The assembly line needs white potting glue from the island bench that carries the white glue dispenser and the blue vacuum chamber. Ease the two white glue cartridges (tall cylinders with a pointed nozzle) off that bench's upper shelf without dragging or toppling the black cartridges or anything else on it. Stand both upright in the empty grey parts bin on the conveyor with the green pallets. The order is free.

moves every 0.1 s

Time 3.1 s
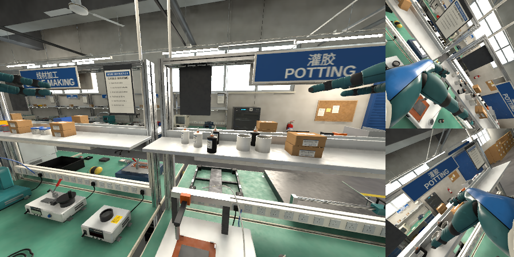C512 R580496324469516594595497532096t515488623i521606624m504606625e633539246 L418490317594504534533464413096t515512623i521394624m504394625e370560260 E505512

R501499498 L501499498
R501496498 L501496498
R501490498e500492501 L501490498e500492500
R501483498e500483500 L501482498e500484500
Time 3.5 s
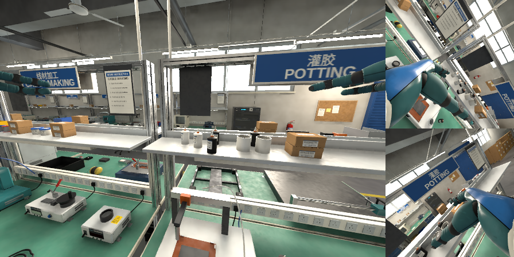C512 R580496324469516594595497532096t515488623i521606624m504606625e633540246 L418490317594503534533464413096t515512623i521394624m504394625e370560259 E505512

R501476498e500477500 L501475498e500477500
R501471498e499476505 L501471498e500472498
R501471498e499476505 L501472498e500473499
R500474498e499476502 L500474498e500475500
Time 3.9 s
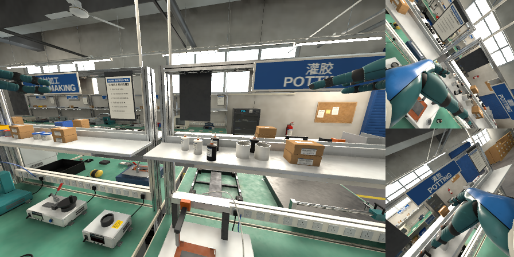C512 R580494324469516594595497532096t515488623i521606624m504606625e632540248 L418489318594504534533464413096t515512623i521394624m504394625e370559259 E505512

R500477498e500478500 L500476498e500478500
R500478498e500479500 L501477499e500479500
R501478499e500479501 L501477498e500479500
R501479498e501479498 L501479498e500481501
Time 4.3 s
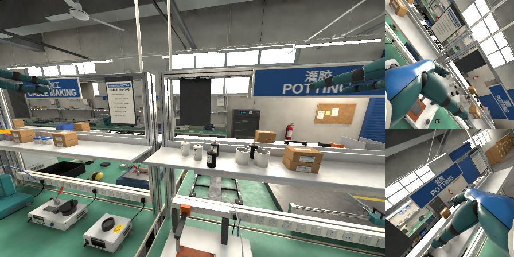C512 R580495324469516594595497532096t515488623i521606624m504606625e632540247 L418488317594503534533464413096t515512623i521394624m504394625e370559259 E505512

R501484498e502480494 L501484498e500486503
hold
hold
hold
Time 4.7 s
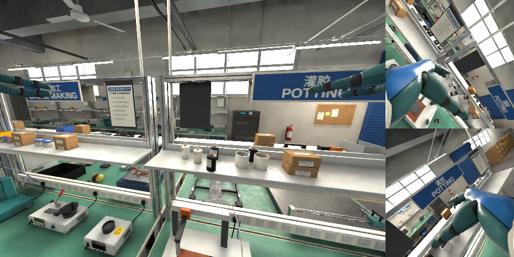C512 R580496324469516594595497532096t515488623i521606624m504606625e633539246 L418490318594503534533464413096t515512623i521394624m504394625e370560260 E505512

hold
hold
hold
E497508
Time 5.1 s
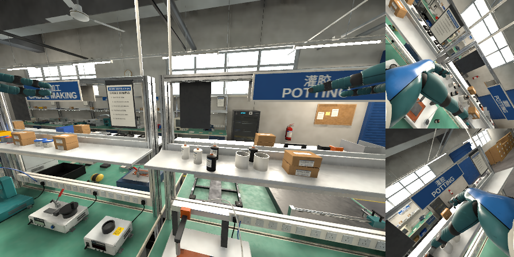C512 R580496324469516594595497532096t515488623i521606624m504606625e633539246 L418490318594504534533464413096t515512623i521394624m504394625e370560260 E505512

E490527
E483546
E481552
E486538
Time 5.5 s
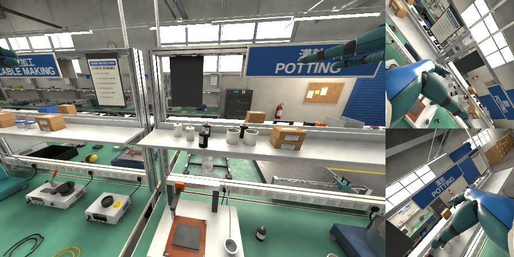C523 R574492329463516591592497538096t515488623i521606624m504606625e631535254 L412486312592503540538464415096t515512623i521394624m504394625e368556251 E501522

hold
hold
hold
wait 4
L502499499
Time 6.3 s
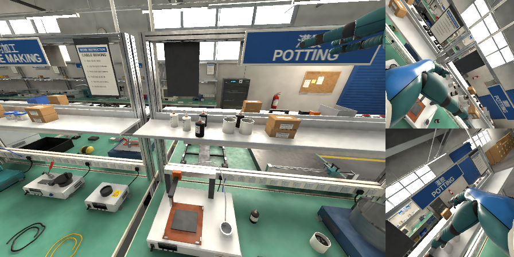C525 R572491330461516591592497540096t515488623i521606624m504606625e631534256 L411485310591504541540464416096t515512623i521394624m504394625e368555249 E500525

L503500501499500501500
L506502505498499502500e501497503
L508504509498499503500e502496507
L511505512497499504500e502496508
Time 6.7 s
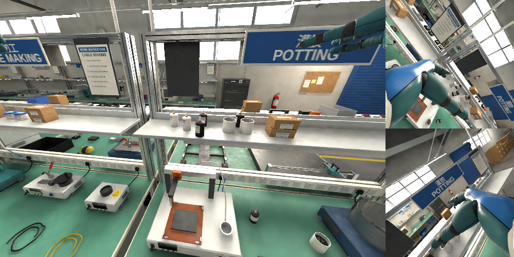C525 R572491330461516591592497540096t515488623i521606624m504606625e631534256 L413486313591507542541463417096t515512623i521394624m504394625e369554250 E500525

L513507515496498505500e502494507
L516509517496497506500e503492509
L518511519495497507500e503493509
L519512520495496508500e504489510
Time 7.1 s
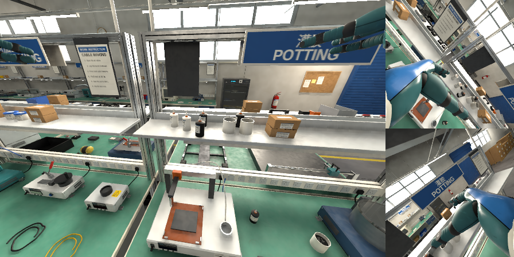C525 R572491330461516591592497540096t515488623i521606624m504606625e631534256 L419491320588517544547461420096t515512623i521394624m504394625e370550254 E500525

L519514521495495509500e504489510
L520515521495495509500e505488511
L520516520495495510500e505488510
L518516520495494511500e506485510
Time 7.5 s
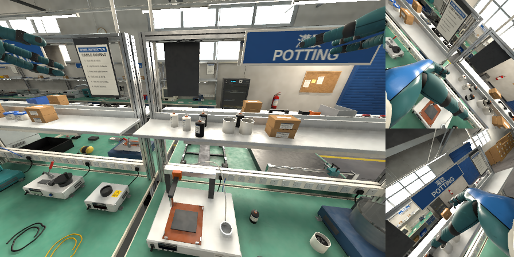C525 R572491330461516591592497540096t515488623i521606624m504606625e631534256 L425497329583530547556462426096t515512623i521394624m504394625e372546258 E500525

L517517519496494512500e506485509
L515517517496493512500e506484507
L512517516496493512500e506484506
L509516514497493513500e506484505
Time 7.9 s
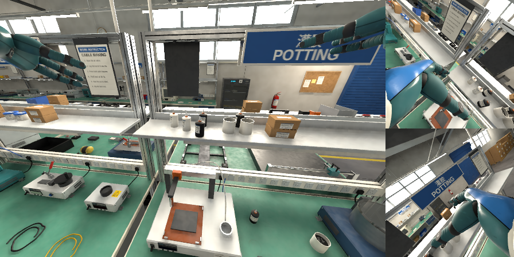C525 R572491330461516591592497540096t515488623i521606624m504606625e631534256 L431507338570548553570469435096t515512623i521394624m504394625e374539261 E500525

L507516512498492513500e506484504
L505514510498492512500e506484502
L502513509499493511500e506485501
L500512507499493511500e505487500
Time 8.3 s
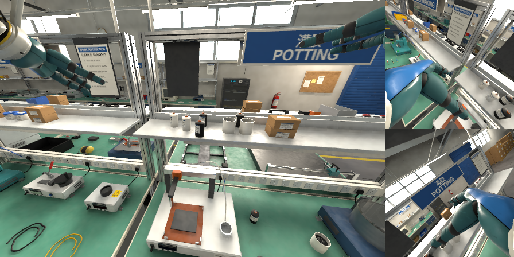C525 R572491330461516591592497540096t515488623i521606624m504606625e631534256 L433513344555561558581481444096t515512623i521394624m504394625e376532261 E500525

L498511506499493510500e504488500
L497509504500493509500e504489499
L496508503500494508500e503491499
L496506502500495507500e503491498
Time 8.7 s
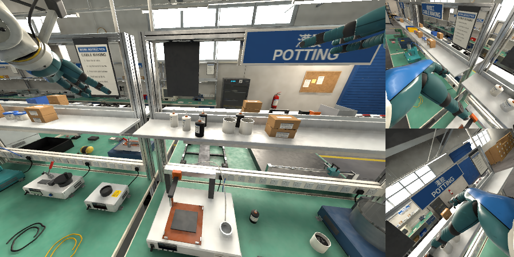C525 R572491330461516591592497540096t515488623i521606624m504606625e631534256 L431518346542567561587490451096t515512623i521394624m504394625e378528261 E500525

L496505501500496506500e503492498
L496504500500496505500e502494498
L496503499500497504500e501496499
L497501499500498503500e501497500
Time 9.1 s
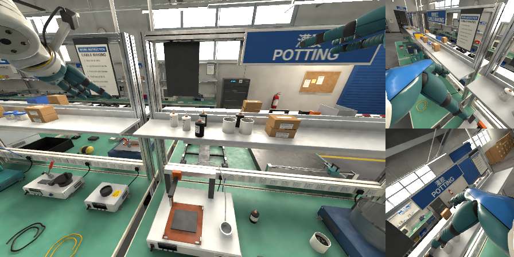C525 R572491330461516591592497540096t515488623i521606624m504606625e631533256 L429520347533570563590498457096t515512623i521394624m504394625e378525260 E500525

L498500499501499502500e501498500
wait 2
L500499498500500500500
hold
L500498498
L500498497
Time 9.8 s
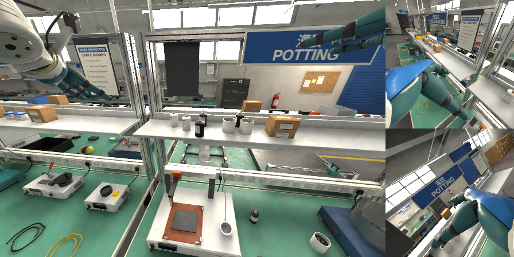C525 R572491330461516591592497540096t515488623i521606624m504606625e631534256 L429521347530571564591500458096t515512623i521394624m504394625e379525260 E500525

L500498497
L500498497
hold
hold
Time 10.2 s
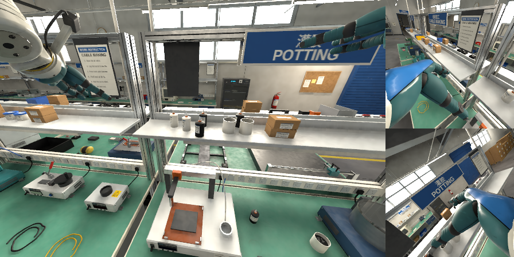C525 R572491330461516591592497540096t515488623i521606624m504606625e631534256 L429521347530571564591500458096t515512623i521394624m504394625e378525259 E500525

hold
B506503496
B519509487
B533516477
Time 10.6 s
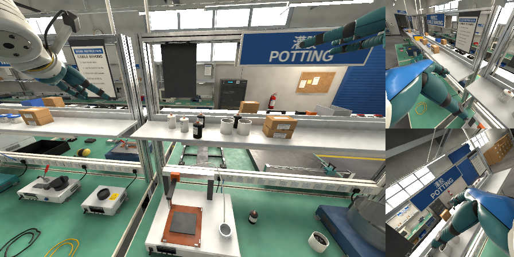C525 R572491330461515591592497540096t515488623i521606624m504606625e629534259 L429520347530570565591501458096t515512623i521394624m504394625e377525262 E500525

B542520470
B546522467
B544521469
B536517475
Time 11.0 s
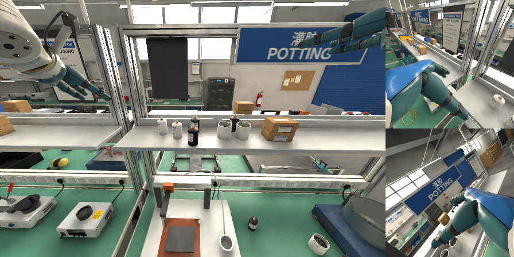C526 R572491330461516591592497540096t515488623i521606624m504606625e632533253 L428522347530571564591499458096t515512623i521394624m504394625e380525254 E500525

B523510484
hold
hold
hold
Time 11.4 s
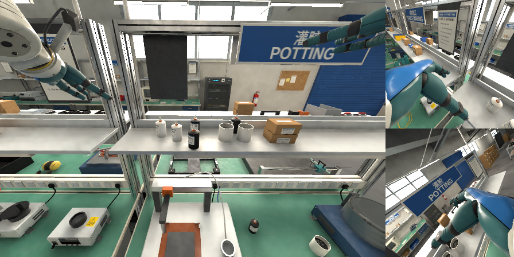C525 R573491329461516591592496540096t515488623i521606624m504606625e633533253 L430521346530571564591500458096t515512623i521394624m504394625e381525258 E500525

hold
hold
hold
hold
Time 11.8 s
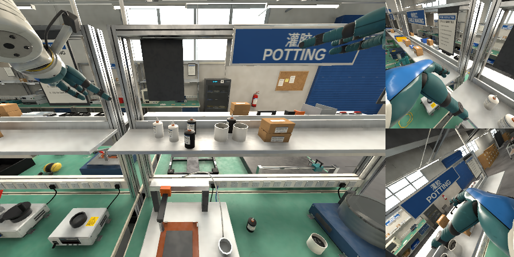C525 R572491330461516591592497540096t515488623i521606624m504606625e629534256 L429521347530571564591500458096t515512623i521394624m504394625e377525260 E500525

hold
hold
hold
R493503495498500499500t500502501i500498501m500498500 L502496491
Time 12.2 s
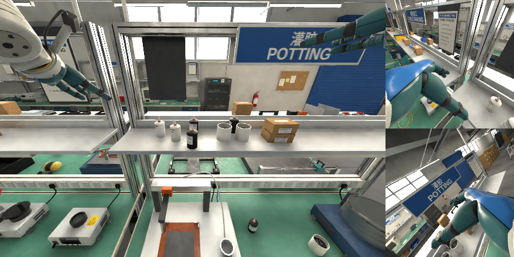C525 R572491330461516591592497540096t515488623i521606624m504606625e632534255 L429521347530571564591500458096t515512623i521394624m504394625e379525259 E500525

R484510505496500499500t500511501i500488501m500488500
R471518516493500498500
R461523522491500496500t500514500i500488500m500488500
R454524523490499496500t500503500i500499500m500499500e470488544
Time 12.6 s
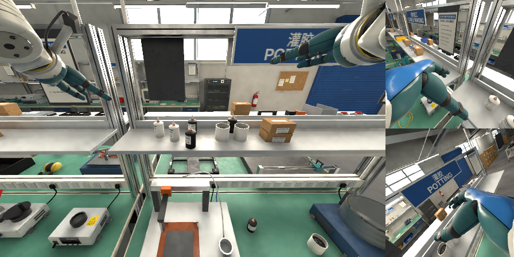C525 R558500336462527588592497540076t515501624i521592625m504593625e622532273 L429521347530571564591500458096t515512623i521394624m504394625e378525260 E500525

R451523520490499496500t500515501i500491501m500494500e471480531
R452522516490500496500t500506500i500497500m500499500e470478526
R453522512490500496500t501519499i500488500m500493500e468477523
R455523513490499496500t500497499i500501499m500497500e466477521
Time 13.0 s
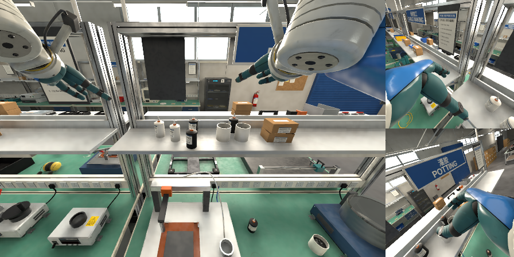C525 R542509343464540584591498541063t515511625i521586626m504591625e611523284 L429521347530571564591500458096t515512623i521394624m504394625e379525259 E500525

R456523516491499496500e464482522
R457524519490499496500e462484521
R457525520490499496500e459487521
R457524521490500496500t500498500e458486518
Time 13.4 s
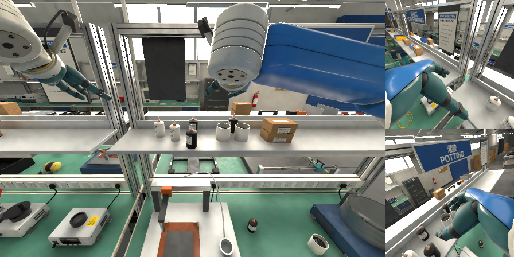C525 R521521352466555576591498542067t515506624i521588625m504588625e595516293 L429521347530571564591500458096t515512623i521394624m504394625e379525259 E500525

R456525519490500496500e456491518
R456523517490499497500e455498519
R457524517491499497500e455505520
R461524520492499497500e457509518
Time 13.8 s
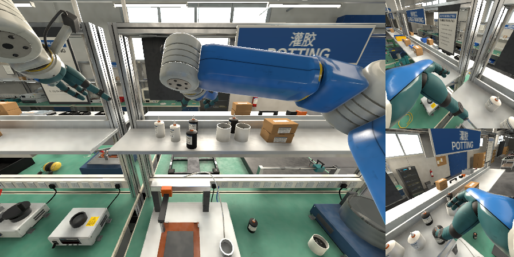C525 R505531359469566568591499542068t515506624i521588625m504588625e577515301 L429521347530571564591500458096t515512623i521394624m504394625e379525259 E500525

R466526524494500497500e460512516
R473527528496500499500e466514513
R480527530498500500500
R485526530
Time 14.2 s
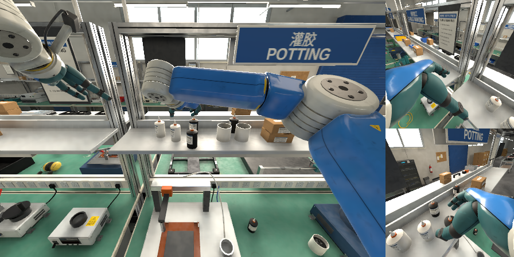C525 R493542370471572563591500542068t515506624i521588625m504588625e563520306 L429521347530571564591500458096t515512623i521394624m504394625e380525259 E500525

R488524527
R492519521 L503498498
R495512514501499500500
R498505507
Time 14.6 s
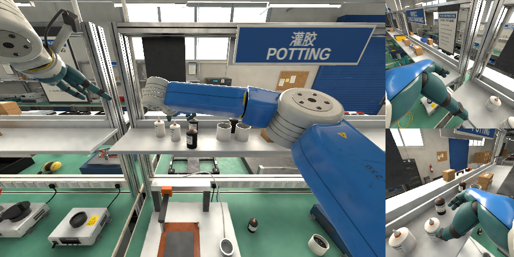C525 R488551380471572563591500542068t515506624i521588625m504588625e556526309 L429521347530571564591500458096t515512623i521394624m504394625e379525259 E500525

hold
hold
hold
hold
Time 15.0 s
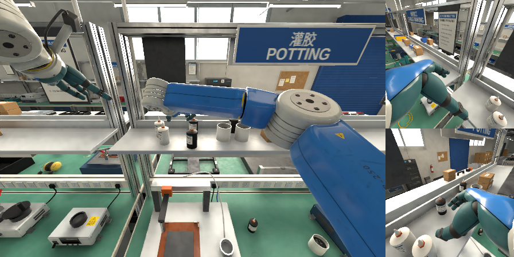C525 R487552381471572563591499542068t515506624i521588625m504588625e556526309 L429521347530571564591500458096t515512623i521394624m504394625e379525259 E500525

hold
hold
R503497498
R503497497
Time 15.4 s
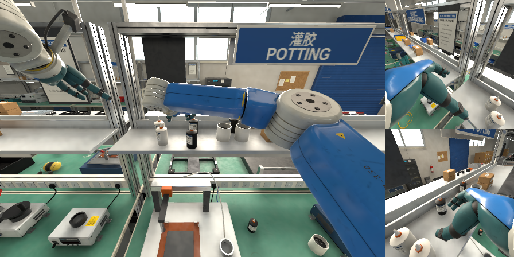C525 R488551381471572563591500542068t515506624i521588625m504588625e556526309 L429521347530571564591500458096t515512623i521394624m504394625e379525259 E500525

hold
hold
hold
R497497497500495500500
R492496495500489500500
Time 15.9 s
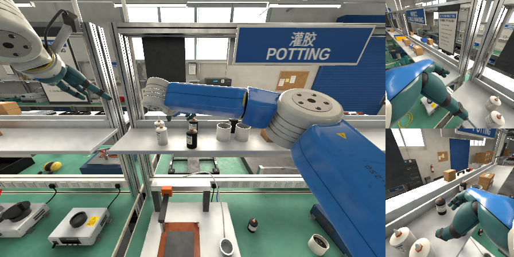C525 R488551380470572563590499543068t515506624i521588625m504588625e556526309 L429521347530571564591500458096t515512623i521394624m504394625e379525259 E500525

R489496493500484500500
R488496493500482500500e513498499
R487497494499482501500
R486500495499482501500
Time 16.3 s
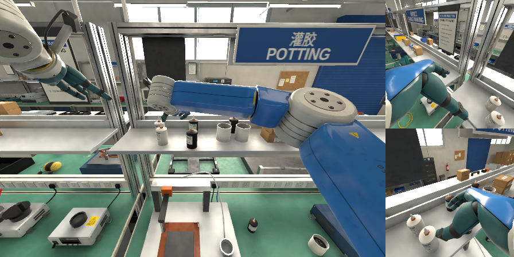C525 R482550378457572555578499562068t515506624i521588625m504588625e561525309 L429521347530571564591500458096t515512623i521394624m504394625e379525259 E500525

R484510499500485500500
R482520504500488500500
R483529508
R485531510
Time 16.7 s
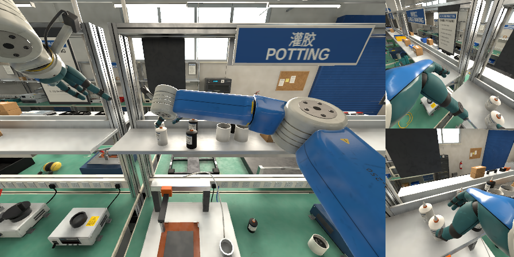C525 R474556379447572545565500576068t515506624i521588625m504588625e561531311 L429521347530571564591500458096t515512623i521394624m504394625e379525259 E500525

R487529510
R489525508e486513504
R493519506e489509502
R495512503
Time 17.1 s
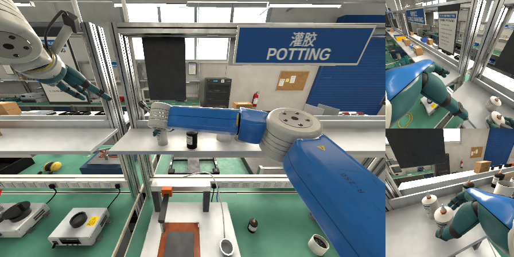C525 R468569383447572544565500576068t515506624i521588625m504588625e556537313 L429522347530571564591500458096t515512623i521394624m504394625e379525259 E500525

R498506501
hold
hold
hold
hold
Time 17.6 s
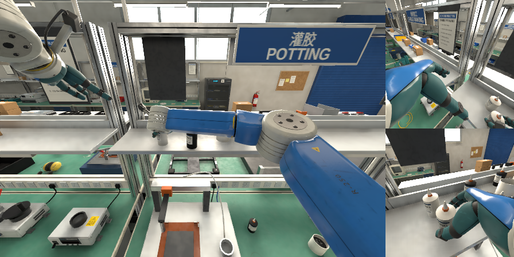C525 R467571384447572545565500576068t515506624i521588625m504588625e554538313 L429521347530571564591500458096t515512623i521394624m504394625e379525259 E500525

Rt500506500i500494500m500495500 Lt500489501i500511501m500512500
hold
Rt500506500i500494500m500495500 Lt500488501i500513501m500512500
Rt500505500i500495500m500495500 Lt500497500i500499500m500500499
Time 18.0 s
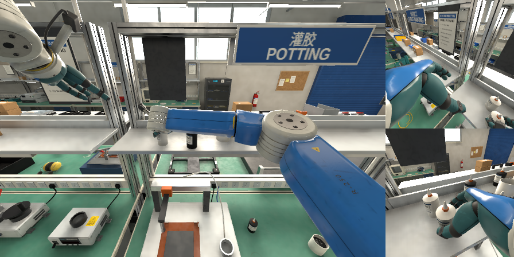C525 R467571384447572545565500576057t515511624i521582625m504583625e554538313 L429521347530571564591500458079t515500624i521407626m504406625e379525259 E500525

Rt500504500i500495500m500495500 Lt500490501i500506501m500503500
Rt500504500i500495500m500495500 Lt500495500i500503500m500505500
Rt500504500i500495500m500495500 Li500503500
Rt500504500i500495500m500495500 Li500501499
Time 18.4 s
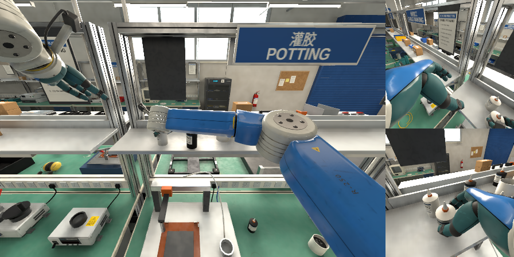C525 R467571384447572545565500576048t515515624i521578625m504578625e554538313 L429521347530571564591500458070t515494625i521410626m504410625e379525259 E500525

Rt500504500i500501500m500495500 Lt500497500i500501500
Rt500505500i500497500m500498500 Lt501483499i500511500m500506499
Rt501518497i500489498m500495498 Lt500497500i500502500m500502500
Rt502531492i499480496m500490497 Lt500504499m500500501
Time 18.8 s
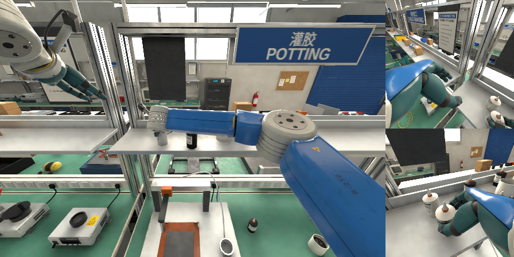C525 R467571384447572545565500576043t515518624i521576625m504576625e554538313 L429521347530571564591500458056t516486624i521415626m504414625e379525259 E500525

R502493497t503534490i499478495m500488496 Lt499510500m500497501
R502484495501499500500t503535489i499476494m500486496
R503475488
R504470478500500500500 Li500499500
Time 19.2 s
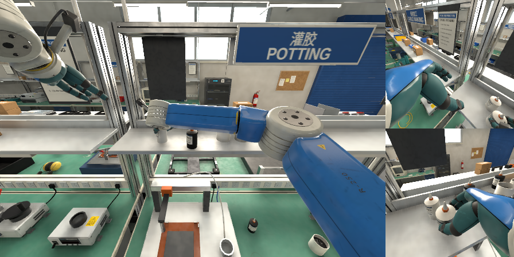C525 R467565381447572545564500577042t515519624i521575625m503575625e556535312 L429521347530571564591500458068t515495624i521412626m504411626e379525259 E500525

R507474465500503500500e506482495
R512484454500506500500e508484495
R516493447500508500500e509487495
R519497446500509500500e508488495
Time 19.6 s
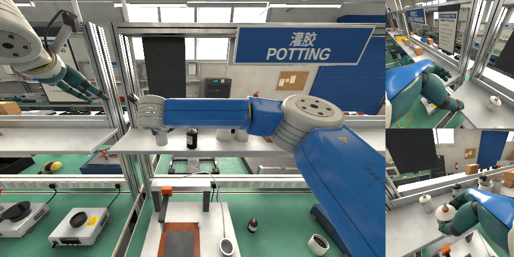C525 R472559364451572549570500571041t515519624i521575625m503575625e560529310 L429521347530571564591500458068t515495624i521412626m504411626e379525259 E500525

R523499448500510500500 L506500503
R529503452500510500500 L512506512500499500500
R537506461500510500500 L519512523499497500500
R545510473500509500500e526500497 L526517533499497501500
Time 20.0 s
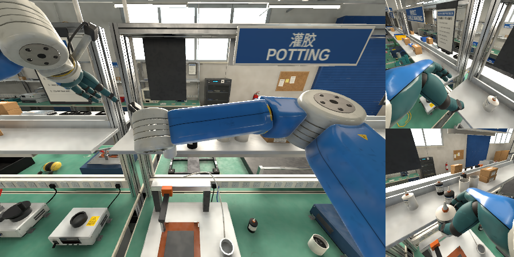C525 R484561346457571556579499561041t515519624i521575625m503575625e566526310 L434525354529571564592499460068t515495624i521412626m504411626e382525266 E500525

R552512485499507500500e534502495 L530521539499496501500
R556514494499506500500e541507494 L533522540500496501500
R556514499500506500500e543510492 L532522539500497500500
R555515500500505500500e544510488 L528523538500497500500
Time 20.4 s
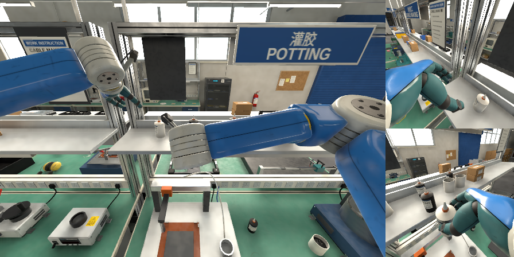C525 R503566344461571559584500555041t515519624i521575625m503575625e581528306 L444533368525572565593500464068t515495624i521412626m504411626e392525282 E500525

R554514499500505500500e545510485 L523524536
R552513498500505500500e544510482 L519524533
R551513498500505500500e544510478 L515525532501499500500
R551514499500505500500e545509473 L512525530
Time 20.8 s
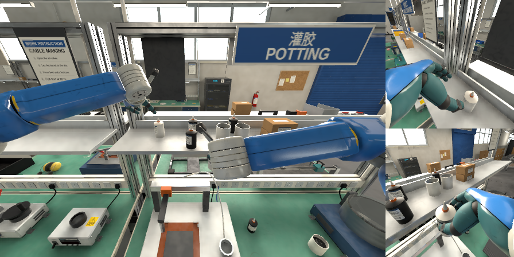C525 R527574344465571562587500549041t515519624i521575625m503575625e599532298 L452546385524572565594500466068t515495624i521412626m504411626e400529293 E500525

R553514500500505499500 L510521526
R553513500500505499500 L508516519
R553513500500505500500 L505509511
R552513499500505500500 L502503503
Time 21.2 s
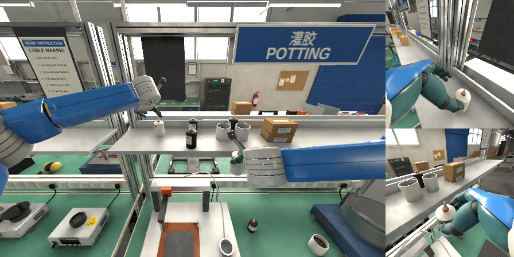C525 R548580345470571564591500543041t515519624i521575625m503575625e616536284 L455552393524572565594500466068t515495624i521412626m504411626e405533298 E500525

R552513499500505500500e532504458
R551512499500504500500e526502457
R551512499500504500500e523502456
R550513499500505500500e518503460
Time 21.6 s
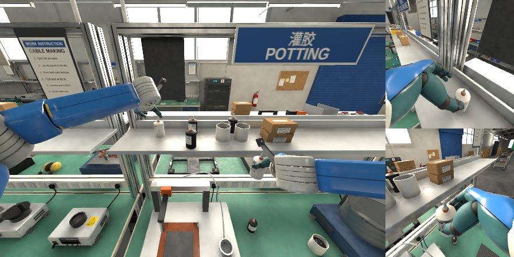C525 R570586346474571565593500537041t515519624i521575625m503575625e628538267 L455552393524572565594500466068t515495624i521412626m504411626e405533299 E500525

R548513500501505500500e513501464
R543511501500504500500
R535508501500503500500
R526506499500503499500
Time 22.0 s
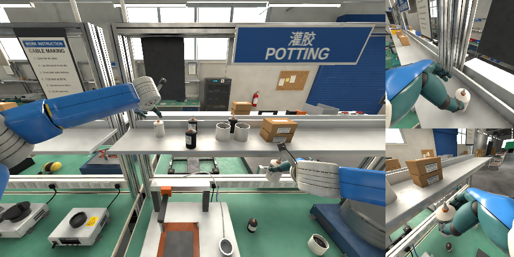C525 R587591347477571567595500532041t515519624i521575625m503575625e632538253 L455552393524572565594500466068t515495624i521412626m504411626e405533299 E500525

R516503498
hold
hold
hold
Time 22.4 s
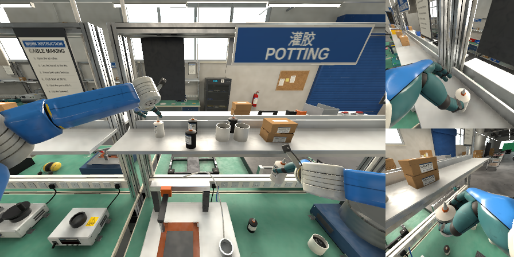C525 R590592347478571567595500531041t515519624i521575625m503575625e633538250 L455552393524572565594500466068t515495624i521412626m504411626e405533299 E500525

hold
hold
R497497499 L498498498
R495497499 L497498498
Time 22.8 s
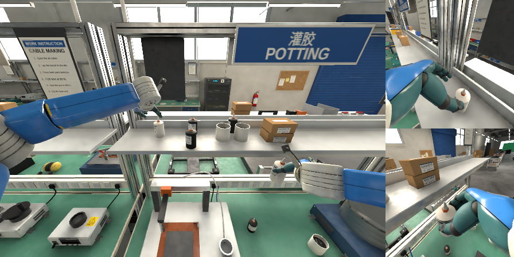C525 R590592347478571567595500531041t515519624i521575625m503575625e633538250 L455552393524572565594500466068t515495624i521412626m504411626e405533299 E500525

hold
hold
L498498498
L498498498
hold
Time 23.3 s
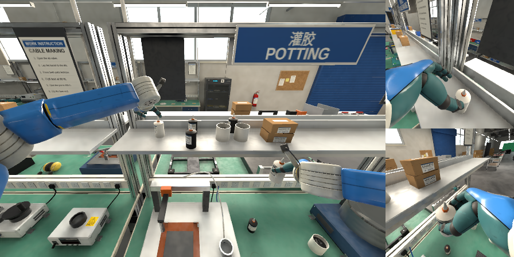C525 R589592347478571567595500531041t515519624i521575625m503575625e633538251 L454552393524572565594500466068t515495624i521412626m504411626e405533299 E500525

L499503500
L501512505
L502521511e506509507
L503527515e508512509
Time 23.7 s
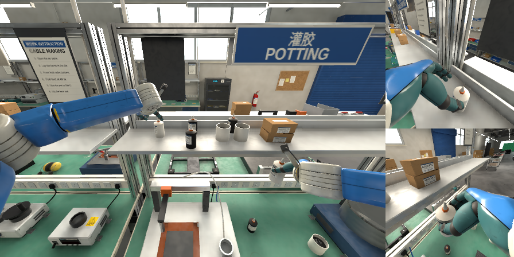C525 R589592347478571567595500531041t515519624i521575625m503575625e633538251 L455558397524572565594500466068t515495624i521412626m504411626e406536301 E500525

L503528516e508514509
L503526514e509513509
L503521511e509511508
L502515508e507509506
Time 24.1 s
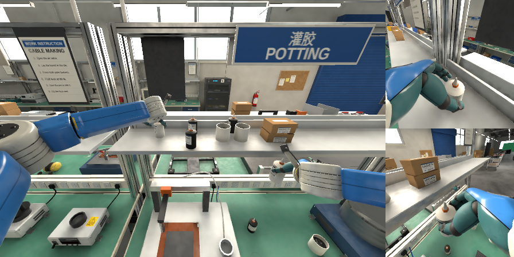C525 R589592347478571567595500531041t515519624i521575625m503575625e633538251 L457569403524572565594500466068t515495624i521412626m504411626e410540304 E500525

L501510504
L499503501
hold
L498498498500501500500
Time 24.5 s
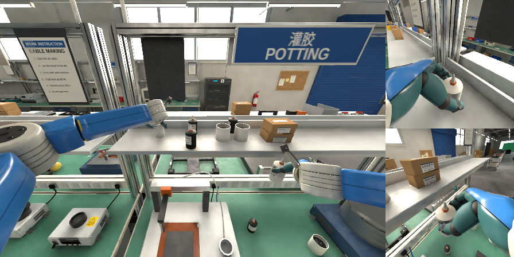C525 R589592347478571567595500531041t515519624i521575625m503575625e633538251 L457571404524572565594500466068t515495624i521412626m504411626e411542305 E500525

hold
hold
L499499498t500495500i500504500m500505500
hold
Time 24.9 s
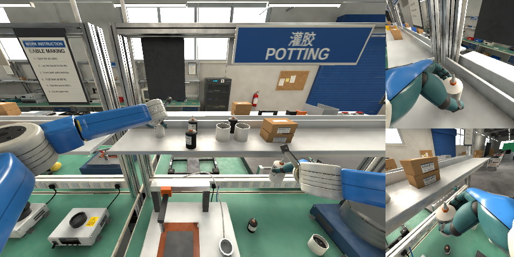C525 R589592347478571567595500531041t515519624i521575625m503575625e633538251 L458571404524572565594500465065t515493624i521413626m504413626e410542305 E500525

Lt500495500i500504500m500505500
Lt500495500i500504500m500505500
Lt500496500i500504500m500505500
Lt500496500i500504500m500505500
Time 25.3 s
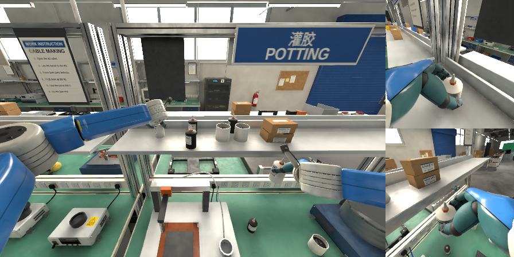C525 R589592347478571567595500531041t515519624i521575625m503575625e633538251 L458571404524572565594500465054t515488624i521418626m504420626e410542305 E500525

Lt500496500i500505500m500506500
Rt505535489m501488497 Lt500496500i500505500m500506500
Lt500496500i500505500m500506500
Lt500501500i500506500m500503500
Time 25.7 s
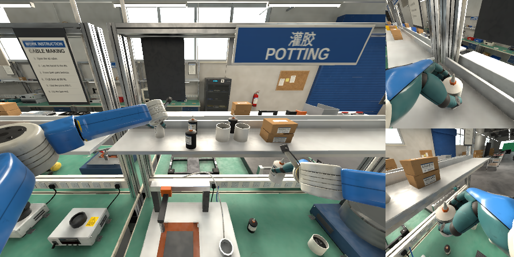C525 R589592347478571567595500531041t515519624i521575625m504575625e633538251 L458571404524572565594500465046t515485625i521424626m504425626e410542305 E500525

L498497498i500506500m500501499
L498490495i500506500
L499480492501499500500t500493499i500503499m500503499
L498473482t501478496i500510497m500507498
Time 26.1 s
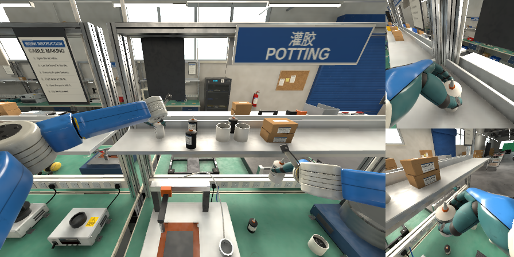C525 R589592347478571567595500531041t515519624i521575625m504575625e633538251 L458567402523572565594500466044t515486624i521428625m504426625e410541304 E500525

L496471470t503466492i499517495m500511497
L490478457t504464490i499520494m500514496e478486482
R498497496 L484489449t504465490i499521494m500516496e471489476
L480495445500499500500e469494474
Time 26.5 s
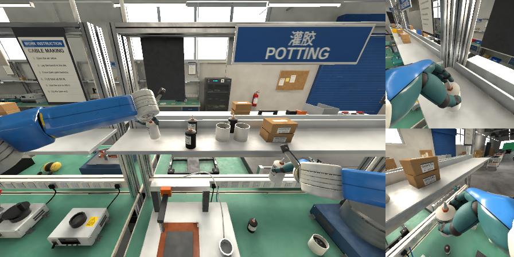C525 R589592347478571567595500531041t515519624i521575625m504575625e632538251 L454560386523571566594501466040t515483624i521430625m503426625e401535297 E500525

L480498445e470496473
L480499445m501515495e472496471
L481499446499499500500e473496469
L481499446e475496467
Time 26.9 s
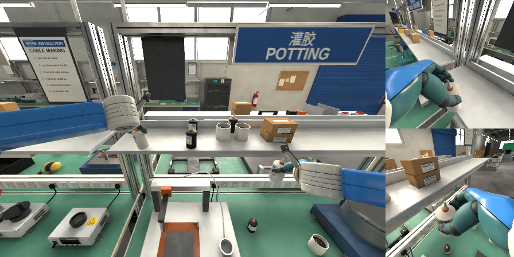C525 R589592347478571567595500531041t516519624i521575625m504575625e633538251 L447560367522571566595501467040t515483624i521430625m503427626e389534285 E500525

L479500447500499500500e476496464
L473503449500498500500e474497457
L467507454
L460511463
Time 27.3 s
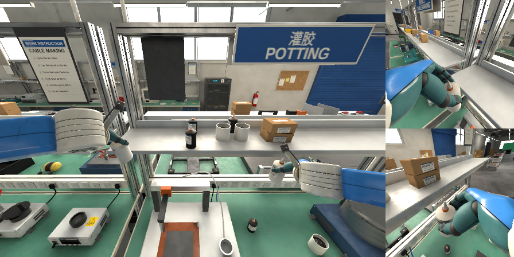C525 R589592347478571567595500531041t516519624i521575625m504575625e633538251 L435562345521571567595501469040t516483624i521430625m503427626e378532267 E500525

L454515471499499499500
Rt503535489m501488497 L450518480t502465489
L449519486500499500500
L449519489
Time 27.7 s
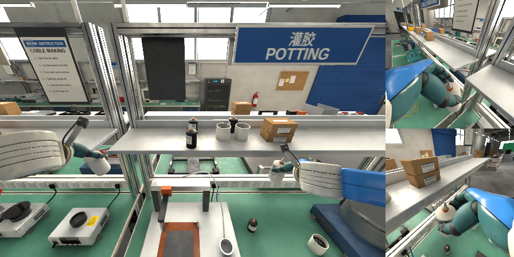C525 R589592347478571567595500531041t515519624i521575625m504575625e633538251 L415570339521571567596500470040t515483624i521430625m503427626e372533242 E500525

L450519488500498500500
L450519488
L450519488
L450519488501499500500
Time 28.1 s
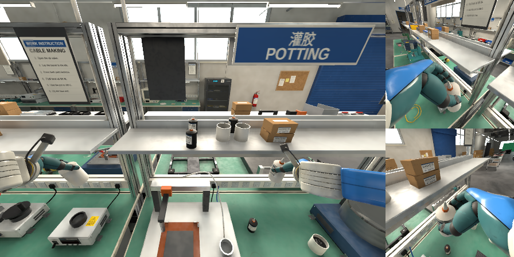C525 R589592347479571567595500531041t515519624i521575625m504575625e633538252 L394579335520571568596500472040t515483624i521430625m503427626e373531222 E500525

L451519488501498500500e506498474
L454517489
L459515491
L468512493
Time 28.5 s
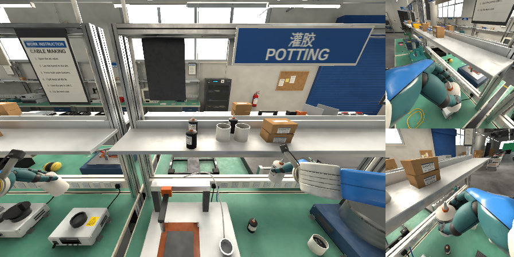C525 R589592348479571567595500531041t515519624i521575625m504575625e633538252 L376587331519570568596500473040t515483624i521430625m503427626e376531213 E500525

L478508494500499500500
L489503496
L496499497
hold
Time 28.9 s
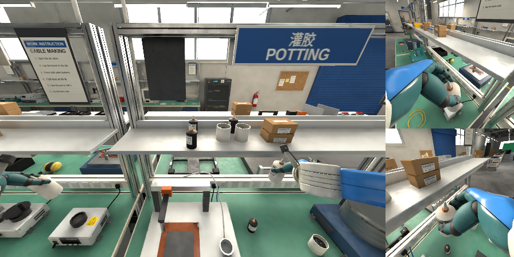C525 R589592348479571567595499531041t515519624i521575625m504575625e633538252 L372589330519571568596500474040t515483624i521430625m503427626e377530212 E500525

hold
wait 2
L501498498
L503498498
hold
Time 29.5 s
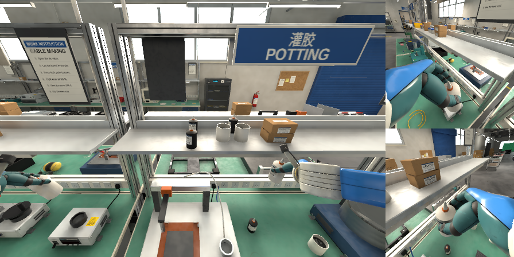C525 R589592348479571567595499531041t515519624i521575625m504575625e633538252 L372589330518571568597500474040t515483624i521430625m503427626e377530212 E500525

hold
hold
L507488503499500500500t501465489m502516494
L512477508498500501500
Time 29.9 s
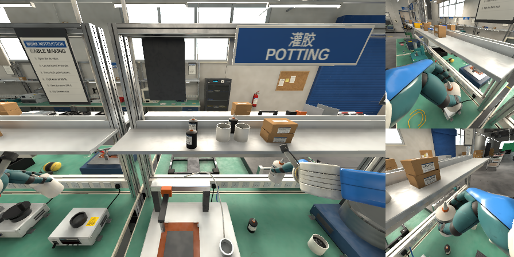C525 R589592348479571567595499531041t515519624i521575625m504575625e633538252 L374586332518571568597500474040t514483624i521430625m504426626e377530212 E500525

L517468512498500501500
L520464514497500501500
L522462515497500502500
L522461515497500502500
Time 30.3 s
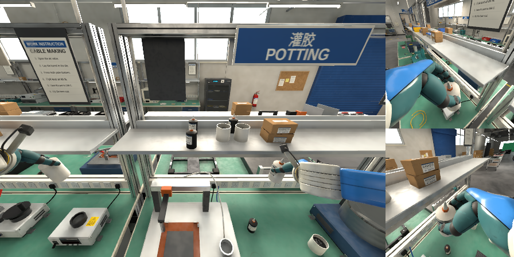C525 R589592348479571567595499531041t515519624i521575625m504575625e633538252 L381572338517574565597501474040t513483624i521430625m505426625e374531219 E500525

L522463516497500501500t505465489i499519494
L523465518497501501500
L525469521497501501500
L527475524497500501500
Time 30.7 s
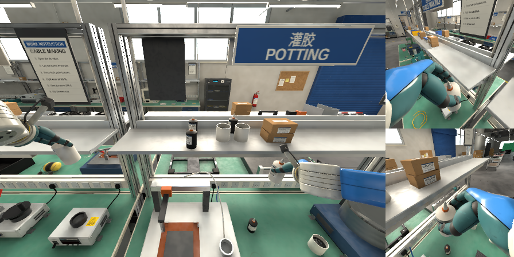C525 R589592348479571567595499531041t515519624i521575625m504575625e633538252 L391560346516578561596501474040t514483624i522430625m505426625e372532232 E500525

L529483528497500502500
L530489531497500502500
L530495531498500501500
L531498531498500501500e513504552
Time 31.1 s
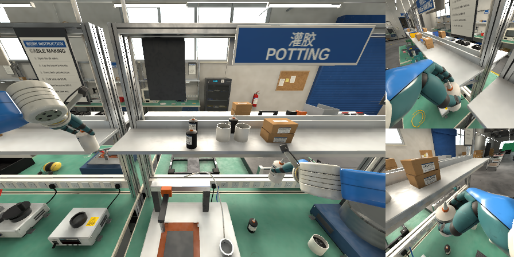C525 R589592347479571567595499531041t515519624i521575625m504575625e633538251 L403557359515581557596501474040t514483624i522430625m505426625e373535254 E500525

L531500531498500501500e516503550
L531499530498500501500e519503548
L530500530498500501500e521504545
L530501530498500501500e525502544
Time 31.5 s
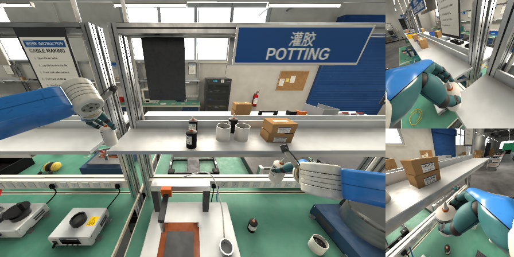C525 R589592347479571567595499531041t515519624i521575625m504575625e633538251 L415557373514583554596502474040t514483624i522430625m505426625e381536274 E500525

L530500531498500501500
L528501529498500501500t505465489m500516494
L522506523499500501500
L515511515
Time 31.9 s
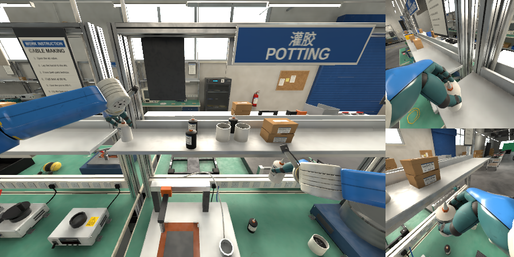C525 R589592347479571567595500531041t515519624i521575625m504575625e633538251 L426560384512585552596502474040t516483624i522430625m504427625e391537288 E500525

L507513506
L501513499
L498511496500500500500
L498508496
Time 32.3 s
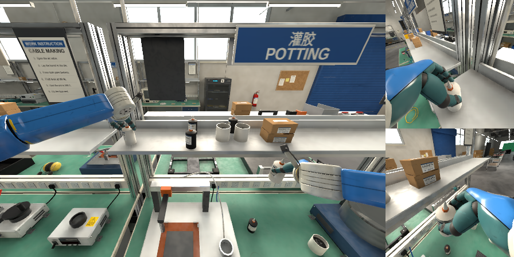C525 R589592347478571567595500531041t515519624i521575625m504575625e633538251 L427566386512585552596502474040t516483624i521430625m504427625e392540290 E500525

L499504497
hold
hold
hold
L500500498
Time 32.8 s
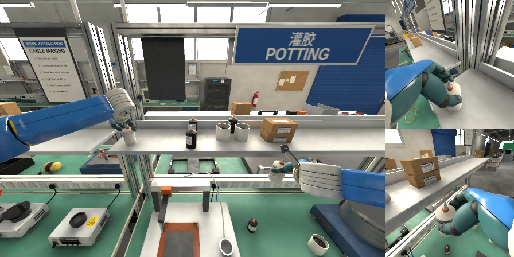C525 R589592347479571567595500531041t515519624i521575625m504575625e633538251 L427567385512585552596502474039t517483624i521430625m504427625e392540290 E500525

L499501498
hold
L499498498
Lt501465489
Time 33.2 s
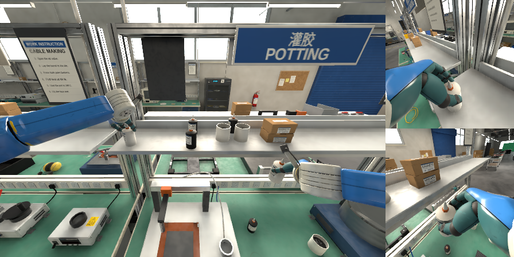C525 R589592347479571567595500531041t515519624i521575625m504575625e633538251 L427567386512585552596502474039t517483624i522430625m504427625e392541291 E500525

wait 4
Lt500482497i499510498m500508498
Lt500499500i500501500m500501500
Lt500502500i500498500m500498500
L499499499t500504500i500496500m500496500
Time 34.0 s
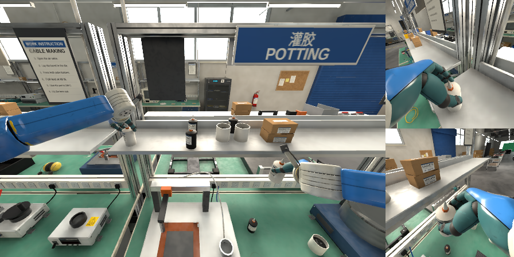C525 R589592347478571567595500531041t515519624i521575625m504575625e633538251 L427567385512585552596502474043t517485624i522429625m504426625e392540290 E500525

Lt500508500i500488500m500489500
Lt499513500i500482500m500484500
Lt499509500i500486500m500489500
Lt499504500i500493500m500495500
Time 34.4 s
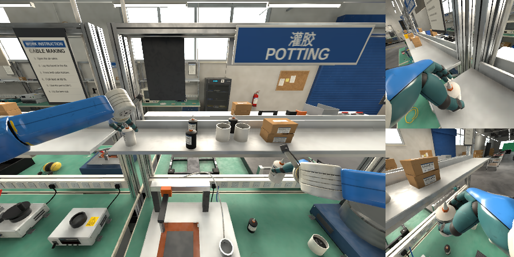C525 R589592347478571567595500531041t515519624i521575625m504575625e633538251 L427567386512585552596502474065t516494625i522415626m504413625e392540291 E500525

Lt499499500
hold
L499501496503499499500
L499505494509498497500
L498509493513498495500
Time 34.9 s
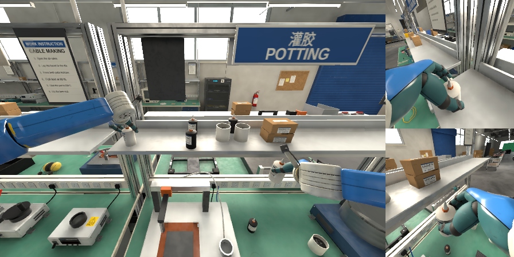C525 R589592347478571567595500531041t515519624i521575625m504575625e633538251 L427568385513582556597502475069t515495625i522411626m504411625e390542289 E500525

L498510492514498495500
L498507493511498496500
hold
hold
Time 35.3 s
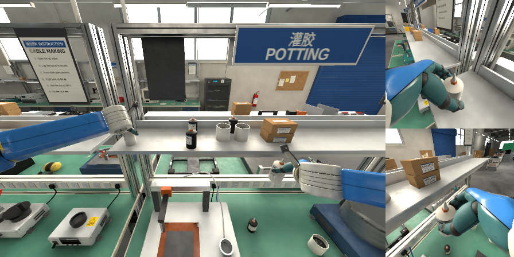C525 R589592347479571567595500531041t515519624i521575625m504575625e633538251 L427571384515572568597500478069t515495625i522411626m504411625e387545286 E500525

hold
hold
hold
hold
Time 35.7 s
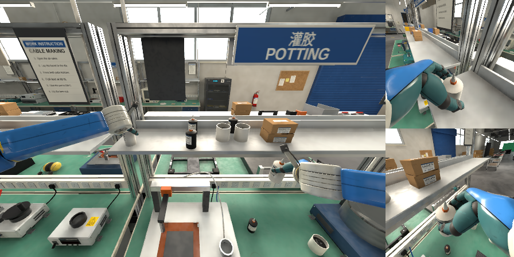C525 R589592347479571567595500531041t515519624i521575625m504575625e633538251 L427571384515572568597500478069t515495625i522411626m504411625e386545286 E500525

L498499497
hold
L498499498
hold
hold
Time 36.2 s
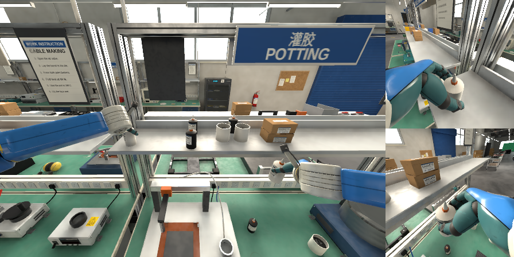C525 R589592347479571567595500531041t515519624i521575625m504575625e633538251 L426571384515572568597500478069t515495625i522411626m504411625e386545286 E500525

hold
Lt500496500i500505500m500505500
hold
Lt500496500m500505500
Lt500496500i500505500m500505500
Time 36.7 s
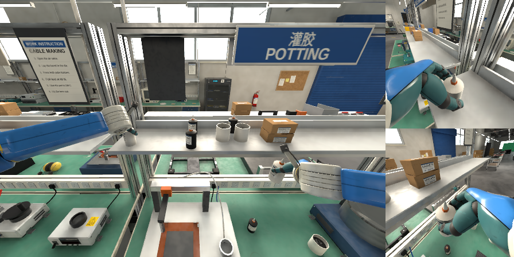C525 R589592347479571567595500531041t515519624i521575625m504575625e633538251 L426571384515572568597500478062t515492625i522415626m504415625e386545286 E500525

Lt500496500i500505500m500505500
Lt500496500i500505500m500505500
Lt500496500i500505500m500505500
Lt500496500i500505500m500505500
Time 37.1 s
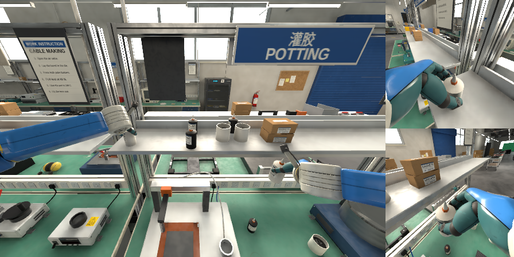C525 R589592347479571567595500531041t515519624i521575625m504575625e633538251 L426571384515572568597500478051t515487625i521421626m504422626e386545286 E500525

Lt500496500i500505500m500505500
Lt500501500i500505500m500505500
Li500506500m500502500
Lt500493499i499504499m500502499
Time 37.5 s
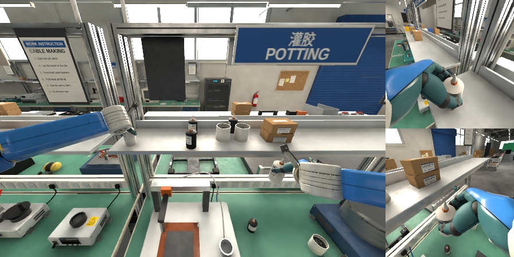C525 R589592347478571567595500531041t515519624i521575625m504575625e633538251 L426571384515572568597500478046t515488625i522427626m504426626e386545286 E500525

Lt501477496i499511497m500505498
Lt503464491i499518495m500510497
Lt503464490i499521494m500511496
Lt503464489i499523493m500514496
L499492497
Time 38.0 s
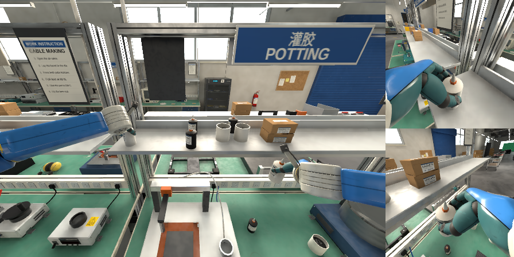C525 R589592347478571567595500531041t515519624i521575625m504575625e633538251 L426571384515572568597500478041t515483624i521427625m504427625e386545286 E500525

L500483494m501514496
L500474486
L498470474500500499500
L494474461e486485475
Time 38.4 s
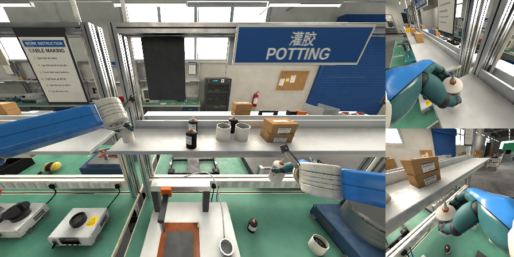C525 R589592347479571567595500531041t515519624i521575625m504575625e633538251 L426563379516572568597500478041t515483624i521427625m504427625e385542282 E500525

L487485450501501500500
L482494444
L479499442
L475503445
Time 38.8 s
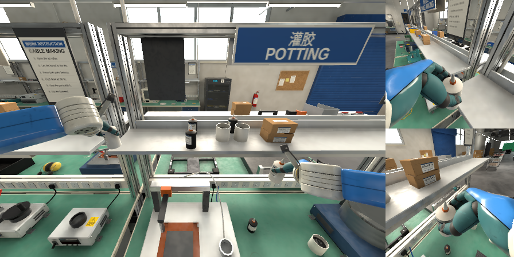C525 R589592347478571567595500531041t515519624i521575625m504575625e633538251 L421560361516571568597500477041t515483624i521427625m504427625e375537264 E500525

L470508451499501499500
L464514458
L460520466500501500500
L456525473
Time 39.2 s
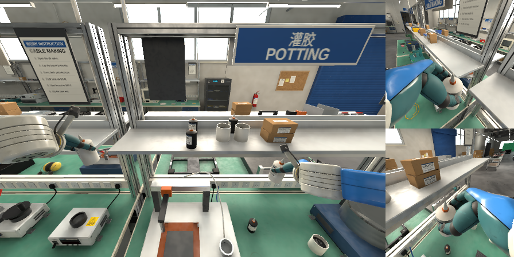C525 R589592347479571567595500531041t515519624i521575625m504575625e633538251 L407566342517571568597500476041t515483624i521427625m504427625e372533237 E500525

L455526479500501500500
L454528483e508493459
L454528485
L455528486501500500500
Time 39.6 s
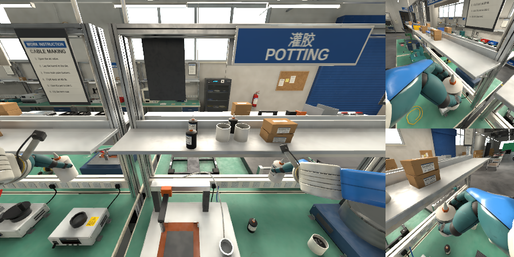C525 R589592348479571567595500531041t515519624i521575625m504575625e633538252 L390576336518571568597500475041t515483624i521427625m504427625e375530219 E500525

L458526486
L467520488500501500500t502465490
L476514490
L485507493
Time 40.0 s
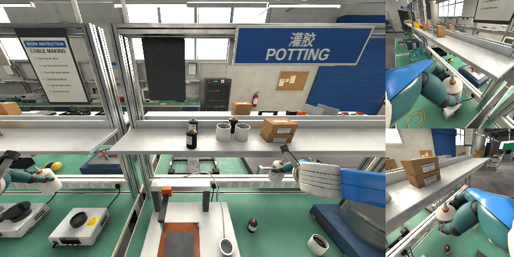C525 R589592348479571567595499531041t515519624i521575625m504575625e633538252 L375587331519571568596500473041t515483624i521427625m504427625e378528213 E500525

L493502496
hold
hold
hold
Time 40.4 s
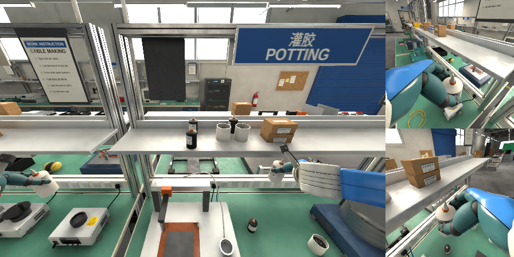C525 R589592348479571567595499531041t515519624i521575625m504575625e633538252 L372589331519571568596500473041t515483624i521427625m504427625e378527213 E500525

hold
hold
L502497498
hold
hold
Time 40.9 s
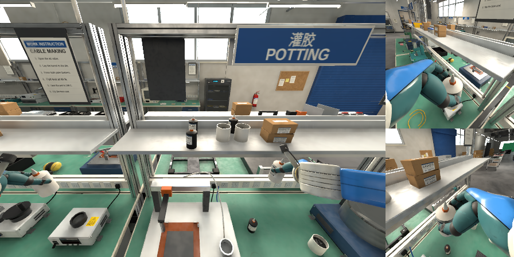C525 R589592348479571567595499531041t515519624i521575625m504575625e633538252 L372588331519571568596500474041t515483624i521427625m504427625e378528213 E500525

L501498498
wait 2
B498500501
B491501503
B480502505
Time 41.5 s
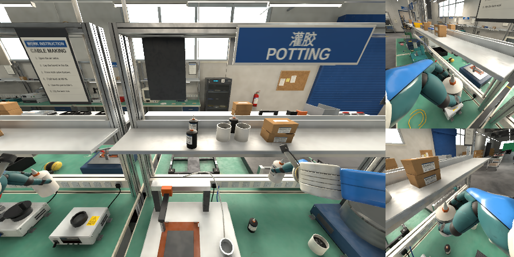C525 R589593347479571567595500531041t515519624i521575625m504575625e633538250 L372589330519571568596500474041t515483624i521427625m504427625e377527211 E500525

B469502508
B460503511
B452504513
B445504515
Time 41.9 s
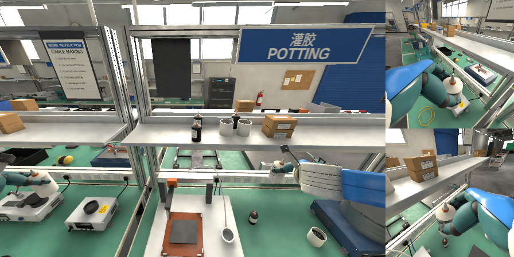C526 R589593346478571567595500531041t515519624i521575625m504575625e632538247 L372589330519571568596500474041t515483624i521427625m504427625e377527206 E500525

B440504517
B435504518
B434504518
B433505519
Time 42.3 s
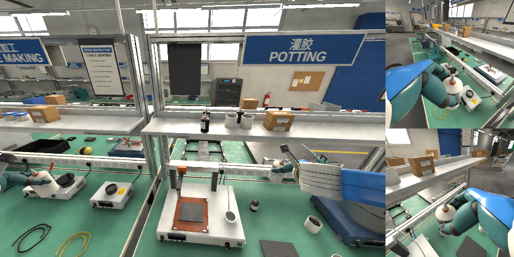C525 R589592347479571567595499531041t515519624i521575625m504575625e633538249 L372589330519571568596500474041t515483624i521427625m504427625e378527208 E500525

B435505519
B438504517
B442504516
B448504514
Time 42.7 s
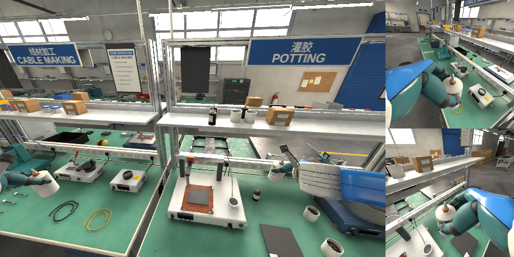C525 R589592348479571567595499531041t515519624i521575625m504575625e634539253 L372588331519571568596500474041t515483624i521427625m504427625e378528214 E500525

B457503512
B464502510
B474502507
B485501504
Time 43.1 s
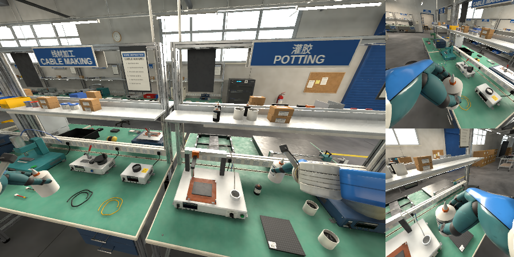C525 R589592348479571567595499531041t515519624i521575625m504575625e634539254 L372588331519570568596500474041t515483624i521427625m504427625e378528215 E500525

B495501502
B500502504
B501505508
B502509512
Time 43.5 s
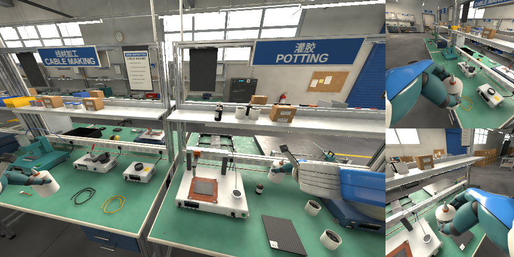C525 R589592348478571567595500531041t515519624i521575625m504575625e632538253 L372588331519571568596500474041t515483624i521427625m504427625e376528213 E500525

B502512517
B501515522
B501518527
B502521532
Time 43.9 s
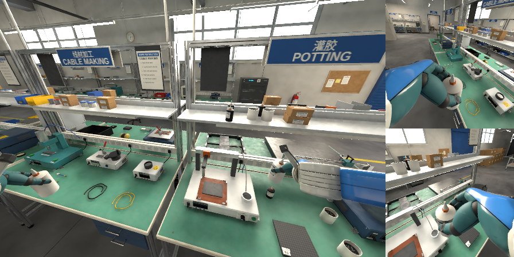C525 R589593347478571567595500531041t515519624i521575625m504575625e630538253 L372588330519571568596500474041t515483624i521427625m504427625e374527211 E500525

B502524537
B502527541
B502530545
B502533549
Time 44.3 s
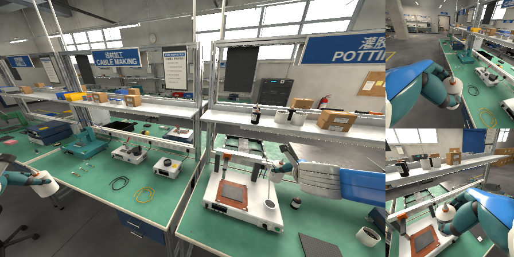C525 R589593348478571567595500531041t515519624i521575625m504575625e632538252 L372588330519571568596500474041t515483624i521427625m504427625e376527212 E500525

B502535553
B502537557
B502540560
B502543564
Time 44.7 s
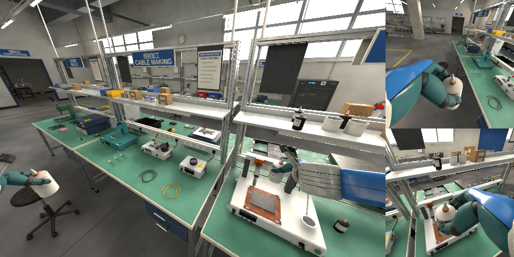C525 R589593347478571567595500531041t515519624i521575625m504575625e629538255 L372588330519571568596500474041t515483624i521427625m504427625e374527209 E500525

B502544567
B502546569
B502548572
B502550576
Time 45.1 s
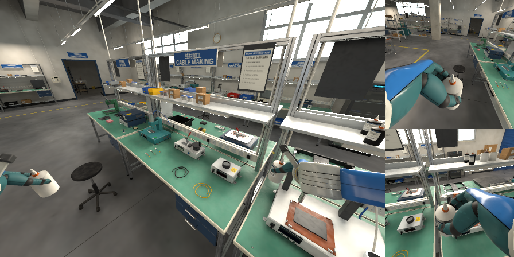C525 R589593347478571567595500531041t515519624i521575625m504575625e632538251 L372588330519571568596500474041t515483624i521427625m504427625e377527212 E500525

B502552578
B502553579
B501554581
B501555583
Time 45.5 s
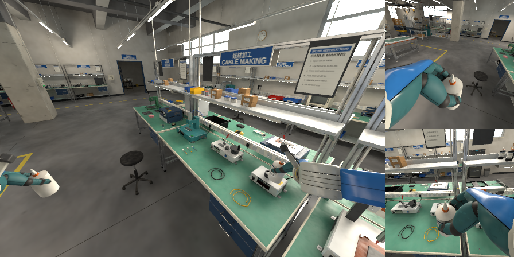C525 R589593347478571567595500531041t515519624i521575625m504575625e632538251 L372588330519571568596500474041t515483624i521427625m504427625e377527212 E500525

B502556584
B502557586
B501557586
B501557586
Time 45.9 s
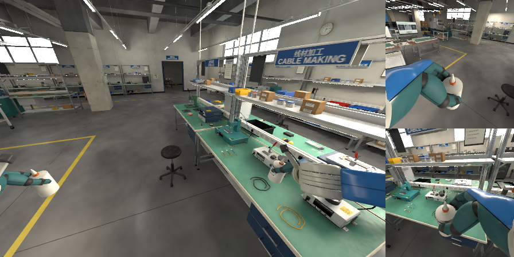C525 R589593347478571567595500531041t515519624i521575625m504575625e633538251 L372588330519571568596500474041t515483624i521427625m504427625e377527211 E500525

B501557586
B502557587
B502556585
B501556584
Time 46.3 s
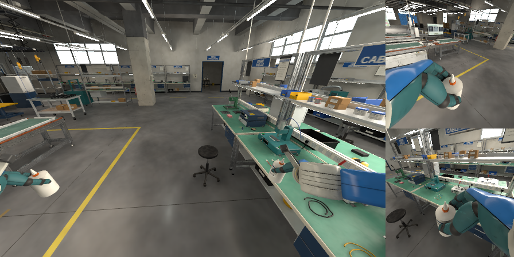C525 R589592347479571567595500531041t515519624i521575625m504575625e629538255 L372588330519571568596500474041t515483624i521427625m504427625e375527208 E500525

B501555583
B502554582
B502553580
B502552578
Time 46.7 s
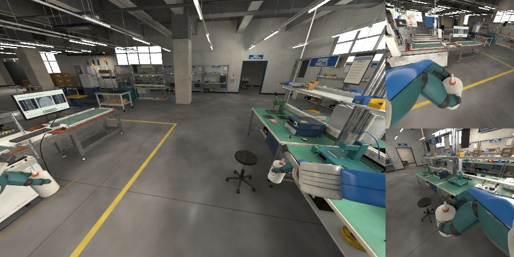C525 R589592347479571567595500531041t515519624i521575625m504575625e634538251 L372589330519571568596500473041t515483624i521427625m504427625e378527212 E500525

B502550576
B502549573
B501547571
B501545568
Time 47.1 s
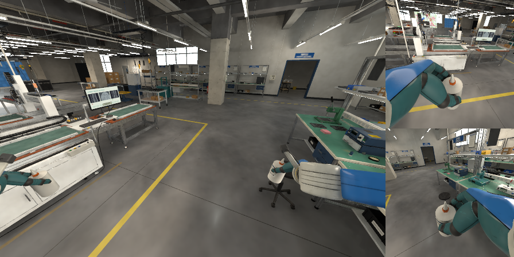C525 R589592347479571567595499531041t515519624i521575625m504574625e634538251 L372589330519571568596499473041t515483624i521427625m504427625e378527212 E500525

B502543566
B502541562
B502539558
B502537555
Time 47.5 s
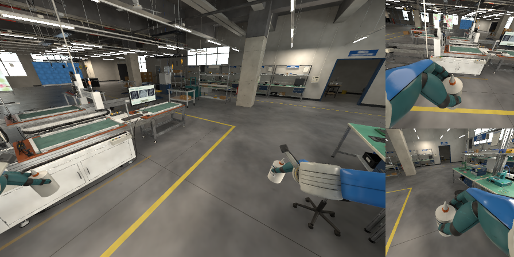C525 R589592347479571567595499531041t515519624i521575625m504574625e631538254 L372589330519571568596499473041t515483624i521427625m504427625e376527210 E500525

B502534551
B502531547
B502528542
B502525539
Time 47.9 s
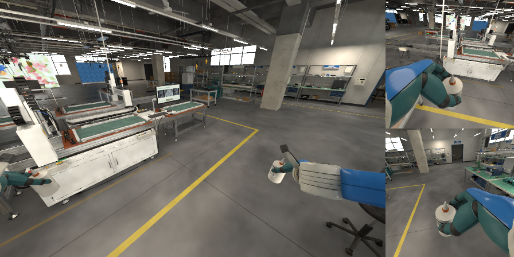C525 R590592347479571567595499531041t515519624i521575625m504574625e632538253 L373589330519571568596499473041t515483624i521427625m504427625e377527211 E500525

B502522534
B501519529
B501516524
B501513519
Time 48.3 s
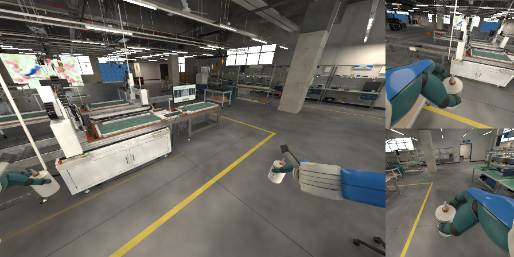C525 R590592347479571567595499531041t515519624i521575625m504574625e635538251 L373589330519571568596499473041t515483624i521427625m504427625e379527213 E500525

B501510515
B501506510
B500503505
hold
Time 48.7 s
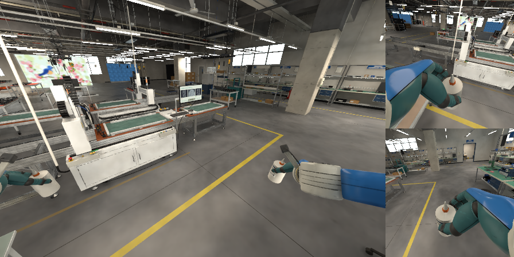C525 R590592348479571567595499531041t515519624i521575625m504574625e635538252 L373589331519571568596499474041t515483624i521427625m504427625e379528213 E500525

hold
hold
hold
hold
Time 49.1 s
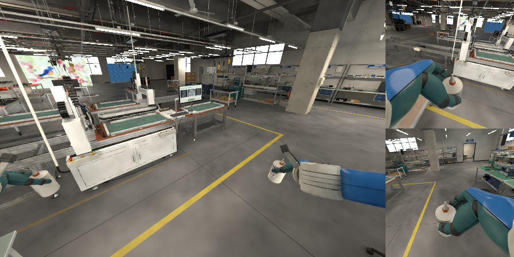C525 R589592348479571567595500531041t515519624i521575625m504574625e633538252 L372588331519571568596500473041t515483624i521427625m504427625e377528213 E500525

hold
hold
R500500498 L500500498
R501504498e500506500 L501503498e500506500
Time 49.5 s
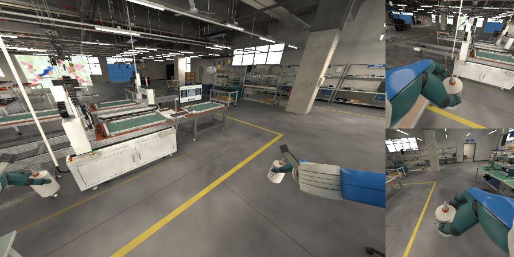C525 R589593348479571567595499531041t515519624i521575625m504574625e633538252 L372589331519571568596500474041t515483624i521427625m504427625e378528213 E500525

R501508498e500511500 L501508498e500511500
R501512498e500515500 L501512498e500515500
R501515498e500517500 L501514498e500517500
R501519498e500521500 L501519498e500521500
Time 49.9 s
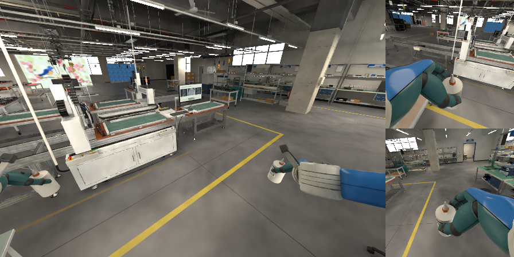C525 R589593348479571567595499531041t515519624i521575625m504574625e633538252 L372589331519571568596500474041t515483624i521427625m504427625e377527213 E500525

R501522498e500523501 L500522498e499524501
R501525498e500523502 L500525498e499523502
R500525498e500523502 L500524498e499522502
R500523498e500523502 L501523498e500522501
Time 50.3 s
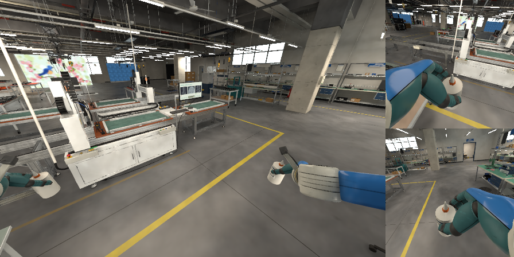C525 R589594348479571567595499531041t515519624i521575625m504574625e633539252 L372590331519571568596500474041t515483624i521427625m504427625e377528213 E500525

R501520498e500523500 L501520498e500523500
R501519498e500523500 L501519498e500523500
R501520498e500522500 L501519498e500523500
R501521498e500522501 L500520498e500523500
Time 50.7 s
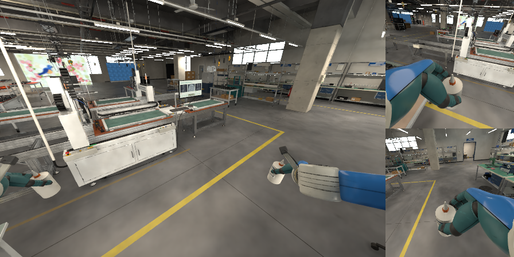C525 R589594348479571567595499531041t515519624i521575625m504574625e633540252 L372590331519571568596500474041t515483624i521427625m504427625e377529213 E500525

R500521498e500523501 L500521498e500523501
R500521498e500523501 L500521498e500523501
R500520498e500523500 L501520498e500523500
R501521498e500523500 L501521498e500523500
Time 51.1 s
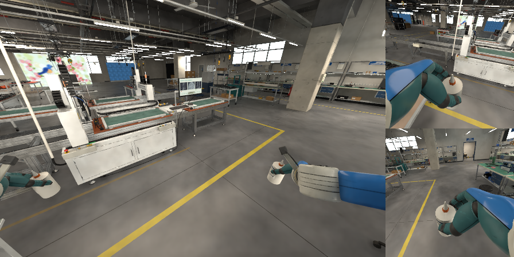C525 R589594348479571567595499531041t515519624i521575625m504574625e633539252 L372590331519571568596500474041t515483624i521427625m504427625e377528213 E500525

R501522498t504535488i498476493m501489497e500524500 L501522498e500523501
R501523498e500524501 L501523498e499524501
R501521498e500522501 L500520498e499523501
R501517498e500520500 L500517498e500520500
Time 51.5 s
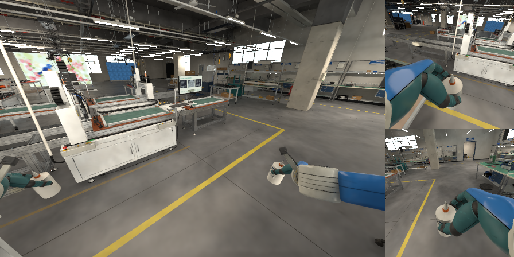C525 R589594348479571567595499531041t515519624i520575625m504574625e633540252 L372590331519571568596500474041t515483624i521427625m504427625e377529214 E500525

R500517498e500520500 L500517498e500520500
R500517498e500520500 L501517498e500520500
R500520498e500521501 L501519498e500521501
R501519499e500521501 L501519498e500521501
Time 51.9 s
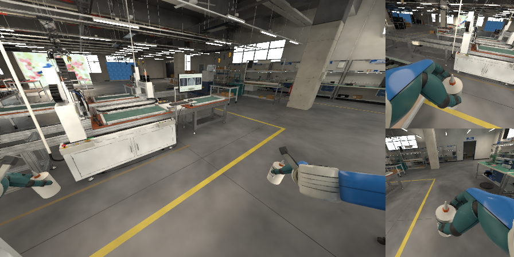C525 R589594348479571567595499531041t515519624i519575625m504574625e633539252 L372590331519571568596500474041t515483624i521427625m504427625e377528214 E500525

R501519499e500521500 L500518499e500521501
R501518498e500521500 L500518499e500521500
R500520498e500521500 L500519498e500521501
R500520498e500521501 L501519498t504465489i500522494m500514496e500521500
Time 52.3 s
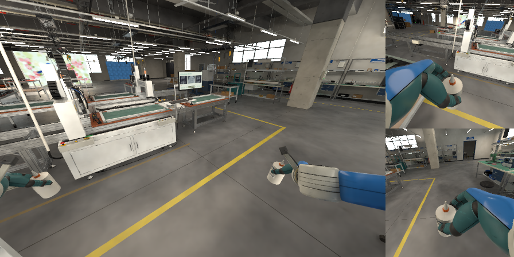C525 R589594347479571567595500531041t515519624i519575625m504574625e633539252 L372590331519571568596500474041t515483624i521427625m504427625e377528214 E500525

R500518498e500521500 L501519498e500521500
R501519498e500522500 L500520498e500522500
R501520498e500522500 L500520498e500522500
R501520499e500522501 L500519498e500522500
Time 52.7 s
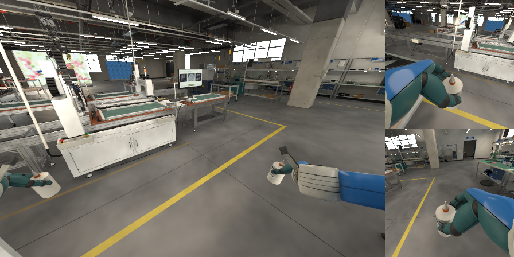C525 R589594347479571567595499531041t515519624i519575625m504574625e633539252 L372590331519571568596500474041t515483624i522427625m503426625e377528214 E500525

R500519499e500521501 L501519499e500522501
R500520498e500521500 L501519499e500522501
R500519498t502535489i500476494e500522500 L500519498e500522500
R501516498e500521499 L500516498e501521499
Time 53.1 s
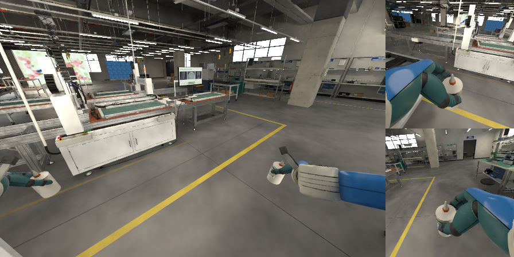C525 R589594347479571567595500531041t515519624i519575625m504574625e633539252 L372590331519571568596500474041t515483624i522427625m503426625e377528213 E500525

R501512498e500518498 L500512498e501519498
R501508498e500512499 L501507498e501513499
R500503499e500506501 L500503498e500507500
hold
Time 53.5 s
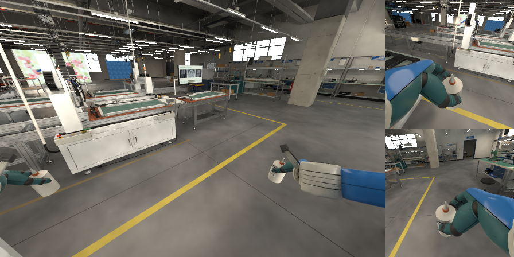C525 R589592348479571567595499531041t514519624i520575625m504575625e633538252 L372588331519571568596500474041t515483624i522427625m503426625e378527213 E500525

hold
hold
hold
R501499498 B503502499
B508505498
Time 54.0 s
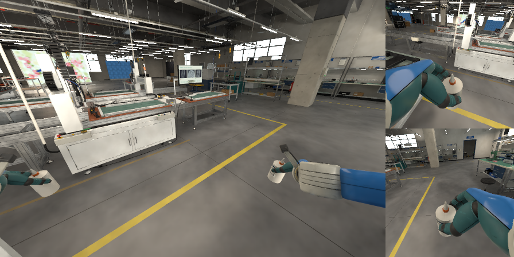C525 R589592348479571567595500531041t514519624i520575625m504575625e633538252 L372588331519571568596500474041t515483624i522427625m503426625e377528213 E500525

B513508497
B518511496
L498501501 B523514495
B527516494
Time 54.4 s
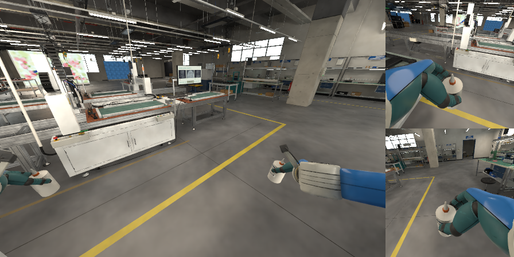C525 R589593348478571567595500531041t514519624i520575625m504575625e632538252 L372588331519571568596500474041t515483624i522427625m503426625e377528214 E500525

B531518493
B535521491
B539523490
B543526490
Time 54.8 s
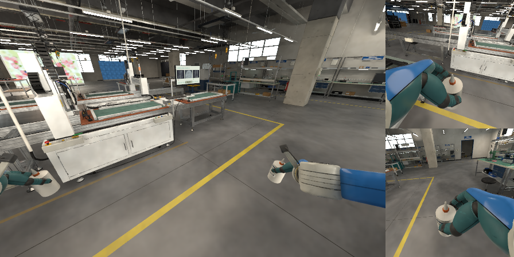C525 R589592348478571567595500531041t514519624i520575625m504575625e633538253 L372588331519571568596500474041t515483624i522427625m503426625e377528214 E500525

B546528490
B550530488
B553531487
B555532487
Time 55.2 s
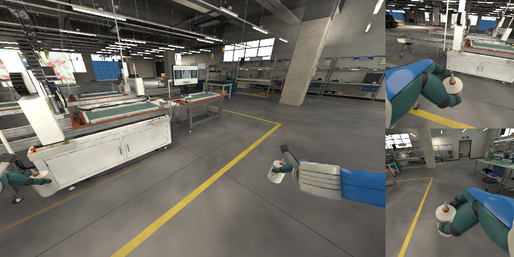C525 R589592348479571567595500531041t514519624i520575625m504575625e633538252 L372588331519571568596500474041t515483624i522427625m503426625e377528213 E500525

B558534487
B559535486
B561536486
B562536486
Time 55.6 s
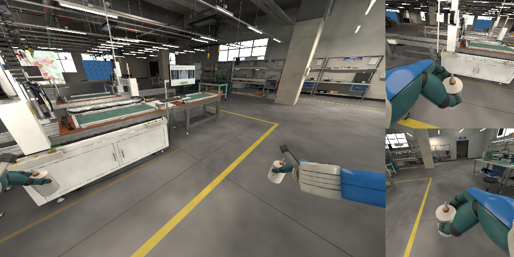C525 R589592348479571567595500531041t514519624i520575625m504575625e631538255 L372588331519571568596500474041t515483624i522427625m503426625e375528217 E500525

B563537485
B563538485
B563537485
B563537485
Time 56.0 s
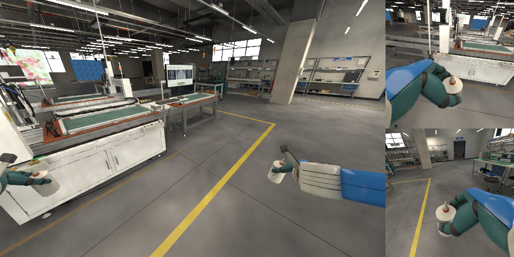C525 R589592348479571567595499531041t514519624i520575625m504575625e633538252 L372589331519571568596500474041t515483624i522427625m503426625e378528213 E500525

B562537485
B561536486
B560535486
B559534486
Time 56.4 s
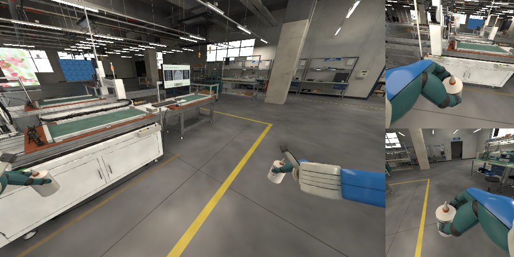C525 R589592348479571567595499531041t514519624i520575625m504575625e634538252 L372589331519571568596500474041t515483624i522427625m503426625e378528213 E500525

B556533487
B553532488
B551530488
B547528489
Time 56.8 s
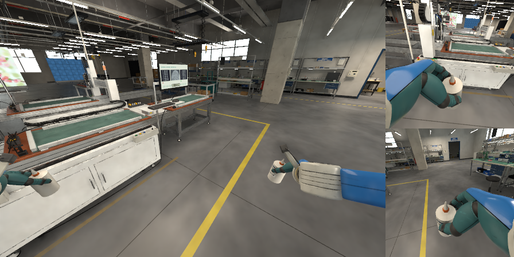C525 R590592347479571567595499531041t514519624i520575625m504575625e634538251 L372589330519571568596500474041t515483624i522427625m503426625e378528212 E500525

B544527489
B541525490
B537522491
B533519492
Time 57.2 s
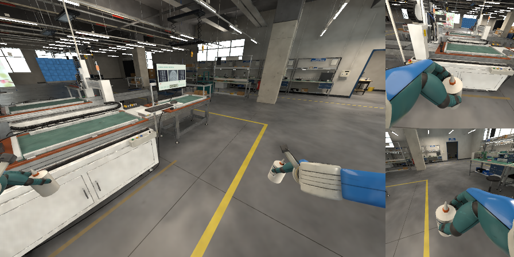C525 R590592347479571567595499531041t514519624i520575625m504575625e634538251 L372589330519571568596500474041t515483624i522427625m503426625e378528212 E500525

B528516494
B524514495
B519512495
B515510496
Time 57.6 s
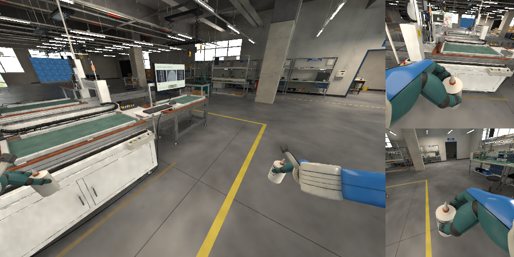C525 R590592347479571567595499531041t514519624i520575625m504575625e634538251 L373589330519571568596500474041t515483624i522427625m503426625e378528212 E500525

B510506498
B506503499
B503501499
B504502499
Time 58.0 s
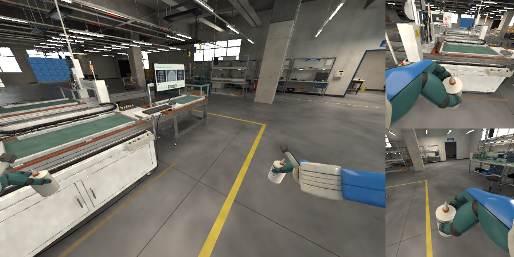C525 R590592347479571567595499531041t514519624i520575625m504575625e634538251 L373589330519571568596499474041t515483624i522427625m503426625e378528213 E500525

B508505498
B513509497
B519512496
B524514495
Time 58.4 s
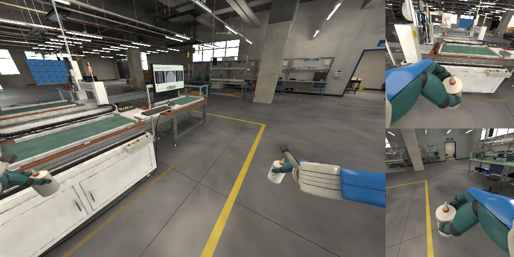C525 R589593348478571567595500531041t514519624i520575625m504575625e632539253 L372588331519571568596500474041t515483624i522427625m503426625e376528214 E500525

B528516493
B532519492
B536521492
B540523491
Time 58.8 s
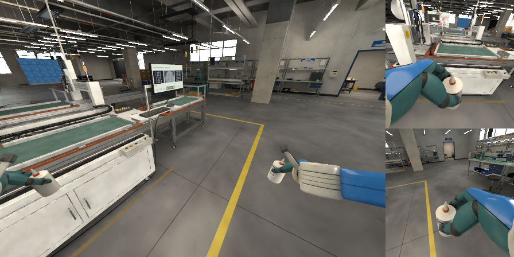C525 R589592348478571567595500531041t514519624i520575625m504575625e633538253 L372588331519571568596500474041t515483624i522427625m503426625e377528214 E500525

B544525490
B548528489
B551529488
B554531488
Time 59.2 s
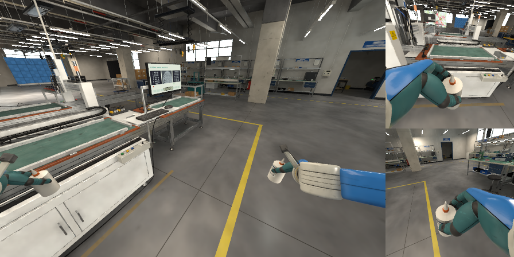C525 R589592348478571567595500531041t514519624i520575625m504575625e633538252 L372588331519571568596500474041t515483624i522427625m503426625e377528214 E500525

B556533487
B559534486
B559534487
B561535486
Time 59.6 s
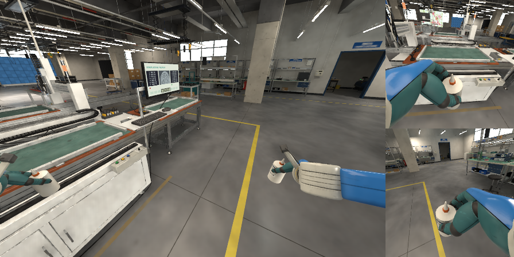C525 R589592348479571567595499531041t514519624i520575625m504575625e633538252 L372588331519571568596500474041t515483624i522427625m503426625e377528213 E500525

B563536485
B563537486
B563537486
B564537485
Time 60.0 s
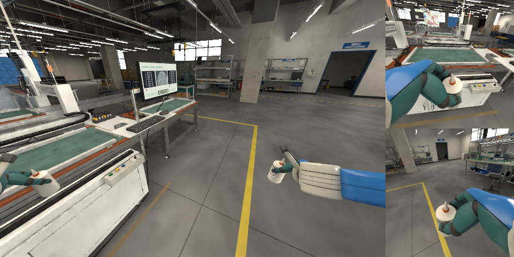C525 R589592348479571567595500531041t514519624i520575625m504575625e633538252 L372588331519571568596500474041t515483624i522427625m503426625e377528213 E500525

B564536485
B562536486
B560535486
B559534486
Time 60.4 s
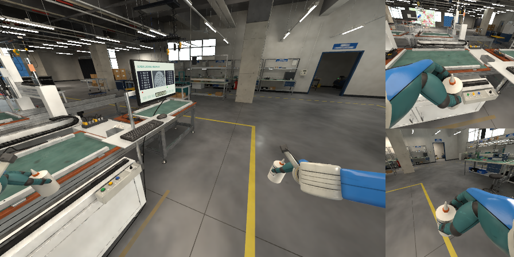C525 R589592347479571567595499531041t514519624i520575625m504575625e634538251 L372589330519571568596500474041t515483624i522427625m503426625e378528213 E500525

B558533487
B556533487
B552531488
B550529489
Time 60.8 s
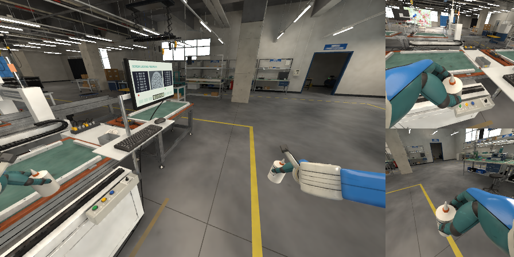C525 R589592347479571567595499531041t514519624i520575625m504575625e634538251 L372589330519571568596500474041t515483624i522427625m503426625e378528212 E500525

Li498523493m502514495 B547527489
B544526490
B540523491
B536521492
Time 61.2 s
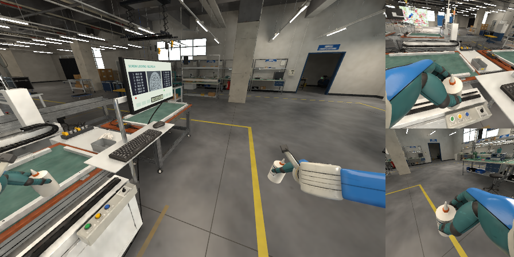C525 R589592347479571567595499531041t514519624i520575625m504575625e633538253 L372589330519571568596500474041t515483624i521427625m504427625e377528215 E500525

B532518493
B527516493
B523513494
B518511496
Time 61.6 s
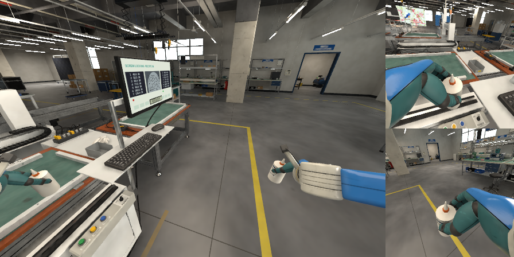C525 R590592347479571567595499531041t514519624i520575625m504575625e634538251 L373589330519571568596500474041t515483624i521427625m504427625e378528212 E500525

B513508497
B509505498
B504502499
hold
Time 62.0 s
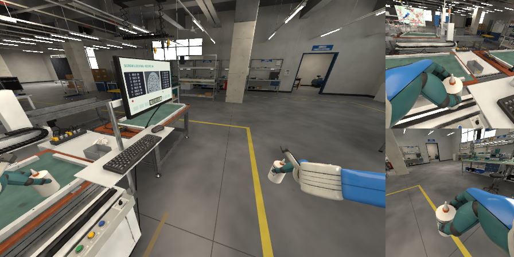C525 R590592347479571567595499531041t514519624i520575625m504575625e634538251 L373589330519571568596500474041t515483624i521427625m504427625e378528212 E500525

hold
hold
hold
hold
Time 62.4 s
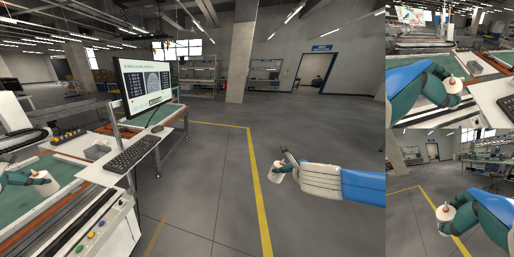C525 R589592348479571567595500531041t514519624i520575625m504575625e633538252 L372588331519571568596500474041t515483624i521427625m504427625e377528213 E500525

E506502
E527506
E558513
E588520
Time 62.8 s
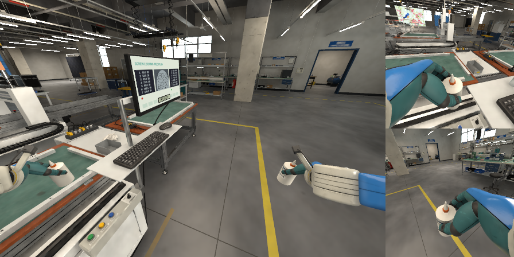C527 R601592339485571569598499521041t514519624i520575625m504575625e635538239 L383588343525571566593500464041t515483624i521427625m504427625e377527225 E506526

E606524
E605524
E583519
E550512
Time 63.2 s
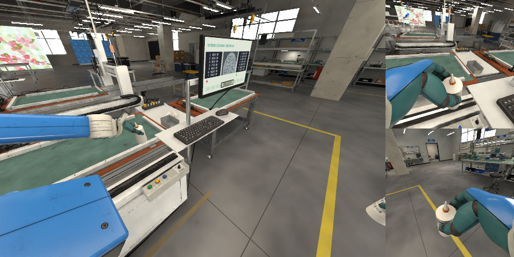C532 R639590287516571569598499478041t514519624i520575625m504575625e628536182 L443586383551571549570500428041t515483624i521427625m504427625e388525279 E530532

hold
Rt504535489i501476494m500489498
hold
hold
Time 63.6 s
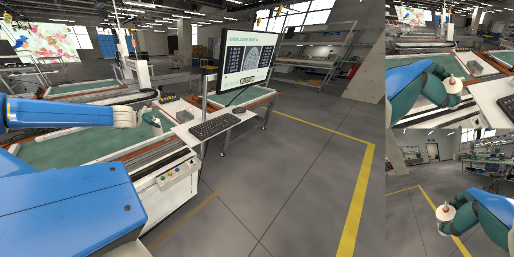C533 R643589276521571567596499470041t514519624i522575625m504575626e624535172 L456585387555571545564500423041t515483624i521427625m504427625e393524288 E535533

hold
hold
B501501499
B505505497
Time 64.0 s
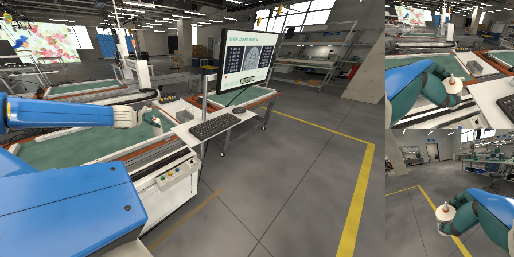C533 R643589276521571567595500470041t514519624i522575625m504575626e624535172 L456585387555571545563500423041t515483624i521427625m504427625e392524288 E535533

B511512493
B518519488
B524527483
B530533479
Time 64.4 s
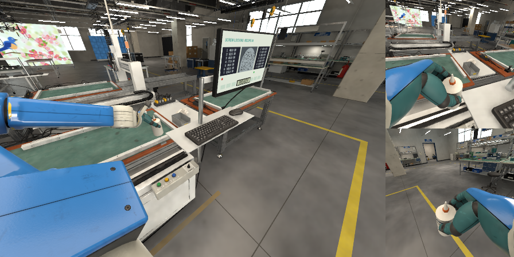C533 R643590276521571567596500470041t514519624i522575625m504575626e624535173 L456585388554571545563500423041t515483624i521427625m504427625e391524287 E535533

Rt505535488 B535538476
B540542473
B544545470
B546547469
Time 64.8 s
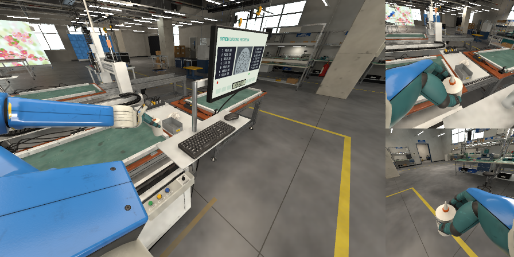C533 R643589276521571567596499470041t515519624i522575626m504575626e625535171 L456585387555571545564500423041t515483624i521427625m504427625e393524284 E535533

B546548469
B546548468
B545547469
B544546470
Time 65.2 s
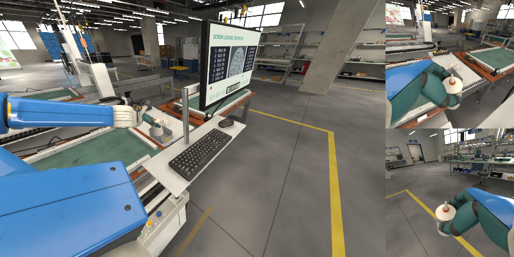C533 R643589275521571567595499470041t515519624i522576626m504575626e625535170 L456585387555571545564500423041t515483624i521427625m504427625e393524283 E535533

B540542473
B535538476
B530532479
B524526483
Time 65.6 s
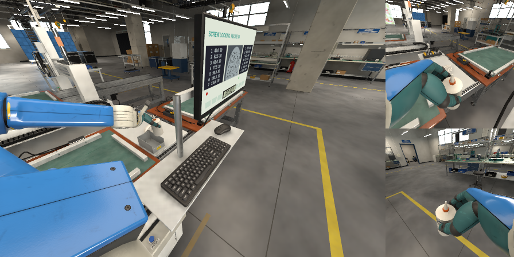C534 R644589275521571567595499470041t515519624i522576626m504575626e625535169 L457586386555571544563499423041t515483624i521427625m504427625e393524283 E535533

B519520487
B511512492
hold
hold
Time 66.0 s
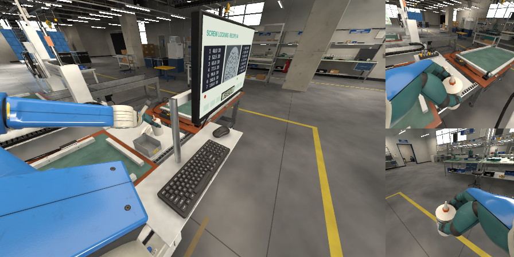C534 R644589275521571567595499470041t515519624i522576626m504575626e624535170 L457586386555571544563499423041t515483624i521427625m504427625e393524286 E535533

hold
Rt505534488m500488496
hold
hold
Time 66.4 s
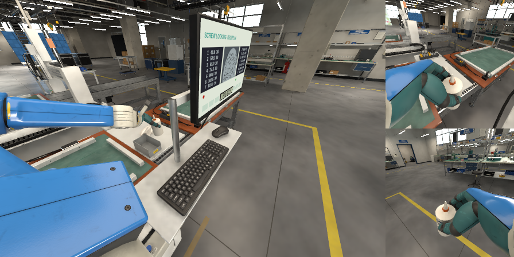C533 R643589276521571567596500470041t516519624i522576626m504574626e624535172 L456585387555571545563500423041t515483624i521427625m504427625e392524288 E535533

hold
hold
hold
Lt502465489m500514496
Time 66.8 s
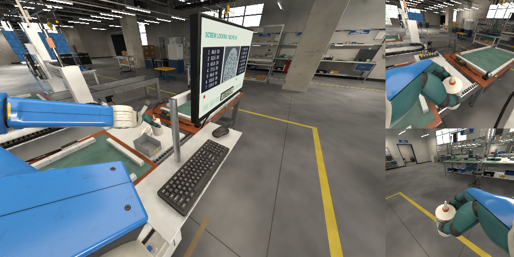C533 R643589276521571567596499470041t516519624i522576626m503574626e624535172 L456585387555571545563500423041t515483624i521427625m504427625e393524288 E535533

hold
L498501502500498500500
L493507509500495500500
L488514516499491501500
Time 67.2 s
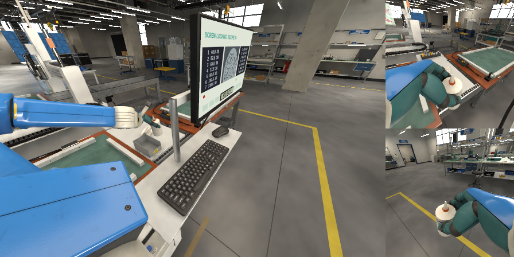C533 R643589276521571567596500470041t516519624i522576626m503574626e624535172 L454587390552571547567500426041t515483624i520427625m503427625e393525290 E535533

L484520523499487501500
L482523528498485501500
L481526531498484501500
L480526531499483501500
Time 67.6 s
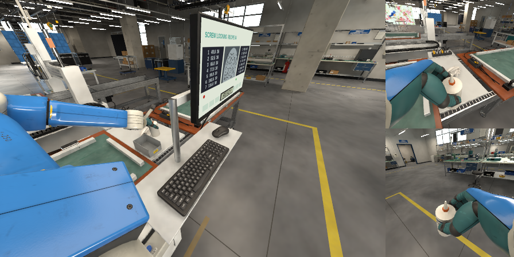C533 R643589275521571567596499470041t516519624i522576626m503574626e624535172 L448597400542573554579499439041t515483624i520427625m503426625e396529302 E535533

L480526531499483501500
L480526530499483502500
L481527529499484502500
L483526526499486501500
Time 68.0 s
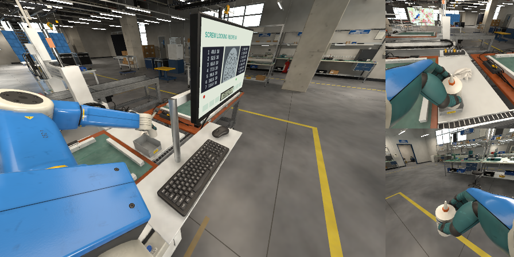C533 R643589275521571567596499470041t516519624i522576626m503574626e624535172 L438610415526575561592500461041t514483624i520427625m503426625e403537316 E535533

L484525524499488501500
L485523521499490501500
L487522519499491501500
L489519516500493500500
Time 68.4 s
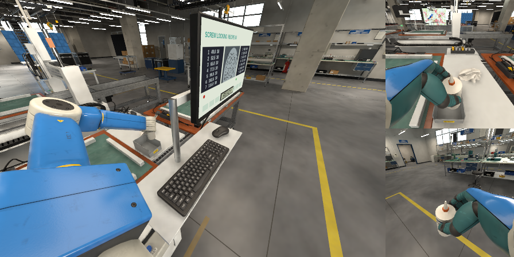C533 R643589275521571567596499470041t516519624i522576626m503574626e624535172 L432621425516576562597500475041t514483624i520427625m503426625e409545325 E535533

L492514512500495500500
Rt503534489i498475493m501489497 L494508507500496500500
hold
hold
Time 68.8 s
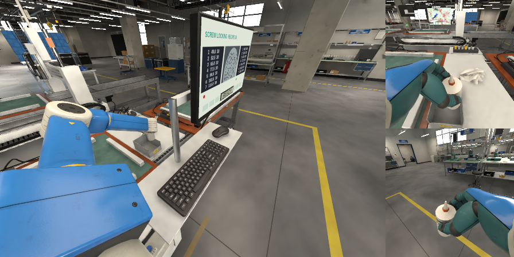C533 R643589275521571567596499470041t516519624i521576625m504574626e624535172 L430625428514576563598500479041t514483624i520427625m503426625e413549328 E535533

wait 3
L500497499
hold
L500497499
hold
hold
L491499504
Rt502534489m501489497 L480501510
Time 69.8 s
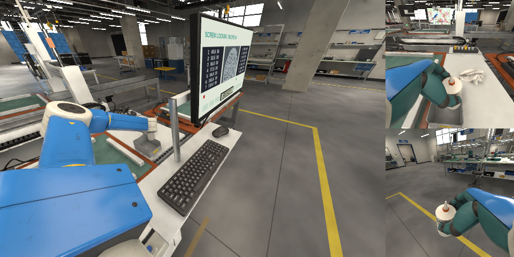C533 R643589275521571567595499470041t516519624i521576625m504574626e624535172 L429625429514576563598500479041t514483624i520427625m503426625e413549329 E535533

L472502515e504502503
L471504516501500501500
L476511513
L483520507
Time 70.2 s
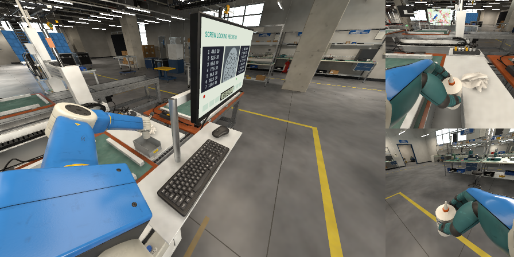C533 R643589275521571567596499470041t515519624i521576625m504574626e624535172 L418628435513576563598500479041t514483624i520427625m503426625e415552330 E535533

L491526503500500500500
L497530500
L500531498
L500529498
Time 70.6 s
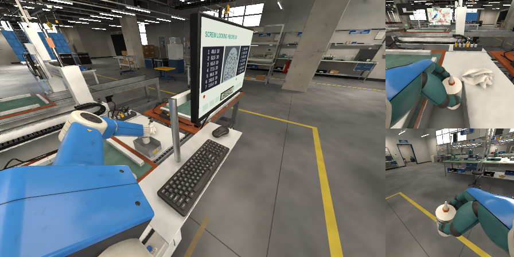C533 R643589275521571567596499470041t515519624i521576625m504574626e624535172 L416641436513576563598500479041t514483624i520427625m503426625e418560333 E535533

L500523498
L500516498
L500511498
L501508498
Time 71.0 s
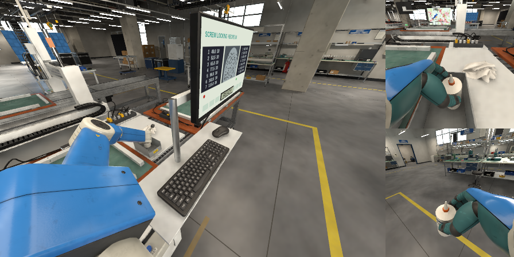C533 R643589275521571567596499470041t515519624i521576625m504574626e624535171 L416650436513576563598500479041t514483624i520427625m503426625e421566334 E535533

L500503498
hold
hold
hold
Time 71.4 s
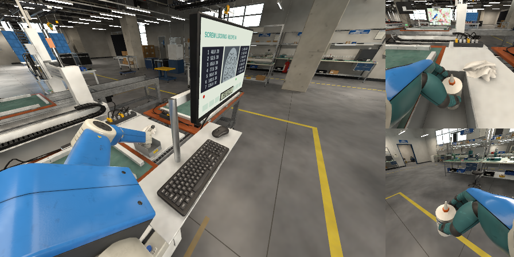C533 R643589275521571567595500470041t515519624i521576625m504574626e624535172 L416651437513576563598501479041t515483624i520427625m503426625e421567335 E535533

L500498499
hold
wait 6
Lt502467491i500522494m501513496
Lt501483497i500511498m500507498
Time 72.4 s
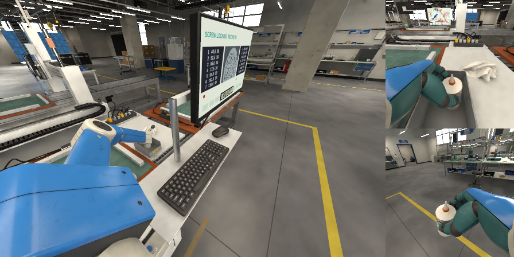C533 R643589275521571567596499470041t515519624i521576625m504574626e624535172 L416651436513576563598500479041t515483624i521427625m503426625e421567334 E535533

Lt500501500i500499500m500500501
Lt500502500i499497500m500498500
Lt500504500i499495500m500495500
Lt500508500i500490500m500490500
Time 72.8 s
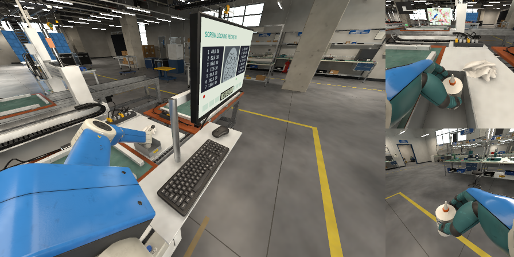C533 R643589275521571567596499470041t515519624i521576625m504574626e624535172 L416651437513576563598500479046t514486624i520425625m503425626e421567334 E535533

Lt501507500m501490500
Lt501503500i501495500m501495500
hold
L499493498t500498500
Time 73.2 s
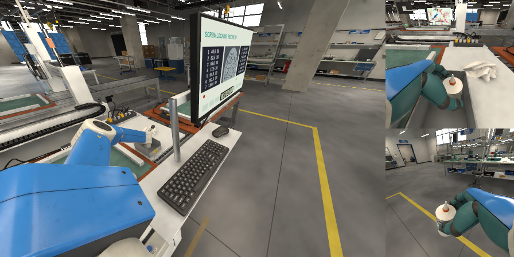C533 R643589275521571567596499470041t515519624i521576625m504574626e624535172 L416651437513576563598500479060t515492624i521417625m504416625e421567334 E535533

L499484496
L500476495
L500471493t500499500
L503466491500502500500
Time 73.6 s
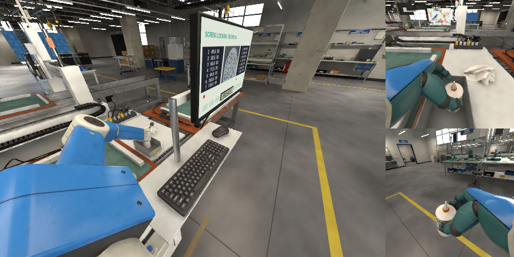C533 R643589275521571567595499470041t515519624i521576625m504574626e624535172 L416643435513576563598500479059t515490624i521417625m504416625e417561332 E535533

L507460489500503500500
L512456486501505500500
L515453483501506499500
L516454481500507499500
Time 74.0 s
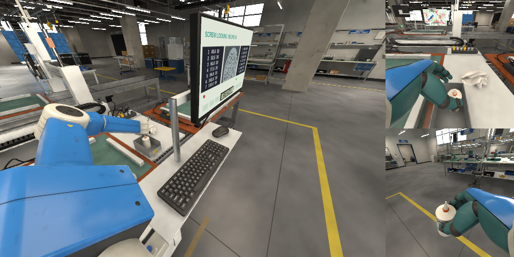C533 R643589275521571567596499470041t515519624i521576625m504574626e624535172 L420628431516576563597501474058t515490624i521417625m504416625e410549326 E535533

L518455479500507499500
L521458476501509499500
L523462473501511499500
L525466469501513499500
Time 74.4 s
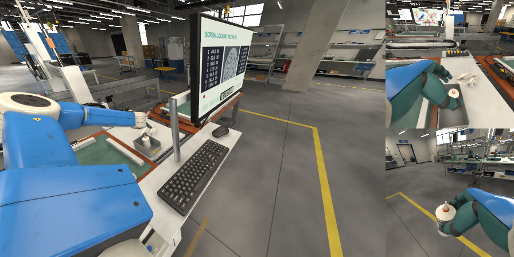C533 R643589275521571567595499470041t515519624i521576625m504574626e624535172 L429609421525575561592500462058t515490624i521417625m504416625e403538316 E535533

L527469466501514499500
L528473464501515499500
L530474463502516498500
L530475463502516498500e489487471
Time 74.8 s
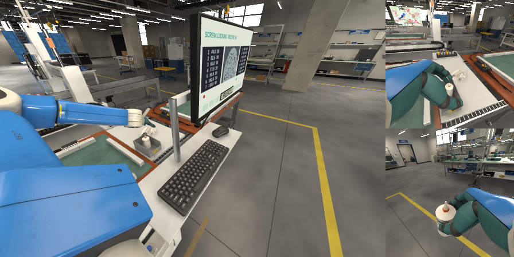C533 R643589275521571567595499470041t515519624i521576625m504574626e624535172 L440599408537574557584500446058t515490624i521417625m504416625e398529304 E535533

L529476464501516499500
Rt502534489m501488496 L527477466501515499500
L524479469501513499500
L519483476501510499500
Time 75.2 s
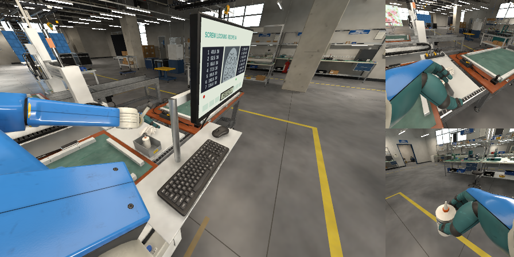C533 R643589276521571567596499470041t515519624i521575625m504575626e624535172 L452590394549572549571500429058t515490624i521417625m504416625e394525293 E535533

L514487482500508499500
L509492489500505499500
L503496495
hold
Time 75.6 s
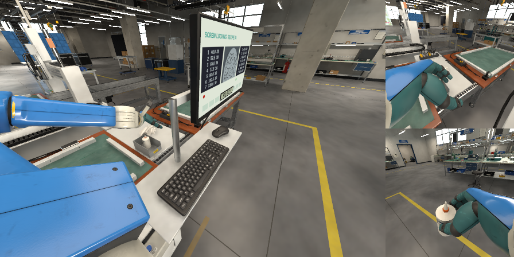C533 R643589276521571567595500470041t514519624i521575625m504575626e624535172 L457585387554571545564500423058t515490624i521417625m504416625e393524290 E535533

L499499499
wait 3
L499499499
L499500499
hold
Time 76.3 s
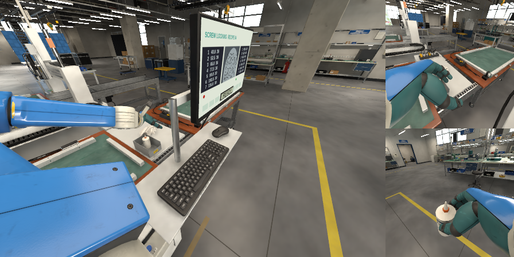C533 R643589276521571567596500470041t514519624i521575625m504575626e624535172 L457586387554571545564500423058t515490624i521417625m504416625e393524289 E535533

hold
Rt504534489
B500498502
B499494507
B498488515
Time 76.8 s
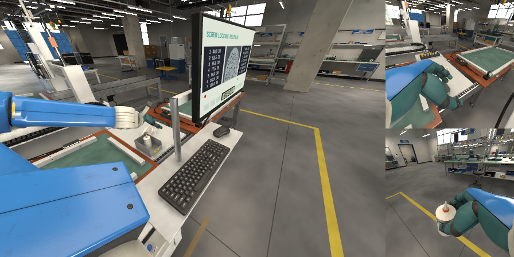C534 R643589275521571567595499470041t514519624i521575625m504575626e624535171 L457586387554571545564500423058t515490624i521417625m504416625e394524290 E535533

B498481522
B498474529
B497469537
B497463544
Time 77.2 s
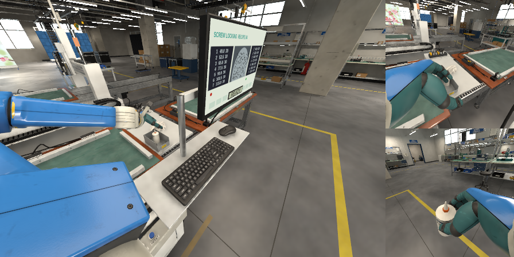C534 R644589275521571567595499470041t514519624i521575625m504575626e622535170 L458586387554571545564500423058t515490624i521417625m504416625e394524292 E535533

B497458549
Rt505534490 B496453555
B496449561
B496445566
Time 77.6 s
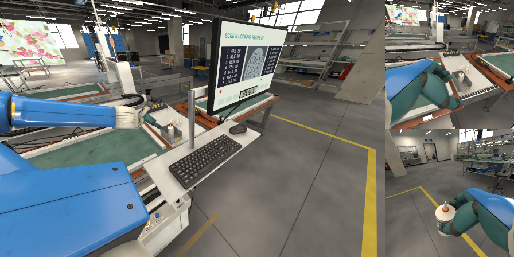C533 R644589275521571567595499470041t515519624i521575625m504574625e625535171 L458586387554571545564500423058t515490624i521417625m504416625e394524289 E535533

B496440571
B496437574
B497434577
B497432581
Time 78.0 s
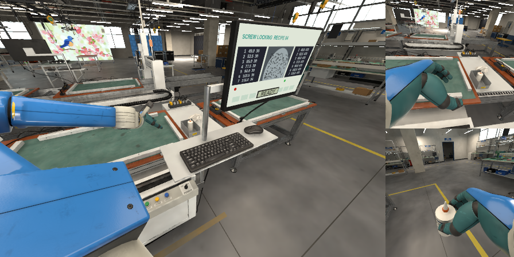C533 R644589275521571567595499470041t515519624i521575625m504574625e621535170 L458586387555571545564500423058t515490624i521417625m504416625e394524295 E535533

B497431582
B496430583
B496429583
B496429583
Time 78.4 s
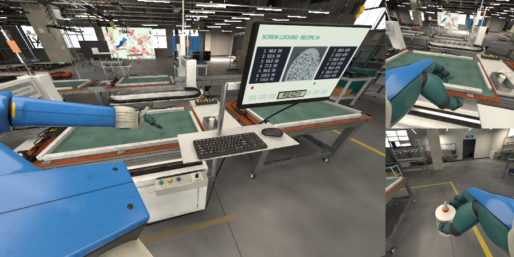C533 R644589276521571567595499470041t515519624i521575625m504574625e620535171 L458586387554571545564500423058t515490624i521417625m504416625e394524296 E535533

B497430583
B497433580
B497435577
B496437574
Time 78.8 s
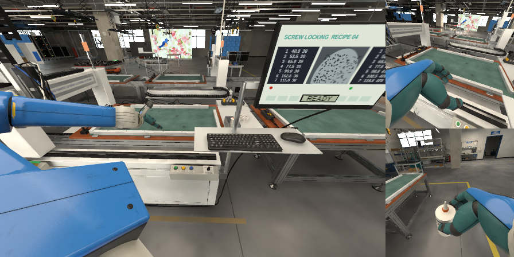C533 R643589276521571567596500470041t515519624i521575625m504574625e620535171 L457586387554571545564500423058t515490624i521417625m504416625e393524295 E535533

B496440571
B496444567
B497448562
B497453556
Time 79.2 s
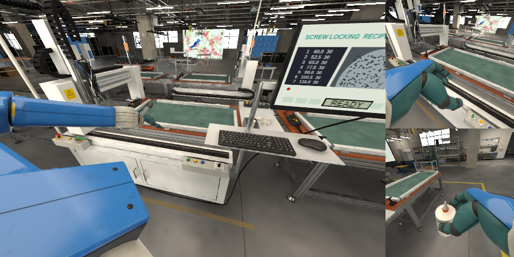C533 R643589276521571567595500470041t515519624i521575625m504574625e621535172 L457585388554571545564500423058t515490624i521417625m504416625e393524295 E535533

B497456551
B497462544
B497468538
B497474532
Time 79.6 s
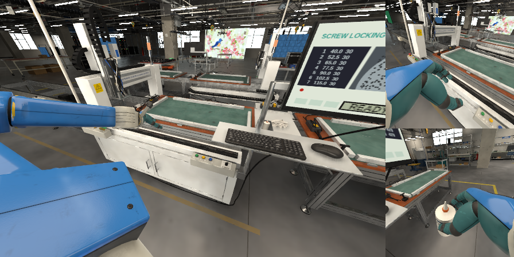C533 R643589276521571567595500470041t515519624i521575625m504574625e621535173 L457585387554571545564501423058t515490624i521417625m504416625e392524292 E535533

B498480524
B499486517
B499493509
B499497503
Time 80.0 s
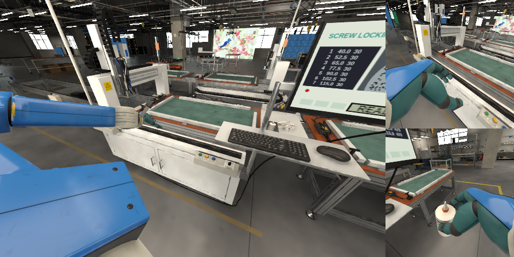C533 R643589276521571567596500470041t515519624i521575625m504574625e623535173 L457586388554571545564500423058t515490624i521417625m504416625e392524290 E535533

B499495502
B498490505
B497483509
B497477512
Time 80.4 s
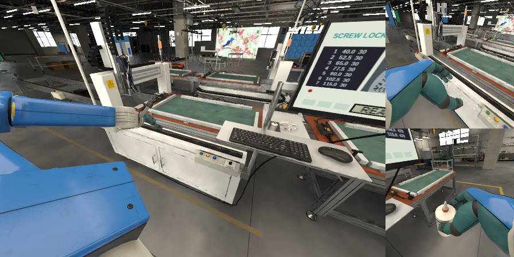C534 R644588275522571567595499470041t515519624i521575625m504574625e624535171 L458587387555571545564500423058t515490624i521417625m504416625e395524290 E535533

B496471515
B495466518
B494461521
B493456524
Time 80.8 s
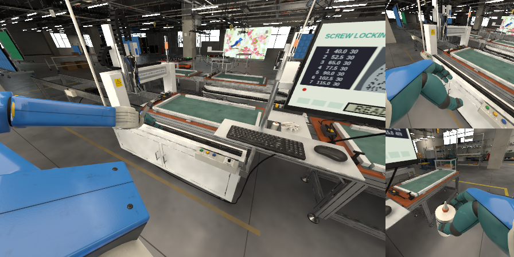C533 R644589275521571567595499470041t515519624i521575625m504574625e622535172 L458586387554571545564500423058t515490624i521417625m504416625e393524292 E535533

B492451526
B492447529
B492444531
B492440532
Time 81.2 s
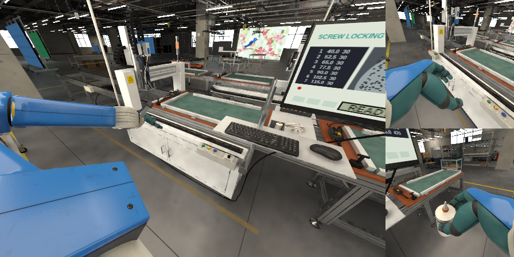C533 R644589275521571567595499470041t515519624i521575625m504574625e625535171 L458586387554571545564500423058t515490624i521417625m504416625e394524289 E535533

B491437534
B491434536
B490432536
B490430537
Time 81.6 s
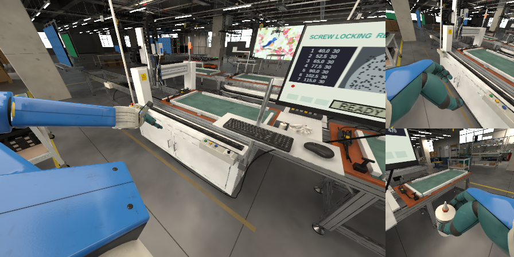C533 R644589275521571567595499470041t515519624i521575625m504574625e621535173 L458586387554571545564500423058t515490624i521417625m504416625e392524293 E535533

B490429539
B490428539
B490428538
B491428539
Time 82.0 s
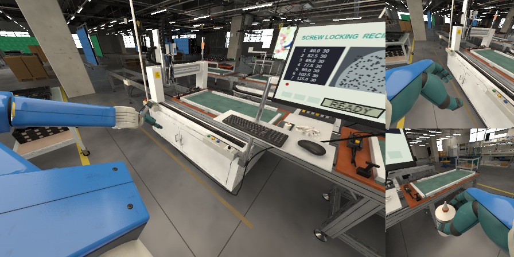C533 R643589276521571567595499470041t515519624i521575625m504574625e621535173 L457586387554571545564500423058t515490624i521417625m504416625e392524294 E535533

B491428539
B490430537
B490432537
B491435536
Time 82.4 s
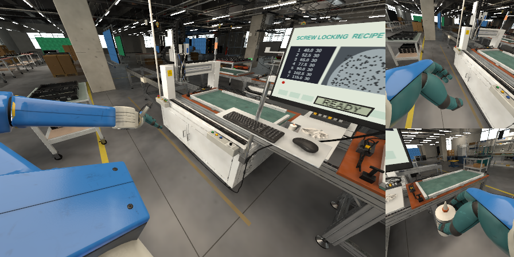C533 R643589276521571567596500470041t515519624i521575625m504574625e624535172 L457586387554571545564500423058t515490624i521417625m504416625e393524290 E535533

B492438534
B492441531
B492444530
B492448528
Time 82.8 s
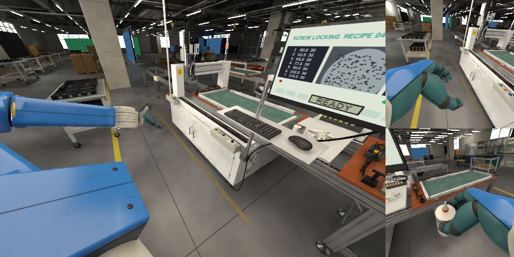C533 R643589276521571567596500470041t515519624i521575625m504574625e621535173 L457586387554571545564500423058t515490624i521417625m504416625e392524293 E535533

B493452526
B493458523
B494463520
B495468517
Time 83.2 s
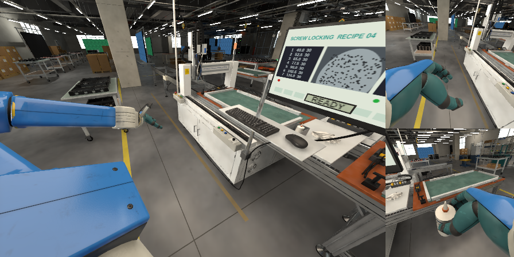C533 R643589276521571567596500470041t515519624i521575625m504574625e622535174 L457585388554571545564501423058t515490624i521417625m504416625e392524292 E535533

B496474514
Rt503535489m501489498 B497479511
B498485508
B498491505
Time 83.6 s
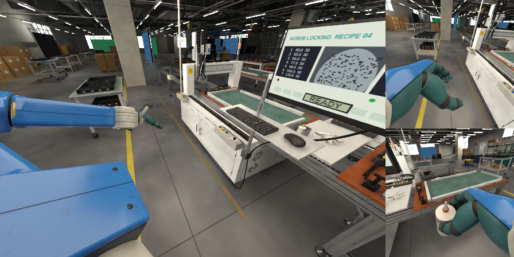C533 R643589276521571567596500470041t515519624i521575625m505574626e622535173 L457586388554571545564501423058t515490624i521417625m504416625e392524291 E535533

hold
B499496502
B499492505
B498485508
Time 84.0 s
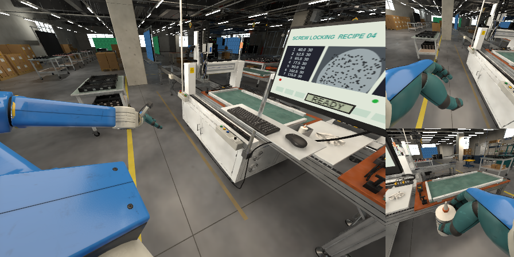C534 R644589275521571567596499470041t515519624i521575625m505574626e624535171 L458587387554571545564500423058t515490624i521417625m504416625e394524289 E535533

B497479511
B496472515
B495467518
B494462520
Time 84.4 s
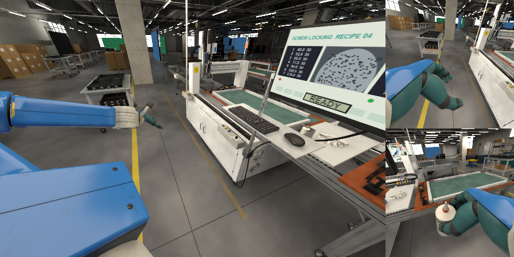C533 R644589275521571567595499470041t515519624i521575625m505574626e623535172 L458586387554571545564500423058t515490624i521417625m504416625e393524291 E535533

B493457523
B493453526
B493449529
B492444531
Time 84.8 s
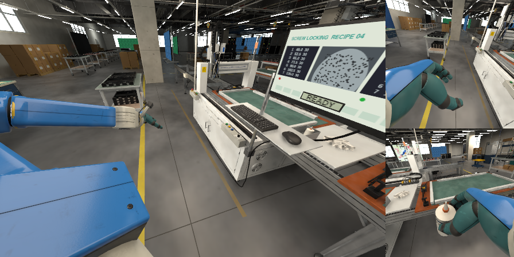C533 R644589275521571567595499470041t515519624i521575625m505574626e622535172 L458586387554571545564500423058t515490624i521417625m504416625e393524292 E535533

B491441532
B491436534
B491434536
B491432537
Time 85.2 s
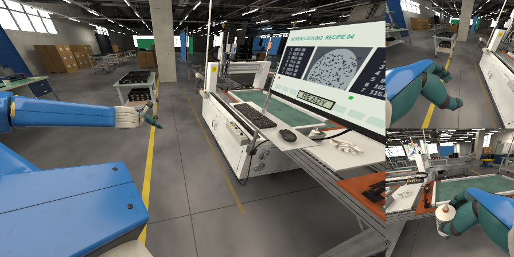C533 R644589275521571567595499470041t515519624i521575625m505574626e621535173 L458586387554571545564500423058t515490624i521417625m504416625e392524293 E535533

Rt505535489m500489497 B490430538
B490429539
B490429539
B490428539
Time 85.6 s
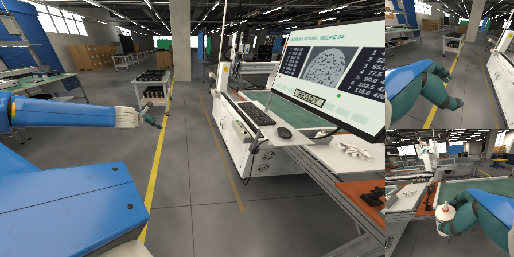C533 R643589276521571567595499470041t516519624i521575625m504574626e621535173 L457586387554571545564500423058t515490624i521417625m504416625e392524294 E535533

B490427539
B491428539
B491430538
B491432537
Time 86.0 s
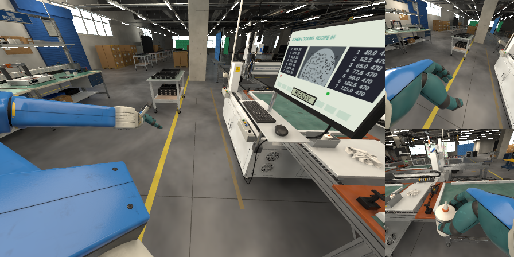C533 R643589276521571567595500470041t516519624i521575625m504574626e621535173 L457586387554571545564500423058t515490624i521417625m504416625e392524294 E535533

B491434536
B491438534
B491440532
B492445530
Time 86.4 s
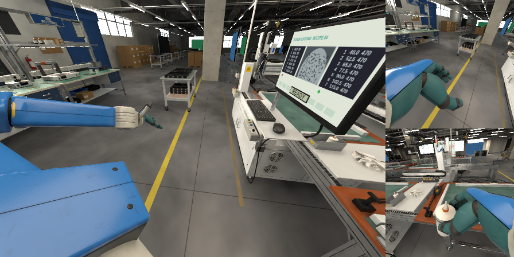C533 R643589276521571567595500470041t516519624i521575625m504574626e621535174 L457586387554571545564500423058t515490624i521417625m504416625e392524294 E535533

B493448529
B493453526
B493457523
B494462520
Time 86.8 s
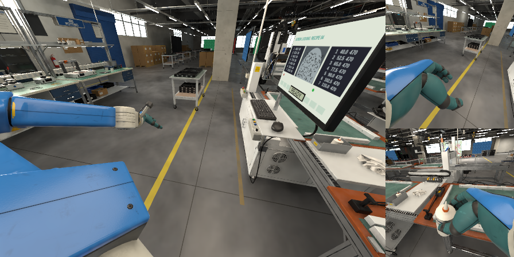C533 R643589276521571567596500470041t516519624i521575625m504574626e621535173 L457586387554571545564500423058t515490624i521417625m504416625e392524292 E535533

Rt503535489 B495468517
B496473515
B497479512
B498485508
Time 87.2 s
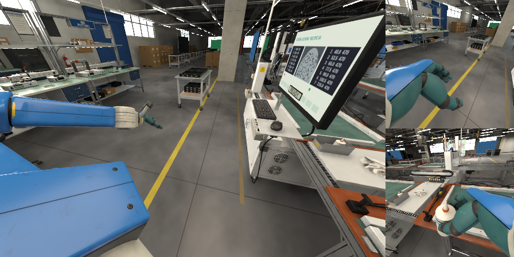C533 R643589276521571567596500470041t516519624i521575625m504574626e622535173 L457585388554571545564501423058t515490624i521417625m504416625e392524291 E535533

B498491505
hold
hold
hold
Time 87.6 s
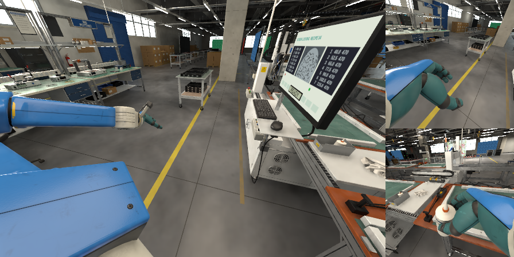C533 R643589276521571567596500470041t516519624i521575625m504574626e624535173 L457586388554571545564500423058t515490624i521417625m504416625e393524290 E535533

hold
hold
hold
hold
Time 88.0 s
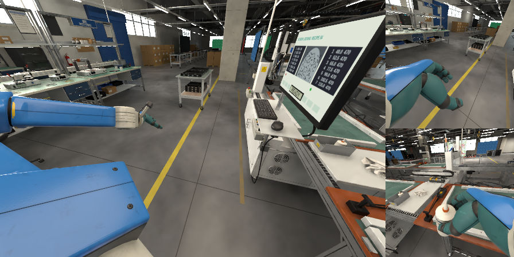C533 R643589276521571567596499470041t516519624i521575625m504574626e624535172 L457586387554571545564500423058t515490624i521417625m504416625e393524289 E535533

hold
hold
E497500
E482500
E454501
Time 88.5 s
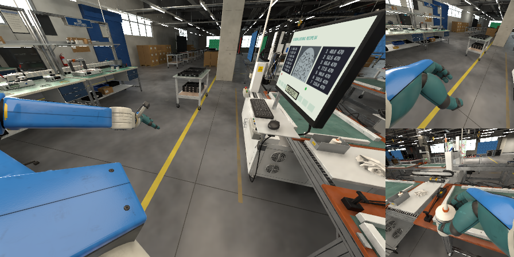C533 R642589278520571568596499472041t516519624i521575625m504574626e625535175 L454586386553571546565500424058t515490624i521417625m504416625e392524287 E534533

E421502
E391503
E369504
E358505
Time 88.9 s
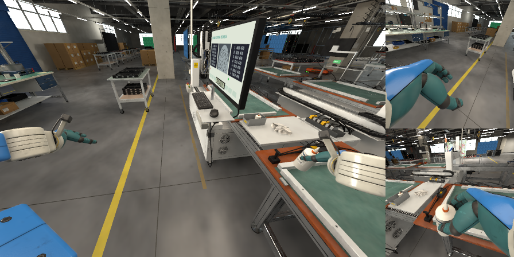C534 R601589339486571569598500521041t516519624i521575625m504574626e635535239 L384586345525571566593500464058t515490624i521417625m504416625e377523228 E506534

E359505
Rt502535489m501489496 E372504
E397503
E431502
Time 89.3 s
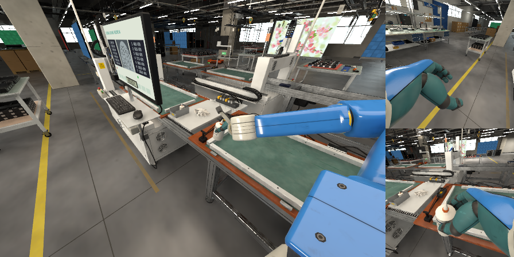C535 R530588374452571552573500568041t515519624i521575625m505574625e610534305 L341585268488571569599500517058t515490624i521417625m504416625e394523163 E475535

hold
hold
hold
hold
hold
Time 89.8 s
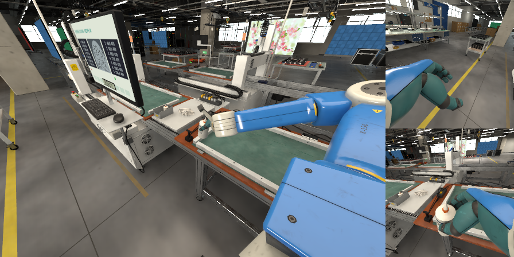C535 R518588375448571548567500574041t514519624i521575625m505574625e603534314 L338585254482571568597500525058t515490624i521417625m504416625e399523155 E470535

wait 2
B502499501
B506495505
B513491510
Rt505534489 B520486514
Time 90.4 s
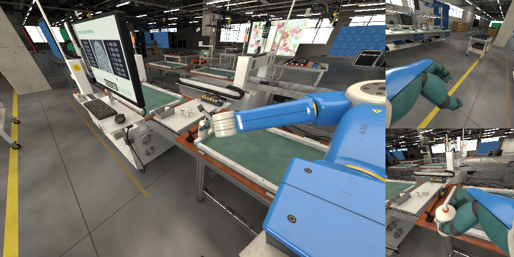C535 R518588376448571548567499574041t514519624i521575625m505574625e604534316 L338585254482571569597500525058t515490624i521417625m504416625e400523156 E470535

B527481519
B534477524
B540474528
B544471531
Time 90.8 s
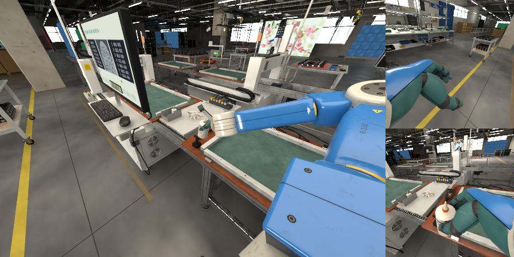C535 R518588376448571548567499574041t515519624i521575625m505574625e603534319 L338585254482571568597500525058t515490624i521417625m504416625e401523157 E470535

B549468535
B553465538
B555464539
B557463540
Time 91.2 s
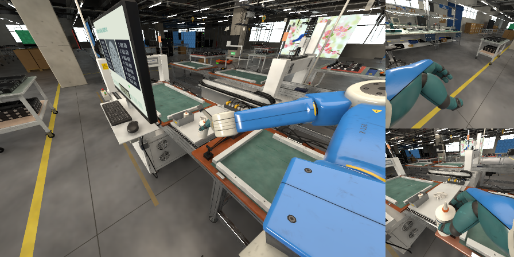C535 R518588376448571548567499574041t515519624i521575625m505574625e603534314 L338585254482571568597500525058t515490624i521417625m504416625e399523155 E470535

B559462542
B559461542
B556463540
B556464539
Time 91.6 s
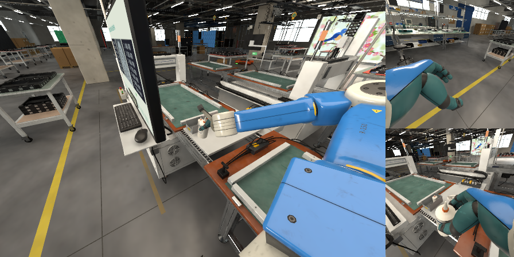C535 R518588375448571547567500574041t515519624i521575625m505574625e603534314 L338585254482571568597500525058t515490624i521417625m504416625e399523154 E470535

B553465538
B549467535
B545470532
B541474529
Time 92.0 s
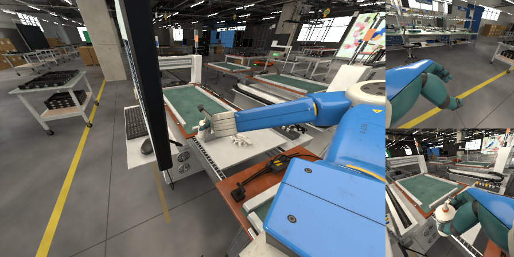C535 R518588375448571547567500574041t515519624i521575625m505574625e602534317 L338585254482571568597500525058t515490624i521417625m504416625e400523155 E470535

B535477525
B528481520
B521485515
B514490510
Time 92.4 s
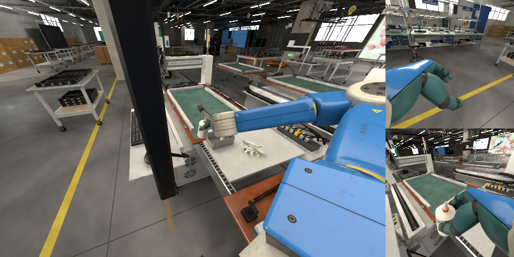C536 R518589375448571547567500574041t515519624i521575625m505574625e603534313 L338585253482571568597500525058t515490624i521417625m504416625e399523153 E470535

B507495506
hold
hold
hold
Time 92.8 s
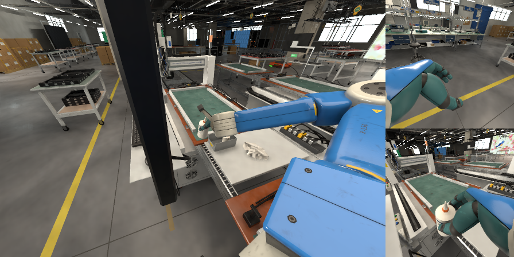C535 R517588375448571548567500574041t515519624i521575625m505574625e603534313 L338585253482571568597500525058t515490624i521417625m504416625e399523154 E470535

hold
hold
hold
hold
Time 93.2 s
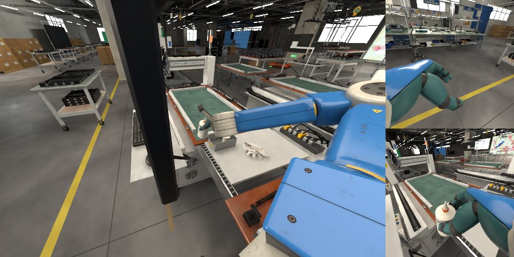C535 R518588375448571548567500574041t515519624i521575625m505574625e603534314 L338585254482571568597500525058t515490624i521417625m504416625e400523154 E470535

hold
hold
hold
R504502506500504500500
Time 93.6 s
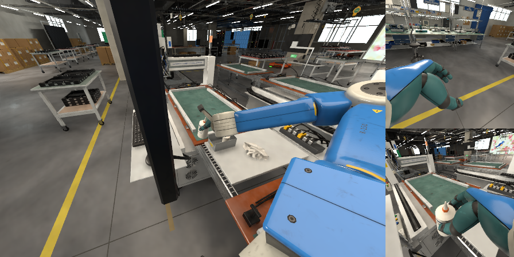C535 R518588375448571548567499574041t515519624i521575625m505574625e603534314 L338585254482571568597500525058t515490624i521417625m504416625e399523155 E470535

R508507514500508500500
R511512522499512500500
R514515527499515500500
R515516530499517499500
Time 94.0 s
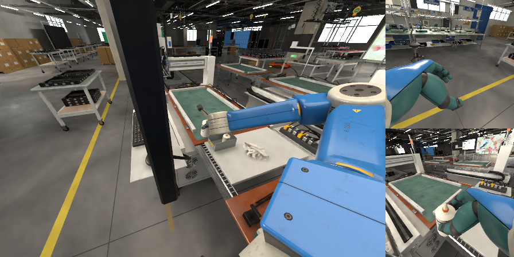C535 R523594386458572555580500560041t515519624i521575625m505574625e599537319 L338585254482571568597500525058t515490624i521417625m504416625e399523155 E470535

R516516531499518499500
R516517532499518500500
R516517532499518500500
R516517532499518499500e478512518
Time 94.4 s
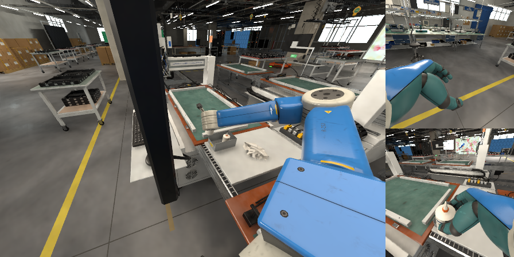C535 R530602400474573563592501538041t515519624i521575625m505574625e591542327 L338585254482571568597500525058t515490624i521417625m504416625e399523155 E470535

R516518532499518499500t504535489m500490498e475511518
R516519533499517500500
R516521532499517500500
R516523530499515500500
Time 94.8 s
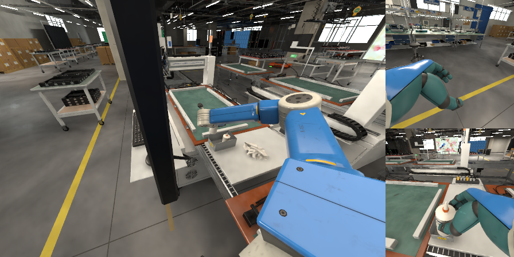C535 R536610412488575565598501517041t515519624i521575625m504574626e582548334 L338585254482571568597500525058t515490624i521417625m504416625e400523154 E470535

R515523528500513499500
R513522526500511499500
R511520523500510500500
R510517518500508500500
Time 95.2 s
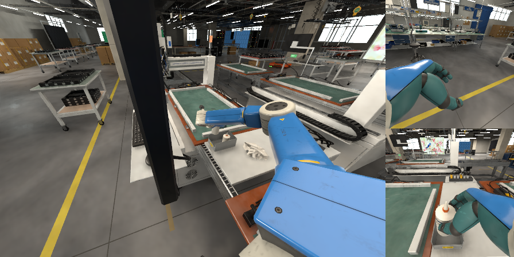C535 R542621424501575566600500498041t515519624i521575625m504574626e572556338 L338585254482571568597500525058t515490624i521417625m504416625e400523154 E470535

R508512513500506500500
R504505507
hold
hold
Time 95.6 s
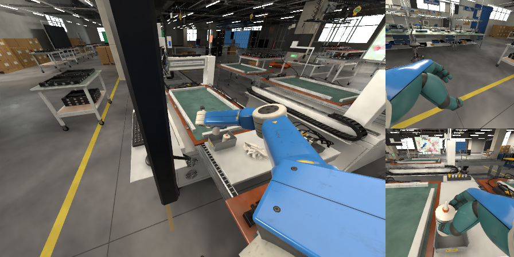C535 R544624427503576565600500495041t515519624i521575625m504574626e568559339 L338585254482571568597500525058t515490624i521417625m504416625e400523154 E470535

hold
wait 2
R501498499
R502498500
R503498500
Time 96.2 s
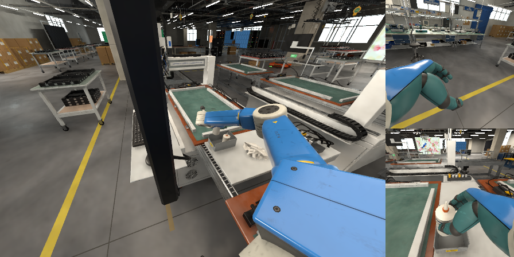C535 R544624427503575566600500495041t515519624i521575625m504574626e568559339 L338585254482571568597500525058t515490624i521417625m504416625e400523154 E470535

hold
hold
hold
R500499500500506500500
R500502500500511500500
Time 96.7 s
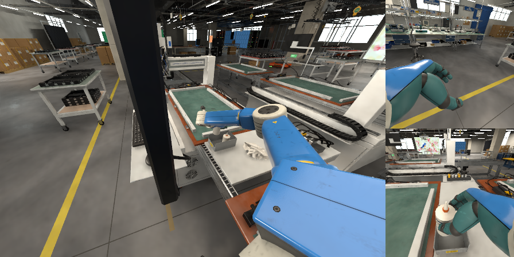C535 R545624428505576565600500492041t515519624i521575625m504574626e567560340 L338585254482571568597500525058t515490624i521417625m504416625e400523154 E470535

R499506501500514500500
R500510501500514500500
R500517500500510500500
R501524498
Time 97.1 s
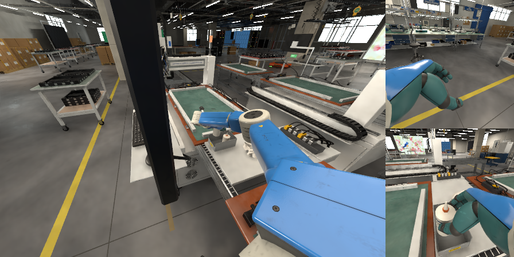C535 R545628428516576563597500476041t515519624i521575625m504574626e557566341 L338585254482571568597500525058t515490624i521417625m504416625e400523154 E470535

R501529498
R501529499
R501528499
R500525499
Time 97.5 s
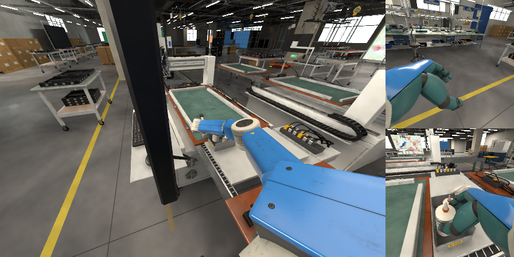C535 R545642428517576563596500474041t515519624i521575625m504574626e552574340 L338585254482571568597500525058t515490624i521417625m504416625e400523154 E470535

R500519498
R500513498
R501509498
R501507499
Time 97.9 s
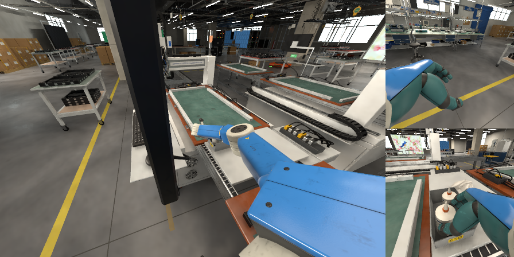C535 R545649428517576563597500474041t515519624i521575625m504574626e548579339 L338585254482571568597500525058t515490624i521417625m504416625e400523154 E470535

R501503499
hold
Rt502535489m501490497
hold
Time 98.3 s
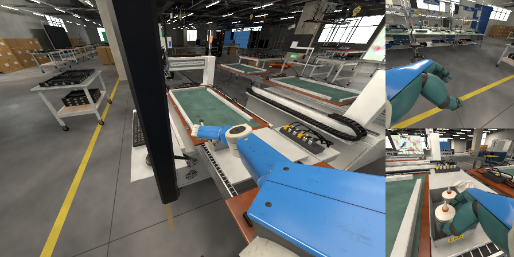C535 R545650429517575563597500474041t516519624i521575625m504574626e548580339 L338585254482571568597500525058t515490624i521417625m504416625e400523155 E470535

hold
R501499499
hold
hold
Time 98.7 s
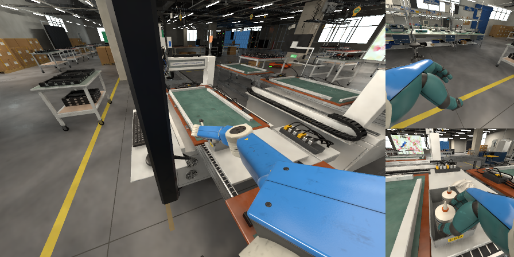C535 R545650429517576563597500474041t516519624i521575625m505574625e548580339 L338585254482571568597500525058t515490624i521417625m504416625e400523155 E470535

hold
Rt501522495i499485497m500494499
Rt500504500i500497500m500499500
Rt500498500i500502500m500502500
Rt500497500i500504500m500504500
R501499500t500492500i500508500m500508500
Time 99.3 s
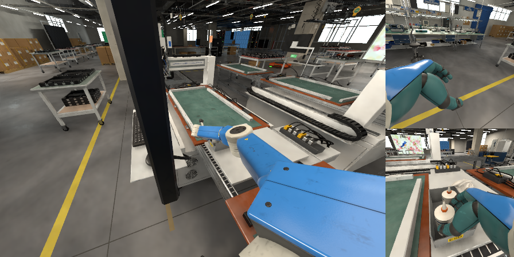C535 R545650428517576563597500474047t516515624i521578626m505576626e548580339 L338585254482571568597500525058t515490624i521417625m504416625e400523154 E470535

Rt500491500i500510500m500510500
Rt499494500i500505500m500506500
Rt499499500i500501500
R500496498i500498500
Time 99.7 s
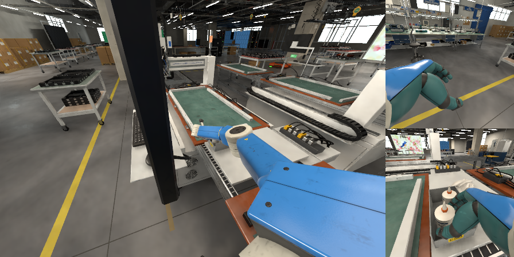C535 R545650429517576563597500474060t515509625i522585626m505584626e548580339 L338585254482571568597500525058t515490624i521417625m504416625e400523154 E470535

R500488497e509497500
R500478496t500501500e516494501
R501472494
R504468492500499500500
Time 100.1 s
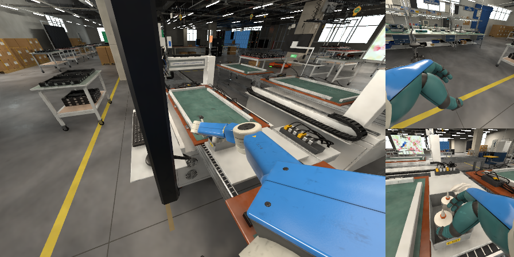C535 R545643427517576563597500474059t515510625i522584626m505584626e554577340 L338585254482571568597500525058t515490624i521417625m504416625e400523154 E470535

R509462489500497500500
R514458485500495500500
R518455482500494500500
R520455481500494500500
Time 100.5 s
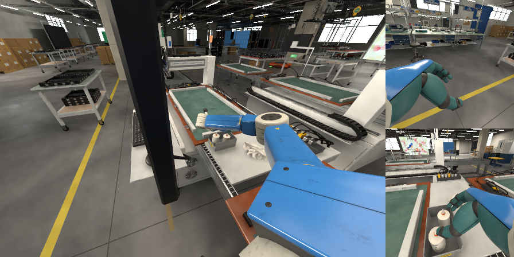C535 R550624421512575565598500481059t515510625i522584626m505584626e571566338 L338585254482571568597500525058t515490624i521417625m504416625e400523154 E470535

R519459483500495500500
R516465486500496500500
R511474490499496500500
R508482493
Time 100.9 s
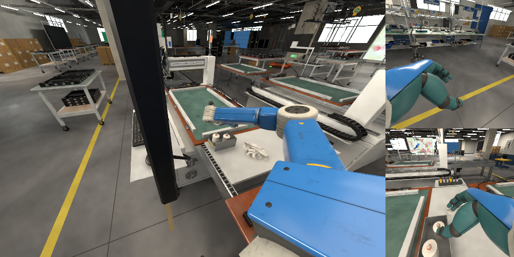C535 R555611416508576565599500487059t515510625i522584626m505584626e583557333 L338585254482571568597500525058t515490624i521417625m504416625e400523155 E470535

R504491496500499500500
hold
hold
hold
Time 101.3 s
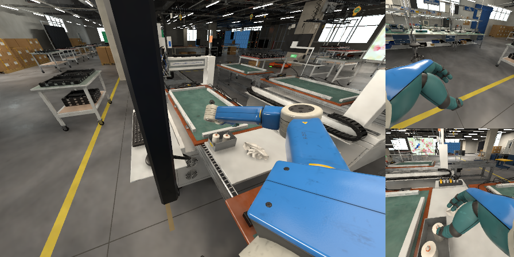C535 R556610415508575565599500488059t515510625i522584626m505584626e585555332 L338585254482571568597500525058t515490624i521417625m504416625e400523155 E470535

hold
hold
hold
hold
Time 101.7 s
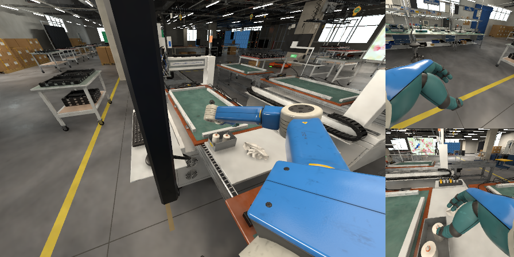C535 R556610415508575565599500488059t515510625i522584626m505584626e585556333 L338585254482571568597500525058t515490624i521417625m504416625e400523155 E470535

hold
hold
hold
hold
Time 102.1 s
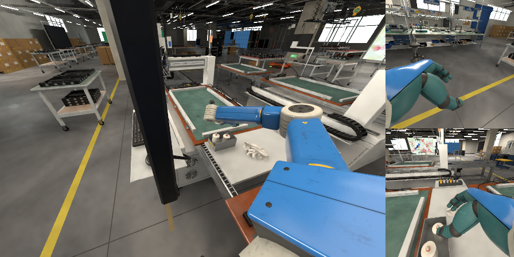C535 R556610415508575565599500488059t515510625i522584626m505584626e585556333 L338585254482571568597500525058t515490624i521417625m504416625e400523155 E470535

done
